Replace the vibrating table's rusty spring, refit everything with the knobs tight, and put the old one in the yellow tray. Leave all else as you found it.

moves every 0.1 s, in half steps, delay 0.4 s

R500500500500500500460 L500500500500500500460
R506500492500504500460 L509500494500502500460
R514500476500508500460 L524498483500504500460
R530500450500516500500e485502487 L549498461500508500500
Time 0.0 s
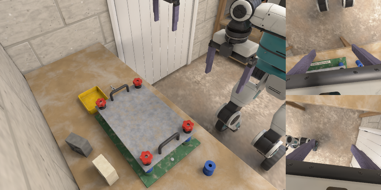C547 R518614477500600500443500582128e563579528 L563624380500600500557500418128e620567332

R549502422500522500500e474500477 L576496441500512500500
R560500403500526500460e463500462 L595496427501512498500
R565500397500528500460e453502445 L604496421500512497500
R567502393498526499500e452498437 L605494420500514497460
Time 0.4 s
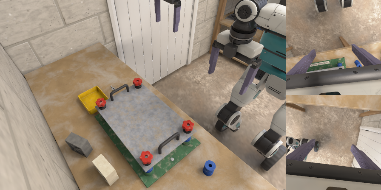C547 R520615473500600500447500585122e563580527 L567623377500600500555500417128e622567329

R568502392498526499500e450490428 L607494421500514497462
R568502389498526499500 L608496419500512497500
R568502392498528499500 L608496419501512496500
R568502392497528498500 L599496425501514496500
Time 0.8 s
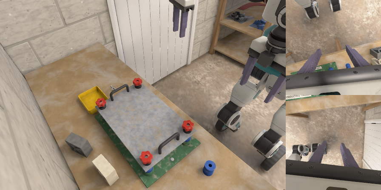C547 R534615452499600501465499594050e555580518 L588622361499600500547501412077e639568311

R567500393497526498500 L587496434500514497500
R567502393498528499500e486404415 L566496451500512497500
R566502392498528499500e496392414 L542498468500508497500
R562500397498530499500 L521498483498504499500
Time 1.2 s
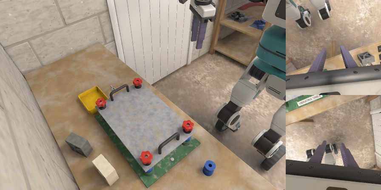C547 R550615428499600501485499599050e544579499 L612621344499600500538501407050e665570298

R555502411498528499500 L507500493
R540502435497524498500 L501500498
R526500460496518499500
R512500479497510500500
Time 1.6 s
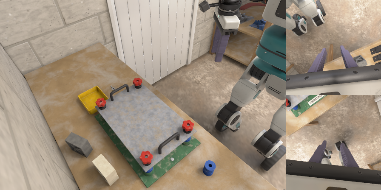C547 R565616405499600501506499600050e540566476 L625621335499600500531500405050e685572295

R503500492
hold
hold
R500500500 B500500499
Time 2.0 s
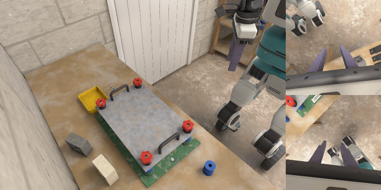C547 R573616393500600501522500598050e541563459 L625621334500600500530500405050e686573295

B500500493
B500500482
B500500470
R499500502 L499500502 B500500460
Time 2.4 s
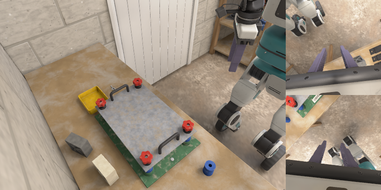C547 R573616392500600500522500597050e542563458 L625621334500600500530500405050e686573295

B500500450
L497500500500502500500 B500500441
R499500502 B500500434
B500500430
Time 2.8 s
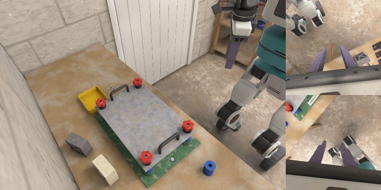C547 R571616398500600500529500596050e543563465 L619621337500600500524500403050e679573294

B500500427
R502500501 B500500425
B500500425
B500500428
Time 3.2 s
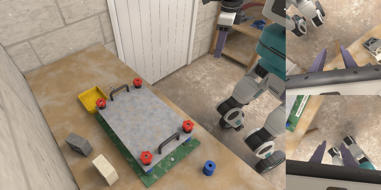C547 R566616416500600500546500589050e552563485 L601621347500600500504500400050e654573293

B500500433
B500500439
B500500446
B500500455
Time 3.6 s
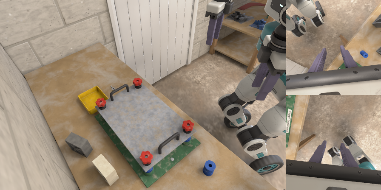C547 R566616439500600500566500575050e568563510 L584621363500600500481500402050e623573298

R498500499 B500500465
R500500497 L501500498 B500500477
B500500489
L501500498500498500500 B503500497
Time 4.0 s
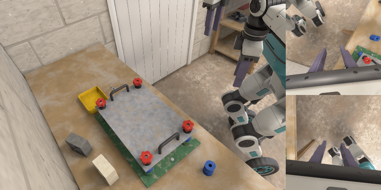C547 R570616456500600500578500562050e585563526 L573621378500600500463500407050e599573308

B510500500
B521500500
B531500500
B540500499
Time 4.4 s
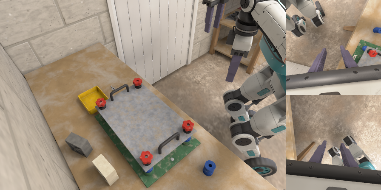C547 R571616461500600500582500557050e593563532 L571621384500600500458500409050e589573313

B548500499
B555500499
B560500499
R498500499 B563500499
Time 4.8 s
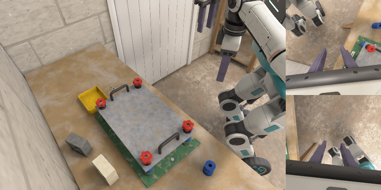C547 R561616462500600500582500557050e584563533 L560621385500600500458500409050e581573314

B565500499
B565500499
B564500499
B561500499
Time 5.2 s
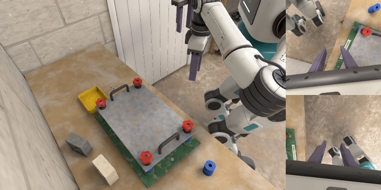C547 R536616466500600500582500557050e561563536 L535621388500600500458500409050e557573318

B556500499
B550500500
B543500500
B534500499
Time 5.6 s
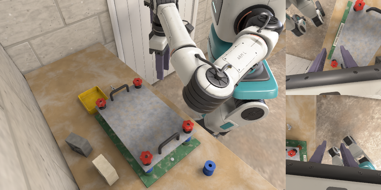C547 R507616470500600500582500557050e532563540 L506621393500600500458500409050e528573322

B525500499
B515500500
B505500501
B500500508
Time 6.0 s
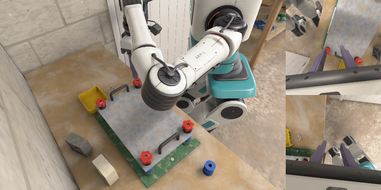C547 R484616473500600500582500557050e506563544 L483621396500600500458500409050e501573326

B499500519
L500500497 B500500532
B501500543
R500500497 L501500498 B501500553
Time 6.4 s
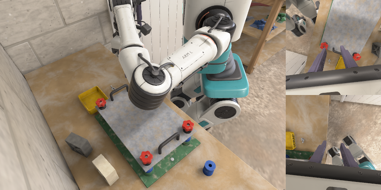C547 R480616473500600500582500557050e502563544 L479621396500600500458500409050e497573326

B500500562
B500500568
L501500498 B500500571
B500500573
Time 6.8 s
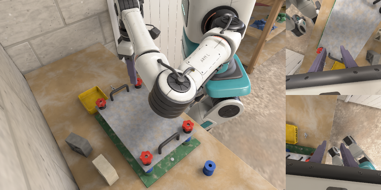C547 R477616463500600500575500566050e493563537 L485621386500600500468500405050e509573320

B500500573
B500500570
B500500565
B500500557
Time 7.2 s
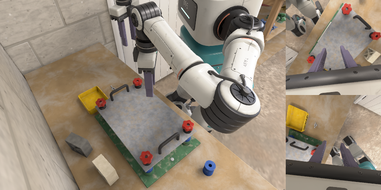C547 R475616443500600500560500580050e475563519 L499621369500600500489500401050e535573309

B500500548
L499500502 B500500538
R499500502 B500500527
B500500514
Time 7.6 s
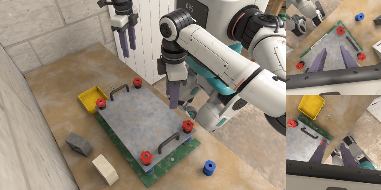C547 R477616422500600500541500591050e460563496 L516621355500600500511500401050e565573305

R499500502 L497500500
hold
hold
hold
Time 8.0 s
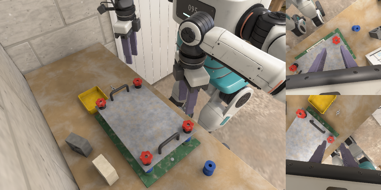C547 R479616413500600500531500595050e454563482 L525621350500600500521500402050e581573305

R502512497 L502510497500496500500
R503528495500502500500 L505524496500492500500
R507552490500504500500 L509544491500486500500
R510570485 L512558489500478500500
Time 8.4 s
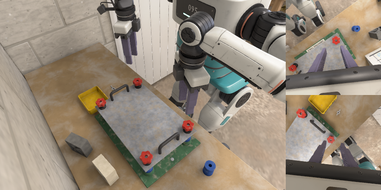C547 R479616413500600500531500595050e454563482 L525621350500600500521500402050e582573305

R510576485500504500500 L514562488500476500500
R509572487 L511558488500478500500
R507564490498504499500 L507552493500478500500
R503554495498506499500 L504548498500476500500
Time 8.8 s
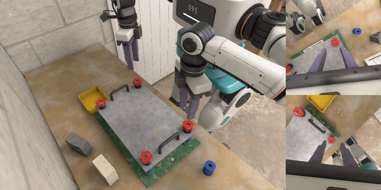C547 R480624411500600500533500594050e453566481 L526628349500600500529500404050e584575305

R501546498 L500540500500476500500
R500538500499504502500 L500534500500478500500
R500526500 L498522499499484502500
R500516500500502500500 L500512500499490502500
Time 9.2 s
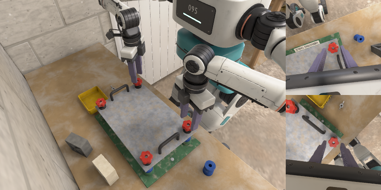C547 R482640408500600500536500593050e453574478 L528641347500600500546500411050e590580305

L500506500500494500500
hold
hold
R500500500500500500460 L500500500502500501460
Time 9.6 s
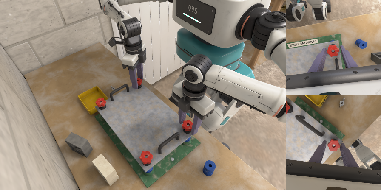C547 R482647408500600500538500592050e453579478 L528647347500600500559500419050e590583305

R500500500500500500460 L500500500502500501460
R500500500500500500460 L500500500500500500460
R498500499497500500463 L500500500500500500460
L501500498498500499490
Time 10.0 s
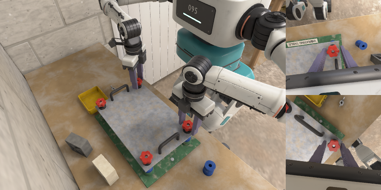C547 R482648408500600500539500592050e453579478 L528648347500600500560500420050e590583305

R498500499500500500500 L501500498498500499490
L501500498498500499490
hold
hold
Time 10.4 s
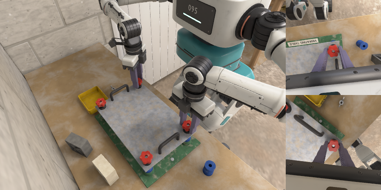C547 R482648409500600500539500592037e453579478 L528648347500600501560501420037e591583305

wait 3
R498500499500450500500e499490502 L501500498498456499500
R498500499500402500500 L501498498498412499500e498494499
R498500499500386500500 L501498498498400499500
R500500497500384500500 L501498498498398499500
R498500496500382500500 L501498498498398499500
R498500496500382500500 L501498498501398498500
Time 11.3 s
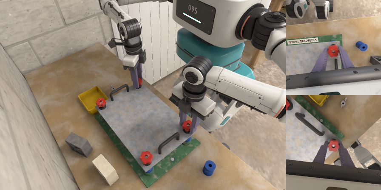C547 R482648409500600500524500597037e453578478 L528648347500600501571501430037e591583305

R499500494500384500500e500494497 L500498500501398498500
R499500494500384500500 L500498500501398498500
R500500493500382500500 L500498500501398498500e498496499
R502500494500382500500 L500498500501398498500
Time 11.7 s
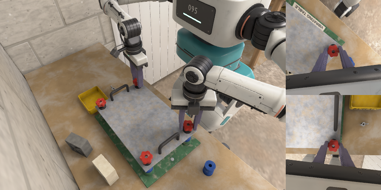C547 R482648409500600500440500580037e453578478 L528648347499600500600501500037e591583305

R502500494500384500500 L500498500501398498500
R502500494500384500500e500494493 L500498500501398498500
R505500493500382500500 L498498499500398500500
R505500493500382500500 L498498499502398501500
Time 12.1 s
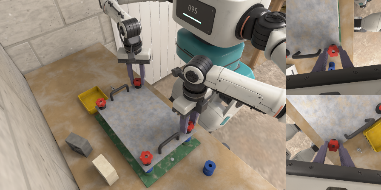C547 R482648409500600500400500504037e453578478 L528648347500600500570501571037e591583305

R506500495500382500500 L500498497502396501500e502498501
R506500495500382500500 L500498497502396501500
R505500496500382500500 L500498497502398501500
R507500497500384500500e499496494 L500498497502398501500
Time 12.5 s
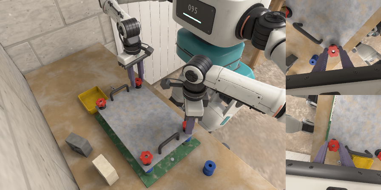C547 R481648409500600500434500425037e453577479 L528648347500600499499501600037e591584305

R506500499500384500500 L500498497502398501500
R506500499500382500500 L500500497502398501500e502492501
R506500499500382500500 L500500497499396502500
R504500501500382500500e500496497 L500500497499396502500
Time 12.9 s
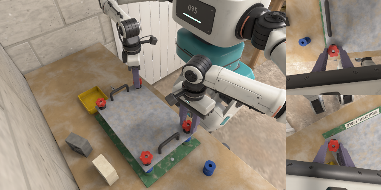C547 R481647409500600500517500401037e453578478 L528648347500600500428501569037e590584305

R504500501500382500500 L500500497499398502500
R502500501500392500500 L500500497499406502500
R502500501500434500500 L501500498499442502500
R502500501499476502500 L502500497499480502500
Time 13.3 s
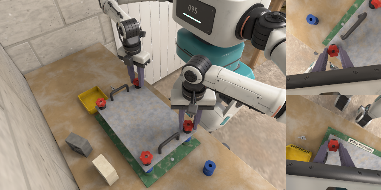C547 R481647408500600500587500451037e453578478 L528647347501600500400501497037e590583305

hold
hold
L500500500500500500500
hold
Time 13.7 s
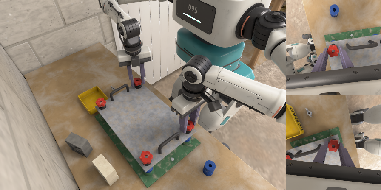C547 R482647408500600500598500522037e453577478 L528647347500600500421501438037e590584305

hold
hold
R502500501500502500514 L500500500500500500515
R502500501500502500513 L500500500500500500513
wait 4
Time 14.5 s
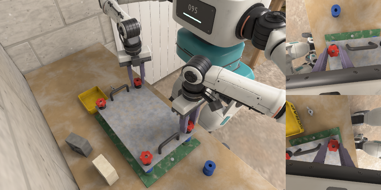C547 R482647408500600500597500524037e453577478 L528647347501600500423501437037e590584305

R498500499499502502500 L500500500500504500500
R498500499499538502500 L501500498499540502500
R500500500500586500500 L501500498499586502500
R500500500500608500500 L501500498500608500500
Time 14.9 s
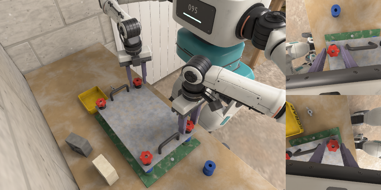C547 R482647409500600500597500523050e453577478 L528647347500600500423501437050e590584305

R500500500500612500500e499496502 L500500500500612500500
R500500500500612500500 L500500500500612500500
R500498500500612500500 L500498500500612500500e497494500
R500500500498614499500 L498500499500612500500
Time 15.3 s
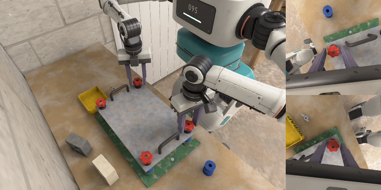C547 R482647408500600500598500481050e453578478 L528647347500600500403500476050e591584305

R500500500500614500500 L500500500500614500500
R500500500500612500500 L500500500500614500500
R500500500500612500500e500498500 L500500500500612500500
R500500500500612500500 L500500500500612500500
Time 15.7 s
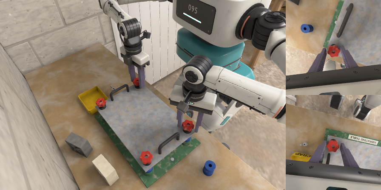C547 R482647408500600500558500418050e453578478 L528647347500600500413500549050e591584305

R500500500500612500500 L500500500500612500500
R500500500500612500500e500500500 L500500500500612500500e504494498
R500500500500614500500 L500500500500612500500
R502500501500614500500 L500500500500612500500
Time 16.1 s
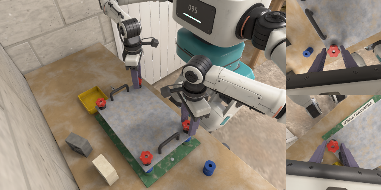C547 R482647408500600500474500403050e453578478 L528647347500600500482500598050e591584305

R502500501500612500500 L500500500500614500500
R500500500500612500500e499496502 L500500500500614500500
R498500499500612500500 L500500500500612500500e500494500
R500500500500612500500 L500500500500612500500
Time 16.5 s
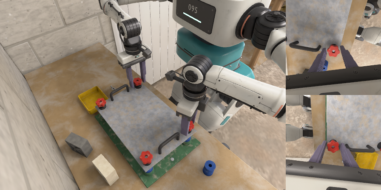C547 R482647408500600500409500458050e453579478 L528647347500600500563500577050e591583305

R502500501498612499500 L500500500500612500500
R500500500498612499500 L500500500500612500500
R498500499500614500500 L500500500498612499500
R500500500500614500500e500502500 L500500500498612499500
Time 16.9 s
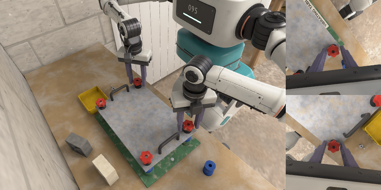C547 R482647408500600500414500552050e453579478 L528647347499600500599500490050e591582305

R500500500500610500460 L500500500500610500460
R500500500500572500460 L500500500500574500460
R500500500498526499460 L500500500500528500460
R500500500 L500500500500504500460
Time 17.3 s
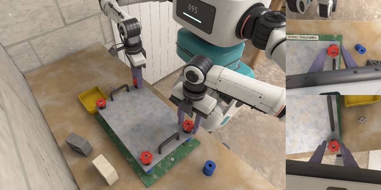C547 R482647408500600500474500597050e453580478 L528647347500600500565500424050e591583305

R500500500500500500500 L500500497500500500490
R501500498500500500490 L498500499500500500490
R501500498500498500490 L498500499500496500490
R501500498500462500490 L498500499500460500500e498492499
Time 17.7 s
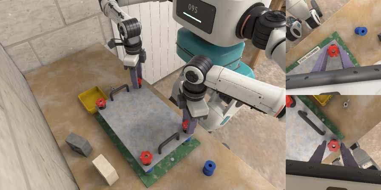C547 R482647408500600500528500596050e453581478 L528647347500600500515500401037e591583305

R501500498500414500500e501494496 L498500499500414500500
R500500497500390500500 L498500499500392500500
R500500497500386500500 L500500497500386500500
R500500497500386500500e501494496 L500500497500384500500
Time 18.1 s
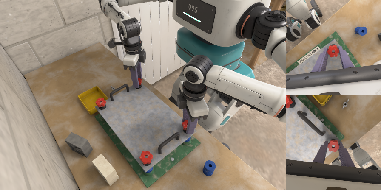C547 R482647409500600500528500596037e453581478 L528647347500600500516500401037e591583305

R500500497500386500500 L500500497500386500500
R500500497500386500500 L500500497500386500500
R500500497500384500500 L500500497500386500500
R501500496500384500500e500490497 L501500498500386500500
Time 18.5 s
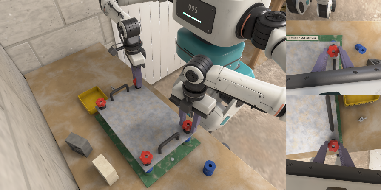C547 R482647409500600500455500589037e453580478 L528647347500600500579500439037e591582305

R501500496499386502500 L501500498500386500500
R501500496499386502500 L501500498500386500500e500498500
R501500496500386500500 L500500500500386500500
R501500496500386500500 L500500500502386501500
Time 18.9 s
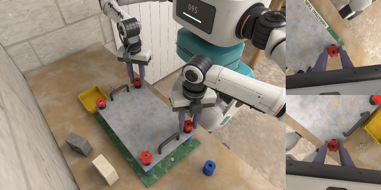C547 R482647409500600500401500512037e453579478 L528647347500600500595500532037e590583305

R502500497499384502500 L500500500502388501500
R502500497500384500500 L500500500500388500500e501498498
R502500497500386500500 L500500500500386500500
R502500497500386500500e500492497 L500500500500386500500
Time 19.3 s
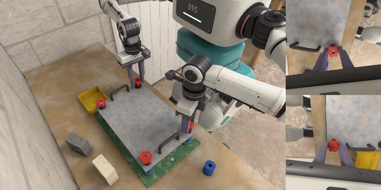C547 R482647409500600500420500441037e453578478 L528647347500600500546500589037e590583305

R502500497500384500500 L500500500500388500500
R502500497500384500500 L500500500500388500500
R501500498500386500500 L500500500499388502500e503496500
R501500498500386500500 L500500500499386502500
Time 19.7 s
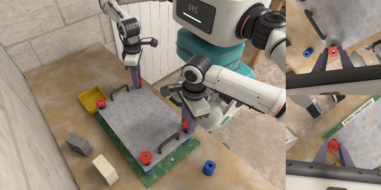C547 R482647409500600500494500400037e453579478 L528647347500600500461500592037e590583305

R501500498500384500500 L500500500500386500500
R501500498500386500500 L500500500500388500500
R501500498500390500500e499496502 L500500500500392500500
R501500498500426500500 L500500500500426500500
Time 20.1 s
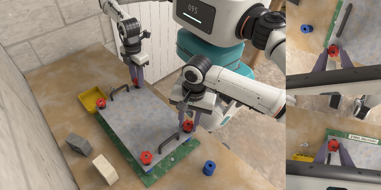C547 R482647409500600500573500431037e453578478 L528647347500600500405500530037e590584305

R500500500500472500500 L500500500500472500500
hold
hold
R500500500500500500515 L500500500500500500514
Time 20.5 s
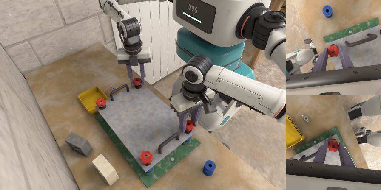C547 R482647409500600500598500518037e453577478 L528647347500600500419500442037e591585305

R500500500500500500513 L500500500500500500513
hold
hold
hold
hold
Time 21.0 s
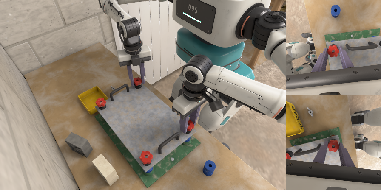C547 R482647409500600500597500524037e453577478 L528647347500600500422500437037e591585305

R500500500500518500500 L500500500500518500500e497494500
R500500500500562500500 L500500500500562500500
R500500500500600500500 L500500500500598500500
R498500499500612500500e499496502 L500500500500610500500
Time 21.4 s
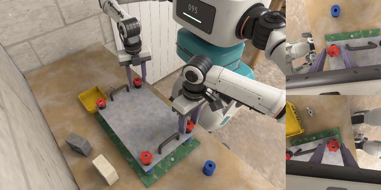C547 R482647409500600500597500524050e453577478 L528647347500600500422500437050e591585305

R500500500500612500500 L500500500499612502500
R500500500500612500500 L500500500499614502500e500490500
R500500500500612500500 L500500500500614500500
R500500500500614500500 L500500500500612500500
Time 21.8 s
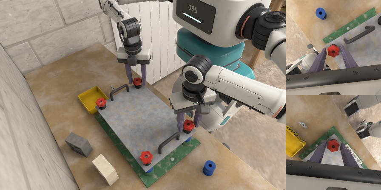C547 R482647409500600500595500470050e453578478 L528647347500600500401500486050e591584305

R500500500500614500500 L500500500500612500500
R500500500500612500500e500496500 L500500500500612500500
R500502500500612500500 L500500500500612500500
R500500500500612500500 L500500500500612500500
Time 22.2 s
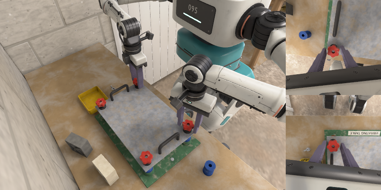C547 R482647409500600500539500408050e453578478 L528647347500600500426500567050e590583305

R500500500500612500500 L498500499500614500500
R500500500500612500500e501498496 L498500499500614500500
R500500500500612500500 L500500500500612500500e500496500
R500500500500614500500 L502498501500612500500
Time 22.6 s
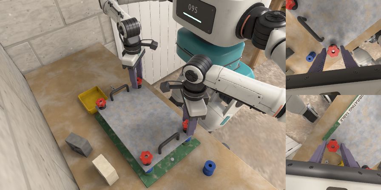C547 R482647408500600500454500411050e453578478 L528647347500600500503500600050e590583305

R500500500500614500500 L500500500500612500500
R502500501500612500500 L500502500500612500500
R500500500500612500500 L500500500500612500500
R500500500498612499500e500502500 L500500500500612500500e497490500
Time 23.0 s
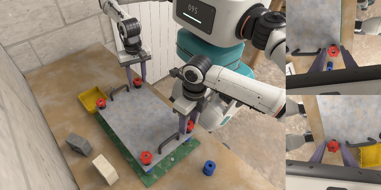C547 R482647408500600500402500478050e453578478 L528647347500600500579500562050e590583305

R500500500498612499500 L500500500500614500500
R500500500500612500500 L500498500500614500500
R500500500500614500500e500502500 L500500500498612499500
R500500500498614499500 L500500500498612499500
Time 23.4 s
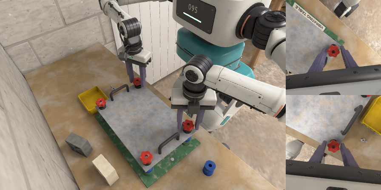C547 R482647408500600500420500561050e453579478 L528647347500600500598500480050e591583305

R500500500498594499460 L500500500500594500460
R500500500500550500460 L500500500500550500460
R500500500500514500460 L500500500500514500460
R500500500500500500460 L500500500
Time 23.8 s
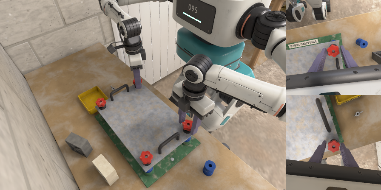C547 R482647408500600500496500600050e453580478 L528647347500600500547500412050e591582305

R500500497500498500490 L500500500500500500460
R500500497500500500490 L500500500500500500490
R500500497500482500490e499494502 L500500500500482500490
R500500497500436500500 L500500500500436500490
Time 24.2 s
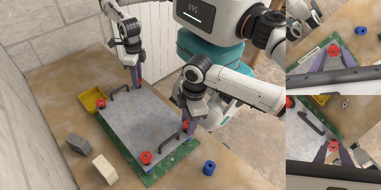C547 R482647409500600500529500596037e453581478 L528647347500600500515500401039e591582305

R500500497500400500500 L500500500500400500500
R500500497500388500500 L500500500500390500500
R500500497500386500500e499494502 L500500500500388500500
R500500497500384500500 L500500500500386500500
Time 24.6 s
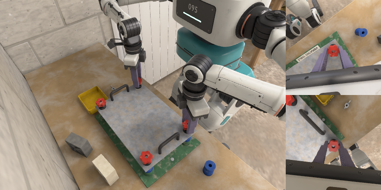C547 R482647409500600500517500599037e453580478 L528647347500600500528500404037e591582305

R500500497500384500500 L500500500500386500500e501498498
R500500497500386500500 L500500500500388500500
R500500497500386500500e501494496 L500500500500388500500
R500500497500384500500 L500500500500388500500
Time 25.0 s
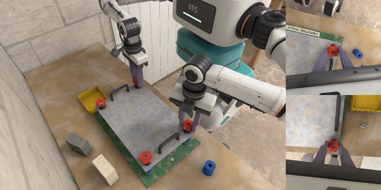C547 R482647409500600500437500578037e453579478 L528647347500600500591500458037e591583305

R500500497500384500500 L500500500500388500500
R500500497500386500500 L500500500500386500500e500498500
R500500497500386500500 L500500500500386500500
R500500497500384500500 L500500500500388500500
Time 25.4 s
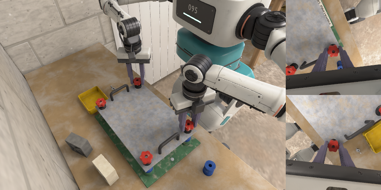C547 R482647409500600500400500491037e453579478 L528647347500600500586500552037e590583305

R500500497500384500500e500492497 L500500500500388500500
R501500498500386500500 L500500500500386500500e497496500
R501500498500386500500 L500500500500386500500
R501500498499384502500 L500500500500388500500
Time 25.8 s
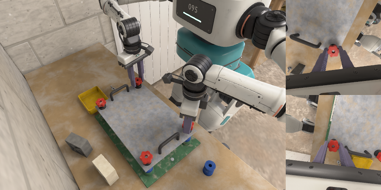C547 R482647409500600500434500425037e453579478 L528647347500600500526500597037e590583305

R501500498499386502500 L498500499500388500500
R501500498500388500500 L498500499500386500500
R501500498500388500500e501494496 L498500499500386500500
R501500498500386500500 L500500500500388500500
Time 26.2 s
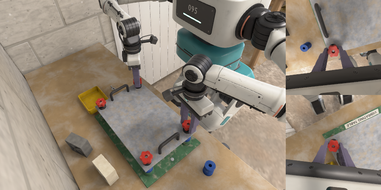C547 R482647409500600500516500401037e453578478 L528647347500600500443500582037e590583305

R501500498500386500500 L500500500500388500500
R501500498500388500500 L500500500500388500500e500498500
R501500498500406500500 L500500500500404500500
R501500498500450500500 L500500500500450500500
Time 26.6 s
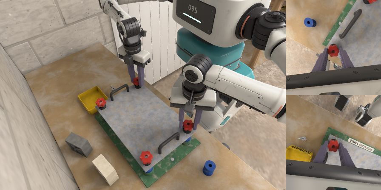C547 R482647409500600500586500449037e453578478 L528647347500600500400500509037e591584305

R500500500500486500500 L500500500500486500500
hold
hold
R501500498500500500514 L500500500500500500514
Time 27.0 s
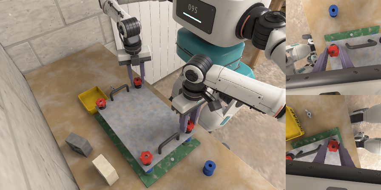C547 R482647409500600500598500521037e453578478 L528647347500600500421500439037e591584305

R501500498500500500513 L500500500500500500513
hold
hold
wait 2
R497500500500518500500 L500500500500518500500
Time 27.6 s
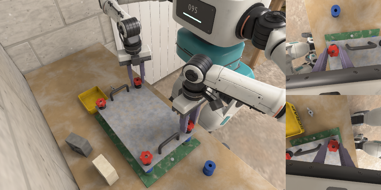C547 R482647409500600500597500524037e453578478 L528647347500600500423500437037e591584305

R497500500500562500500e500496500 L500500500500564500500
R500500500500598500500 L500500500500600500500
R500500500499612502500 L501500498500610500500
R500500500499614502500e499498502 L500500500500612500500e497494500
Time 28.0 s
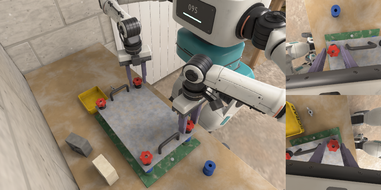C547 R482647408500600500597500524050e453578478 L528647347500600500423500437050e591584305

R500500500500612500500 L500500500500612500500
R500500500500612500500 L500500500499612502500
R500502500500612500500 L500502500499614502500
R500500500500612500500e499496502 L500500500500614500500
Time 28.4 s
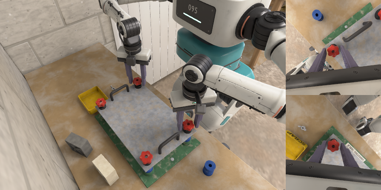C547 R482647408500600500592500460050e453578478 L528647347500600500400500497050e591584305

R500500500500614500500 L500500500500612500500e500494500
R500500500500614500500 L500500500500612500500
R500500500500612500500 L500500500500612500500
R500500500500612500500 L500500500500612500500
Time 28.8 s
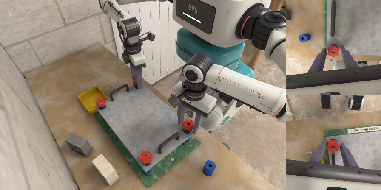C547 R482647408500600500528500404050e453578478 L528647347500600500433500575050e591584305

R500500500500612500500 L500500500500612500500
R502500501500612500500e500498500 L500500500500612500500e500496500
R502500501500612500500 L500500500500614500500
R500500500500612500500 L500500500500614500500
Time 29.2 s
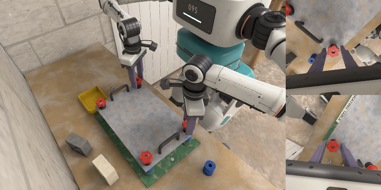C547 R482647408500600500445500417050e453578478 L528647347500600500514500599050e590583305

R500500500500614500500 L500500500500612500500
R500500500500614500500e501498498 L500500500500612500500e497494500
R500500500500612500500 L500500500500612500500
R500500500498612499500 L500500500500612500500
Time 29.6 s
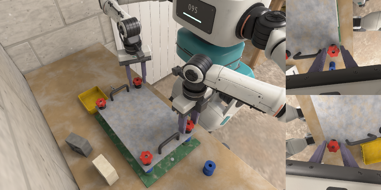C547 R482647408500600500401500489050e453578478 L528647347500600500585500553050e591583305

R500500500498612499500 L500500500500612500500
R500500500500612500500e500500500 L500500500500614500500
R500500500500612500500 L500500500498614499500
R500500500500594500460 L501500498498594499460
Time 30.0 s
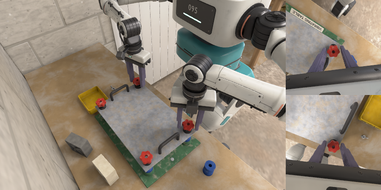C547 R482647409500600500428500569050e453579478 L528647347500600500595500469050e591582305

R500500500500550500460 L500500500500550500460
R500500500500514500460 L500500500500514500460
R500500500500502500460
R500500497500500500490 L500500500500498500462
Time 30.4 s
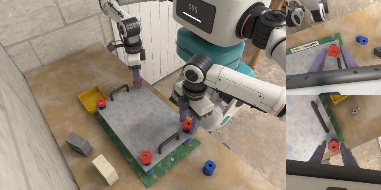C547 R482647409500600500506500600050e453580478 L528647347500600500537500407050e591582305

R500500497500500500490
R500500497498482499490 L500500500500482500500
R500500497500436500500e498490503 L500500500500438500500
R500500497500400500500 L500500500500402500500e501496498
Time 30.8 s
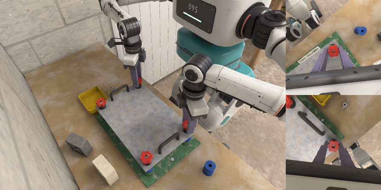C547 R482647409500600500528500596037e453580478 L528647347500600500515500401037e590582305

R500500497500388500500 L500500500500388500500
R500500497500386500500 L500500500500386500500
R500500497500384500500 L500500500500388500500
R500500497500384500500 L500500500500388500500
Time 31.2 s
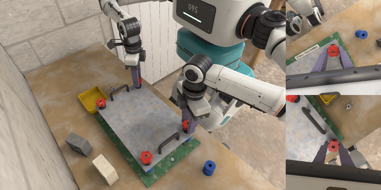C547 R482647409500600500507500600037e453579478 L528647347500600500537500407037e591583305

R500500497500386500500e499492502 L500500500500386500500
R500500497500386500500 L500500500500388500500
R500500497500384500500 L500500500500388500500e504496498
R500500497500384500500 L500500500500386500500
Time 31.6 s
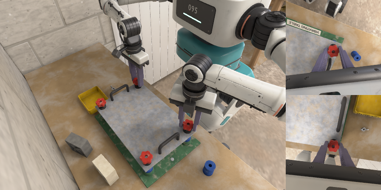C547 R482647409500600500429500570037e453579478 L528647347500600500595500468037e590583305

R500500497500386500500 L500500500500386500500
R500500497500386500500 L500500500500388500500
R500500497500384500500 L500500500500388500500
R500500497500384500500e501494496 L500500500500388500500e500498500
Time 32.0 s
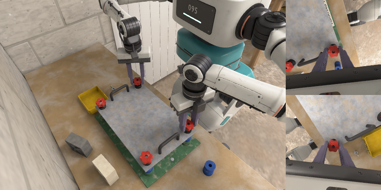C547 R482646409500600500400500491037e453578478 L528647347500600500586500552037e590583305

R501500498500386500500 L500500500500386500500
R501500498500386500500 L500500500500386500500
R501500498500386500500 L500500500500388500500
R501500498500386500500e501494496 L500500500500388500500e500498500
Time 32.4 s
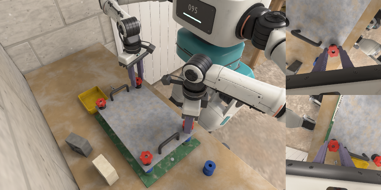C547 R482646409500600500443500418037e453579478 L528646347500600500515500599037e590583305

R501500498499386502500 L500500500500386500500
R501500498499386502500 L500500500500386500500
R501500498500386500500 L500500500500388500500
R501500498500388500500 L500500500500388500500e500500500
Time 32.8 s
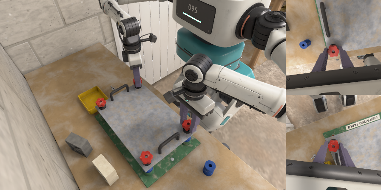C547 R482646409500600500527500404037e453578478 L528646347500600500434500575037e591584305

R501500498499388502500 L500500500500388500500
R501500498499404502500 L500500500500406500500
R501500498500450500500 L500500500500450500500
R501500498500486500500 L500500500500486500500
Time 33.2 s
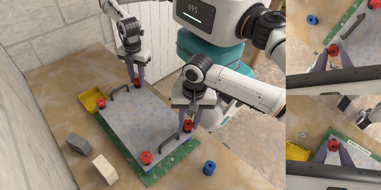C547 R482646409500600500591500459037e453578478 L528646347500600500400500498037e591584305

L500500500500498500500
hold
R501500498499500502515 L500500500500500500515
R501500498499500502513 L500500500500500500513
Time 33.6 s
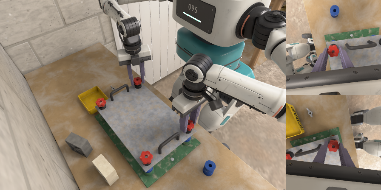C547 R482646409500600500597500523037e453578478 L528646347500600500422500438037e591584305

hold
hold
R500502500500502500500
hold
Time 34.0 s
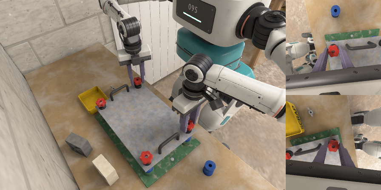C547 R482646409500600500597500524037e453578478 L528646347500600500422500437039e591584305

R499500502500520500500e499492502 L500500500500518500500
R499500502500564500500 L500500500500562500500e497496500
R498498499500598500500 L500500500500598500500
R498500499500610500500 L500500500500612500500
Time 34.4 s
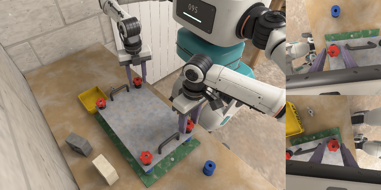C547 R482646408500600500597500524050e453578478 L528646347500600500422500437050e591584305

R500500500499612502500 L500502500500614500500
R500500500499614502500e500498500 L500500500500612500500e497494500
R500500500500614500500 L500500500500612500500
R500500500500612500500 L500500500500612500500
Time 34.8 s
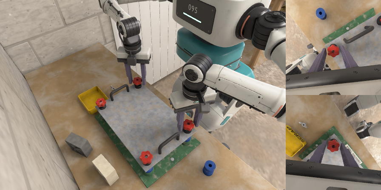C547 R482646409500600500596500470050e453577478 L528646347500600500401500486050e590584305

R500500500500612500500 L500500500500612500500
R500500500500612500500e499494502 L500500500500614500500
R500500500500612500500 L500500500500614500500
R500500500500612500500 L500500500500612500500e504494498
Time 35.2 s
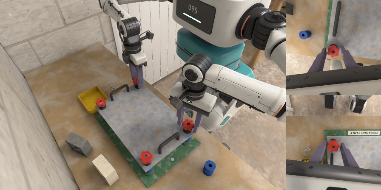C547 R482646409500600500538500408050e453578478 L528646347500600500426500567050e590583305

R500500500500614500500 L500500500500612500500
R500500500500614500500 L500500500500612500500
R500500500500612500500 L500500500500612500500
R500500500500612500500e500500500 L500500500500612500500
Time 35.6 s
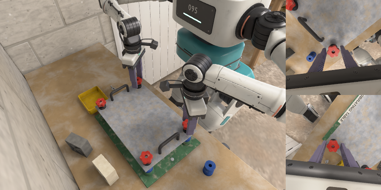C547 R482646409500600500454500411050e453577478 L528646347500600500504500600050e590583305

R500500500500612500500 L500500500500612500500
R500500500500612500500 L500500500500614500500
R502502501498612499500e499500504 L500500500500614500500
R500500500498614499500 L500500500500612500500
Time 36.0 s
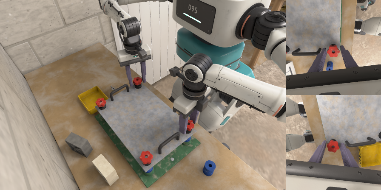C547 R482646408500600500402500478050e453579478 L528646347500600500579500562050e590583305

R500500500500614500500 L500500500500612500500
R500500500500612500500e500500497 L500500500500612500500e497490500
R501500498500612500500 L501500498498612499500
R500500500500612500500 L501498498498612499500
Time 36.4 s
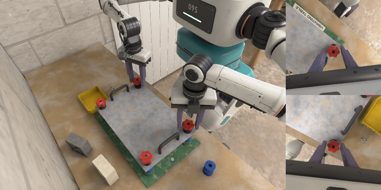C547 R482646409500600500420500561050e453579478 L528646347500600500598500479050e591583305

R500500500498594499460 L500500500500594500460
R500500500498550499460 L499502502500550500460
R500500500500514500460 L500500500500514500460
L500500500500502500460
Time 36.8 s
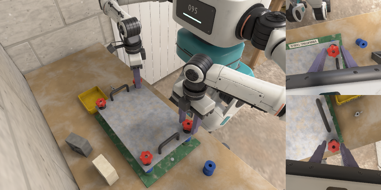C547 R482646408500600500495500600050e453579478 L528646347500600500547500412050e591582305

R500500500500500500460 L500500500500500500490
R500500497500500500490 L500500500500500500490
R500498497500484500490 L500500500500482500490
R500498497500446500490e499492502 L500500500500438500500
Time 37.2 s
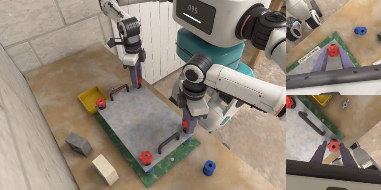C547 R482647409500600500528500596038e453580478 L528647347500600500515500401037e591582305

R500498497500414500500 L500498500500402500500
R500498497500402500500 L500498500500392500500
R500498497500400500500 L500498500500390500500
R500498497500402500500e499494502 L500498500500390500500
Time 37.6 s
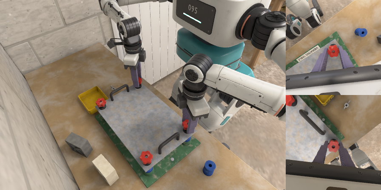C547 R482647409500600500518500598037e453580478 L528646347500600500528500404037e591582305

R500498497500402500500 L500498500500390500500
R500498497500400500500 L500498500500390500500e501492498
R500496497500400500500 L500498500500390500500
R500496497500402500500 L500498500500390500500
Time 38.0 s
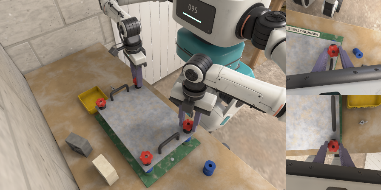C547 R482646409500600500448500585037e453579478 L528646347500600500590500456037e590583305

R500496497500402500500 L500496500500390500500
R500496497500400500500e501492496 L500496500500390500500
R500496497500400500500 L500496500500390500500
R500496497500400500500 L500496500500390500500
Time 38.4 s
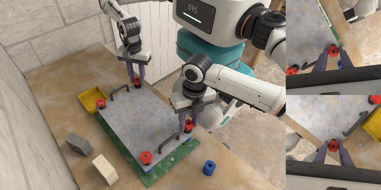C547 R482646409500600500404500527037e453579478 L528646347500600500592500538037e590582305

R500496497500400500500 L500496500500390500500
R500496497500402500500 L500496500500390500500e504494498
R501494498500402500500 L500496500500390500500
R501494498500400500500e500488497 L500496500500390500500
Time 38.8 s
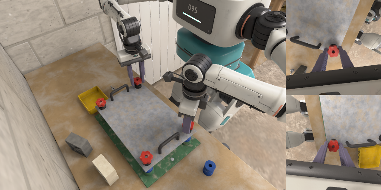C547 R482646409500600500411500454037e453578478 L528646347500600500532500595037e590583305

R501494498500402500500 L500494500500388500500
R501494498500402500500 L500494500500388500500
R501494498500402500500 L500494500500390500500
R501494498500402500500 L500494500500390500500
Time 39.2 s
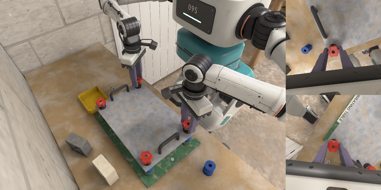C547 R482646409500600500467500406037e453579478 L528646347500600500450500587037e590583305

R501494498500404500500 L500494500500390500500e497492500
R501494498500404500500 L500494500500390500500
R500494500500418500500e500490497 L500494500500408500500
R500500500500456500500 L502500501500452500500
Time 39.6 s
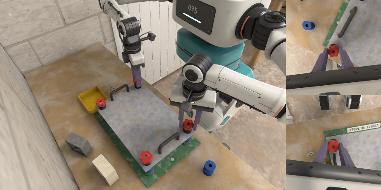C547 R482646409500600500541500409037e453578478 L528646347500600500402500519037e591583305

hold
hold
R500488500 L501488498
R500474500500502500500 L500476500
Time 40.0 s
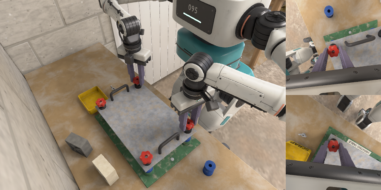C547 R482645408500600500588500452037e453577478 L528645347499600500414500449037e591583305

R500466497500512500500 L497466500500512500500
R499466492500530500500 L492464501500530500500
R499476480500562500500 L481478506500560497500
R499492470500590500500 L470492508498590499500
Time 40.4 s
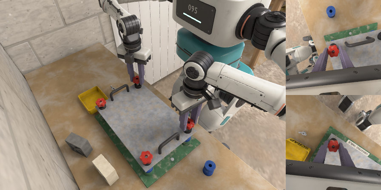C547 R482644408500600500588500453037e453576478 L528644347499600500415500447037e591582305

R498498462500602500500e508490461 L461498510500604500500
R498500457500606500500e509488460 L459500510502608501500
R498500457499608502500e508494464 L460500511500608500500
R498504462499606502500e509496467 L463504511499604502500
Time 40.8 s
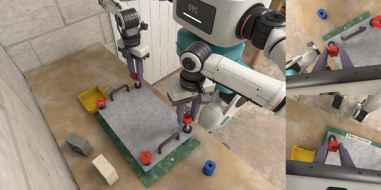C547 R482638405500600500566500425037e453573476 L525638348500600500402500480037e587581305

R498516472499586502500 L471516507500586503500
R499532480498560499500 L482532505502560501500
R501548491498532499500 L492546501500532500500
R498554499 L497554500
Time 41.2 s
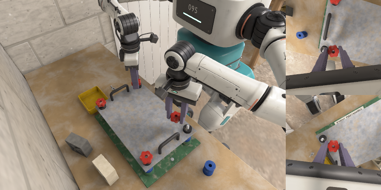C547 R481638396500600500490500400037e455572467 L516638350501600500419501559037e577582306

R500542500 L500542500
R500524500500500500514 L500526500500500503514
R500510500500500500513 L500512500500500503513
L502502501500500500500
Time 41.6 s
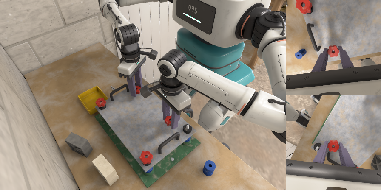C547 R481646393500600500453500412037e456575464 L513646351501600500447501585037e573585307

hold
hold
hold
R500500500
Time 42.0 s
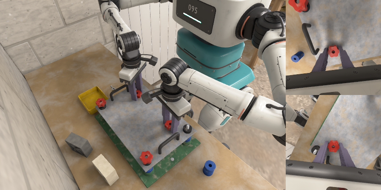C547 R481651393500600500453500412043e456578463 L513651351500600500447500585037e574588307

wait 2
R500490500500520500500 L498490499500518500500e498488499
R500476500500544500500 L498476499500542500500
R500458500500568500500 L500458500500568500500
R498444499500588500500e501468498 L501446498500588500500
R488450496500598500500e500466503 L492450490500596500500
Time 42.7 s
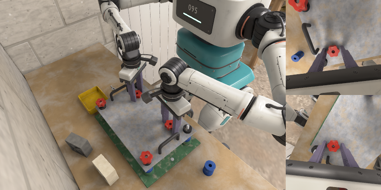C547 R481651393500600500453500412050e456578463 L513651351500600500447500585050e574588307

R471464492500600500500e502474501 L483464476500598500500
R444482483500600500500 L467482453500600500500
R422494475500600500500 L452494432500600500500
R409500470500598500500 L443500421498598499500
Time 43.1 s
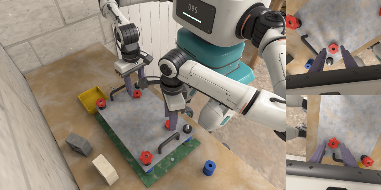C547 R481642393500600500417500445050e456574464 L513642351500600500494500600050e573583307

R403502468500594500500 L441500417498596499500
R406500471500594500500e511498474 L442500418499596502500
R413502474499598502500e513494468 L448504424499598502500
R436512480499600502500 L461514444499600502500
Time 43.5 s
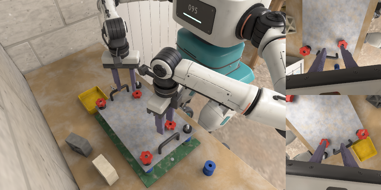C547 R469637389500600500402500519050e456571463 L506637341500600501565500576050e572581307

R460526487499598502500 L475528466499600502500
R483538493500598503500 L489538485499600502500
R495542497500596503500e501518498 L496540495499596502500
R501532498499578502500e499510502 L500532500499578502500
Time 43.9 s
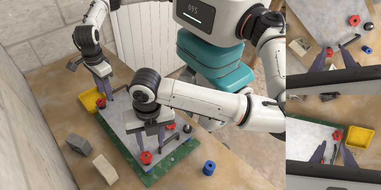C547 R449637382501600500442500581050e459571456 L494637323500600501599499512050e566581308

R500520500499554502460e499502502 L502520501497554500460
R500508500499530502460e498502499 L500510500499528502460
R500500500500510500460 L500502500500510500460
hold
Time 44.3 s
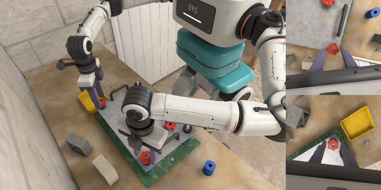C547 R444646380500600500521500598050e460575453 L490646318500600501576500435050e565584309

R500500500 L500498500500498500462
R500500500500498500490
R500500500500498500490
R500500500500500500490
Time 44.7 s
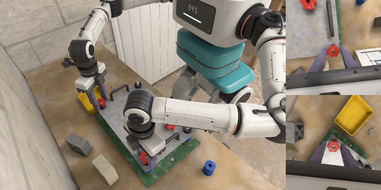C547 R444648380500600500540500592050e460576453 L490648318500600500562500421038e565584309

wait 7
L501496498
hold
hold
R500500500500456500500 L501496498500452500500e501490498
R501500498500412500500 L501496498500404500500
R501500498500400500500 L501496498500390500500
R502500501500400500500e499502502 L501496498500388500500
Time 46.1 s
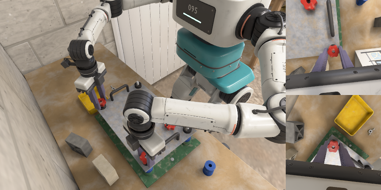C547 R444648380500600500539500592037e460576453 L490648318500600500562500422037e565584309

R502500501500398500500 L501496498500386500500
R502500501500398500500e500498503 L501496498500386500500
R502500501500398500500 L501496498500386500500
R502500501500398500500 L501496498500386500500
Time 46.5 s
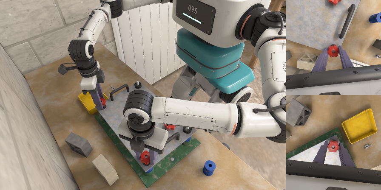C547 R444647380500600500488500599037e460576453 L490648318500600500595500467037e565584309

R500500503500398500500 L501496498500388500500
R500500503500398500500e500496500 L501496498500388500500e500500500
R500500503500398500500 L501496498500386500500
R499500502502398501500 L501496498500386500500
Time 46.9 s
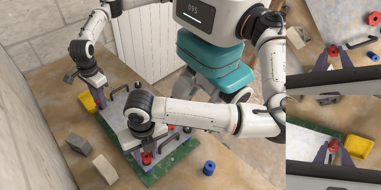C547 R444647380500600500421500561037e460576453 L490648318500600500586500551037e565584309

R499500502502398501500 L501496498500386500500
R499500502502398501500e500500497 L501496498500386500500
R499500502502398501500 L500496500500388500500
R497500500502400501500 L500496500500388500500
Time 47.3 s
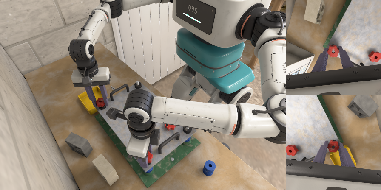C547 R444647380500600499403500477037e460577453 L490648318500600500506500600037e565585309

R497500500502400501500e501496498 L500496500500388500500
R497500500502398501500 L500496500500388500500
R497500500502398501500 L500496500500388500500
R497500500502398501500 L500496500500388500500
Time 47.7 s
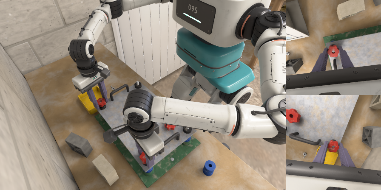C547 R444647380500600499440500420037e460577454 L490648318500600500436500577037e565586309

R497500498500398500500e501496498 L500496500500388500500
R497500498499398502500 L500496500500388500500
R497500498499398502500 L500496500500388500500
R498500496499406502500 L500496500500396500500
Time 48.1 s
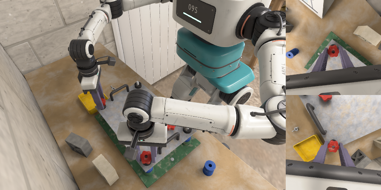C547 R444647380501600500513500401037e460577454 L490648318500600500400500500037e564587310

R498500496499442502500 L500496500500436500500
R498500496499480502500 L500496500500478500500
hold
hold
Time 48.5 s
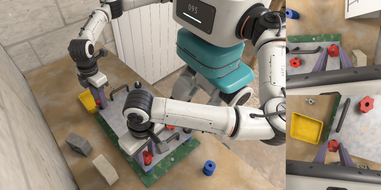C547 R444647380501600500580499440037e460577454 L490648318500600500435500424037e564588310

R500500500500500500500
hold
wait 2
R500500500500500500515 L500496500500500500514
R500500500500500500513 L500496500500500500513
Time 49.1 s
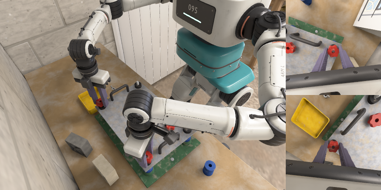C547 R444647380501600500593499463037e460578454 L490648318500600500459500409037e564589310

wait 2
R500500500500504500500 L502500501500504500500
R500500497499540502500 L500502500500540500500
R501500496499586502500 L500502500500584500500
R500500497500608500500 L500502500500606500500
R498502499500612500500e501496498 L501500498500612500500
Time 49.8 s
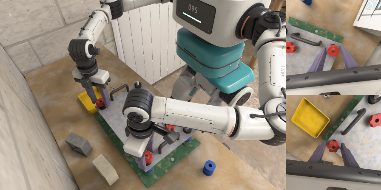C547 R444647380501600500593500463050e460578454 L490647318500600500459500409050e564589310

R500502500500612500500 L500500500500614500500
R500498500500612500500 L502500501500614500500
R500498500500614500500 L502500501500612500500
R500500500500614500500e500496500 L500500500500612500500
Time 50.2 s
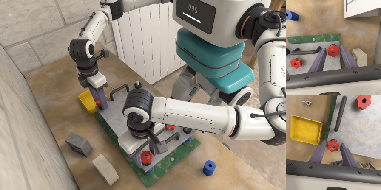C547 R444647380500600500560500420050e460579453 L490647318500600500418500443050e564588310

R502502501500612500500 L500500500500612500500
R500500500500612500500 L500500500500612500500
R500500500500612500500e500498503 L498500499500614500500
R500500500500612500500 L498500499502614501500
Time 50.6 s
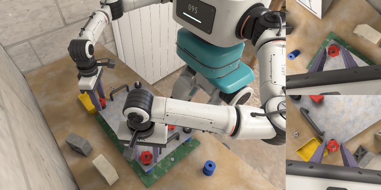C547 R444647380500600500477500403050e460579453 L491647318500600500403500526050e565587309

R500498500500612500500 L500500500502612501500
R500500500500614500500e497498500 L500500500500612500500e500492500
R500500500500614500500 L500500500500612500500
R500500500500612500500 L500500500500612500500
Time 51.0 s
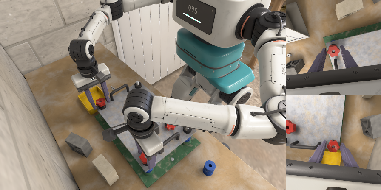C547 R444648380500600500411500455050e460578453 L490647318500600500458500591050e564587309

R500500500498612499500e498498499 L500500500500612500500
R500500500500612500500 L499498502500614500500
R500500500500612500500 L500500500500614500500
R500500500500612500500 L500502500500612500500
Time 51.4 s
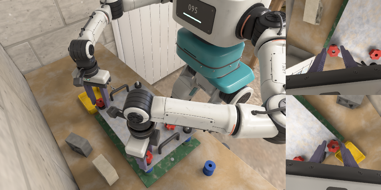C547 R444647380500600500408500540050e460578453 L490647318500600500542500591050e565585309

R499500502500612500500e499496502 L500500500500612500500
R502500501500614500500 L502500501500612500500
R500500500499614502500 L503500500500612500500
R500500500499608502460 L500498500500610500460
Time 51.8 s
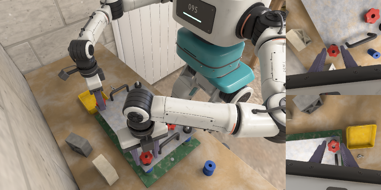C547 R444647380500600500471500596050e460578453 L490647318500600500597500525050e565584309

R500500500498572499460e496496502 L500500500500574500460e497492500
R500500500498528499460 L500500500500528500460
R500500500500506500500
R498500499500500500490 L500500500498500499462
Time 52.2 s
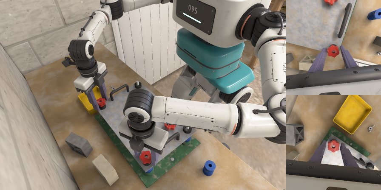C547 R444647380500600500555500584050e460578453 L491647318500600500582500442050e565584309

R498500499500500500490
R498500499500496500490 L500500500500496500500
R500500497500460500500 L500500500500460500500
R500500497500414500500 L500500500500414500500
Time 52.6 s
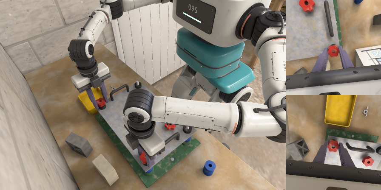C547 R444647380500600500579500561037e460578453 L490647318500600500558500419037e565583309

R498500499500392500500 L500500500500392500500
R498500499500386500500e500494500 L500500500500388500500
R498500499500386500500 L500500500500388500500
R500500497500386500500 L501500498500388500500
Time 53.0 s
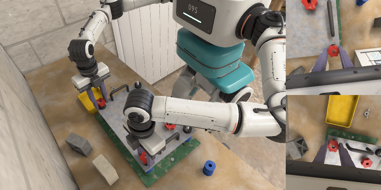C547 R444647380500600500571500571037e460578453 L490647318500600500568500427037e565584309

R500500497500386500500 L501500498500388500500e500498500
R500500497500384500500 L501500498500386500500
R498500499500384500500 L500500500500386500500
R498500499500386500500e500496500 L500500500500388500500
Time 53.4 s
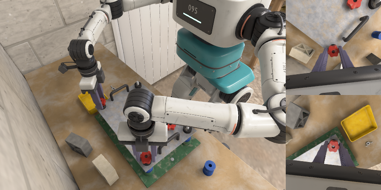C547 R444647380500600500494500600037e460578453 L490647318500600500600500503037e565585309

R498500499500386500500 L500500500500388500500
R500500497500386500500 L500500500500386500500
R500500497500386500500 L500500500502386501500
R500500497500384500500e501496498 L500500500502388501500e503500500
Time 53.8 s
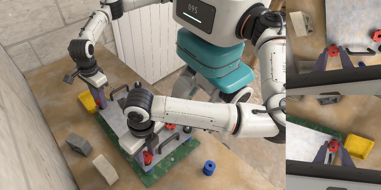C547 R444647380500600500420500559037e460579453 L490647318500600500562500579037e565585309

R500500497500384500500 L500500500500388500500
R500500497500386500500 L500500500500386500500
R500500497500386500500 L500500500500386500500
R500500497500384500500e501496498 L500500500500388500500
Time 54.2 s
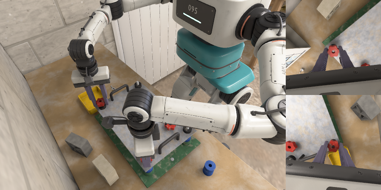C547 R444647380500600500406500467037e460578453 L490647318500600500469500595037e564586309

R500500497500384500500 L500500500500388500500
R500500497500386500500 L500500500499388502500
R500500497500386500500 L500500500499388502500
R500500497500386500500e500494500 L500500500500386500500
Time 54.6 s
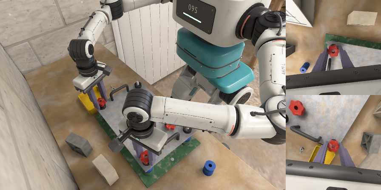C547 R444647380500600500455500411037e460579453 L490647318500600500412500547037e564587310

R500500497500386500500 L500500500500386500500e500504500
R500500497500388500500 L500500500500390500500
R500500497500424500500 L500500500500426500500
R500500497500470500500
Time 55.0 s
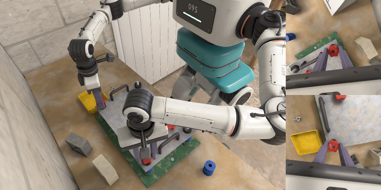C547 R444647380500600500540500408037e460579453 L490647318500600500407500463037e564588310

L500500500500496500500
hold
R500500500
hold
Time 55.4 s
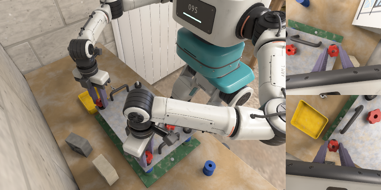C547 R444647380500600500592500461037e460578453 L490647318500600500459500409037e564589310

hold
hold
R500500500500500500515 L500500500500500500514
R500500500500500500513 L500500500500500500513
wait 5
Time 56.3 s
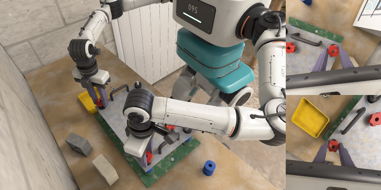C547 R444647380500600500592500462037e460578453 L490647318500600500459500409037e564589310

R500500500500530500500 L500500500500530500500
R498500499500576500500 L500500500500578500500
R500500497500604500500 L500500500500604500500
R501500498500612500500e500494500 L500500500499610502500
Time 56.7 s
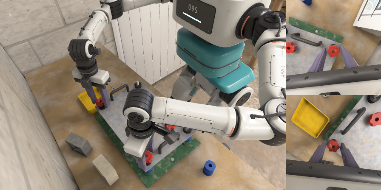C547 R444647380500600500592500462050e460578453 L490647318500600500459500409050e564589310

R500500500500612500500 L500500500499612502500
R499500502500612500500 L500500500500614500500
R499502502500614500500 L498500499500614500500
R500500500500614500500e500500500 L500500500500612500500
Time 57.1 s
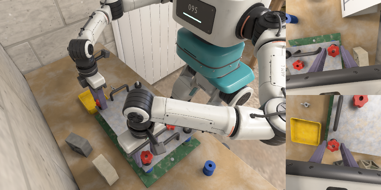C547 R444647380500600500555499416050e460578453 L490647318500600500415500448050e564589310

R500500500500612500500 L502500501500612500500
R500500500500612500500e500496500 L500500500500614500500
R500500500500612500500 L498500499500612500500
R500498500500612500500 L500500500500612500500
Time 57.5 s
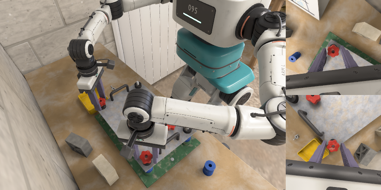C547 R444647380500600500471500404050e460578453 L490647318500600500405500532050e565588310

R502500501500612500500e500496497 L500500500500612500500
R500502500500612500500 L500500500500612500500
R501500498500614500500 L500500500500614500500
R500500500500614500500 L500500500502614501500
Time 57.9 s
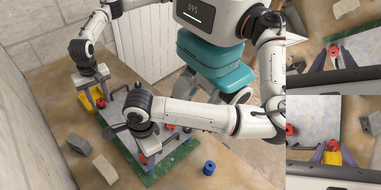C547 R444647380500600500408500461050e460578453 L490647318500600500464500593050e564586309

R500500500500612500500e500496503 L500500500502612501500
R500500500498612499500 L500500500500612500500
R500498500498612499500 L500500500500612500500
R500500500500612500500 L500500500500612500500
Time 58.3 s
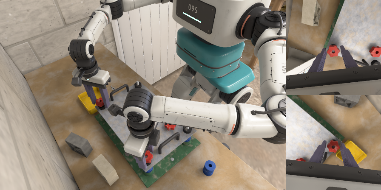C547 R444647380500600500411500545050e460578453 L490647318500600500549500587050e564586309

R500500500500612500500e502496497 L500500500500612500500e501488498
R500500500500612500500 L500500500500612500500
R499500502500614500500 L501500498500612500500
R500502500498612499460e498496503 L500500500500612500460
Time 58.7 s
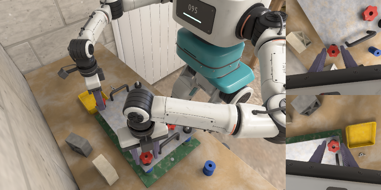C547 R444647380500600500477500597050e460578453 L490647318500600500598500519050e565585309

R500500500500582500460 L500500500500584500460
R500498500500536500460 L500500500500536500460
hold
R498500499499500502462 L500500500500500500460
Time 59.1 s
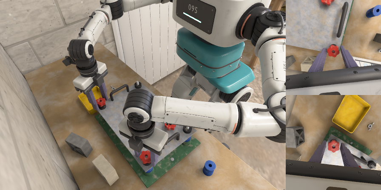C547 R444647380500600500560500580050e460578453 L490647318500600500578500438050e565584309

L500500500498500499490
L500500500500500500490
R498500499499470502500 L500500500500470500490
R498500499499422502500 L500500500498422499500
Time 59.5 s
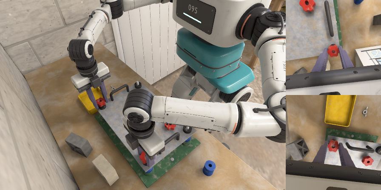C547 R444647380500600501579499561037e460577453 L490647318500600500559500419037e565583309

R498500499499394502500 L500500500500394500500
R498500499500388500500 L500500500500388500500
R498500499500388500500e500500500 L500500500500388500500
R498500499498388499500 L500500500500388500500
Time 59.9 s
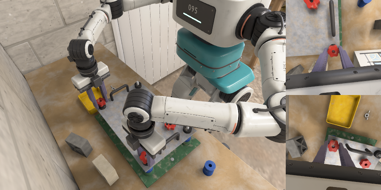C547 R444647380500600500567499575037e460577453 L490647318500600500572500431037e565584309

R498500499498388499500e499496502 L500500500500388500500e500500500
R498500499500386500500 L500500500500388500500
R500500497500386500500 L500500500500386500500
R500500497500388500500 L500500500500386500500
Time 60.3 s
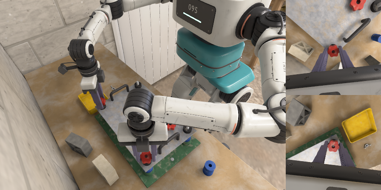C547 R444647380500600500487500599037e460578453 L490647318500600500600500510037e565584309

R500500497500388500500e500496500 L500500500500388500500
R500500497501386498500 L500500500500388500500
R500500497501386498500 L500500500500386500500
R500500497500388500500 L500500500500386500500
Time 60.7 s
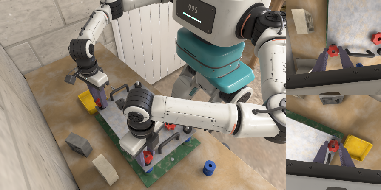C547 R444647380500600500416500553037e460578453 L490647318500600500556500583037e565585309

R500500497500388500500e500494497 L500500500500388500500
R500500497500388500500 L500500500500388500500
R500500497502386501500 L500500500500388500500e500498500
R500500497502386501500 L500500500500388500500
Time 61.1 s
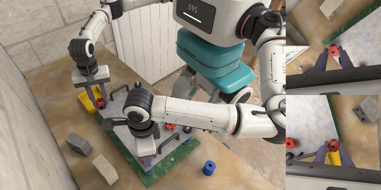C547 R444647380500600500405500470037e460578454 L490647318500600500473500596037e565586309

R500500497502388501500 L500500500500386500500
R500500497502388501500 L500500500500386500500
R500500497502386501500e502496497 L500500500500388500500
R500500497502386501500 L500500500500388500500
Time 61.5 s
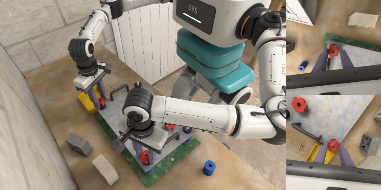C547 R444647380500600499462500407037e460578454 L490647318500600500409500542037e564587309

R500500497502388501500 L500500500500386500500
R500500497502388501500e503498500 L500500500500388500500
R498500499500416500500 L500500500500418500500
R498500499500464500500 L500500500500464500500
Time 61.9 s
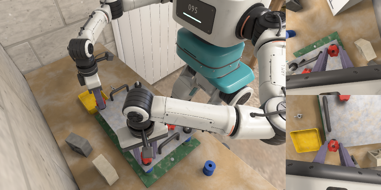C547 R444647380500600500546500411037e460578454 L490647318500600500410500457037e564588310

hold
R500502497499500502500
hold
hold
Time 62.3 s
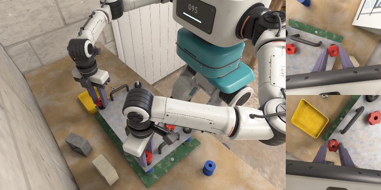C547 R444647380501600500592499462037e460578453 L490647318500600500458500409037e564589310

hold
hold
L500502500
hold
hold
R498502499500500500515 L500502500500500500515
R498502499500500500513 L500502500500500500513
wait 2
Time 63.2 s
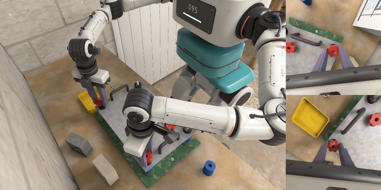C547 R444647380500600500593499463037e460578453 L490647318500600500459500409037e564589310

hold
hold
R503500500500512500500 L500500500500510500500
R502500501500554500500 L500500500500552500500
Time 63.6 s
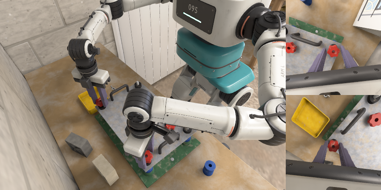C547 R444647380501600500593499463045e460578453 L490647319500600500459500409050e564589310

R500500500500594500500e499492502 L500500500500594500500
R500500500500610500500 L500500500500610500500
R500498500500612500500 L500500500500612500500
R500500500500612500500 L498498499499612502500
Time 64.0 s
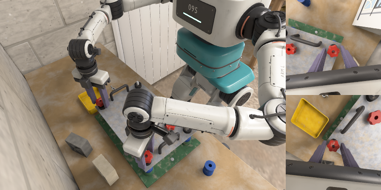C547 R444647380500600500589499454050e460578453 L490647318500600500451500413050e564589310

R500500500500614500500 L498498499499614502500
R500500500500614500500e500494497 L500500500500614500500
R500500500502612501500 L502502501501612498500
R500500500500612500500 L500500500500612500500
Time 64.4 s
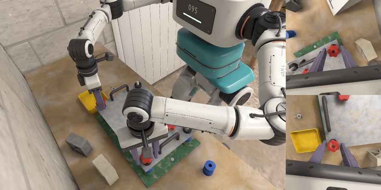C547 R444647380500600500525500403050e460578453 L490647318500600500402500478050e564588310

R500500500500612500500 L500500500500612500500
R500500500500612500500e500498503 L500500500500612500500
R500500500500614500500 L500500500502614501500
R500500500500614500500 L500500500500614500500
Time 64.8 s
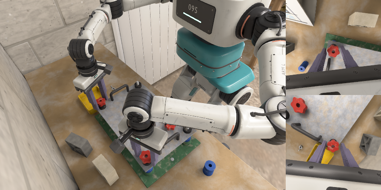C547 R444647380500600500442500419050e460577453 L490647318500600500421500561050e564587310

R500500500500612500500e500496500 L500500500500612500500
R500500500500612500500 L500500500500612500500
R500498500500612500500 L500500500500612500500e501488498
R500500500500612500500 L500500500500612500500
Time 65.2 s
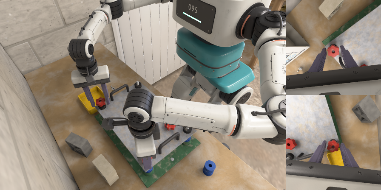C547 R444647380500600500400500493050e460578453 L490647318500600500496500600050e565586309

R500502500498612499500 L500500500500612500500
R500502500498612499500e498496503 L500500500500612500500
R500500500500614500500 L500500500500612500500
R501498498500614500500 L501500498500614500500
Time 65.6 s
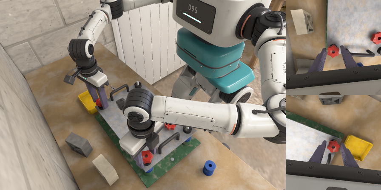C547 R444647380500600500430500571050e460577453 L490647318500600500574500567050e565585309

R500500500500612500500 L500500500500614500500
R500500500500612500500 L500500500500612500500
R500500500500602500460e500494500 L500498500500600500460
R500500500500560500460 L500498500498560499460
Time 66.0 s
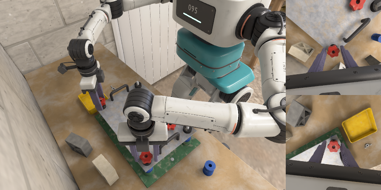C547 R444647380500600500510500599050e460577453 L490647318500600500599500487050e565584309

R500498500500518500460 L500500500498520499460
L500502500500502500500
R500500500500500500460
R498500499499500502490 L500500500500498500490
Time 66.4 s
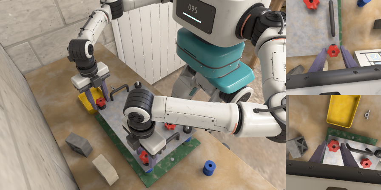C547 R444647380500600500577500564050e460577453 L490647318500600500561500421050e565584309

R498500499499488502490 L500500500500488500490
R498500499499446502490 L500500500500448500490
R498500499499406502500 L500500500500406500500
R498500499500390500500 L500500500500390500500
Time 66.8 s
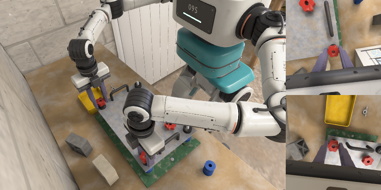C547 R444647380500600500579499561037e460577453 L490647318500600500558500419037e565583309

R498500499500386500500e500498500 L500500500500388500500
R498500499498386499500 L500500500500386500500
R498500499500388500500 L500500500500386500500
R497500498500388500500e500496500 L500500500500388500500
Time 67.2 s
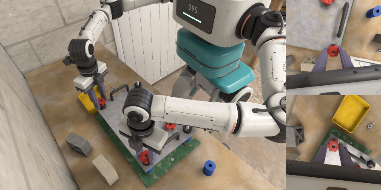C547 R444647380500600500540500591037e460578453 L490647318500600500590500457037e565584309

R497500498500386500500 L500500500500388500500e503500500
R498500496500386500500 L500500500500388500500
R498500496500386500500 L500500500500386500500
R498500496500386500500 L500500500500386500500
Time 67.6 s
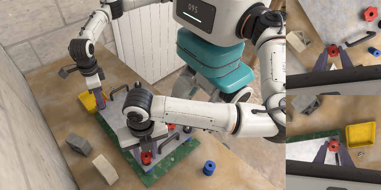C547 R444647380500600500456500590037e460578453 L490647318500600500591500541037e565585309

R500500497500386500500 L500500500500388500500
R500500497500386500500e502496497 L500500500500388500500e500504500
R500500497500386500500 L500500500500388500500
R500500497500386500500 L500500500500388500500
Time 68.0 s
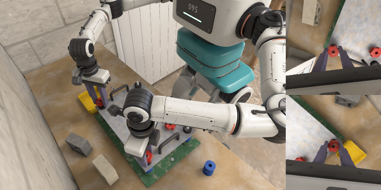C547 R444647380500600500403500524037e460577454 L490647318500600500527500596037e565585309

R500500497500388500500 L500500500500386500500
R500500497502388501500e502496497 L500500500500386500500
R500500497502386501500 L500500500500388500500
R500500497502386501500 L500500500500388500500
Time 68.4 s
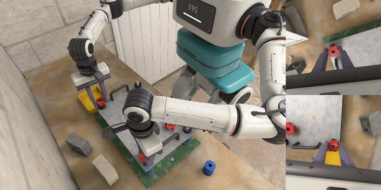C547 R444646380500600499419500441037e460578454 L490647318500600500444500583037e565586309

R501500498502386501500e502496497 L500500500500386500500e500500500
R501500498502386501500 L500500500500386500500
R501500498502386501500 L500500500500388500500
R501500498500386500500 L500500500500388500500
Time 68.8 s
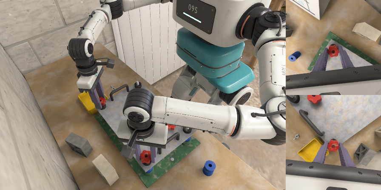C547 R444646380500600500493500400037e460578454 L490646318500600500401500510037e565588310

R501500498500398500500e500494500 L500500500500398500500
R500500500499440502500 L500500500500440500500
hold
L500500500500498500500
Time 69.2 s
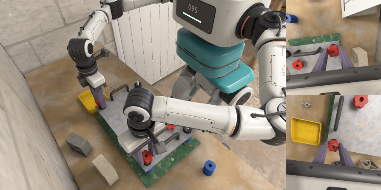C547 R444646380501600500572499431037e460578453 L490646318500600500428500430037e565588310

hold
R500500500500500500515 L500500500500500500514
R500500500500500500513 L500500500500500500513
hold
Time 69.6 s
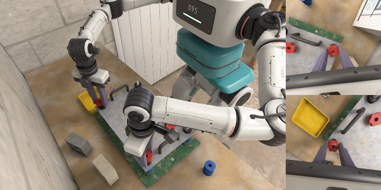C547 R444646380500600500593499462037e460577453 L490646318500600500459500409037e565589310

hold
hold
hold
R498500499500512500500 L500500500500510500500
R498500499500554500500 L500500500500552500500
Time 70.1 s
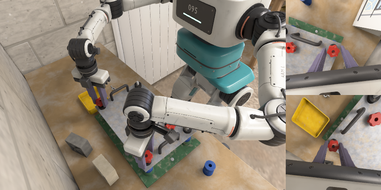C547 R444646380501600500593499462038e460577453 L490646318500600500459500409051e564589310

R500500500500594500500 L500500500500594500500
R502500501500608500500 L500500500500610500500
R500500500502612501500e502496501 L500500500500612500500
R500500500502614501500 L500500500500612500500
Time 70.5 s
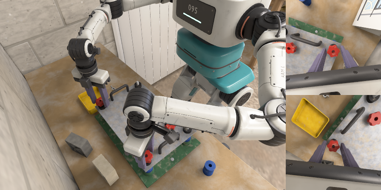C547 R444646380501600500591499459050e460577453 L490646318500600500456500410050e564589310

R500500500500612500500 L500500500500614500500
R500502500500612500500e500496500 L500500500500614500500
R500500500500612500500 L500500500500612500500
R501498498500612500500 L501500498500612500500
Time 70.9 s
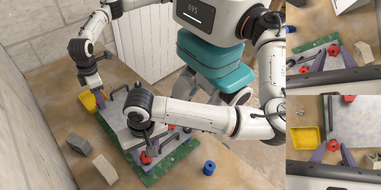C547 R444646380500600500535500406050e460578453 L490646319500600500405500468050e565588310

R500500500500614500500 L500500500500612500500
R500500500500614500500e499496502 L500500500500612500500
R499500502500612500500 L500500500502614501500e501490498
R500500500500612500500 L500500500502614501500
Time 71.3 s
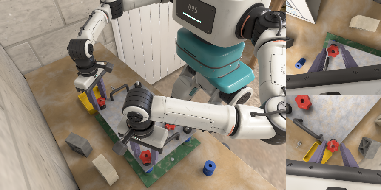C547 R444646380500600500451500413050e460577453 L490646318500600500415500552050e564587310

R500502500500612500500 L500500500499612502500
R500502500500612500500 L500500500500612500500
R500498500500614500500 L500500500500612500500
R500500500500614500500e500496500 L500500500500612500500
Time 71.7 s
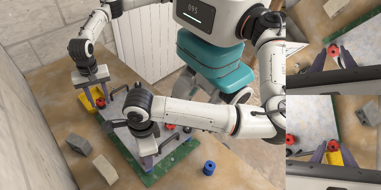C547 R444646380500600500402500482050e460577453 L491647318500600500485500599050e565586309

R500500500500612500500 L500500500500612500500
R500498500500612500500 L500500500500612500500
R502500501500612500500 L500500500500614500500
R502502501500612500500e499496502 L500500500500614500500
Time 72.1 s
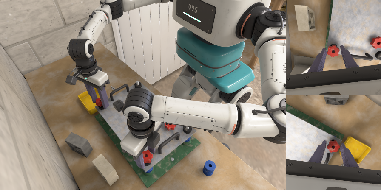C547 R444646380500600500423500564050e460578453 L490647318500600500566500575050e565585309

R500500500499612502500 L498500499500612500500
R498498499497612500500 L500500500500612500500
R500500500498602499460 L500500500500602500460e497492500
R500502500500560500460 L500500500498560499460
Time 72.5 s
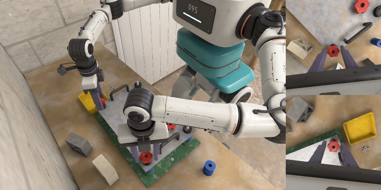C547 R444646380500600500510500600050e460577453 L490647318500600500599500486050e565584309

R501500498500518500460 L500500500500518500460
L500500500500502500460
R500500500500500500460 L500500500500498500490
L500500500500498500490
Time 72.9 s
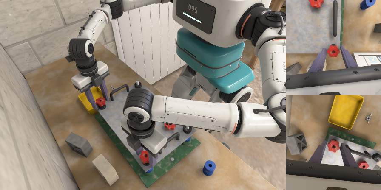C547 R444646380500600500574500568050e460577453 L490647318500600500565500424050e565584309

R498500499500488500500 L500500500500490500490
R498498499500448500500 L500500500500454500500
R498498499500408500500 L500498500500416500500
R498498499500392500500e499494502 L500498500500402500500
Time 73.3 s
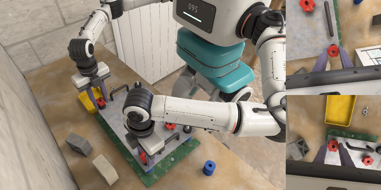C547 R444647380500600500579500561037e460577453 L490647318500600500558500419037e565583309

R498498499500388500500 L500498500500400500500e500500500
R498498499500388500500 L500498500500398500500
R497498498500388500500 L500498500500398500500
R497498498500388500500 L500498500500400500500
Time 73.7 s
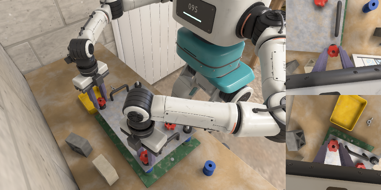C547 R444646380500600500542500591037e460577453 L490647318500600500588500452037e565584309

R497498498500388500500 L500498500500400500500
R497496498500388500500 L500498500500400500500
R498496496500388500500e501492496 L500496500500400500500
R498496496500388500500 L500496500500400500500e501494498
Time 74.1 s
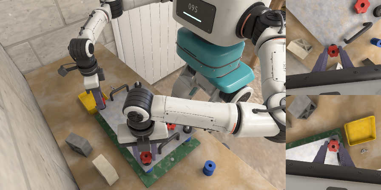C547 R444646380500600500469500595037e460577454 L490646318500600500598500518037e565584309

R498496496500388500500 L500496500500400500500
R498496496500388500500 L500496500500400500500
R498496496500388500500 L500496500500398500500
R501496496500388500500e501492498 L500496500500398500500
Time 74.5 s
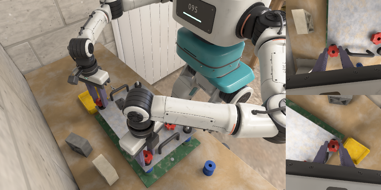C547 R444646380500600500408500539037e460577454 L490646318500600500558500582037e565586309

R501496496500388500500 L500496500500400500500
R501494496500386500500 L500496500500400500500
R501494496500386500500 L500494500500400500500
R502494497500388500500 L500494500500400500500
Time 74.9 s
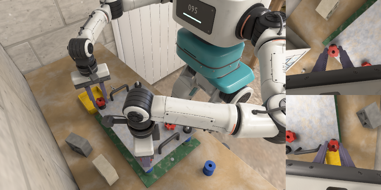C547 R444646380500600500410500456037e460578454 L490646318500600500483500599037e565585309

R501494498500388500500e500492500 L500494500500400500500
R501494498500388500500 L500494500500400500500
R501494498500388500500 L500494500500398500500
R501494498500390500500 L500494500500398500500
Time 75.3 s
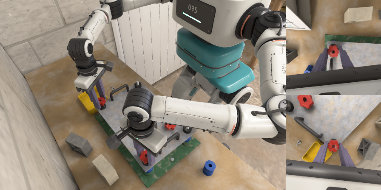C547 R444646380500600500475500403037e460578453 L490646318500600500419500559037e565586309

R501494498500400500500e500494500 L500494500500410500500
R500498500500442500500 L502502501500448500500
R500500500500482500500 L502502501500484500500
hold
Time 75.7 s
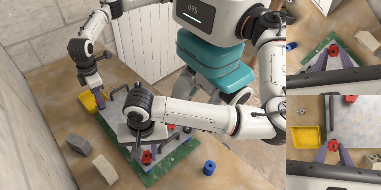C547 R444646380500600500557500418037e460578453 L490646318500600500401500485037e565587309

hold
R500492500 L500490500
R502480501 L500478500
R504468501500504500500 L501466506500510500500
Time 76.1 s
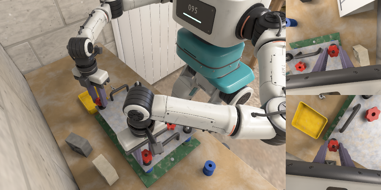C547 R444645380500600500588500453037e460577453 L490645318500600500416500445037e565588310

R510464497500510500500 L501464513501526498500
R527472492500522500500 L500476527501556498500
R545488488500536500500 L503490544500584500500
R554500486500542500500 L504498554500598500500
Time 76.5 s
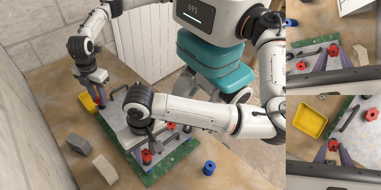C547 R444643380500600500588500453037e460576453 L490643318499600500416499445037e564587309

R555506487501542498500 L503504556500598500500
R541522490501532498500e505502493 L502520543500576500500
R523540494500520500500e501512498 L502536526500552500500
R510548497498510499500 L500548510502526501500
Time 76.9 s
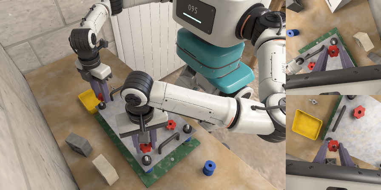C547 R451638378500600500576500435037e461574452 L491638326500600500400500493037e562585310

R503548500 L499552504
R500536500500500500500 L500540500500500500500
R500522500500500500514 L500524500500500500515
R500510500500500500513 L500510500500500500513
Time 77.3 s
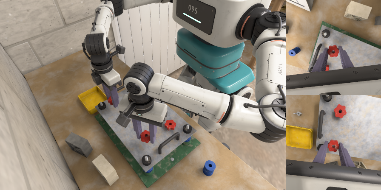C547 R459643376500600500561500421037e461575451 L491642334500600500409500542037e561587311

hold
hold
hold
hold
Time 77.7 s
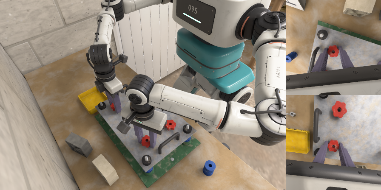C547 R459651376500600500560500420037e461580451 L491651334500600500411500545037e562590311

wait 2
R500488500 L500488500500506500500
R500474500500500500495 L500474500500514500495
R500454500 L500456500500522500500
R500444503 L506444499500528500500e501468496
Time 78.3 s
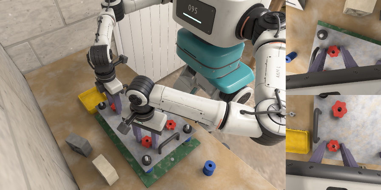C547 R459651376500600500560500420050e461580451 L491651334500600500411500545050e562591311

R504452522 L522452496500530500505
R508470545 L543470494500530500500
R509486567 L566486490500530500500
R513498580e474494579 L580498487500528500500
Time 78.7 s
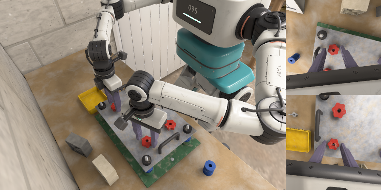C547 R459645376500600500560500420045e461577451 L491645334500600500416500554050e562588311

R511512564 L565512491501522498500
R507526539 L539524496501514498500
R502542518 L517542497
R501550506 L506550499
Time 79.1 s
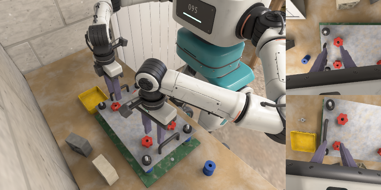C547 R460638385500600500560500420045e457574461 L500638333499600500431500572045e570584308

R500542500 L500542500
R500526500 L500526500
R500512500 L500512500
hold
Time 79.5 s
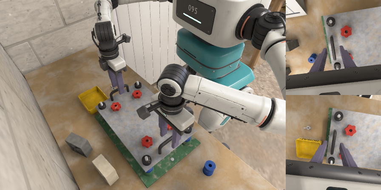C547 R462643395500600500560500420045e454576470 L510643332499600500439500580045e580586306

hold
R500500500500500500460 L500500500500500500460
R500500500500500500460 L500498500500502500460
R500500500500500500460 L500498500500500500460
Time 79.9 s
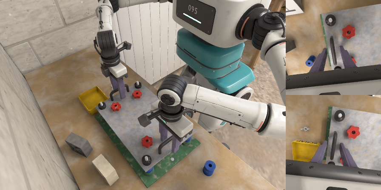C547 R462650395500600500560500420045e454579470 L510650332500600500439500580045e581588306

R500500500500500500463
hold
L500500500500500500472
hold
hold
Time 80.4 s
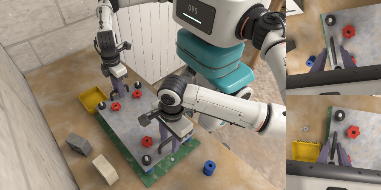C547 R462650395500600500560500420015e454579470 L510650332500600500440500580045e581588306

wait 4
R500492500 L501494498
R500484500 L501486498
R500466500 L501468498
R500448500 L501448498
R497440500 L498440499
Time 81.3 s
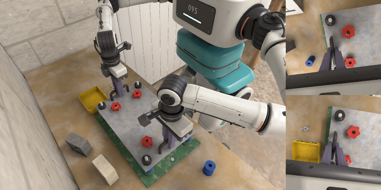C547 R462650395500600500560500420012e454579470 L510650332500600500439500580012e581588306

R499436502 L498436499
R500446503499502502500 L497446498499502502500
R507462505499506502500e499478504 L495462494499506502500e493484500
R520478514499516502500e499486512 L484478489500516500500e486490502
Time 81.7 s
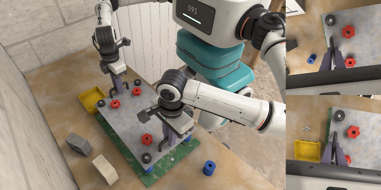C547 R462644395501600500560500420012e454577470 L510644332500600501440500580012e580587306

R531484522499526502500e497490518 L471486482499526502500e475492504
R543488525499532502500e497492518 L464490482499532502500e469494505
R549488524500536500500e498492513 L461488482499534502500e469494505
R553488522500536500500e499492509 L459488486499536502500e465496508
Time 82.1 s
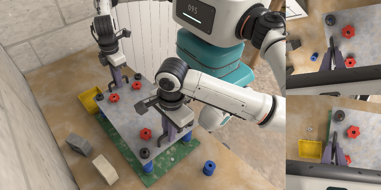C547 R463636396501600500557500418012e454573470 L509636331500600500443500582012e579584306

R552490519500536500500e499492504 L456488489499536502500e461496510
R556490515498536499500e501492498 L456490493499536502500e460496511
R555490512498536499500e501494496 L456490496499536502500e463492511
R556488507498536499500e502492490 L456488501499536502500
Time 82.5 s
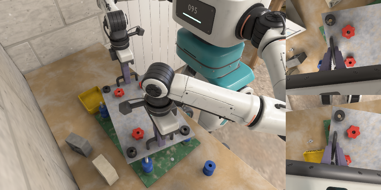C547 R473636401500600500535500406012e454572474 L501636327501600501466500594012e573583307

R555488505500536500500e504492481 L453488504499536502500
R556490500500536500500e506488475 L455490508499536502500
R557490496500536500500e507490469 L456488511498536503500
R556488493498536499500e511492464 L457488516499536502500
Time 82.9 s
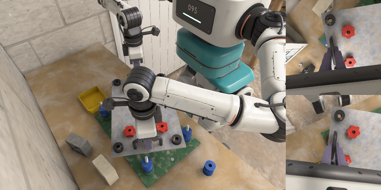C547 R485636405500600500507500400012e454571474 L491636325501600501493499600012e564583309

R556488490498536499500e512492462 L456488521499536502500
R554490486498536499500e513490460 L457488523500536503500
R554490482498536499500e517486458 L459488527500536503500
R552490478498536499500e518488457 L459488530499536502500
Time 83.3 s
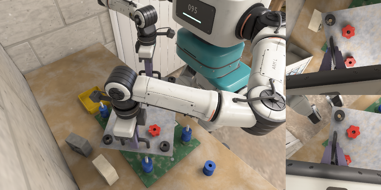C547 R497636405499600500479500402012e455570468 L481636326501600500521500598012e555582313

R549490476498536499500e518494457 L461488534499536502500
R546490473498536499500e521492456 L465486536500536503500
R545492471498536499500e527488455 L468490539500536503500
R542496468498536499500e528490456 L469494541500534503500
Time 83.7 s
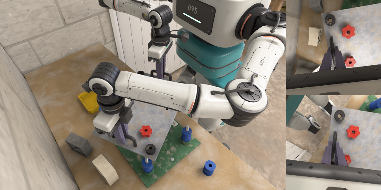C547 R509636402500600500453500412012e458568459 L472636331501600500547499588012e546581318

R536502469498532499500e525498461 L472500539500532503500
R524514476498522499500e517508473 L482512529499522502500
R512526486498512499500e506516487 L492524519499512502500
R505534493e502520494 L496534509
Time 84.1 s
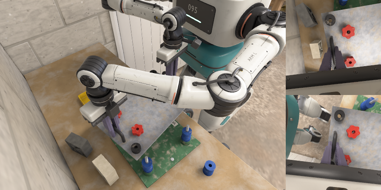C547 R519636396500600501430500428012e464566448 L464637338501600500570499572012e537580324

R502536497e500518497 L498534506
R501534498e500520497 L501534506
R500530500e503514495 L501528506
R500524500e501510498 L502522504
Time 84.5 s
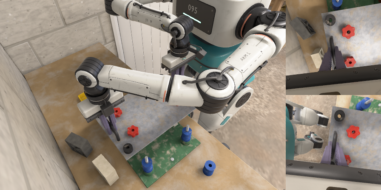C547 R524644392500600500420500440012e468570442 L460644343501600500580500560012e533583329

R500516500e501512498 L502514504
R500506500e500504500 L501504506
R500510500500500500533e501502498 L501510506502500501533
L501512506
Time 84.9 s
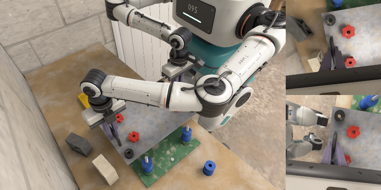C547 R524652392500600500420500440012e468573441 L460652343500600500580500560012e534586329

hold
L501512506501500498500
R500510500500500500500
hold
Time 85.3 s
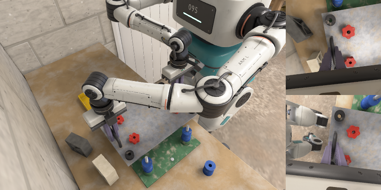C547 R524654392500600500420500440012e468575441 L460654343499600499580501560012e534588329

hold
hold
hold
hold
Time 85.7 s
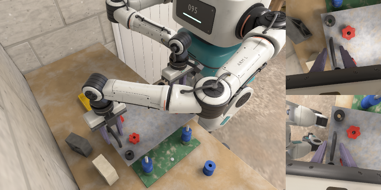C547 R524655392500600500420500440045e468575441 L460655344500600500580500560045e534588329

R500486500 L500486500
R500470500 L500470500
R502450501 L500450500
R499438502500500500519 L503436500500500500519
R487446505 L516442494
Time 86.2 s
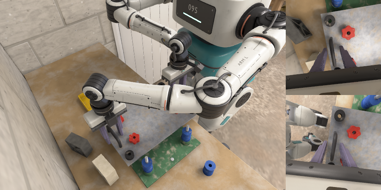C547 R524655392500600500420500440045e468575441 L460655344500600500580500560045e534588329

R469464513 L536460486
R441484525 L569482475
R414496535 L599494467
R398500541 L617500462
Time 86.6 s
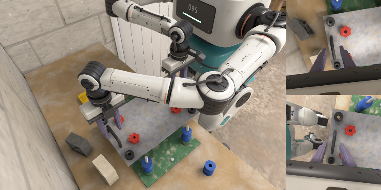C547 R523643392500600499420500440045e467570442 L461643344500600500580500560045e534583328

R391500544e464498597 L625502458
R396500544 L627502457
R404502540 L627500457
R428512530 L626500456
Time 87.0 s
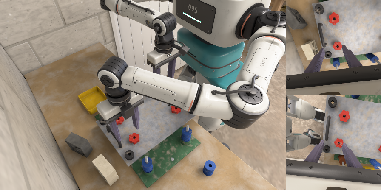C547 R508640398500600499420500440064e461569453 L478639338499600499580501560064e547582318

R456528518 L627502457
R480552508 L627502457
R493570503 L624502460
R500568500 L607508462
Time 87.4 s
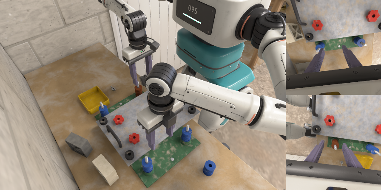C547 R486641407501600499420500440064e454570474 L506639329499600499580501560064e574584306

R501558498e502524494 L587518470
R500542500e502512494 L553536483
R500524500e501512498 L523550492
R500512500e500504500 L507544497
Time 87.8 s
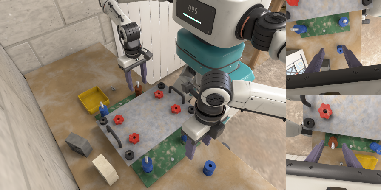C547 R482653409500600500420500440064e453576478 L534640320499600499580501560064e605581306

R500504500500500500460e500502500 L501530498
R500498500500500500460 L500514500
R500498500500500500460
L500500500
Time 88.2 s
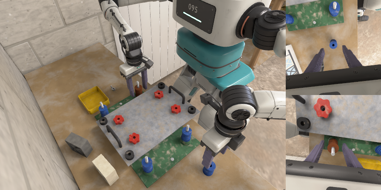C547 R482661409500600500420500440064e453580477 L544648317500600500580500560064e619578311

R500500500500500500460
R500500500500500500490
R500500500500500500490
R500500500500500500490
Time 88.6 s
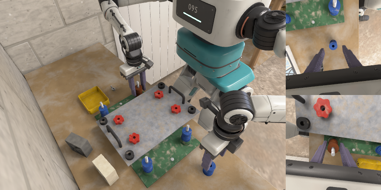C547 R482661409500600500420500440036e453580477 L544651317500600500580500560064e619578311

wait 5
R500488500 L499506502
R500472500 L499514502
R500448500 L500524500
R500430500 L500532500
R500420500 L500538500
R500422500 L500538500
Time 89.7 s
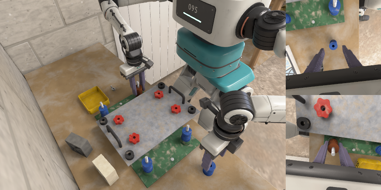C547 R482660409500600500420500440035e453580477 L544651317500600500580500560064e618579311

R495440504e501466508 L500538500
R486464512e501476516 L500536500
R467484533e499494540 L500530500
R447500551e497504567 L500524500
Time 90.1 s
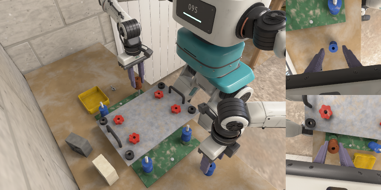C547 R482646409500600500420500440035e453573478 L544658317500600500580500560064e618580310

R436522563e501512579 L500516500
R435542565 L500510500
R451562549
R468578531
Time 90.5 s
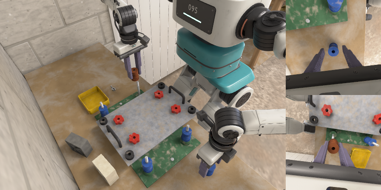C547 R478637412500600500420500440035e453568483 L544666317500600500580500560064e616581310

R484584513
R495580504
R500568500
R501552498e500518493
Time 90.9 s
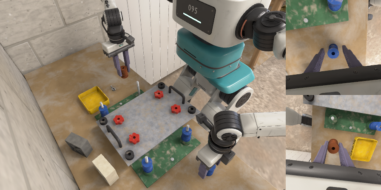C547 R465646425501600500420500440035e453573499 L544669317500600500580500560064e616582310

R500534500
R500520500
hold
L500500500
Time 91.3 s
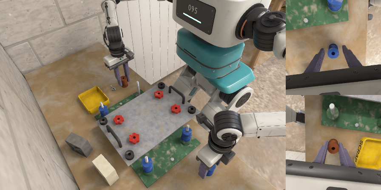C547 R463663427500600500420500440035e453582500 L544669317500600500580500560064e616582310

hold
R500500500500500500529 L500500500500500500460
L500500500500500500460
L500500500500500500460
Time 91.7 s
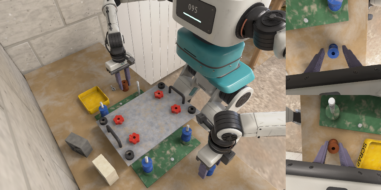C547 R463669427500600500420500440035e453584499 L544669317500600500580500560064e616582310

L500500500500500500460
L500500500500500500460
hold
hold
hold
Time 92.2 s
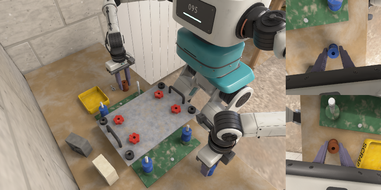C547 R463669427500600500420500440048e453584499 L544669317500600500580500560035e616582310

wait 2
R500490500 L500486500
R500476500 L500466500
R500454500 L500438500
R500438500 L500414500
R499428502 L499402502
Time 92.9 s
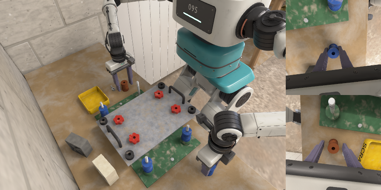C547 R463668427500600500420500440064e453584499 L544669317500600500580500560034e616582310

R498424506 L495404507
R490424518 L484422526
R479432534e510464534 L467446550
R466452559 L449472577e421510477
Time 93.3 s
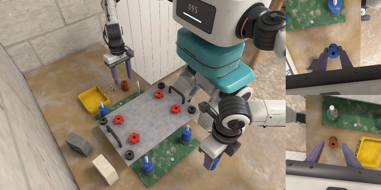C547 R463657427500600500420500440064e453580500 L544653317500600500580500560034e618579311

R455470578 L435492596e394508477
R450486585 L429498604
R452498579 L430500607
R464500558 L431500606
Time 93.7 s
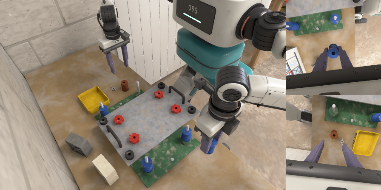C547 R458640434500600500420500440064e456571510 L537637328500600500580500560034e608580307

R480500535 L430500607
R491500516 L430500607e368504535
L430500607e374500548
L430500607e379498562
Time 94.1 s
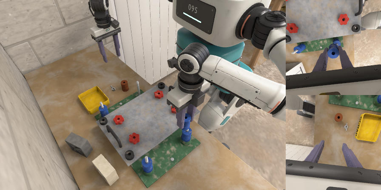C547 R448638450500600499420500440064e461571523 L523637348501600499580500560034e586582305

L430500607
R500500500 L430500607
L429498604
L432500601
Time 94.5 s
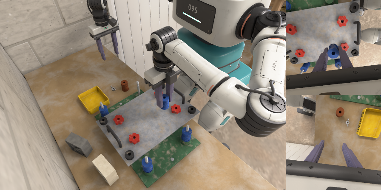C547 R447638453500600500420500440064e463572526 L507637372501600499580500560034e556583313

L437500593
L453500570
L470500543
L485500519
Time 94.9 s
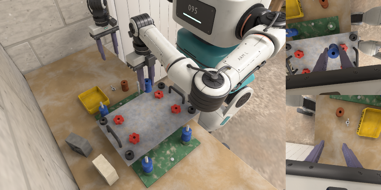C547 R447638453500600500420500440064e463572526 L491637395501600499580500560034e532583330

hold
hold
hold
hold
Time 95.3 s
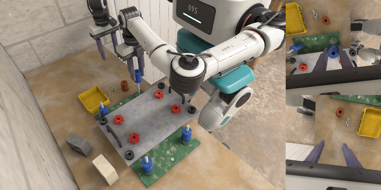C547 R447638453500600500420500440064e463572526 L482637409500600500580500560034e521581345

L498500499
L498502499
L498506499
L500510500
L500512500
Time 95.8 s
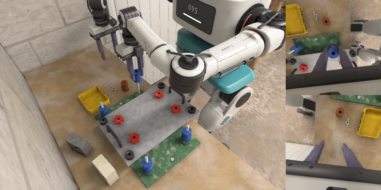C547 R447638453500600500420500440064e463572526 L482637409500600500580500560034e521581346

L500510500
L500510500
L500510500
hold
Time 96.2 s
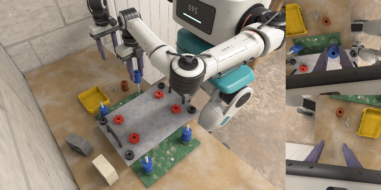C547 R447638453500600500420500440064e463572526 L482639409500600500580500560034e521582346

hold
L500510500
L500524500
L500540500
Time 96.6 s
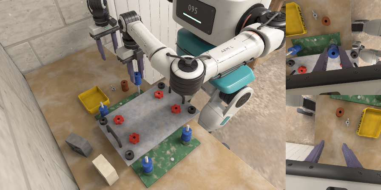C547 R447638453500600500420500440064e463572526 L482641409500600500580500560034e521583345

L500550500
L500554500
L500550500
L500540500
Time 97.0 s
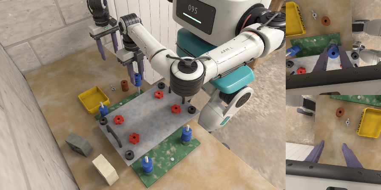C547 R447638453500600500420500440064e463572526 L482644409500600500580500560034e521585345

L500530500
L500522500
L498512499500500500529
L500506500
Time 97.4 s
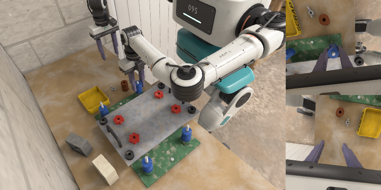C547 R447638453500600500420500440064e463572526 L482656409500600500580500560034e522591346

L500502500
hold
hold
hold
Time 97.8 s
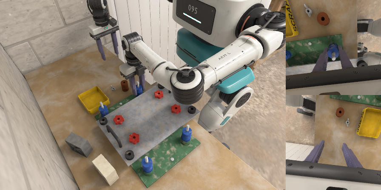C547 R447638453500600500420500440064e463572526 L481661409500600500580500560034e523593346

hold
hold
R511488508500500500481 L500488500
R528476519 L500474500
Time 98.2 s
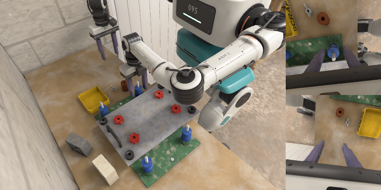C547 R447638453500600500420500440064e463572526 L481661409500600500580500560063e522593346

R551472538 L500454500
R569474551 L500436500500500500481
R571484552 L500426500
R562494544 L500422497
R546500518 L494426481
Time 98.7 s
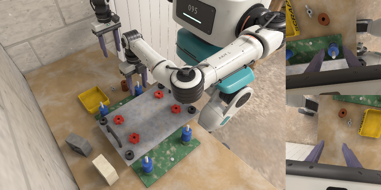C547 R451635456500600500420500440058e464572529 L481657409500600500580500560063e522592346

R535502488e491492489 L486436461
R542500454e464482458 L475458434
R555500429e444476427 L469478412e525472457
R561500413 L465490400e528478456
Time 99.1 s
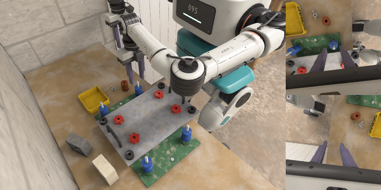C547 R465632466499600499420499440045e473573540 L481640408500600500580500560044e521584345

R564500408 L463496396e530488460
R567502408 L463502396
R567500408 L462500398
R568498406 L462498398
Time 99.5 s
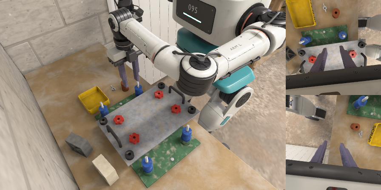C547 R476632455500600500420500440045e466570532 L475632392500600500580500560044e525577338

R569500409 L463500399
R567500408e501480369 L464500402
R565500407 L467500411
R565500407 L477502435
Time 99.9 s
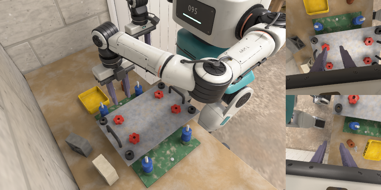C547 R491632434499600501420500440045e455565503 L467632368501600501580499560044e531575331

R567500408 L486502461
R565500411 L493500483
R558500416
R542498437
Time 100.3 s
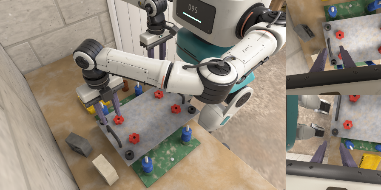C547 R507632414500600501420500440045e455560473 L461632348501600501580499560044e532574329

R526498460e525492464
R511500481e513492485
R502500494e501500498
hold
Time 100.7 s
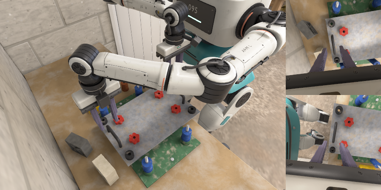C547 R521632396500600501420501440045e465560448 L459632344500600500580500560044e532574330

hold
R502508497 L503508495
R505518493 L507518493
R505534493 L506534495
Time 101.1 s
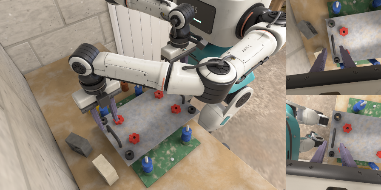C547 R523632393500600500420500440045e468559443 L459632344500600500580500560044e532574330

R502548497 L501548498
R500558500 L499558502
R500560500 L500560500
R500552500 L500554500
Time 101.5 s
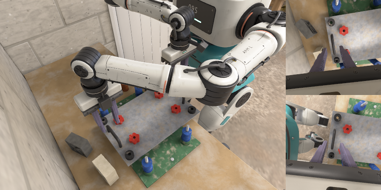C547 R524636392500600500420500440045e469562442 L460636343500600500580500560044e533576328

R500542500 L498544499
R500530500 L500530500
R500518500 L500518500
L500506500
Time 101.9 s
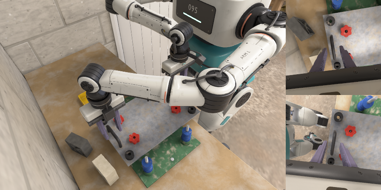C547 R524648392500600500420500440045e468567441 L460648343500600500580500560044e534581328

hold
L500500500
R498500499500500500460 L500500500500500500460
R498500499500500500460 L500500500500500500460
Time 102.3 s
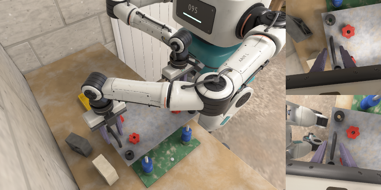C547 R524654392500600500420500440045e469571440 L460654343500600500580500560044e534584328

R500500500500500500460 L500500500500500500460
R500500500500500500463
L500500500500500500460
R498500499
hold
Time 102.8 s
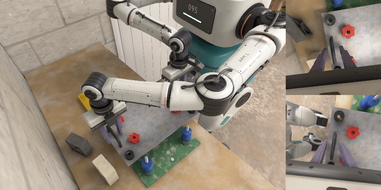C547 R524654391500600500420500440037e468571440 L460654343500600500580500560044e534584328

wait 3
R498494499 L500494500
R498484499 L500484500
R498468499 L500468500
R498452499e503466502 L499450502
R500444500e501462506 L500440503
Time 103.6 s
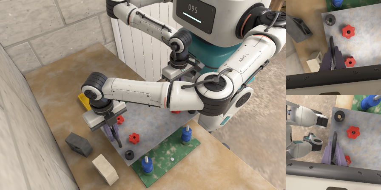C547 R524654392500600500420500440012e468571440 L460654343500600500580500560012e534584328

R501436498 L500434503
R500440500 L502438501
R498450503499498502500 L504450498499496502500
R488466514499488502500 L512468486500486500500
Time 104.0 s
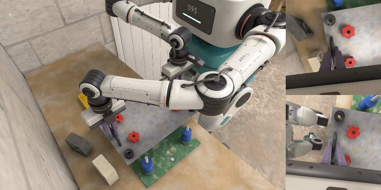C547 R524649392500600500421501439012e468568441 L460649343501600500579499561012e534582328

R477480523500476500500 L520478475500476500500
R466488528500470500500 L527486468500470500500
R462490530500468500500 L530490467500466500500
R459490527500466500500 L535492468500466500500
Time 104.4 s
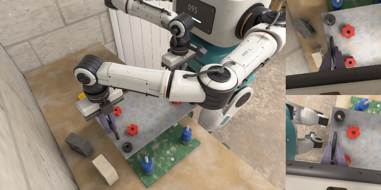C547 R523638392500600500421500439012e468562442 L460638343500600500579500561012e534577328

R456492525500466500500 L536492469500466500500
R453492521499466502500 L538490473502466501500
R452492520499466502500 L539490476502466501500
R451490517500466500500e483502545 L541490480500466500500
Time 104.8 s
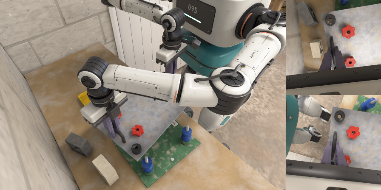C547 R516637398500600500437500422012e463563450 L466637336500600500563500577012e539576323

R451490514500466500500e486498544 L541492483500466500500
R449492510499466502500e489500541 L544492487500466500500
R448492508499466502500e490504535 L545490488500466500500
R447492502500466500500e492504529 L546490490500466500500
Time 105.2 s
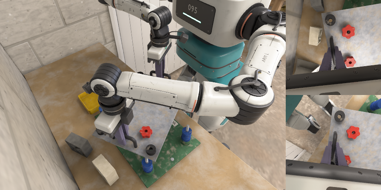C547 R506637403500600500461500408012e458565460 L474637329500600500540500592012e548577317

R448492500500466500500e494502525 L545490495500466500500
R448492498499466502500e496504519 L544492499501466498500
R447490495499466502500e498500513 L545490502500466500500
R448490490499466502500e499500509 L545490505500466500500
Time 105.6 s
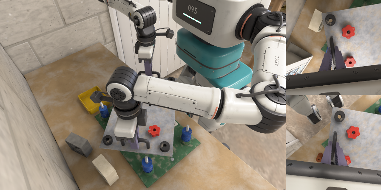C547 R494637405500600500488500401012e455567470 L484637326500600500513500599012e557578312

R448492488499466502500e499502504 L544490507501466498500
R450492484500466503500e501500496 L544490511501466498500
R451492483500466503500e501500491 L543492515500466500500
R452490478499466502500e502500487 L542492517500466500500
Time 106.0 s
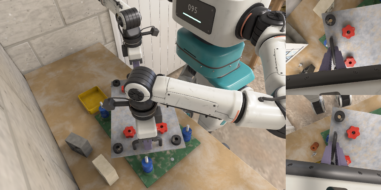C547 R482637404501600500515500401012e454568474 L493637325500600500485500599012e567578308

R454490478499468502500e502502487 L539492518501466498500
R465492480499474502500e503498485 L532492517501474498500
R478492487499482502500e502498490 L522492513501482498500
R487490494e502494494 L513490506501490498500
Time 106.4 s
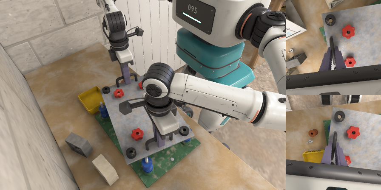C547 R469637400501600500545500411012e454570473 L504637328499600500456500590012e577578306

R496490499498498503500 L506490502
hold
R500490503
hold
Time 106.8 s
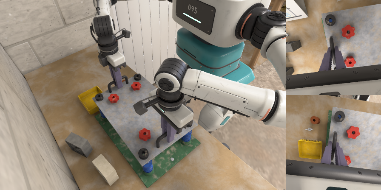C547 R462637396501600500560499420012e454570470 L509637331500600500441500580012e580578305

R502494504 L503496500
R503498502 L504500501
R503500502 L504502501
R502500504 L503504500
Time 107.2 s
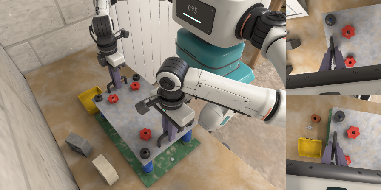C547 R462637395501600500561499420012e454570470 L510637332500600500439500580012e580578305

R500500503 L503502500
R499500502 L503502500
R499500502 L503502500
R500500503 L503502500
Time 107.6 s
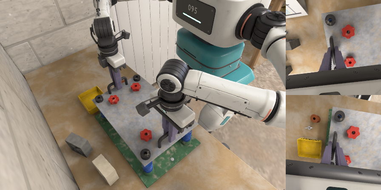C547 R462639395500600500560500420012e454571470 L510638332500600500440500580012e580579305

R500500503 L503502500
R500502503 L503502500
R500502503 L503502500
R500500503 L503502500
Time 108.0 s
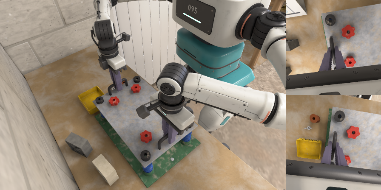C547 R462641395500600500560500420012e454572470 L510641332500600501440499580012e581580305

R500500503 L503500500
R499500502 L503500500
R499500502 L503502500
R500500503 L503502500
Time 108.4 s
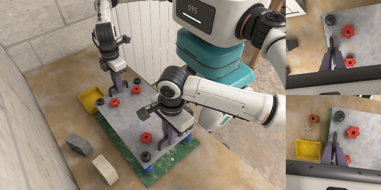C547 R462643395500600500560500420012e454573471 L510643332500600500440500580012e581581305

R500500503 L503502500
R500500503 L503500500
hold
hold
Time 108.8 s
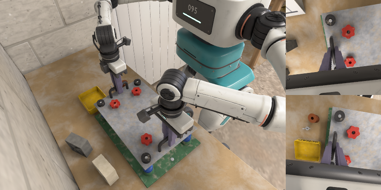C547 R462645395500600500560500420012e454574470 L510645332500600500440499580012e581581305

hold
R499494502 L501494498
R499498502 L503498500
R500502503 L503502500
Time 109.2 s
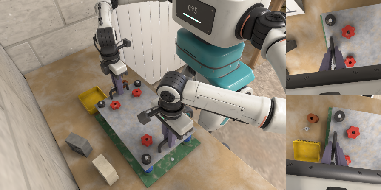C547 R462647395500600500560499420012e454575470 L510647332500600500440500580012e581582305

R500504503 L503502500
R499502502 L503500500
R498506503502500501538 L502506501500500500538
hold
hold
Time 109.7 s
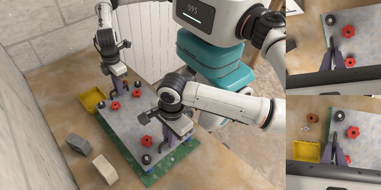C547 R462648395501600500560499420012e454576470 L510648332500600500440500580012e581583305

hold
hold
R502502501500500500500
hold
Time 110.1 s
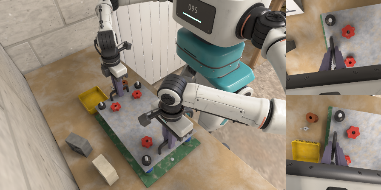C547 R462649395500600500561500420015e454577470 L510649332500600500440500580020e581583306

hold
hold
R502488501 L500490500
R502472501 L500478500
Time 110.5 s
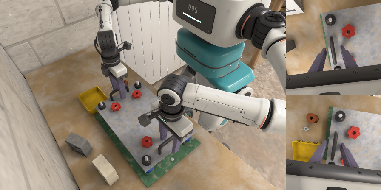C547 R462650396500600500560500420050e454577470 L510650332500600500440500580050e581583305

R500454500e500472503 L500462500
R497446498500506500500e502464497 L498452499500502500500
R491458491500530500500 L493456495500512500500
R481476482500558500500 L482468490500526500500
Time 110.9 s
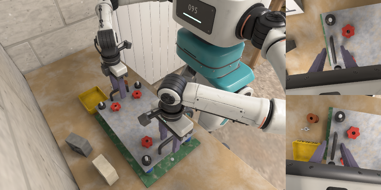C547 R462648396500600500560500420050e454576470 L510648332500600500440500580050e581583305

R466490471500584500500 L463482476500554500500
R456498462500600500500 L445494464500580500500
R449500457500608500500e514496456 L433500456498590499500
R448500456500610500500e517496451 L432502455499590502500
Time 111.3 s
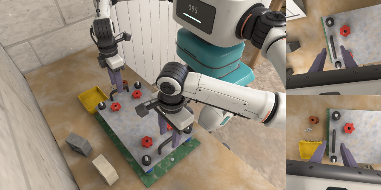C547 R461638394500600500546500411050e454571470 L509639331500600500445500584050e580580305

R456500462499604502500e517498455 L446506465499576502500
R465508470499592502500e514504466 L464516478499556502500
R478522482499560502500 L482532490499530502500
R490540493499528502500 L495546497
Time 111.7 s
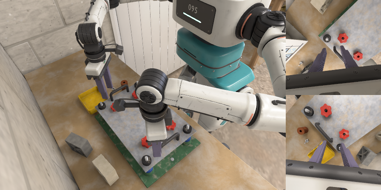C547 R450638386501600500471500404050e457570462 L497638323501600500502500600050e571579307

R497550498499510502500 L500546497
R498548499 L500540500
R501536498 L500526500
R501522498500498500460 L500516500500500500460
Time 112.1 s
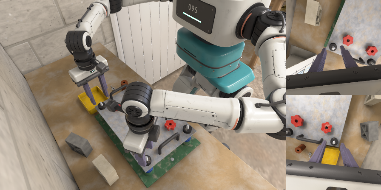C547 R444641380501600500423500436050e460571454 L490643319500600500536500593050e564580309

R500510500500498500460 L500506500500500500460
R499502502500500500460 L500502500500500500460
hold
R500498500500500500460 L500500500500500500465
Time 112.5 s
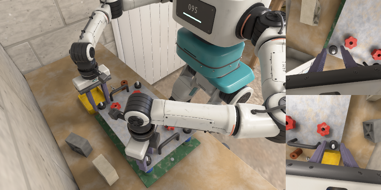C547 R444650380500600500422500438050e460577453 L490651318500600500536500593050e565584309

R501500498500500500490
R500500500500500500490
R500500500500500500490
hold
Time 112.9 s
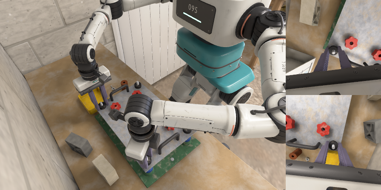C547 R444651380500600500422500438031e460578453 L490651318500600500536500593030e565584309

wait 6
R500498500500500500519 L500500500500500500520
hold
hold
hold
hold
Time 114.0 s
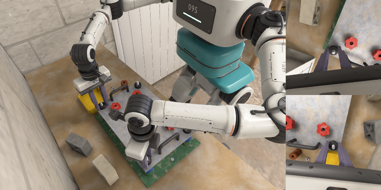C547 R444651380500600500422500438031e460578453 L490651318500600500536500593030e565584309

hold
R500496500 L500494500
R500484500 L500482500
R500466500 L500466500
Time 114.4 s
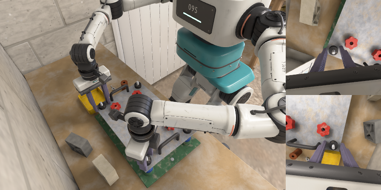C547 R444651380500600500422500438050e460577453 L490651318500600500536500593050e565584309

R500448500e501468498 L500448500
R506446499500494500500 L501444506500496500500
R517458497500484500500 L503458517500486500500
R536476491500466500500 L502476538500470500500e494482501
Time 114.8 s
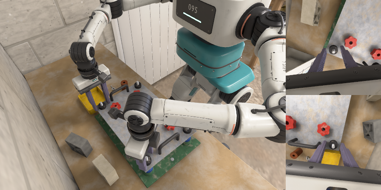C547 R444648380500600500422500438050e460577453 L490648318500600500536500593050e565584309

R559490482500446500500 L502490563500454500500e490490503
R565498484500442500500 L503498566500450500500
R550502488500454500500 L502502550501460498500
R527502492500472500500 L501502530501476498500
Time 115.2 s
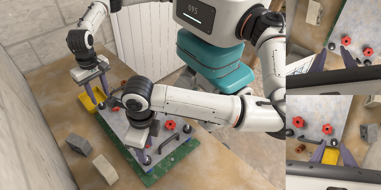C547 R447638379500600500428500431050e460571453 L490638321500600500528500596050e564580309

R512502496 L501502513500490500500
R503500500501498498500
R500500500
hold
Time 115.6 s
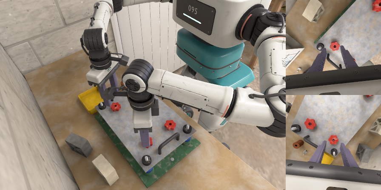C547 R459638376500600499459499409050e461570452 L491638333500600500497500600050e562579310

R500504500 L500504500
R500512497 L500510500
R500524497 L500524500
R500538500e500510497 L500538500
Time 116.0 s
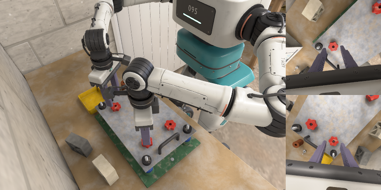C547 R459638376500600500461500408050e461571451 L491638334500600500494500600050e561579310

R500546500e499514502 L500546500
R500544500 L498544499
R500534500 L500534500
R500522500 L500520500
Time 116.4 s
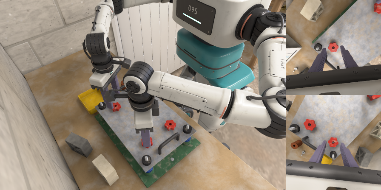C547 R459642376500600500461500408050e462572451 L491642334500600500494500600050e562580310

R500510500 L500510500
L500504500
hold
R500500500500500500460 L500500500500500500460
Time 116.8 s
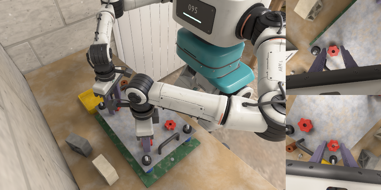C547 R459650376500600500461500408050e461576451 L491650334500600500494500600050e562584310

R500500500500500500460 L500500500500500500460
R500500500500500500460 L500500500500500500460
hold
R500500500500500500462 L500500500500500500490
L500500500500500500490
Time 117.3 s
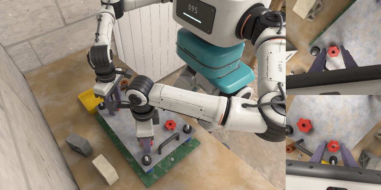C547 R459651376500600500461500408050e461577451 L491651334500600500494500600050e562584310

L500500500500500500490
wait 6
R500492500500490500500 L500488500500478500500
R500484500500476500500 L500472500500450500500
R500468500500458500500 L500454497500422500500
R497456500500444500500 L501444496500402500500
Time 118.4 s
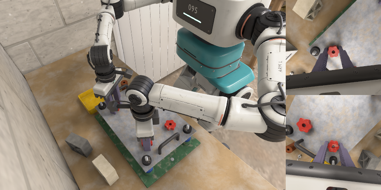C547 R459651376500600500461500408037e461577451 L491651334500600500494500600037e562584310

R490454503500436500500 L500452486500392500500
R482460505500434500500 L500470473500390500500
R467472509500434500500e498484503 L498488464501390498500
R455486512500434500500e497486508 L497496459500390500500
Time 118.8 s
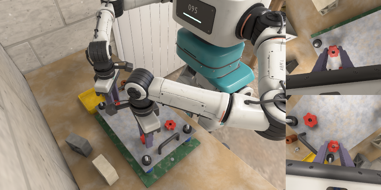C547 R459646376500600500485500401037e461575451 L491644334500600500450500587037e562582310

R449496513500434500500 L498500457500390500500
R452500513500434500500 L498502457500390500500
R464504509499436502500 L499502467498392499500
R478508507499440502500 L499504477498396499500
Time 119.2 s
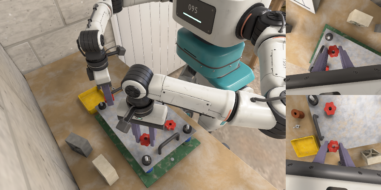C547 R454638377500600500535500406037e461571452 L491638328500600500402500520037e563580310

R490512503502452501500 L498510489499414502500
R497512500500468500500 L501516496499440502500
R501508498500486500500 L501512498500468500500
R500502500500496500500
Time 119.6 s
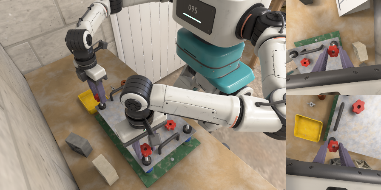C547 R445639380500600500576500434037e460572453 L490638319500600500420500440037e564581309

hold
hold
R500502503 L502502501
R500506503 L502506501
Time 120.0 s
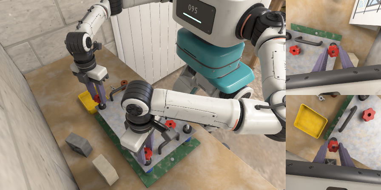C547 R444641380500600500587500451037e460574453 L490641318500600500449500414037e565582309

R499512502 L500512500e500500500
R500518500 L500518500e503502500
R500520500 L500518500e503504500
R500518500 L502518501e503504500
R500512500 L500514500
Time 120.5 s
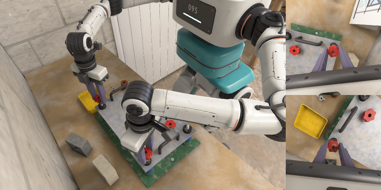C547 R444641380500600500587500451037e460574454 L490641318500600500448500414037e565582309

R501508498 L500508500
R500504500
hold
hold
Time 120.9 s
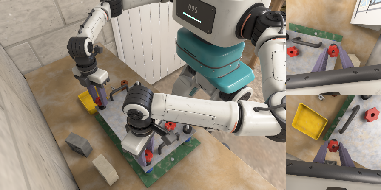C547 R444646380500600500587500451037e460576453 L491645318500600500448500414037e565583309

R500502500500548500500 L500502500500548500500
R500502500500598500500e500496500 L500502500500596500500e500502500
R500502500500612500500 L500502500500612500500
R500502500500612500500 L500502500500614500500
R500502500500614500500e502496501 L500502503500614500500
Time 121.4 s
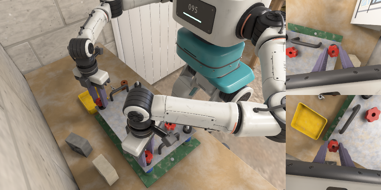C547 R444646380500600500587500451037e460576453 L490646318500600500448500414037e565583309

R500502500500614500500 L500502503500614500500
R500502500500614500500 L502502501500614500500e501490498
R500502500500614500500 L502502501500614500500
R500502500500614500500e500498500 L502502501500614500500
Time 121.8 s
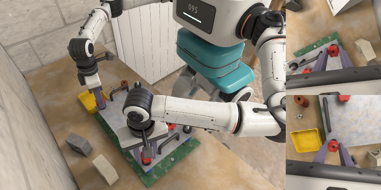C547 R444646380500600500526500403037e460576453 L490646318500600500403500478037e565583309

R499502502500614500500 L502502501500614500500
R499502502500612500500e500492500 L502502501500614500500
R499502502500612500500 L502502501500614500500
R500502500500614500500 L502502501500612500500
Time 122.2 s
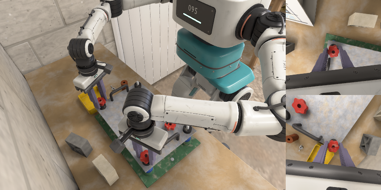C547 R444646380500600500442500419037e460576453 L490646318500600500421500561037e565582309

R500502500500614500500 L502502501500612500500
R500502500500614500500e500496503 L502502501500614500500
R500502500500614500500 L502502501500614500500
R500502500500612500500 L500502500500614500500
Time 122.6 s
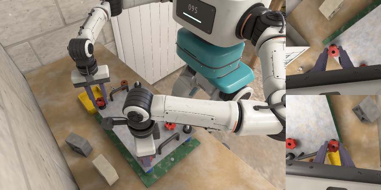C547 R444646380500600500400500492037e460574453 L490646318500600500496500600037e565581309

R500502500500612500500e500498500 L500502500500614500500
R500502500500614500500 L500502500500614500500
R500502500500614500500 L500502500500614500500
R500502500500614500500e501494496 L500502500500614500500
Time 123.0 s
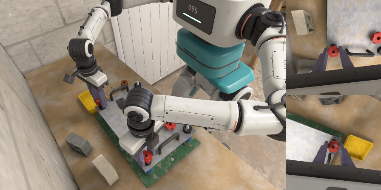C547 R444646380500600500431500572037e460574453 L490646319500600500574500567037e565582309

R501502498500614500500 L500502500500612500500
R501502498500614500500 L500502500500612500500
R501502498500612500500e501496498 L500502500500614500500
R501502498500612500500 L500502500500614500500
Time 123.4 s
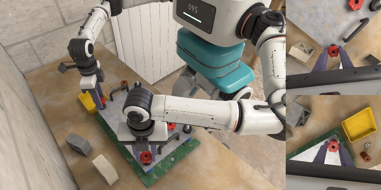C547 R444647380500600500511500599037e460574453 L490646319500600500599500485037e565581309

R500502497500606500514 L499502502500606500514e500494500
R500502497500566500513 L499502502500566500513
L499502502500522500500
R500502500
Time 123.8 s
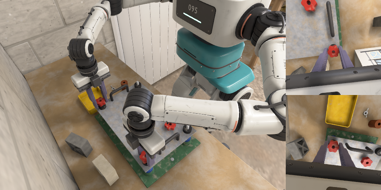C547 R444647380500600500584500555037e460573453 L490647318500600500552500415037e565581309

R500500500500492500500 L498500499500492500500
R500500500500452500500 L498498499500450500500
R500500500500408500500e500498500 L500500500500408500500
R500500500500390500500 L500500500500390500500
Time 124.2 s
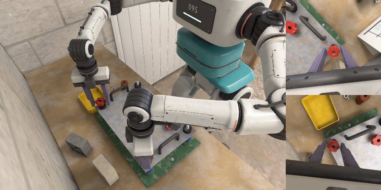C547 R444647380500600500600500507051e460573453 L490647319500600500503500400051e565580309

R500498500500388500500 L501500498500388500500
R499500502500388500500 L501500498500388500500
R497500500500388500500e500502500 L500500500500386500500
R500500500500388500500 L500500500500386500500e500498500
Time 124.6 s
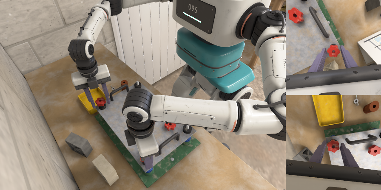C547 R444647380500600500590500543050e460573453 L490647319500600500539500408050e565581309

R501500498500386500500 L500500500500388500500
R500500500502386501500 L500500500500388500500
R500502500502388501500 L500500500500388500500
R500500500500388500500e500500500 L498500499499388502500
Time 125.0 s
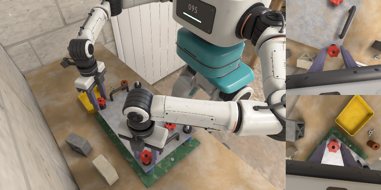C547 R444647380500600500526500597050e460574453 L490647318500600500596500471050e565582309

R500500500500388500500 L500500500500388500500e500500500
R500498500500388500500 L500500500500388500500
R502500501500386500500 L500500500500386500500
R500502500502386501500 L500502500500386500500
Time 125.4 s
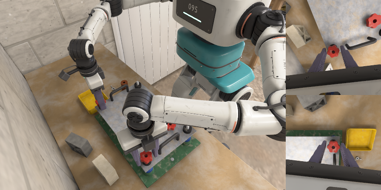C547 R444647380500600500443500582050e460575453 L490647318500600500584500554050e565582309

R500500500502388501500e502498497 L500500500500388500500e500504500
R500500500500388500500 L499500502500388500500
R498498499500388500500 L500500500500388500500e500498500
R500500500500388500500 L500500500500388500500
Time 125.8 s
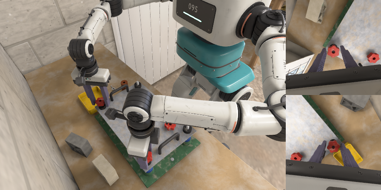C547 R444647380500600500400500508050e460575454 L490647318500600500512500599050e565582309

R501500498500388500500 L502500501500388500500
R500502500500388500500 L500500500500388500500
R500500500500386500500e500498500 L500500500500386500500e500504500
R499500502500386500500 L500500500500386500500
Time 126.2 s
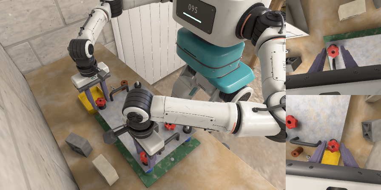C547 R444647380500600500429500429050e460575453 L490647318500600500432500573050e565583309

R500500500500396500460 L500500500500396500460
R500502500500436500460 L500500500500436500460
R500500500500478500460 L500500500498478499460
hold
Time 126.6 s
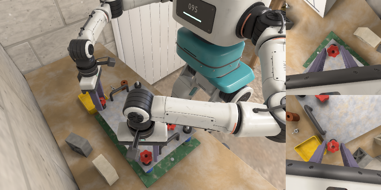C547 R444647380500600500509500400050e460576453 L490647319500600500400500495050e565583309

R500500500500502500490 L500500500500502500460
R500500500500502500490 L500500500500502500490
R500500500500500500490 L500500500500500500490
L500500500500500500490
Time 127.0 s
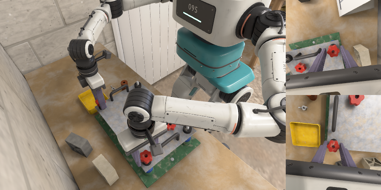C547 R444647380500600500556500417038e460577453 L490647319500600500415500447042e565584309

hold
hold
hold
hold
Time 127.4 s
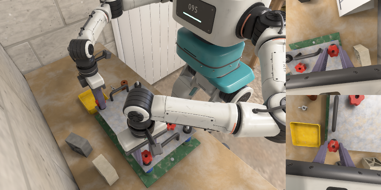C547 R444647380500600500556500417037e460577453 L490647319500600500415500447037e565584309

R500500500500548500500e498494499 L500500500500548500500
R500500500500596500500 L500500500501598498500
R501500498500612500500 L500500500501612498500
R501500498500612500500e500494500 L500500500500612500500e498500499
R501500498500612500500 L500500500500612500500e498492499
R501500498500614500500 L500500500500612500500
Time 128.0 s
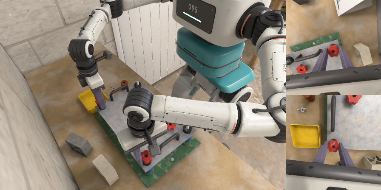C547 R444647380500600500543500410037e460576453 L490647319500600500408500461037e565584309

R501500498499614502500 L498500499500614500500
R501500498500612500500 L498500499500614500500
R500500497500612500500e502494497 L498500499500612500500
R500500497499612502500 L498500499500612500500
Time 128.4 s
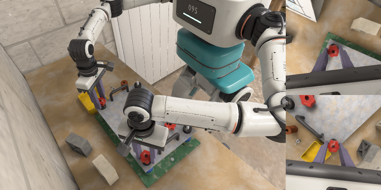C547 R444647380500600500459500409037e460575453 L490647319500600500410500545037e565583309

R500500497499612502500 L497500500500614500500
R500500497500614500500 L499500502500614500500
R500500497499614502500e501494498 L499500502500612500500e500500500
R500500497499612502500 L499500502500612500500
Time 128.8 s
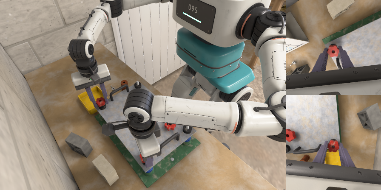C547 R444647380500600500404500473037e460575453 L491647318500600500476500597037e565582309

R500500497499612502500 L499500502500614500500
R498500499499614502500e500494503 L499500502500614500500e499494502
R498500499499614502500 L499500502500612500500
R498500499499612502500 L499500502500612500500
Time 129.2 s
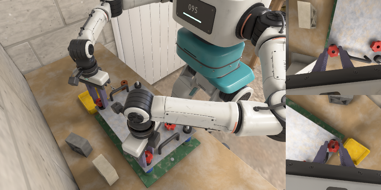C547 R444647380500600500418500557037e460575453 L491647318500600500559500581037e565582309

R498500499500612500500e501496498 L499500502500614500500
R498500499500612500500 L500500503500614500500
R498500499499614502500 L500500503500612500500
R498500499500614500500e502492501 L500500503500614500500
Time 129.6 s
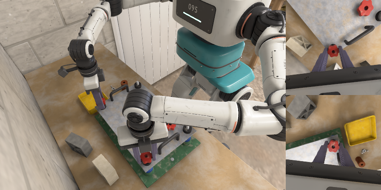C547 R444647380500600500490500600037e460574453 L490647318500600500600500507037e565581309

R498500499500612500500 L500500503500614500500e504492498
R498500499500604500514 L502500501500604500514
R500500500500564500513 L502500501500564500513
R500500500502522501500 L502500501500522500500
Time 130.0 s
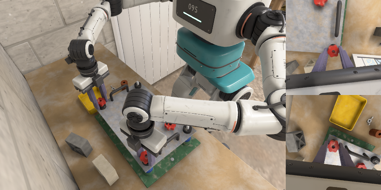C547 R444647380500600500570500571037e460574453 L490647318500600500569500428037e565581309

hold
R499500502500500500500
hold
R500500500500492500500 L500500500500492500500
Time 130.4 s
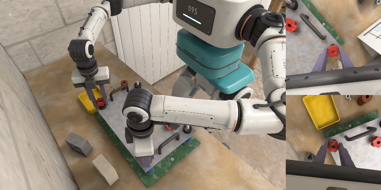C547 R444647380500600500600500507051e461573453 L490647318500600500504500400037e565580309

R500500500500450500500e500494500 L500500500500452500500
R500500500500408500500 L500500500500408500500
R502500501500392500500 L498502499500390500500
R502502501500388500500 L500502500500388500500
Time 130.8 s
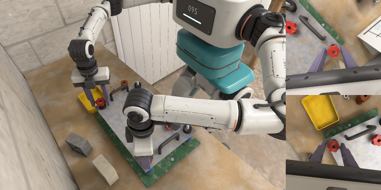C547 R444647380500600500600500507050e460573453 L490647319500600500503500400050e565580309

R498500499500386500500e500502500 L500500500500388500500
R500500500500386500500 L500498500500388500500
R501500498500388500500 L500500500502386501500
R500500500502388501500e501502498 L500500500500386500500
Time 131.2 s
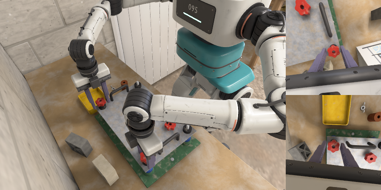C547 R444647380500600500579500561050e460573453 L490647319500600500558500419050e565580309

R500498500502388501500 L500500500500388500500
R500500500500388500500 L500500500499388502500
R500502500500386500500e500500500 L500500500500388500500
R500500500502386501500 L500500500500388500500
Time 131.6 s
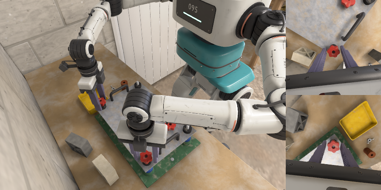C547 R444647380500600499504501600050e460575454 L490647319500600500600500492050e565581309

R500498500502388501500 L500500500500388500500
R500500500500388500500 L500500500500388500500
R500500500500388500500e501498498 L500500500500386500500
R500500500502388501500 L500500500500386500500e500502500
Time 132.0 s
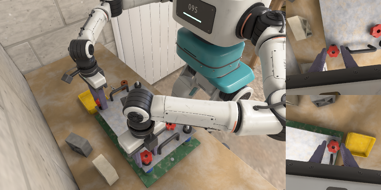C547 R444647380500600499419500559050e460575453 L490647319500600500562500578050e565582309

R500498500500388500500 L500500500500388500500
R500500500500388500500 L500500500500388500500
R499502502500386500500 L500502500500388500500
R500500500500386500500e501500498 L500500500500388500500e500500500
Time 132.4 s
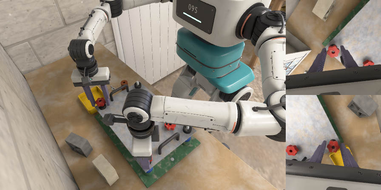C547 R444647380500600500401500487050e460575453 L490647319500600500490500600050e565583309

R500500500500388500500 L500500500500388500500
R500500500500388500500 L500498500500388500500
R500500500500388500500e498500499 L500500500500386500500
R500500500500396500460 L500500500498394499460
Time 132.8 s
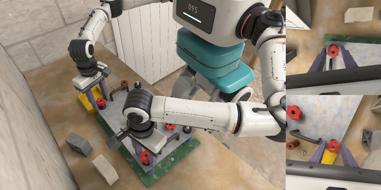C547 R444647380500600500447500415050e460576453 L490647318500600500418500557050e565583309

R500500500500436500460 L500500500500436500460
R500502500500478500460 L500502500500480500460
hold
L500500500500500500462
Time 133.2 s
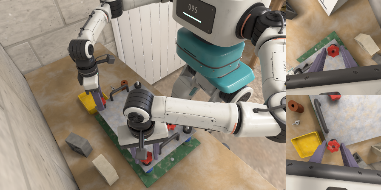C547 R444647380500600500530500405050e460576453 L490647318500600500404500473050e565583309

R500500500500500500490
R500500500500500500490
R500500500500500500490
hold
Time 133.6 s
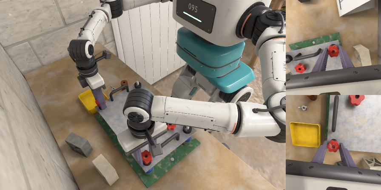C547 R444647380500600500556500417038e460576453 L490647318500600500415500447037e565584309

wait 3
R500500500500548500500 L500500500500548500500
R500500500500598500500e499496502 L500500500500596500500
R501500498500612500500 L500500500500612500500
R501500498500612500500 L500500500500612500500
R501500498499612502500e500496500 L500500500500612500500e500502500
R501500498500612500500 L500500500500614500500
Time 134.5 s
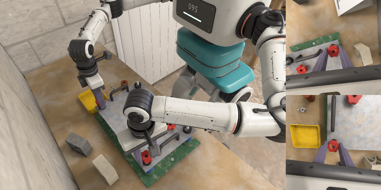C547 R444647380500600500533500406037e460576453 L490647318500600500404500471037e565583309

R501500498500614500500 L500500500500614500500e498490499
R501500498499614502500e500494497 L500500500500612500500
R500500497500612500500 L500500500500612500500
R500500497500612500500 L500500500500614500500
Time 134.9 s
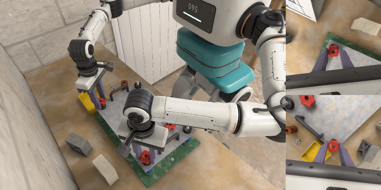C547 R444647380500600500459500409037e460576453 L490647318500600500410500544037e565583309

R500500497499612502500e500496500 L499500502500614500500
R500500497500612500500 L499500502500612500500
R500500497500614500500 L499500502500612500500
R500500497500614500500e502494501 L499500502500614500500
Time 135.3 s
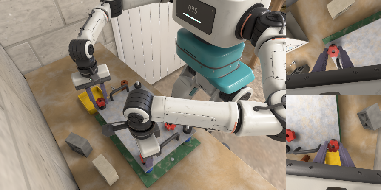C547 R444647380500600500404500473037e460576453 L490647318500600500476500597037e565582309

R500500497500612500500 L499500502500614500500
R498500499500612500500 L499500502500612500500
R498500499500612500500e501496498 L499500502500612500500
R498500499500612500500 L499500502500614500500
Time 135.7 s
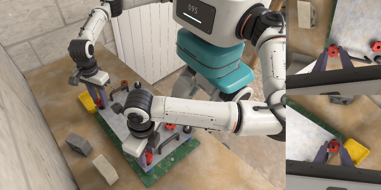C547 R444647380500600500418500557037e460576453 L490647318500600500559500581037e565582309

R498500499500614500500 L499500502500614500500
R498500499500614500500e501496498 L499500502500614500500
R498500499500612500500 L499500502500612500500
R498500499500612500500 L499500502500612500500
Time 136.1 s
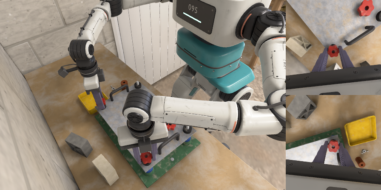C547 R444648380500600500490500599037e460574453 L490647318500600500600500507037e565581309

R498500499500614500500e502494501 L502500501500614500500
R498500499500606500514 L502500501500606500514
R500500500500564500513 L500500500500564500513
R500500500500522500500
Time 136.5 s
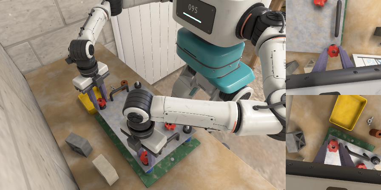C547 R444648380500600500570500572037e460574453 L490647318500600500569500428037e565581309

L500500500500502500500
hold
hold
R499500502500492500500 L500500500500492500500
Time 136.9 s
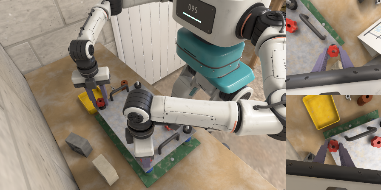C547 R444648380500600500600500509038e460573453 L490648318500600500505500400037e565581309

R499500502500450500500 L500500500500452500500
R500500500500408500500e500500500 L500500500500408500500
R500500500500392500500 L500500500500390500500
R501498498500388500500 L502500501500388500500e500498500
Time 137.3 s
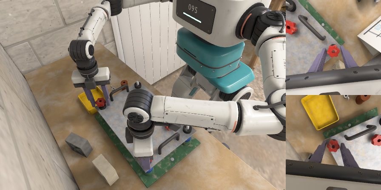C547 R444648380500600500600500507050e460573453 L490647318500600500504500400050e565581309

R500500500500386500500 L500500500500388500500
R500500500500386500500 L500500500500388500500
R500502500500388500500e500502500 L500500500502388501500
R500500500502388501500 L500500500502388501500e504496498
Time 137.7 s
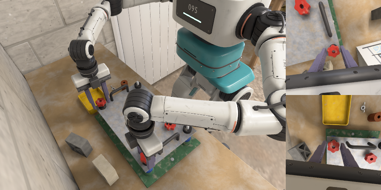C547 R444648380500600500579500561050e460574453 L490647318500600500558500419050e565582309

R500500500502388501500 L500500500500386500500
R500500500500388500500e500498497 L500498500500386500500
R500500500500388500500 L500498500500388500500
R500500500500386500500 L500500500500388500500
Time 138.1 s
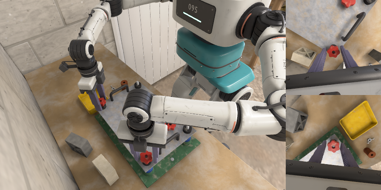C547 R444648380500600499504501600050e460575453 L490648319500600500600500492050e565582309

R500502500500386500500 L500502500500388500500
R499500502502388501500e501500496 L500502500500388500500
R500498500502388501500 L500500500500388500500
R501498498500388500500 L500500500500386500500
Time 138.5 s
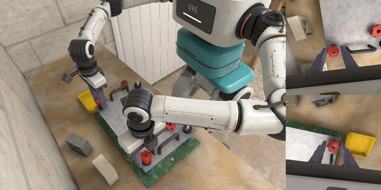C547 R444647380500600499426500568050e460575453 L490647318500600500570500571050e565581309

R500500500500388500500e500500500 L500500500500386500500
R497500500500388500500 L500500500500388500500
R500500500500386500500 L500500500500388500500
R501502498500386500500e498500499 L500500500500388500500
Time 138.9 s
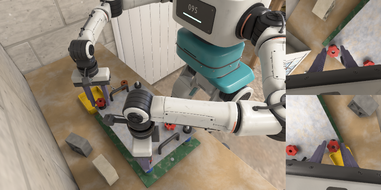C547 R444647380500600500401500487050e460576453 L490647318500600500491500600050e565582309

R500502500500388500500 L500500500500388500500
R500500500500388500500 L500500500500388500500
R500500500500388500500e499500502 L500500500498388499500
R500500500500396500460 L500500500498394499460
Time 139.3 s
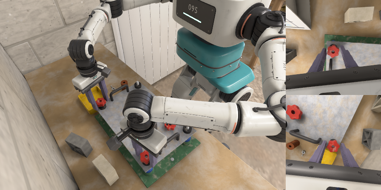C547 R444647380500600500447500415050e460576453 L490647319500600500418500557050e565583309

R500500500500436500460 L500500500500436500460
R500500500500478500460 L500500500500480500460
hold
R500500500500500500490 L500500500500500500462
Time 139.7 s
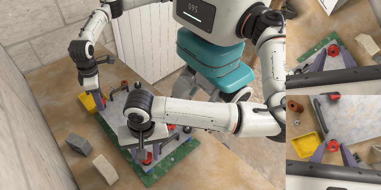C547 R444648380500600500530500405050e460576453 L490647318500600500404500474050e565583309

R500500500500500500490
R500500500500500500490
hold
hold
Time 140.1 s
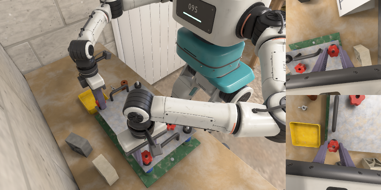C547 R444648380500600500556500417037e460577453 L490647318500600500415500447037e565584309

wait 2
R500500500500550500500 L500500500500548500500
R500500500499598502500e500494500 L500500500500596500500e500502500
R501500498499612502500 L500500500500612500500
R501500498499612502500 L500500500500612500500
R501500498499612502500e499496502 L500500500500612500500e498488499
R501500498499612502500 L500500500500614500500
R501500498499612502500 L500500500500614500500
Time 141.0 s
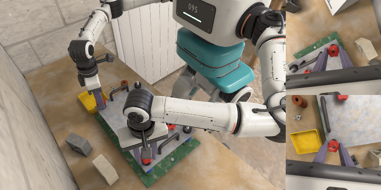C547 R444648380500600500522500403037e460576453 L490647318500600500402500481037e565584309

R501500498499612502500e500494500 L500500500500612500500
R500500497499612502500 L500500500500612500500
R500500497500614500500 L500500500500614500500
R500500497500614500500e502494497 L499500502500614500500
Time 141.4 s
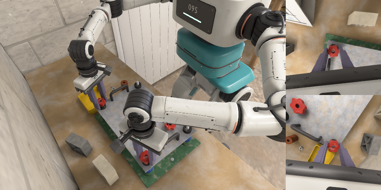C547 R444648380500600500440500420037e460576453 L490648318500600500422500563037e565582309

R500500497499612502500 L499500502500612500500
R500500497500612500500 L499500502500612500500
R500500497500612500500 L499500502500614500500
R500500497500612500500e501498498 L499500502500614500500
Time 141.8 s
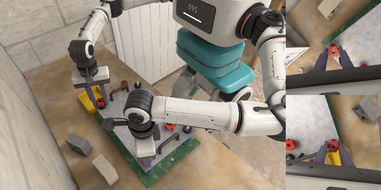C547 R444648380501600500400501495037e460576453 L490648318500600500498500600037e565582309

R498500499500614500500 L499500502500612500500
R498500499500614500500 L499500502500612500500
R498500499500612500500e501496498 L499500502500614500500
R498500499500612500500 L499500502500614500500
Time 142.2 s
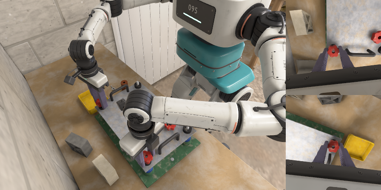C547 R444648380500600500431501573037e460575453 L490648318500600500575500566037e565582309

R498500499500614500500e502492494 L499500502500612500500
R498500499500614500500 L499500502500612500500
R498500499500612500500 L500500500500614500500e500494500
R498500499500612500500 L500500500500614500500
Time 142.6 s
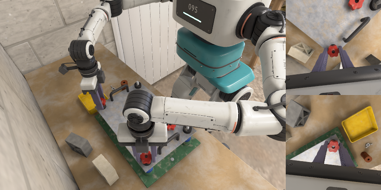C547 R444648380500600500512500599037e460575453 L490648318500600500599500484037e565582309

R498500499500606500514 L500500500500604500514
R500500500500566500513 L500500500500564500513
L500500500500522500500
R500498500500502500500
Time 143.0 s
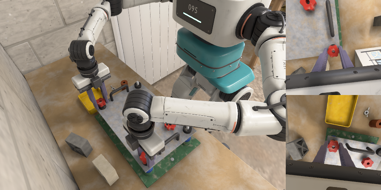C547 R444648380500600500584500555037e460573453 L490648318500600500551500414037e565581309

hold
hold
R499502502500492500500 L500500500500492500500
R500502500500452500500 L500500500500452500500
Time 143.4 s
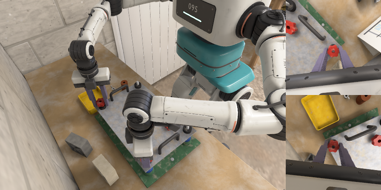C547 R444648380500600500600500507047e460574453 L490648318500600500503500400040e565581309

R500500500500408500500e500500500 L500500500500408500500
R500500500500390500500 L500500500500390500500e503500500
R500500500500388500500 L500500500500388500500
R500500500500388500500 L500500500500388500500
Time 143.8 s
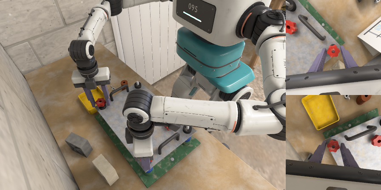C547 R444648380500600500600500509050e460574453 L490648318500600500506500400050e565581309

R500502500502388501500 L502502501500388500500
R500500500502388501500e502500497 L500500500500386500500e503502500
R501498498501386498500 L500500500500386500500
R498498499500386500500 L500498500500388500500
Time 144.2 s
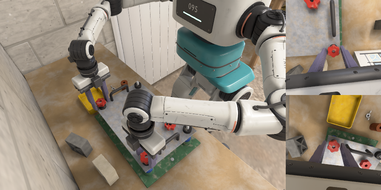C547 R444648380500600499564501577050e460574453 L490648318500600500574500433050e565581309

R500500500500388500500e500500500 L500498500500388500500
R500500503500388500500 L500500500500388500500
R500500500500388500500 L500502500500388500500e503498500
R500502500502388501500 L500500500500386500500
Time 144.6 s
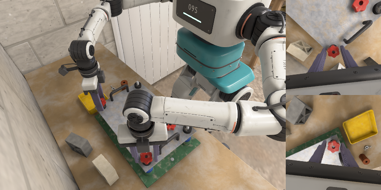C547 R444648380500600500482500598050e460575453 L490648318500600500599500514050e565582309

R500500500502386501500 L500500500499386502500
R500500500500386500500e500500500 L500500500500388500500e503504500
R500500500500388500500 L500500500500388500500
R500500500500388500500 L500500500500388500500
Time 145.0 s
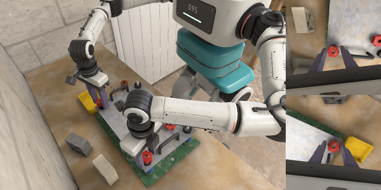C547 R444648380500600499413501550050e460575453 L490648319500600500553500585050e565582309

R500500500500388500500e500500500 L500500500500388500500e500502500
R498500499500388500500 L500500500500388500500
R500500500500388500500 L500500500500388500500
R500500500500388500500e499500502 L500500500500386500500
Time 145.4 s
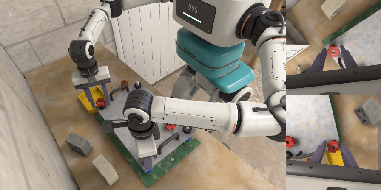C547 R444648380500600500406500466050e460576453 L490648318500600500469500595050e565583309

R500500500500386500500 L500500500500386500500
R500500500500386500500 L500500500500388500500
R500502500500396500460e499500502 L500502500500396500460
R500500500500436500460 L500500500500436500460
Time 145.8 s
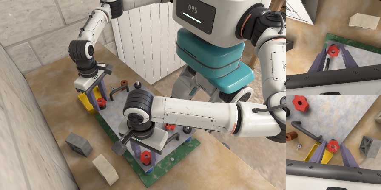C547 R444648380500600500466500406050e460577453 L490648318500600500407500538050e565583309

R500498500500478500460 L500500500500478500460
L500500500
L500500500500502500462
R500500500500502500462
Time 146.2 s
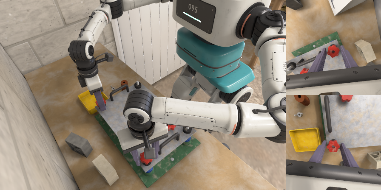C547 R444648380500600500548500412050e460577453 L490648318500600500411500455050e565584309

hold
hold
R500500500500548500500 L500500500500548500500
R500500500499598502500 L500500500500598500500
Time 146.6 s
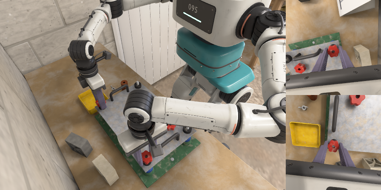C547 R444648380500600500556500417037e460576453 L490648318500600500415500447037e565584309

R501502498499612502500e499496502 L500500500500612500500
R501502498499614502500 L500500500498612499500
R501502498499614502500 L500500500498614499500
R501502498499614502500e500496500 L500500500500614500500e497500500
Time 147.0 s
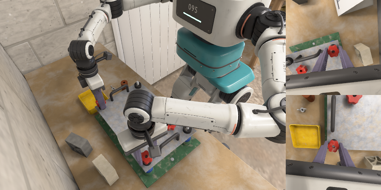C547 R444648380500600500543500410037e460577453 L490648318500600500408500461037e565584309

R501502498499614502500 L500500500500614500500e498490499
R501502498499614502500 L500500500500614500500
R500502497499614502500e500498500 L500500500500614500500
R500502497499612502500 L500500500499614502500
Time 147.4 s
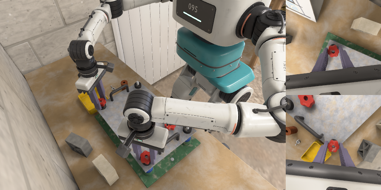C547 R444648380500600500458500409037e460577453 L490648318500600500411500545037e565584309

R500502497499612502500 L499500502499614502500
R500502497500614500500e502496497 L499500502500614500500
R500502497500614500500 L499500502500614500500
R500502497500614500500 L499500502499614502500
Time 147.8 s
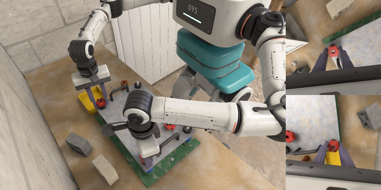C547 R444648380501600500403500475037e460576453 L490648318500600500478500598037e565582309

R498502499500614500500e502496497 L499500502500614500500
R498502499500614500500 L499500502500614500500
R498502499500614500500 L499500502500614500500
R498502499500610500500e502494494 L499500502502610501500
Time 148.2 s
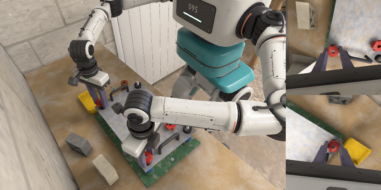C547 R444648380500600500419501558037e460575453 L490648318500600500561500579037e565582309

R498502499500592500500 L500500500502592501500
R498502499500574500500 L500500500500574500500
R498502499500568500500 L499500502500566500500e503494500
R498502499500562500500 L499500502500560500500
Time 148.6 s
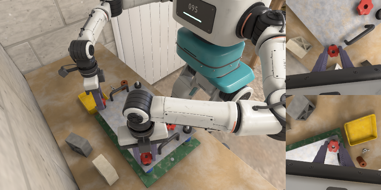C547 R444648380500600500493500600037e460575453 L490648318500600500600500503037e565581309

R498502499500538500500 L500500500500538500500
R498500499500516500500 L500500500502516501500
hold
hold
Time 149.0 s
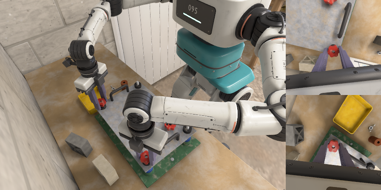C547 R444648380500600500552500586037e460574453 L490648318500600500584500446037e565581309

R498500499500506500514 L499500502500506500514
R498500499500506500513 L499500502500506500513
hold
hold
hold
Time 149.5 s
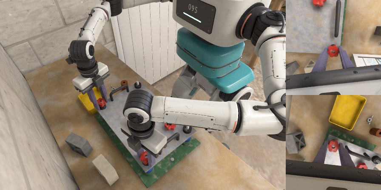C547 R444648380500600500564500577037e460574453 L490648318500600500575500434037e565581309

L501500498
hold
R500488500 L501494498
R500474500 L500484500
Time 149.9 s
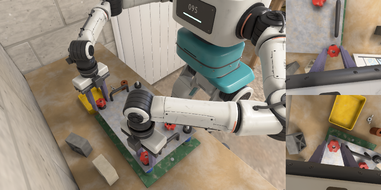C547 R444648380500600500565500576051e460574453 L490648319500600500574500433051e565581309

R502458501500498500500 L500468500
R504452505500490500500 L502460501
R515466510500458500500 L507462505500492500500
R528484519500424500500 L513472509500480500500
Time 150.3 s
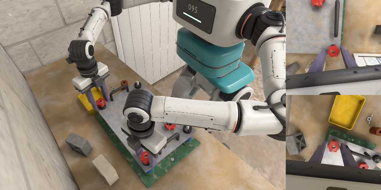C547 R444647380500600500566500575050e460573453 L490647318500600500573500432050e565581309

R538496529500404500500e485494539 L528484519500460500500
R548498536500394500500e485490539 L545494534501442498500
R554500538503390500500 L559498544501432498500
R553500539503388500500 L569500551500430500500
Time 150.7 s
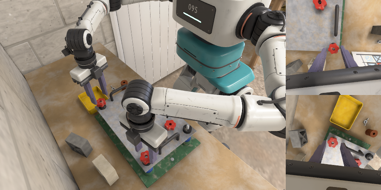C547 R445638381500600499554500584050e460569455 L491640319500600500575500434050e565578309

R553500539501388498500 L573502553502428501500e554496489
R555500541501388498500e491500533 L574500554503426500500e548494490
R556502539503388500500e494498530 L574500554501426498500e543496494
R554500538503388500500e496500524 L571502552501428498500
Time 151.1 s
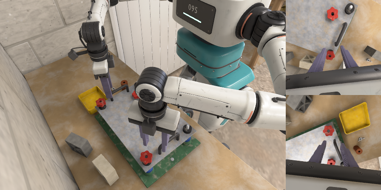C547 R455638388499600499477500597050e456568464 L500637326500600500595500469050e572578307

R553500539501388498500e495504528 L563502546503430500500
R551500538501388498500e496506524 L550502537503436500500
R546502535503392500500e498504513 L532514525501456498500
R538506526503404500500e498508510 L518528513501476498500
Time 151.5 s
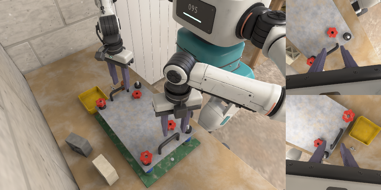C547 R469638399499600500406500535050e454569473 L518638340499600499595501531050e586577305

R523522516501436498500e498516506 L508538506501490498500
R511540508500468500500e499518502 L502542501501496498500
R503550502500488500500 L499540502
R500550500 L498532499
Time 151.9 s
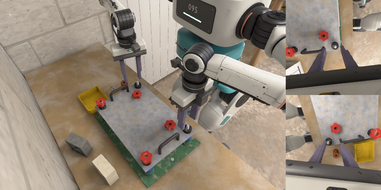C547 R478638406499600500408499461050e453570477 L527639346499600499576501565050e590577305

R500538500 L500522500
R500522500500502500460 L500512500500500500460
R500510500500500500460 L500506500500500500460
R500504500500500500460 L500502500500502500460
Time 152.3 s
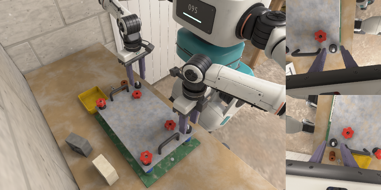C547 R482645409500600500425500434050e453574478 L528648347500600500573500569050e590580305

hold
R500498500500500500469
L500500500500498500467
hold
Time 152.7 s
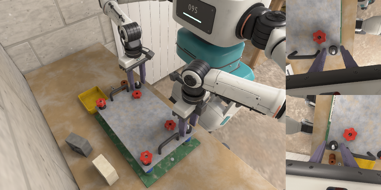C547 R482651409500600500425500434050e453577478 L528651347500600500573500569050e590581305

hold
hold
hold
hold
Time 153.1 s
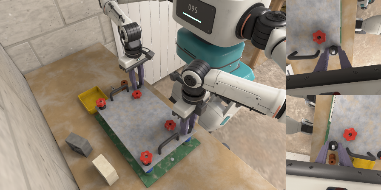C547 R482651409500600500425500434031e453577478 L528651347500600500573500569030e590581305

hold
R500500500500500500519 L500500500500502500519
hold
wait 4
R500494500500490500500 L500494500500490500500
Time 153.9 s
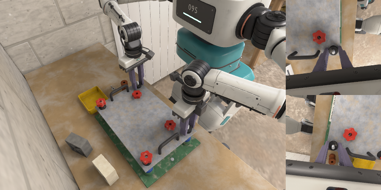C547 R482651409500600500425500434031e453577478 L528651347500600500573500568045e590581305

R500484500500472500500 L500482500500472500500
R500468500500450500500 L500466500499450502500
R500448500500426500500 L500448500500428500500
R499446494500412500500 L494446501500414500500
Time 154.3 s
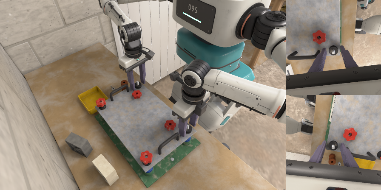C547 R482651409500600500426500433050e453577478 L528651347501600500572500569049e590581305

R499458484500408500500e503478485 L483460503500410500500e477484498
R498476462500408500500e506486463 L463476508500410500500e457486499
R498490437502406501500e511498439 L440490516500410500500e432492503
R495500433502418501500e512502440 L436500519500420500500e427496507
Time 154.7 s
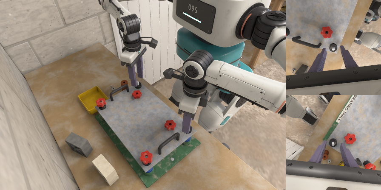C547 R482642408500600499463499407050e453574478 L528642347500600500535500594049e590579305

R497502449500440500500 L450504512500440500500
R499500470498462499500 L471502507500464500500
L488500504502486501500
R498502499499498502500
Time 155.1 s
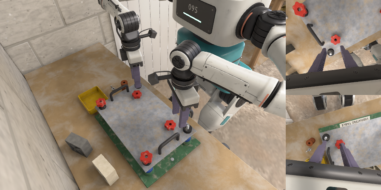C547 R481638398500600500532500405050e454571470 L518638350500600500468500595049e581577305

L500500500499500502500
R500500500
hold
R501504498 L501504498
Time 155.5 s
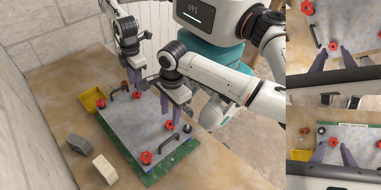C547 R481638393500600500553500415050e456571463 L512638351500600501447500585049e573577307

R501512496 L501510498
R498524496500498500500 L501524498
R498538499 L500538500
R500544500 L500544500
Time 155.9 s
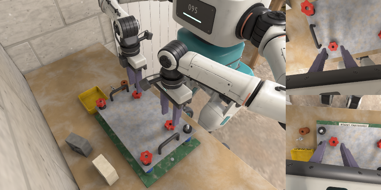C547 R481638393500600500553500415050e456571463 L513638351500600500447500585049e573577307

R501542498 L500542500
R501534498 L503534500
R500522500 L500522500
R500510500 L500512500
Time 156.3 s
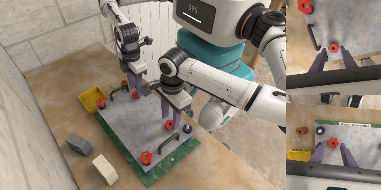C547 R481645392500600500554500416050e456574463 L513644351500600500447500585049e573579306

R500504500 L500504500
hold
hold
R500500500500500500460 L500500500500500500460
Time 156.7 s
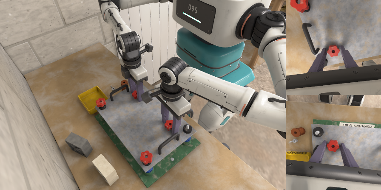C547 R481651392500600500554500416050e456578463 L513651351500600500447500585049e574582307

R500500500500500500460 L500500500500500500460
R500500500500500500460 L500500500500500500460
L500500500500500500461
R500500500500500500463
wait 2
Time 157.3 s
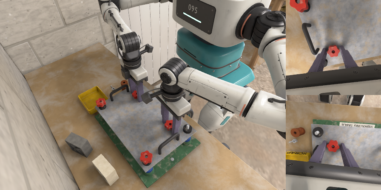C547 R481651392500600500554500416050e456579463 L513651351500600500447500585039e574582307

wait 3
R500490500500490500500 L500490500500484500500
R500476500500476500500 L500478500500464500500
R499458502500460500500 L501460498500444500500
R500446507500448500500e497468508 L506448499500426500500e500492500
R502452521501444498500e496470519 L519452497500418500500e517478497
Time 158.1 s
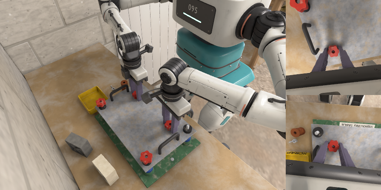C547 R481651392500600500554500416037e456579463 L513651351500600500447500585037e574582307

R502466536500442500500e491482533 L536466491501418498500e533472491
R502482553500442500500e488496548 L550480488501418498500e551484490
R502494563501442498500e489500554 L558494487501416498500
R504502554503442500500e491502548 L548502487500416500500
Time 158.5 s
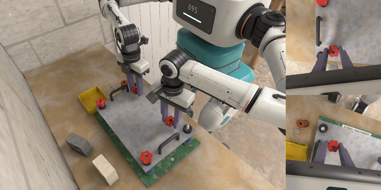C547 R481643393500600500576500435037e456574464 L513643350499600500417500556037e574581306

R504506537502444501500e495502531 L533504491498420499500
R502512518501456498500 L518512495500438497500
R499516504501472498500 L506516499501458498500
R500512500500486500500 L500510500500478500500
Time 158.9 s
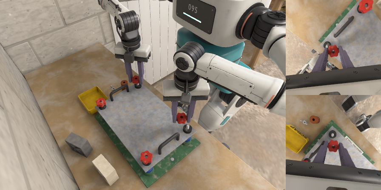C547 R481638403500600499597500475037e454572474 L524638348499600500400500495037e585577305

R500504500 L500504500500494500500
L500500500
hold
hold
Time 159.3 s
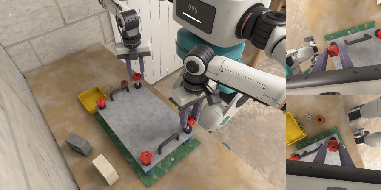C547 R482640409500600500600500508037e453573478 L528640347500600500414500449037e590578305

R500502500 L500502500
R500506500 L500506500
R500512500 L500512500
R500516500 L500516500
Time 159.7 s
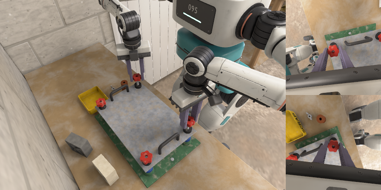C547 R482641409500600500599500510037e453574478 L528641347500600500416500446037e590578305

R500518500 L500518500
R500518500 L500518500
R500512500 L500514500
R500508500 L500508500
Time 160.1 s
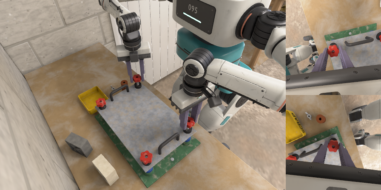C547 R482643409500600500599500510037e453575478 L528643347500600500416500446037e590578305

hold
hold
R500502500500548500500 L500502500500548500500
R500502500500596500500 L500502500500596500500
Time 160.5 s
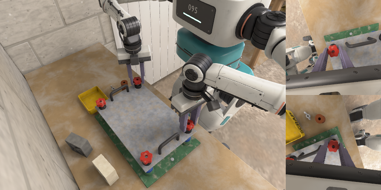C547 R482646409500600500599500510037e453576478 L528646347500600500416500446037e590580305

R500502500500612500500e500500497 L500502500500612500500e500498500
R500502500500614500500 L500502500500614500500
R500502500500614500500 L500502500500616500500
R500502500500614500500e500498497 L500502500500614500500e500498500
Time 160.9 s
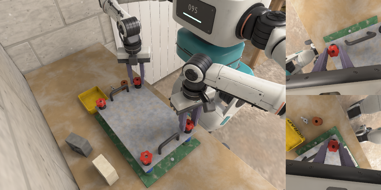C547 R482646409500600500599500484037e453577478 L528646347500600500405500470037e590580305

R501502498500614500500 L500502500500614500500
R501502498500614500500 L500502500500614500500
R501502498500612500500 L500502500500614500500
R501502498500612500500e501500498 L500502500500614500500e497494500
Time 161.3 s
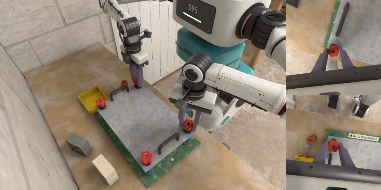C547 R482646409500600500551500414037e453577478 L528646347500600500416500554037e590580305

R501502498498614499500 L500502500500614500500
R501502498498614499500 L500502500500614500500
R501502498500614500500e501500496 L500502500500614500500
R500502497500614500500 L500502500500614500500
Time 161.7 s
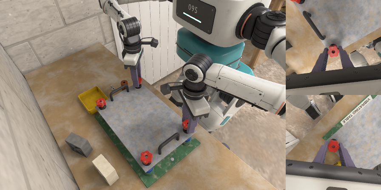C547 R482646409500600500467500406037e453578478 L528646347500600500488500599037e590580305

R500502497497612500500 L500502500500614500500
R500502497499612502500e499500502 L500502500500614500500e500496500
R500502497500614500500 L500502500500614500500
R500502497499614502500 L500502500500612500500
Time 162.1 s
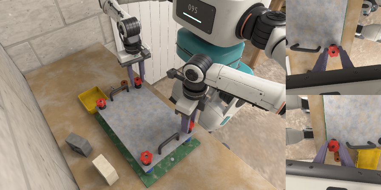C547 R482646409500600500406500465037e453577478 L528646347500600500569500572037e591579305

R500502497499614502500e499498502 L500502500500612500500
R500502497499614502500 L500502500500614500500e497494500
R500502497499614502500 L500502500500614500500
R500502497499614502500 L500502500500614500500
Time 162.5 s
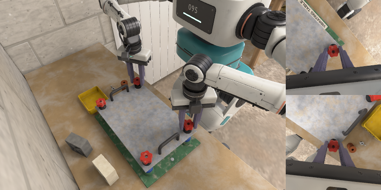C547 R482646409500600500413500550037e453578478 L528646347500600500600500493037e591579305

R498502499499612502500 L500502500500614500500
R498502499499612502500 L500502500500614500500
R498502499500614500500e500502500 L500502500500614500500
R498502499500606500515 L500502500500606500514
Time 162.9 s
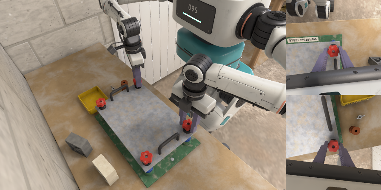C547 R482647409500600500483500599037e453578478 L528646347500600500559500419037e591578305

R498502499499564502513 L500502500500566500513
R498502499500522500500
hold
R500500500500492500500 L498500499500492500500
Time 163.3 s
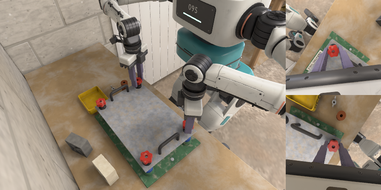C547 R482647409501600500564500577037e453579478 L528647347500600500476500403037e590579305

R500500500499450502500 L498500499500452500500e497494500
R500500500500408500500 L500500500500408500500
R500498500502390501500e500490497 L500500500500390500500
R500500500500388500500 L501500498500388500500
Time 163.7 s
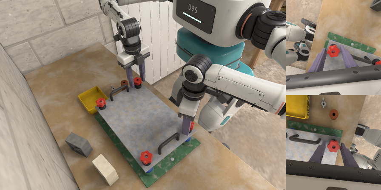C547 R482647409501600500577500564050e453579478 L528647347500600500458500409050e590579305

R500500500500388500500 L501500498500388500500
R500500500500388500500 L500500500500386500500e500496500
R500500500502386501500 L500500500500386500500
R500500500502386501500e501496496 L500500500500388500500
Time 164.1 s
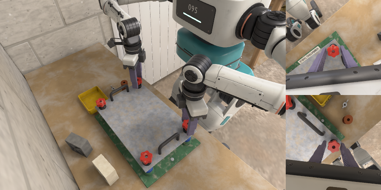C547 R482647408500600500519500598050e453579478 L528647347500600500525500403050e590579305

R500500500500388500500 L500500500500388500500
R500502500500388500500 L499500502500388500500
R500502500500388500500e499492502 L500500500500388500500
R500500500500388500500 L500500500500388500500
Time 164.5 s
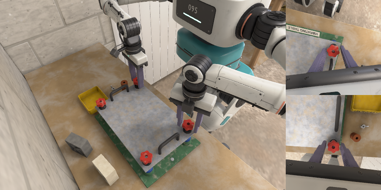C547 R482647408500600500437500577050e453579478 L528647347500600500591500458050e591579305

R500498500500388500500 L500500500500386500500e504496498
R500500500500388500500 L500500500500386500500
R500500500500386500500 L500500500500388500500
R500500500500386500500 L500500500500388500500
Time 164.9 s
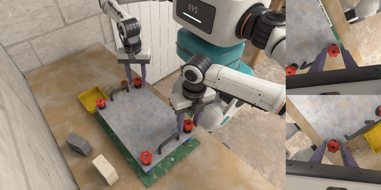C547 R482647409500600500400500502050e453578478 L528647347500600500591500542050e590579305

R500500500499388502500 L500500500499388502500
R500500500499388502500e501494498 L500500500500388500500e500496500
R500500500502388501500 L500500500500388500500
R498500499500388500500 L500500500500386500500
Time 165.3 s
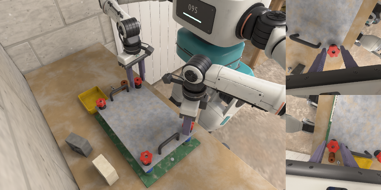C547 R482647409501600500435500424050e453578478 L528647347500600500526500596050e590579305

R500500500500388500500 L500500500500386500500
R500500500500388500500e498494499 L500500500500388500500
R500500500500386500500 L500500500500388500500
R500500500500394500460 L500500500500396500460e497494500
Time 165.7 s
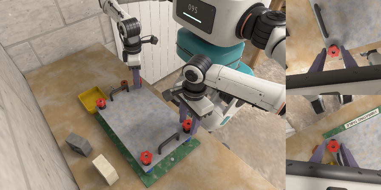C547 R482647409500600500516500401050e453577478 L528647347500600500443500582050e591579305

R500500500500436500460 L500500500500436500460
R500500500500480500460 L500500500500478500460
hold
R500500500500500500460
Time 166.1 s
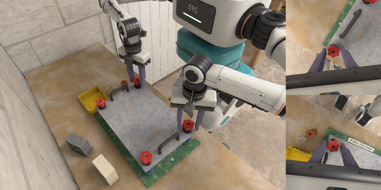C547 R482647409500600500585500448050e453577478 L528647347500600500400500510050e591580305

R500500500500500500490
R500500500500500500490 L500500500500500500460
R500500500500500500490 L500500500500500500490
L500500500500500500490
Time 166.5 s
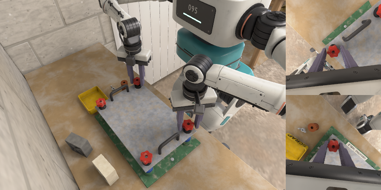C547 R482647409500600500593500464037e453577478 L528647347500600500400500491050e591579305

L500500500500500500490
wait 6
R500500500500548500500 L500500500500548500500
R500500500500596500500 L500500500500598500500
R500500500500612500500e500498500 L500500500500612500500
R500500500500612500500 L500500500500612500500
R501500498500612500500 L500500500500612500500
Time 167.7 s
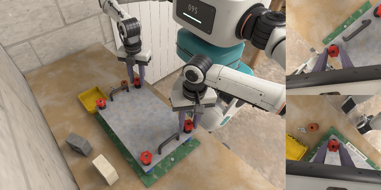C547 R482647409500600500591500460037e453577478 L528647347500600500400500496037e591579305

R501500498500614500500e498496499 L500500500500614500500
R501500498497614500500 L500500500500614500500
R501500498499612502500 L500500500500612500500e501494498
R501500498500612500500 L500500500500612500500
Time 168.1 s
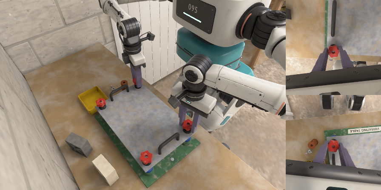C547 R481647409500600500530500404037e453577478 L528647347500600500432500573037e591579305

R502500497499614502500 L501500498500614500500
R501500496499614502500 L501500498500614500500
R501500496499612502500e499500502 L501500498500612500500
R501500496499612502500 L501500498500612500500
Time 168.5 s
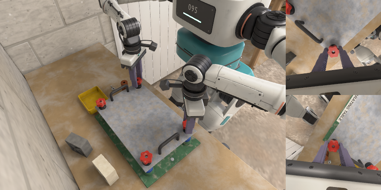C547 R481647409500600500446500416037e453577478 L528647347500600500512500599037e590579305

R500500497499612502500 L501500498500612500500
R500500497499612502500e500498500 L500500497500612500500e497494500
R498500496499614502500 L500500497500614500500
R498500496499614502500 L500500497500614500500
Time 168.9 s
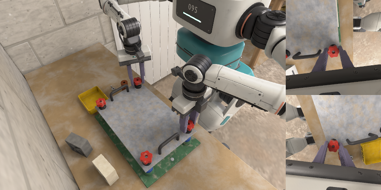C547 R482647409500600500401500488037e453578478 L528647347500600500584500554037e590580305

R498500496499612502500e500500500 L500500497500612500500
R498500496499612502500 L500500497500612500500
R498500496499614502500 L498500499500612500500
R497500498500614500500e501496496 L498500499500612500500
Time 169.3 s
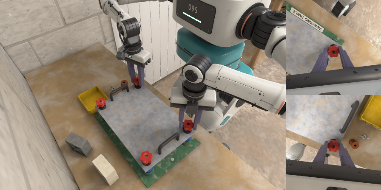C547 R482647409501600500427500568037e453578478 L528647347500600500595500470037e590579305

R497500498500612500500 L498500499500614500500e501494498
R498500499502612501500 L498500499500614500500
R498500499500606500515 L498500499500604500514
R498500499500566500513 L498500499500564500513
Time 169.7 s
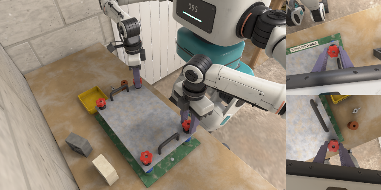C547 R482647409501600500505500600037e453579478 L528647347500600500539500408037e590579305

L498500499500522500500
hold
hold
hold
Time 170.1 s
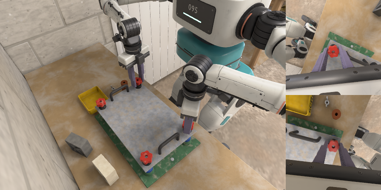C547 R482647409500600499575500566037e453579478 L528647347500600500462500408037e591579305

R500500500500492500500 L502500501500492500500
R500500500500452500500 L500500500500452500500
R500500500502408501500 L500500500500408500500
R499500502502390501500 L500500500500390500500
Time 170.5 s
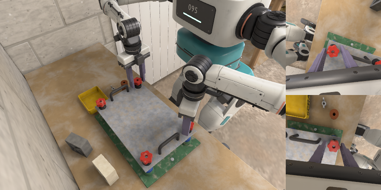C547 R482647408500600500577500563050e453579478 L528647347500600500458500409050e591579305

R500500500500388500500e499494502 L500500500500388500500e500498500
R500500500500388500500 L500500500500388500500
R500500500500388500500 L500500500500388500500
R500502500500388500500 L500500500500386500500e501498498
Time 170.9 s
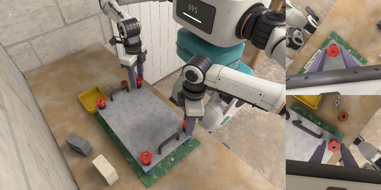C547 R482647408500600500540500592050e453579478 L528647347500600500504500400050e591579305

R500500500500388500500 L500500500502386501500
R500500500502386501500e500492497 L499500502502388501500
R500500500502386501500 L500500500500388500500
R500500500500388500500 L500500500500388500500e497496500
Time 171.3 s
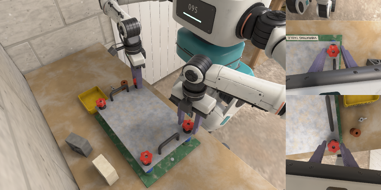C547 R482647408500600500456500590050e453579478 L528647347500600500579500439050e590579305

R500498500500388500500 L500500500500388500500
R500500500500388500500 L500500500500388500500
R500500500500388500500 L500500500500386500500
R500500500500388500500e500496500 L500500500500386500500
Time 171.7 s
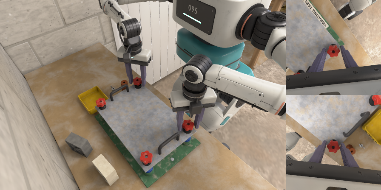C547 R482647408500600500403500523050e453578478 L528647347500600500598500521050e590580305

R500500500500386500500 L500500500502388501500
R500500500500386500500 L500500500502388501500
R500500500500388500500 L500500500500388500500e500500500
R498500499499388502500 L500500500498388499500
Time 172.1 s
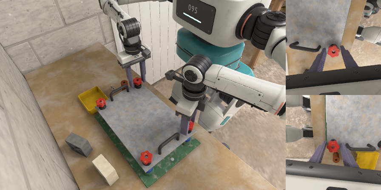C547 R482647409500600500419500441050e453578478 L528647347500600500546500589050e590580305

R500500500499388502500 L500500500500388500500
R500500500500388500500e500494500 L500500500500388500500e497496500
R500500500500388500500 L500500500500386500500
R500500500500388500500 L500500500500386500500
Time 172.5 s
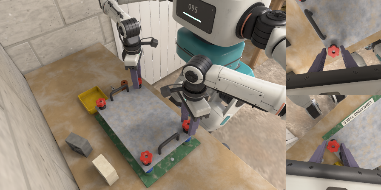C547 R482647409500600500494500400050e453578478 L528647347500600500462500593050e591580305

R500500500500394500460 L502500501500396500460
R500500500500434500460 L500500500500436500460
R500500500500480500460 L500500500500478500460
R500500500500498500500
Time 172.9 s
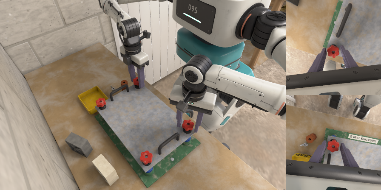C547 R482647409500600500572500431050e453577478 L528647347500600500405500530050e591580305

L500500500500500500460
R500500500500500500462 L500500500500502500490
L500500500500502500490
L500500500500500500490
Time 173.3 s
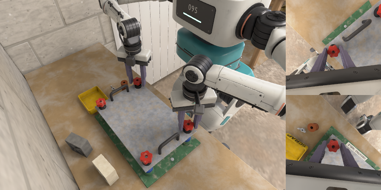C547 R482647409500600500594500465044e453578478 L528647347500600500400500491038e591580305

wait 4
R500500500500548500500e498492499 L500500500500548500500
R500500500500598500500 L500500500500596500500
R500500500500612500500 L500500500500612500500e497494500
R500500500500612500500 L500500500500614500500
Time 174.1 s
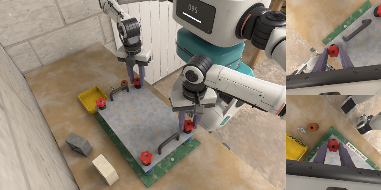C547 R482647409500600500594500465037e453578478 L528647347500600500400500491037e591580305

R501500498500612500500 L500500500500612500500
R501500498500612500500e501498496 L500500500500612500500
R501500498500614500500 L500500500500614500500
R501500498500614500500 L500500500500614500500
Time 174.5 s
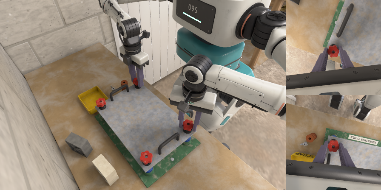C547 R482647409500600500558500419037e453577478 L528647347500600500412500548037e591580305

R501500498500612500500 L500500500500612500500e501492498
R501500498500612500500 L500500500500612500500
R500500497500614500500e501498496 L500500500500612500500
R500500497500614500500 L500500500500614500500
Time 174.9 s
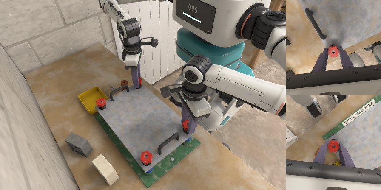C547 R481647409500600500475500403037e453577478 L528647347500600500480500598037e590580305

R500500497500612500500 L500500500500614500500
R500500497500612500500 L500500500500612500500
R500500497499614502500e501498498 L500500500500612500500e501494498
R500500497499614502500 L498500499500614500500
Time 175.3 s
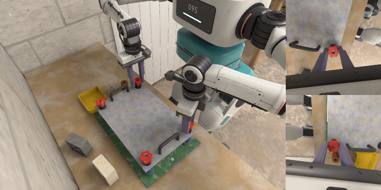C547 R482647409500600500410500457037e453578478 L528647347500600500562500579037e590579305

R500500497500612500500 L498500499500614500500
R498500496500612500500e501500496 L498500499500612500500
R498500496499612502500 L498500499500612500500
R498500496499614502500 L498500499500612500500e504496498
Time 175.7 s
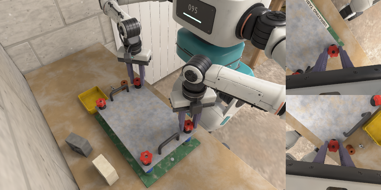C547 R482647409500600500409500541037e453578478 L528647347500600500600500503037e590579305

R498500499500614500500 L498500499500612500500
R498500499499612502500 L498500499500614500500
R498500499500612500500e500498500 L498500499500614500500
R498500499500606500514 L498500499500604500514
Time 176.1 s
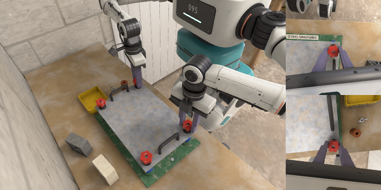C547 R482647409500600500472500596037e453579478 L528647347500600500566500425037e590580305

R498500499500564500513 L498500499500564500513
R498500499500522500500
L498500499500502500500
hold
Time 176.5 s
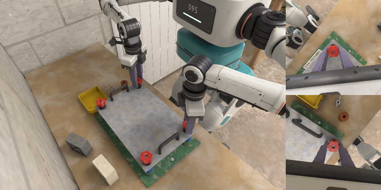C547 R482647409500600500556500583037e453579478 L528647347500600500485500401037e591579305

hold
hold
hold
hold
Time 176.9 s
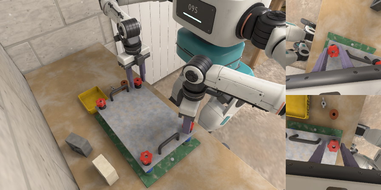C547 R482647408500600500578500563051e453580478 L528647347500600500457500410037e591579305

L502500501
R500500500500492500500 L502500501500492500500
R500500500500452500500 L500500500500452500500
R500500500500408500500 L500500500500408500500e501494498
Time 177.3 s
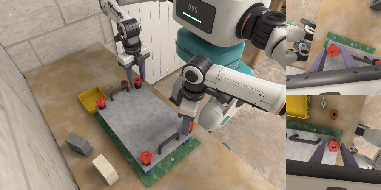C547 R482647408500600500578500563050e453580478 L528647347500600500458500409050e591579305

R500500500500390500500 L500500500500390500500
R500500500500388500500e499490502 L500500500500388500500
R500500500500388500500 L500500500501388498500
R500500500500388500500 L500500500502388501500
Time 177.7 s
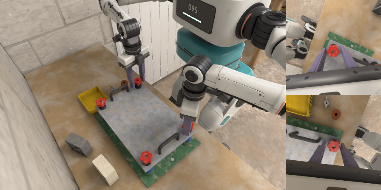C547 R482647408500600500566500575050e453580478 L528647347500600500473500404050e591579305

R500500500500386500500 L500500500500388500500e504494498
R500500500500386500500 L500500500500386500500
R500500500500388500500 L500500500500386500500
R500500500502388501500e500492497 L502500501500388500500
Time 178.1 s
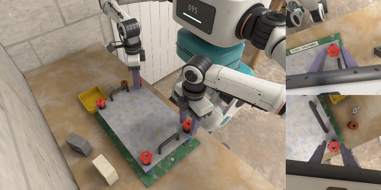C547 R482648408500600500487500599050e453579478 L528647347500600500555500417050e590579305

R500500500502388501500 L500500500500388500500
R500500500500388500500 L500500500500388500500
R500500500500388500500 L500500500500388500500
R500500500500388500500 L500500500500388500500e500496500
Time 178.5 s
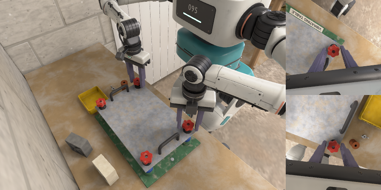C547 R482647408501600500415501553050e453579478 L528647347500600500599500489050e590579305

R500500500500386500500 L500500500499388502500
R500500500500386500500e499490502 L500500500499386502500
R500500500500388500500 L500500500500386500500
R500498500500388500500 L500500500500388500500
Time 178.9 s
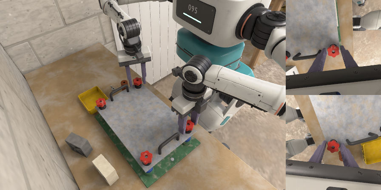C547 R482648409500600500405500470050e453578478 L528647347501600500573500569050e590580305

R500500500500388500500 L500500500500388500500
R500500500500388500500 L500500500500388500500e500498500
R500500500500388500500 L500500500500388500500
R500500500500386500500 L500500500500388500500
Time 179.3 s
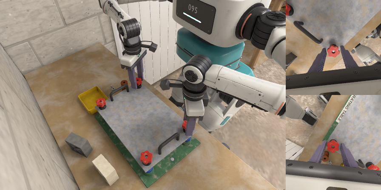C547 R482647408500600500462500407050e453577478 L528647347500600500494500600050e590580305

R500500500500386500500e499494502 L500500500500386500500
R500500500500396500460 L500500500500394500460
R500500500500436500460 L500500500500436500460
R500500500500478500460 L500500500500480500460
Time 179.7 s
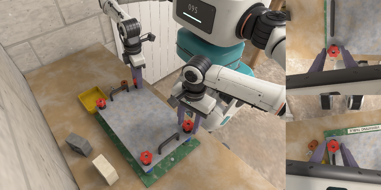C547 R482647409500600500546500411050e453578478 L528647347500600500420500560050e590580305

L500500500500498500462
R500500500500502500460
R500500500498502499490
R500500500498500499490
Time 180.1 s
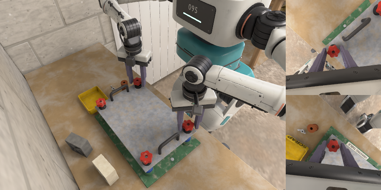C547 R482647409500600500593500464050e453577478 L528647347500600500400500492038e591581305

R500500500500500500490
hold
hold
hold
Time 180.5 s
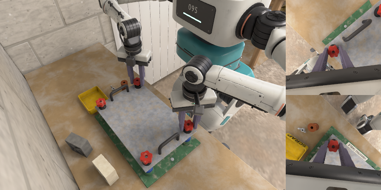C547 R482647409500600500593500464037e453577478 L528647347500600500400500491037e591581305

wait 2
R500500500500548500500 L500500500500548500500e497494500
R500500500498596499500 L500500500500596500500
R500500500498612499500e500498500 L500500500500612500500
R501500498498612499500 L500500500500614500500
R501500498498612499500 L500500500500612500500
R501500498498614499500 L500500500500612500500
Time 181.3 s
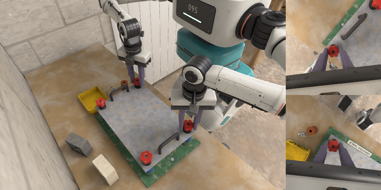C547 R482647409500600500581500442037e453577478 L528647347500600500401500517037e591580305

R501500498497614500500e499500502 L500500500500614500500e497494500
R501500498497612500500 L500500500500614500500
R501500498497612500500 L500500500500612500500
R502500497499612502500e499498502 L500500500500612500500
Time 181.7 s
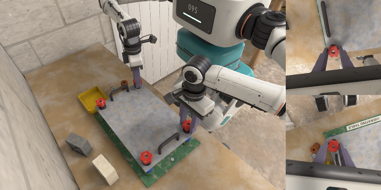C547 R481647409500600501508501400037e453577478 L528647347500600500449500586037e590580305

R501500496499614502500 L501500498500612500500
R501500496499614502500 L501500498500612500500
R501500496499612502500 L501500498500614500500e503496500
R500500497499612502500 L501500498500614500500
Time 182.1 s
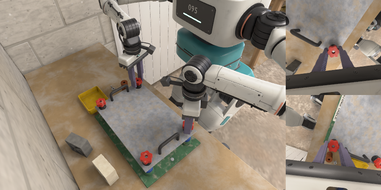C547 R482648409501600501429501430037e453578478 L528647347500600500534500594037e590580305

R500500497499612502500 L501500498500612500500
R498500496500612503500e500498497 L500500497500612500500
R498500496500614503500 L500500497500612500500e500494500
R498500496500614503500 L500500497500612500500
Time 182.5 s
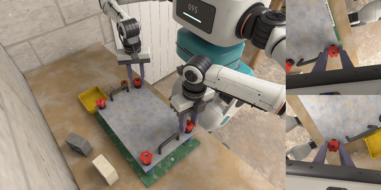C547 R482648409501600500400501509037e453578478 L528647347500600500594500534037e590580305

R498500496502612501500 L500500497500614500500
R497500498502612501500e501500496 L498500499500614500500
R497500498502614501500 L498500499500612500500
R497500498502614501500 L498500499500612500500
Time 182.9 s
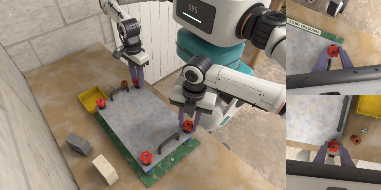C547 R482648409501600500443501582037e453579479 L528648347500600500587500451037e590579305

R498500499502612501500e500498497 L498500499500612500500
R498500499502604501514 L498500499500604500514
R498500499500564500513 L498500499500566500513
R498500499500522500500
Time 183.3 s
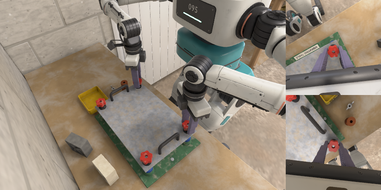C547 R482648409500600499527501596037e453580479 L528648347500600500518500402037e591579305

hold
hold
hold
R500500500500492500500 L502500501500492500500e500494500
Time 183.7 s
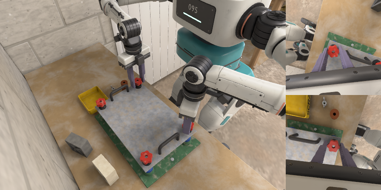C547 R482648408500600499577501564051e453580478 L528648347500600500458500409039e591579305

R500500500500452500500 L500500500500452500500e497492500
R499500502502408501500 L500500500500408500500
R499500502502390501500 L500500500500390500500
R500500500500388500500e500490500 L500500500500388500500
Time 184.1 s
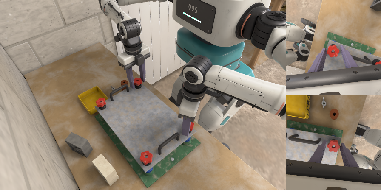C547 R482648408500600499576501565050e453580478 L528648347500600500460500408050e591579305

R500500500501388498500 L500500500500388500500
R500500500501388498500 L500500500500388500500
R501500498500388500500 L500502500500388500500e497498500
R500500500500386500500 L500500500500388500500
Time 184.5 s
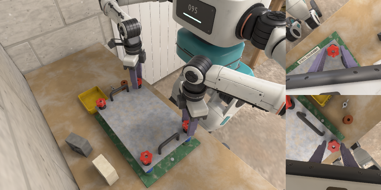C547 R482648409500600500519500598050e453580478 L528648347500600500526500403050e591579305

R500500500500386500500 L500500500502386501500
R500500500500388500500 L500500500502386501500
R500500500502388501500e500492497 L500500500500388500500
R500500500502388501500 L500500500500388500500e497494500
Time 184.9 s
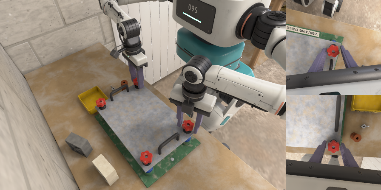C547 R482648408500600500437500578050e453579478 L528648347500600499590500457050e590579305

R500500500500388500500 L500500500500388500500
R500500500500388500500 L500500500500388500500
R500500500500386500500 L499500502500388500500
R500500500500386500500e499492502 L500500500500386500500
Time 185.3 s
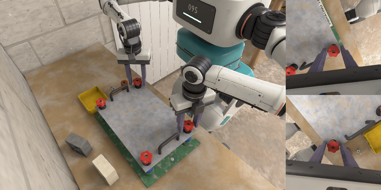C547 R482648408500600500400500502050e453578478 L528648347500600500591500542050e590580305

R500500500500388500500 L500500500500386500500
R500500500500388500500 L502500501500388500500e500496500
R500500500500388500500 L500500500500388500500
R500500500500388500500 L500500500499388502500
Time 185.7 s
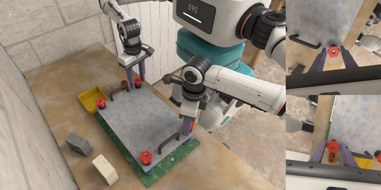C547 R482648409500600500443500418050e453578478 L528648347500600500515500599050e590580305

R500500500500388500500e499494502 L500500500500388500500
R500500500500388500500 L500500500500388500500
R500500500500386500500 L500500500500388500500
R500500500500394500460 L500500500500396500460
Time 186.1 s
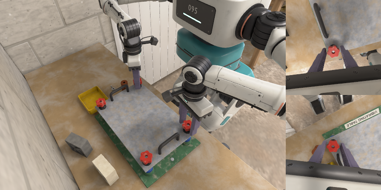C547 R482648409500600500516500401050e453578478 L528648347500600500443500582050e590580305

R500500500500436500460 L500500500500434500460
R500500500500480500460 L500500500500478500460
R500500500498498499462
L500500500500500500462
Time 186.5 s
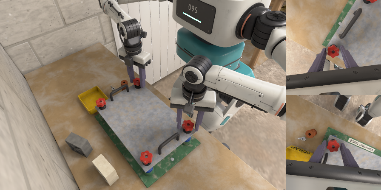C547 R482648408500600500585500448050e453577478 L528648347500600500401500510050e591580305

R500500500500500500500
hold
hold
R500500500500550500500 L500500500500550500500e497492500
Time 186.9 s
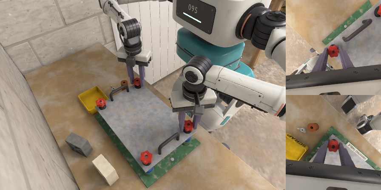C547 R482648409500600500594500465037e453577478 L528648347500600500400500491037e591581305

R500500500500598500500e499496502 L500500500500598500500
R500500500500612500500 L500500500500612500500
R501500498498614499500 L500500500500614500500
R501500498498614499500 L500500500500614500500
R501500498498614499500e500496500 L500500500500612500500
R501500498498614499500 L500500500500612500500
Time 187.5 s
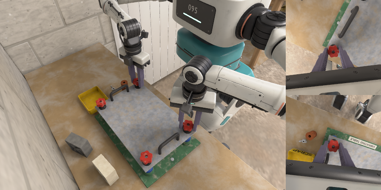C547 R482648409500600500567500425037e453577478 L528648347500600500408500538037e591580305

R501500498497614500500 L500500500500614500500
R501500498499614502500 L500500500500614500500e497494500
R502500497499614502500 L500500500500614500500
R501500496499614502500 L501500498500614500500
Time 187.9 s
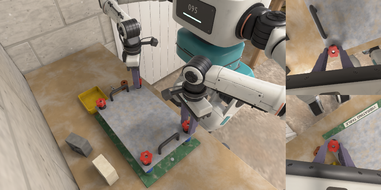C547 R481648409500600500485500401037e453577478 L528648347500600500470500595037e591580305

R501500496499614502500e499500502 L501500498500614500500
R501500496499614502500 L501500498500614500500
R500500497499614502500 L500500500500614500500
R500500497499614502500e500498500 L500500497500612500500e497494500
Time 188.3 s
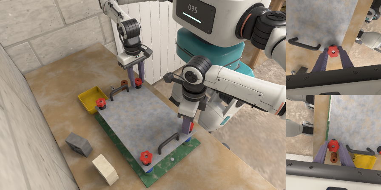C547 R482648409500600500414500449037e453578478 L528648347500600500555500584037e590579305

R498500496499614502500 L500500497500612500500
R498500496499614502500 L500500497500614500500
R498500496499610502500 L500500497500610500500
R498500496499592502500e500498500 L498500499500592500500
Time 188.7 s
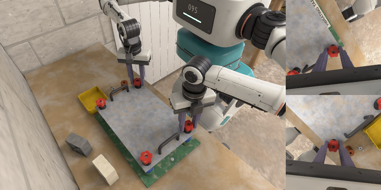C547 R482648409501600500406501534037e453579478 L528648347500600500599500511037e590580305

R497500498500574503500 L498500499500574500500
R497500498500566503500 L498500499500566500500
R497500498502562501500 L498500499500560500500
R497500498500540500500 L498500499500538500500
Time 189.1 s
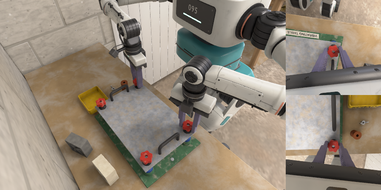C547 R482648409501600500462500593037e453580478 L528648347500600500575500434037e590580305

L498500499500516500500
hold
hold
L500500500500500500500
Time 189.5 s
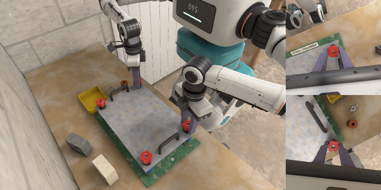C547 R482648409500600500506500600037e453580478 L528648347500600500539500408037e590579305

hold
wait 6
R497500498499506502514 L500500500500500500514
R497500498499504502513 L500500500500500500513
hold
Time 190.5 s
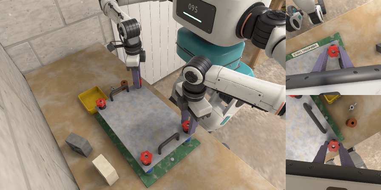C547 R482648409501600500508500600037e453580478 L528648347500600500538500407037e590579305

hold
hold
hold
R502498501
R502490501 L500496500500504500500
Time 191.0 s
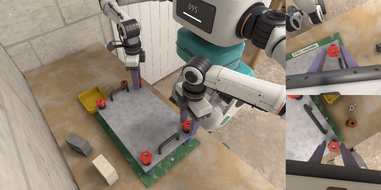C547 R482648408500600500510500600051e453580478 L528648347500600500538500407050e590579305

R500476500500502500514 L498488499500506500500
R497458500 L498476499
R495450504500506500500 L500468500
R482462519500526500500 L502458501
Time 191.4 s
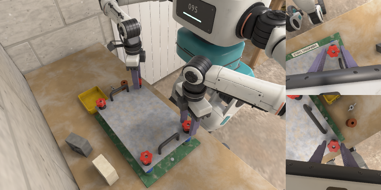C547 R482648409500600500510500599050e453580478 L528648347500600500537500407050e590579305

R465478536500550500500 L504450498
R443492558501568498500 L512446494
R430502568501578498500 L524448490
R438522561500574500500e506504575 L539450486
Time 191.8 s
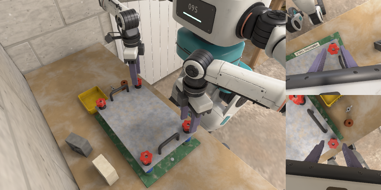C547 R481638409500600499516501599064e453576479 L528642347500600500535500406050e590578305

R453540546502560501500 L549454483
R476552524502534501500 L548464480
R491554509500514500500 L541474483
R498540503 L528484488
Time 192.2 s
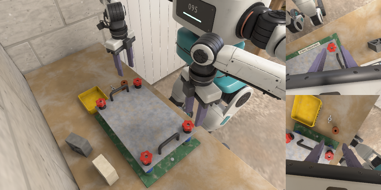C547 R467638422500600499564500577064e452575494 L532630345500600500535500406050e594574305

R500524500 L516494494
R501510498 L507498497
R500504500
R500500500
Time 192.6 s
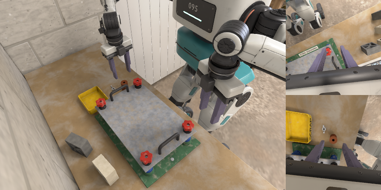C547 R463649427501600500580500560064e454580501 L543622341500600500535500406050e608572307

hold
hold
R500500500
R498506499
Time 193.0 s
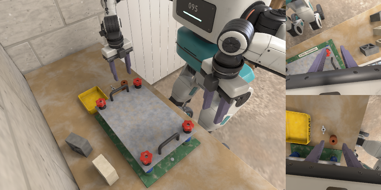C547 R463651427500600500580500560064e454581501 L544622341500600500535500406050e608572307

R500516497
R501530498
R500540500
R500548500
R500550500
R500544500
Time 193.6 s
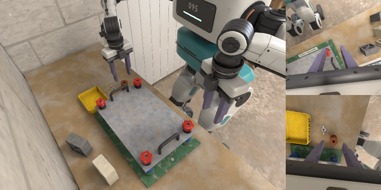C547 R463652426500600500580500560064e454582501 L544622341500600500535500406050e608572307

R500534500e500508497
R500524500
R499512502
R500506500
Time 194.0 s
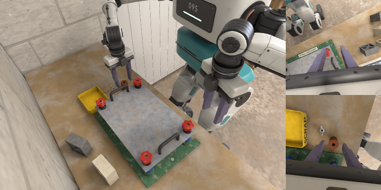C547 R463663426501600500580500560064e454587501 L544622341500600500535500406050e608572307

hold
R500500500
R500500500500500500460
R500500500500500500460
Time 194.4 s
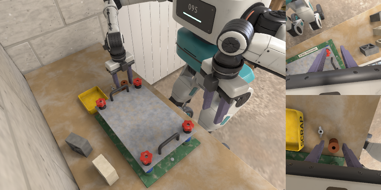C547 R463668426500600500580500560064e454588500 L544622341500600500535500406050e608573307

R500500500500500500460
R500500500500500500460
R500500500500500500465
hold
hold
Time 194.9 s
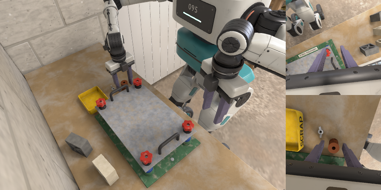C547 R463669426500600500580500560056e454589500 L544622341500600500535500406050e608573307

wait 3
R500488500
R500472500
R500450500
R497434500
R486440492
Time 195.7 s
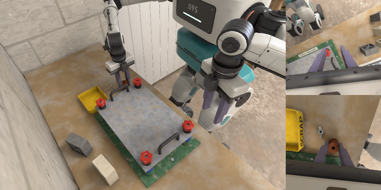C547 R463669426500600500580500560035e454589500 L544622341500600500535500406050e608573307

R468456483
R440478468
R413492456e493492454
R401500450e494494442
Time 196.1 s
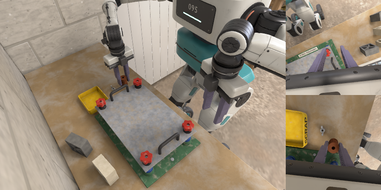C547 R462658426500600500580500560035e454584501 L544622341500600500535500406050e608573307

R397500448e496494436
R405502451
R415508458499500504500
R442526471
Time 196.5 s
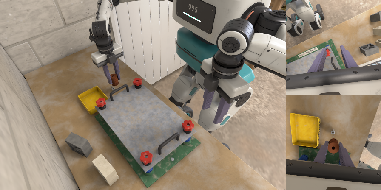C547 R447652418501600500580499560035e452581491 L543622341500600500535500406050e608572307

R469546485
R487554494
R497554498
R498540499
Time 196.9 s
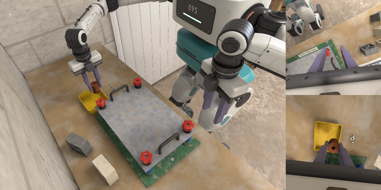C547 R429653409501600500580499560035e453582479 L544622341500600500535500406050e608573307

R500524500500500500519
R502510501
hold
R500500500
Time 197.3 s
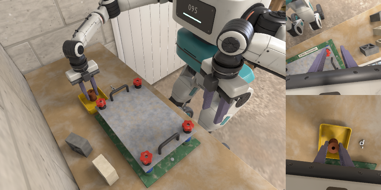C547 R425664406500600500580500560035e454587475 L543622341500600500535500406050e608573307

hold
hold
R500490500
R500474500
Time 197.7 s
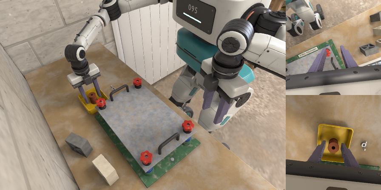C547 R425667406500600500580500560054e454589475 L544622341500600500535500406050e608573307

R500452500e497472508
R502436501e495462507
R503424502
R510420507
R527418521
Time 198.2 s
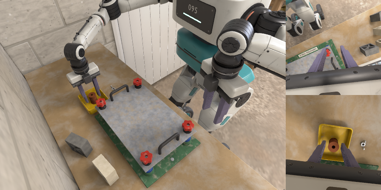C547 R425665406500600500580500560054e454588475 L544622341500600500535500406050e608573307

R545418534
R550424537
R544430531e501464540
R526448518
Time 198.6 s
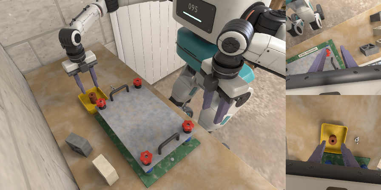C547 R426649407500600500580500560054e453579478 L543622341500600500535500406050e608572307

R510470507
R502488501
hold
hold
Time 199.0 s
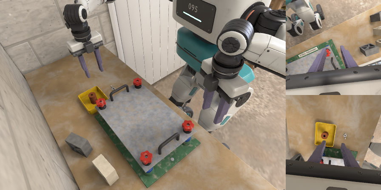C547 R436631415499600500580501560054e452572488 L544622341500600500535500406050e608572307

hold
R500500500
hold
hold
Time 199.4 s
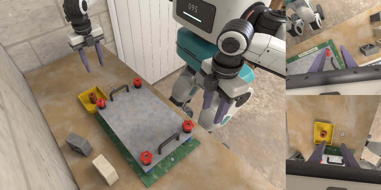C547 R437627416500600500580500560054e452570488 L544622341500600500535500406050e608572307

hold
hold
hold
hold
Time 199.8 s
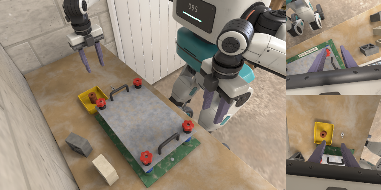C547 R437627416500600500580500560054e452570488 L544622341500600500535500406050e608572307

hold
hold
hold
hold
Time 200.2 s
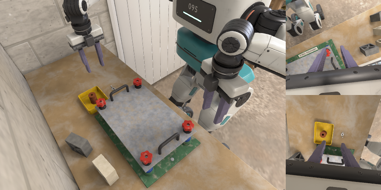C547 R437627416500600500580500560054e452570488 L544622341500600500535500406050e608572307

done
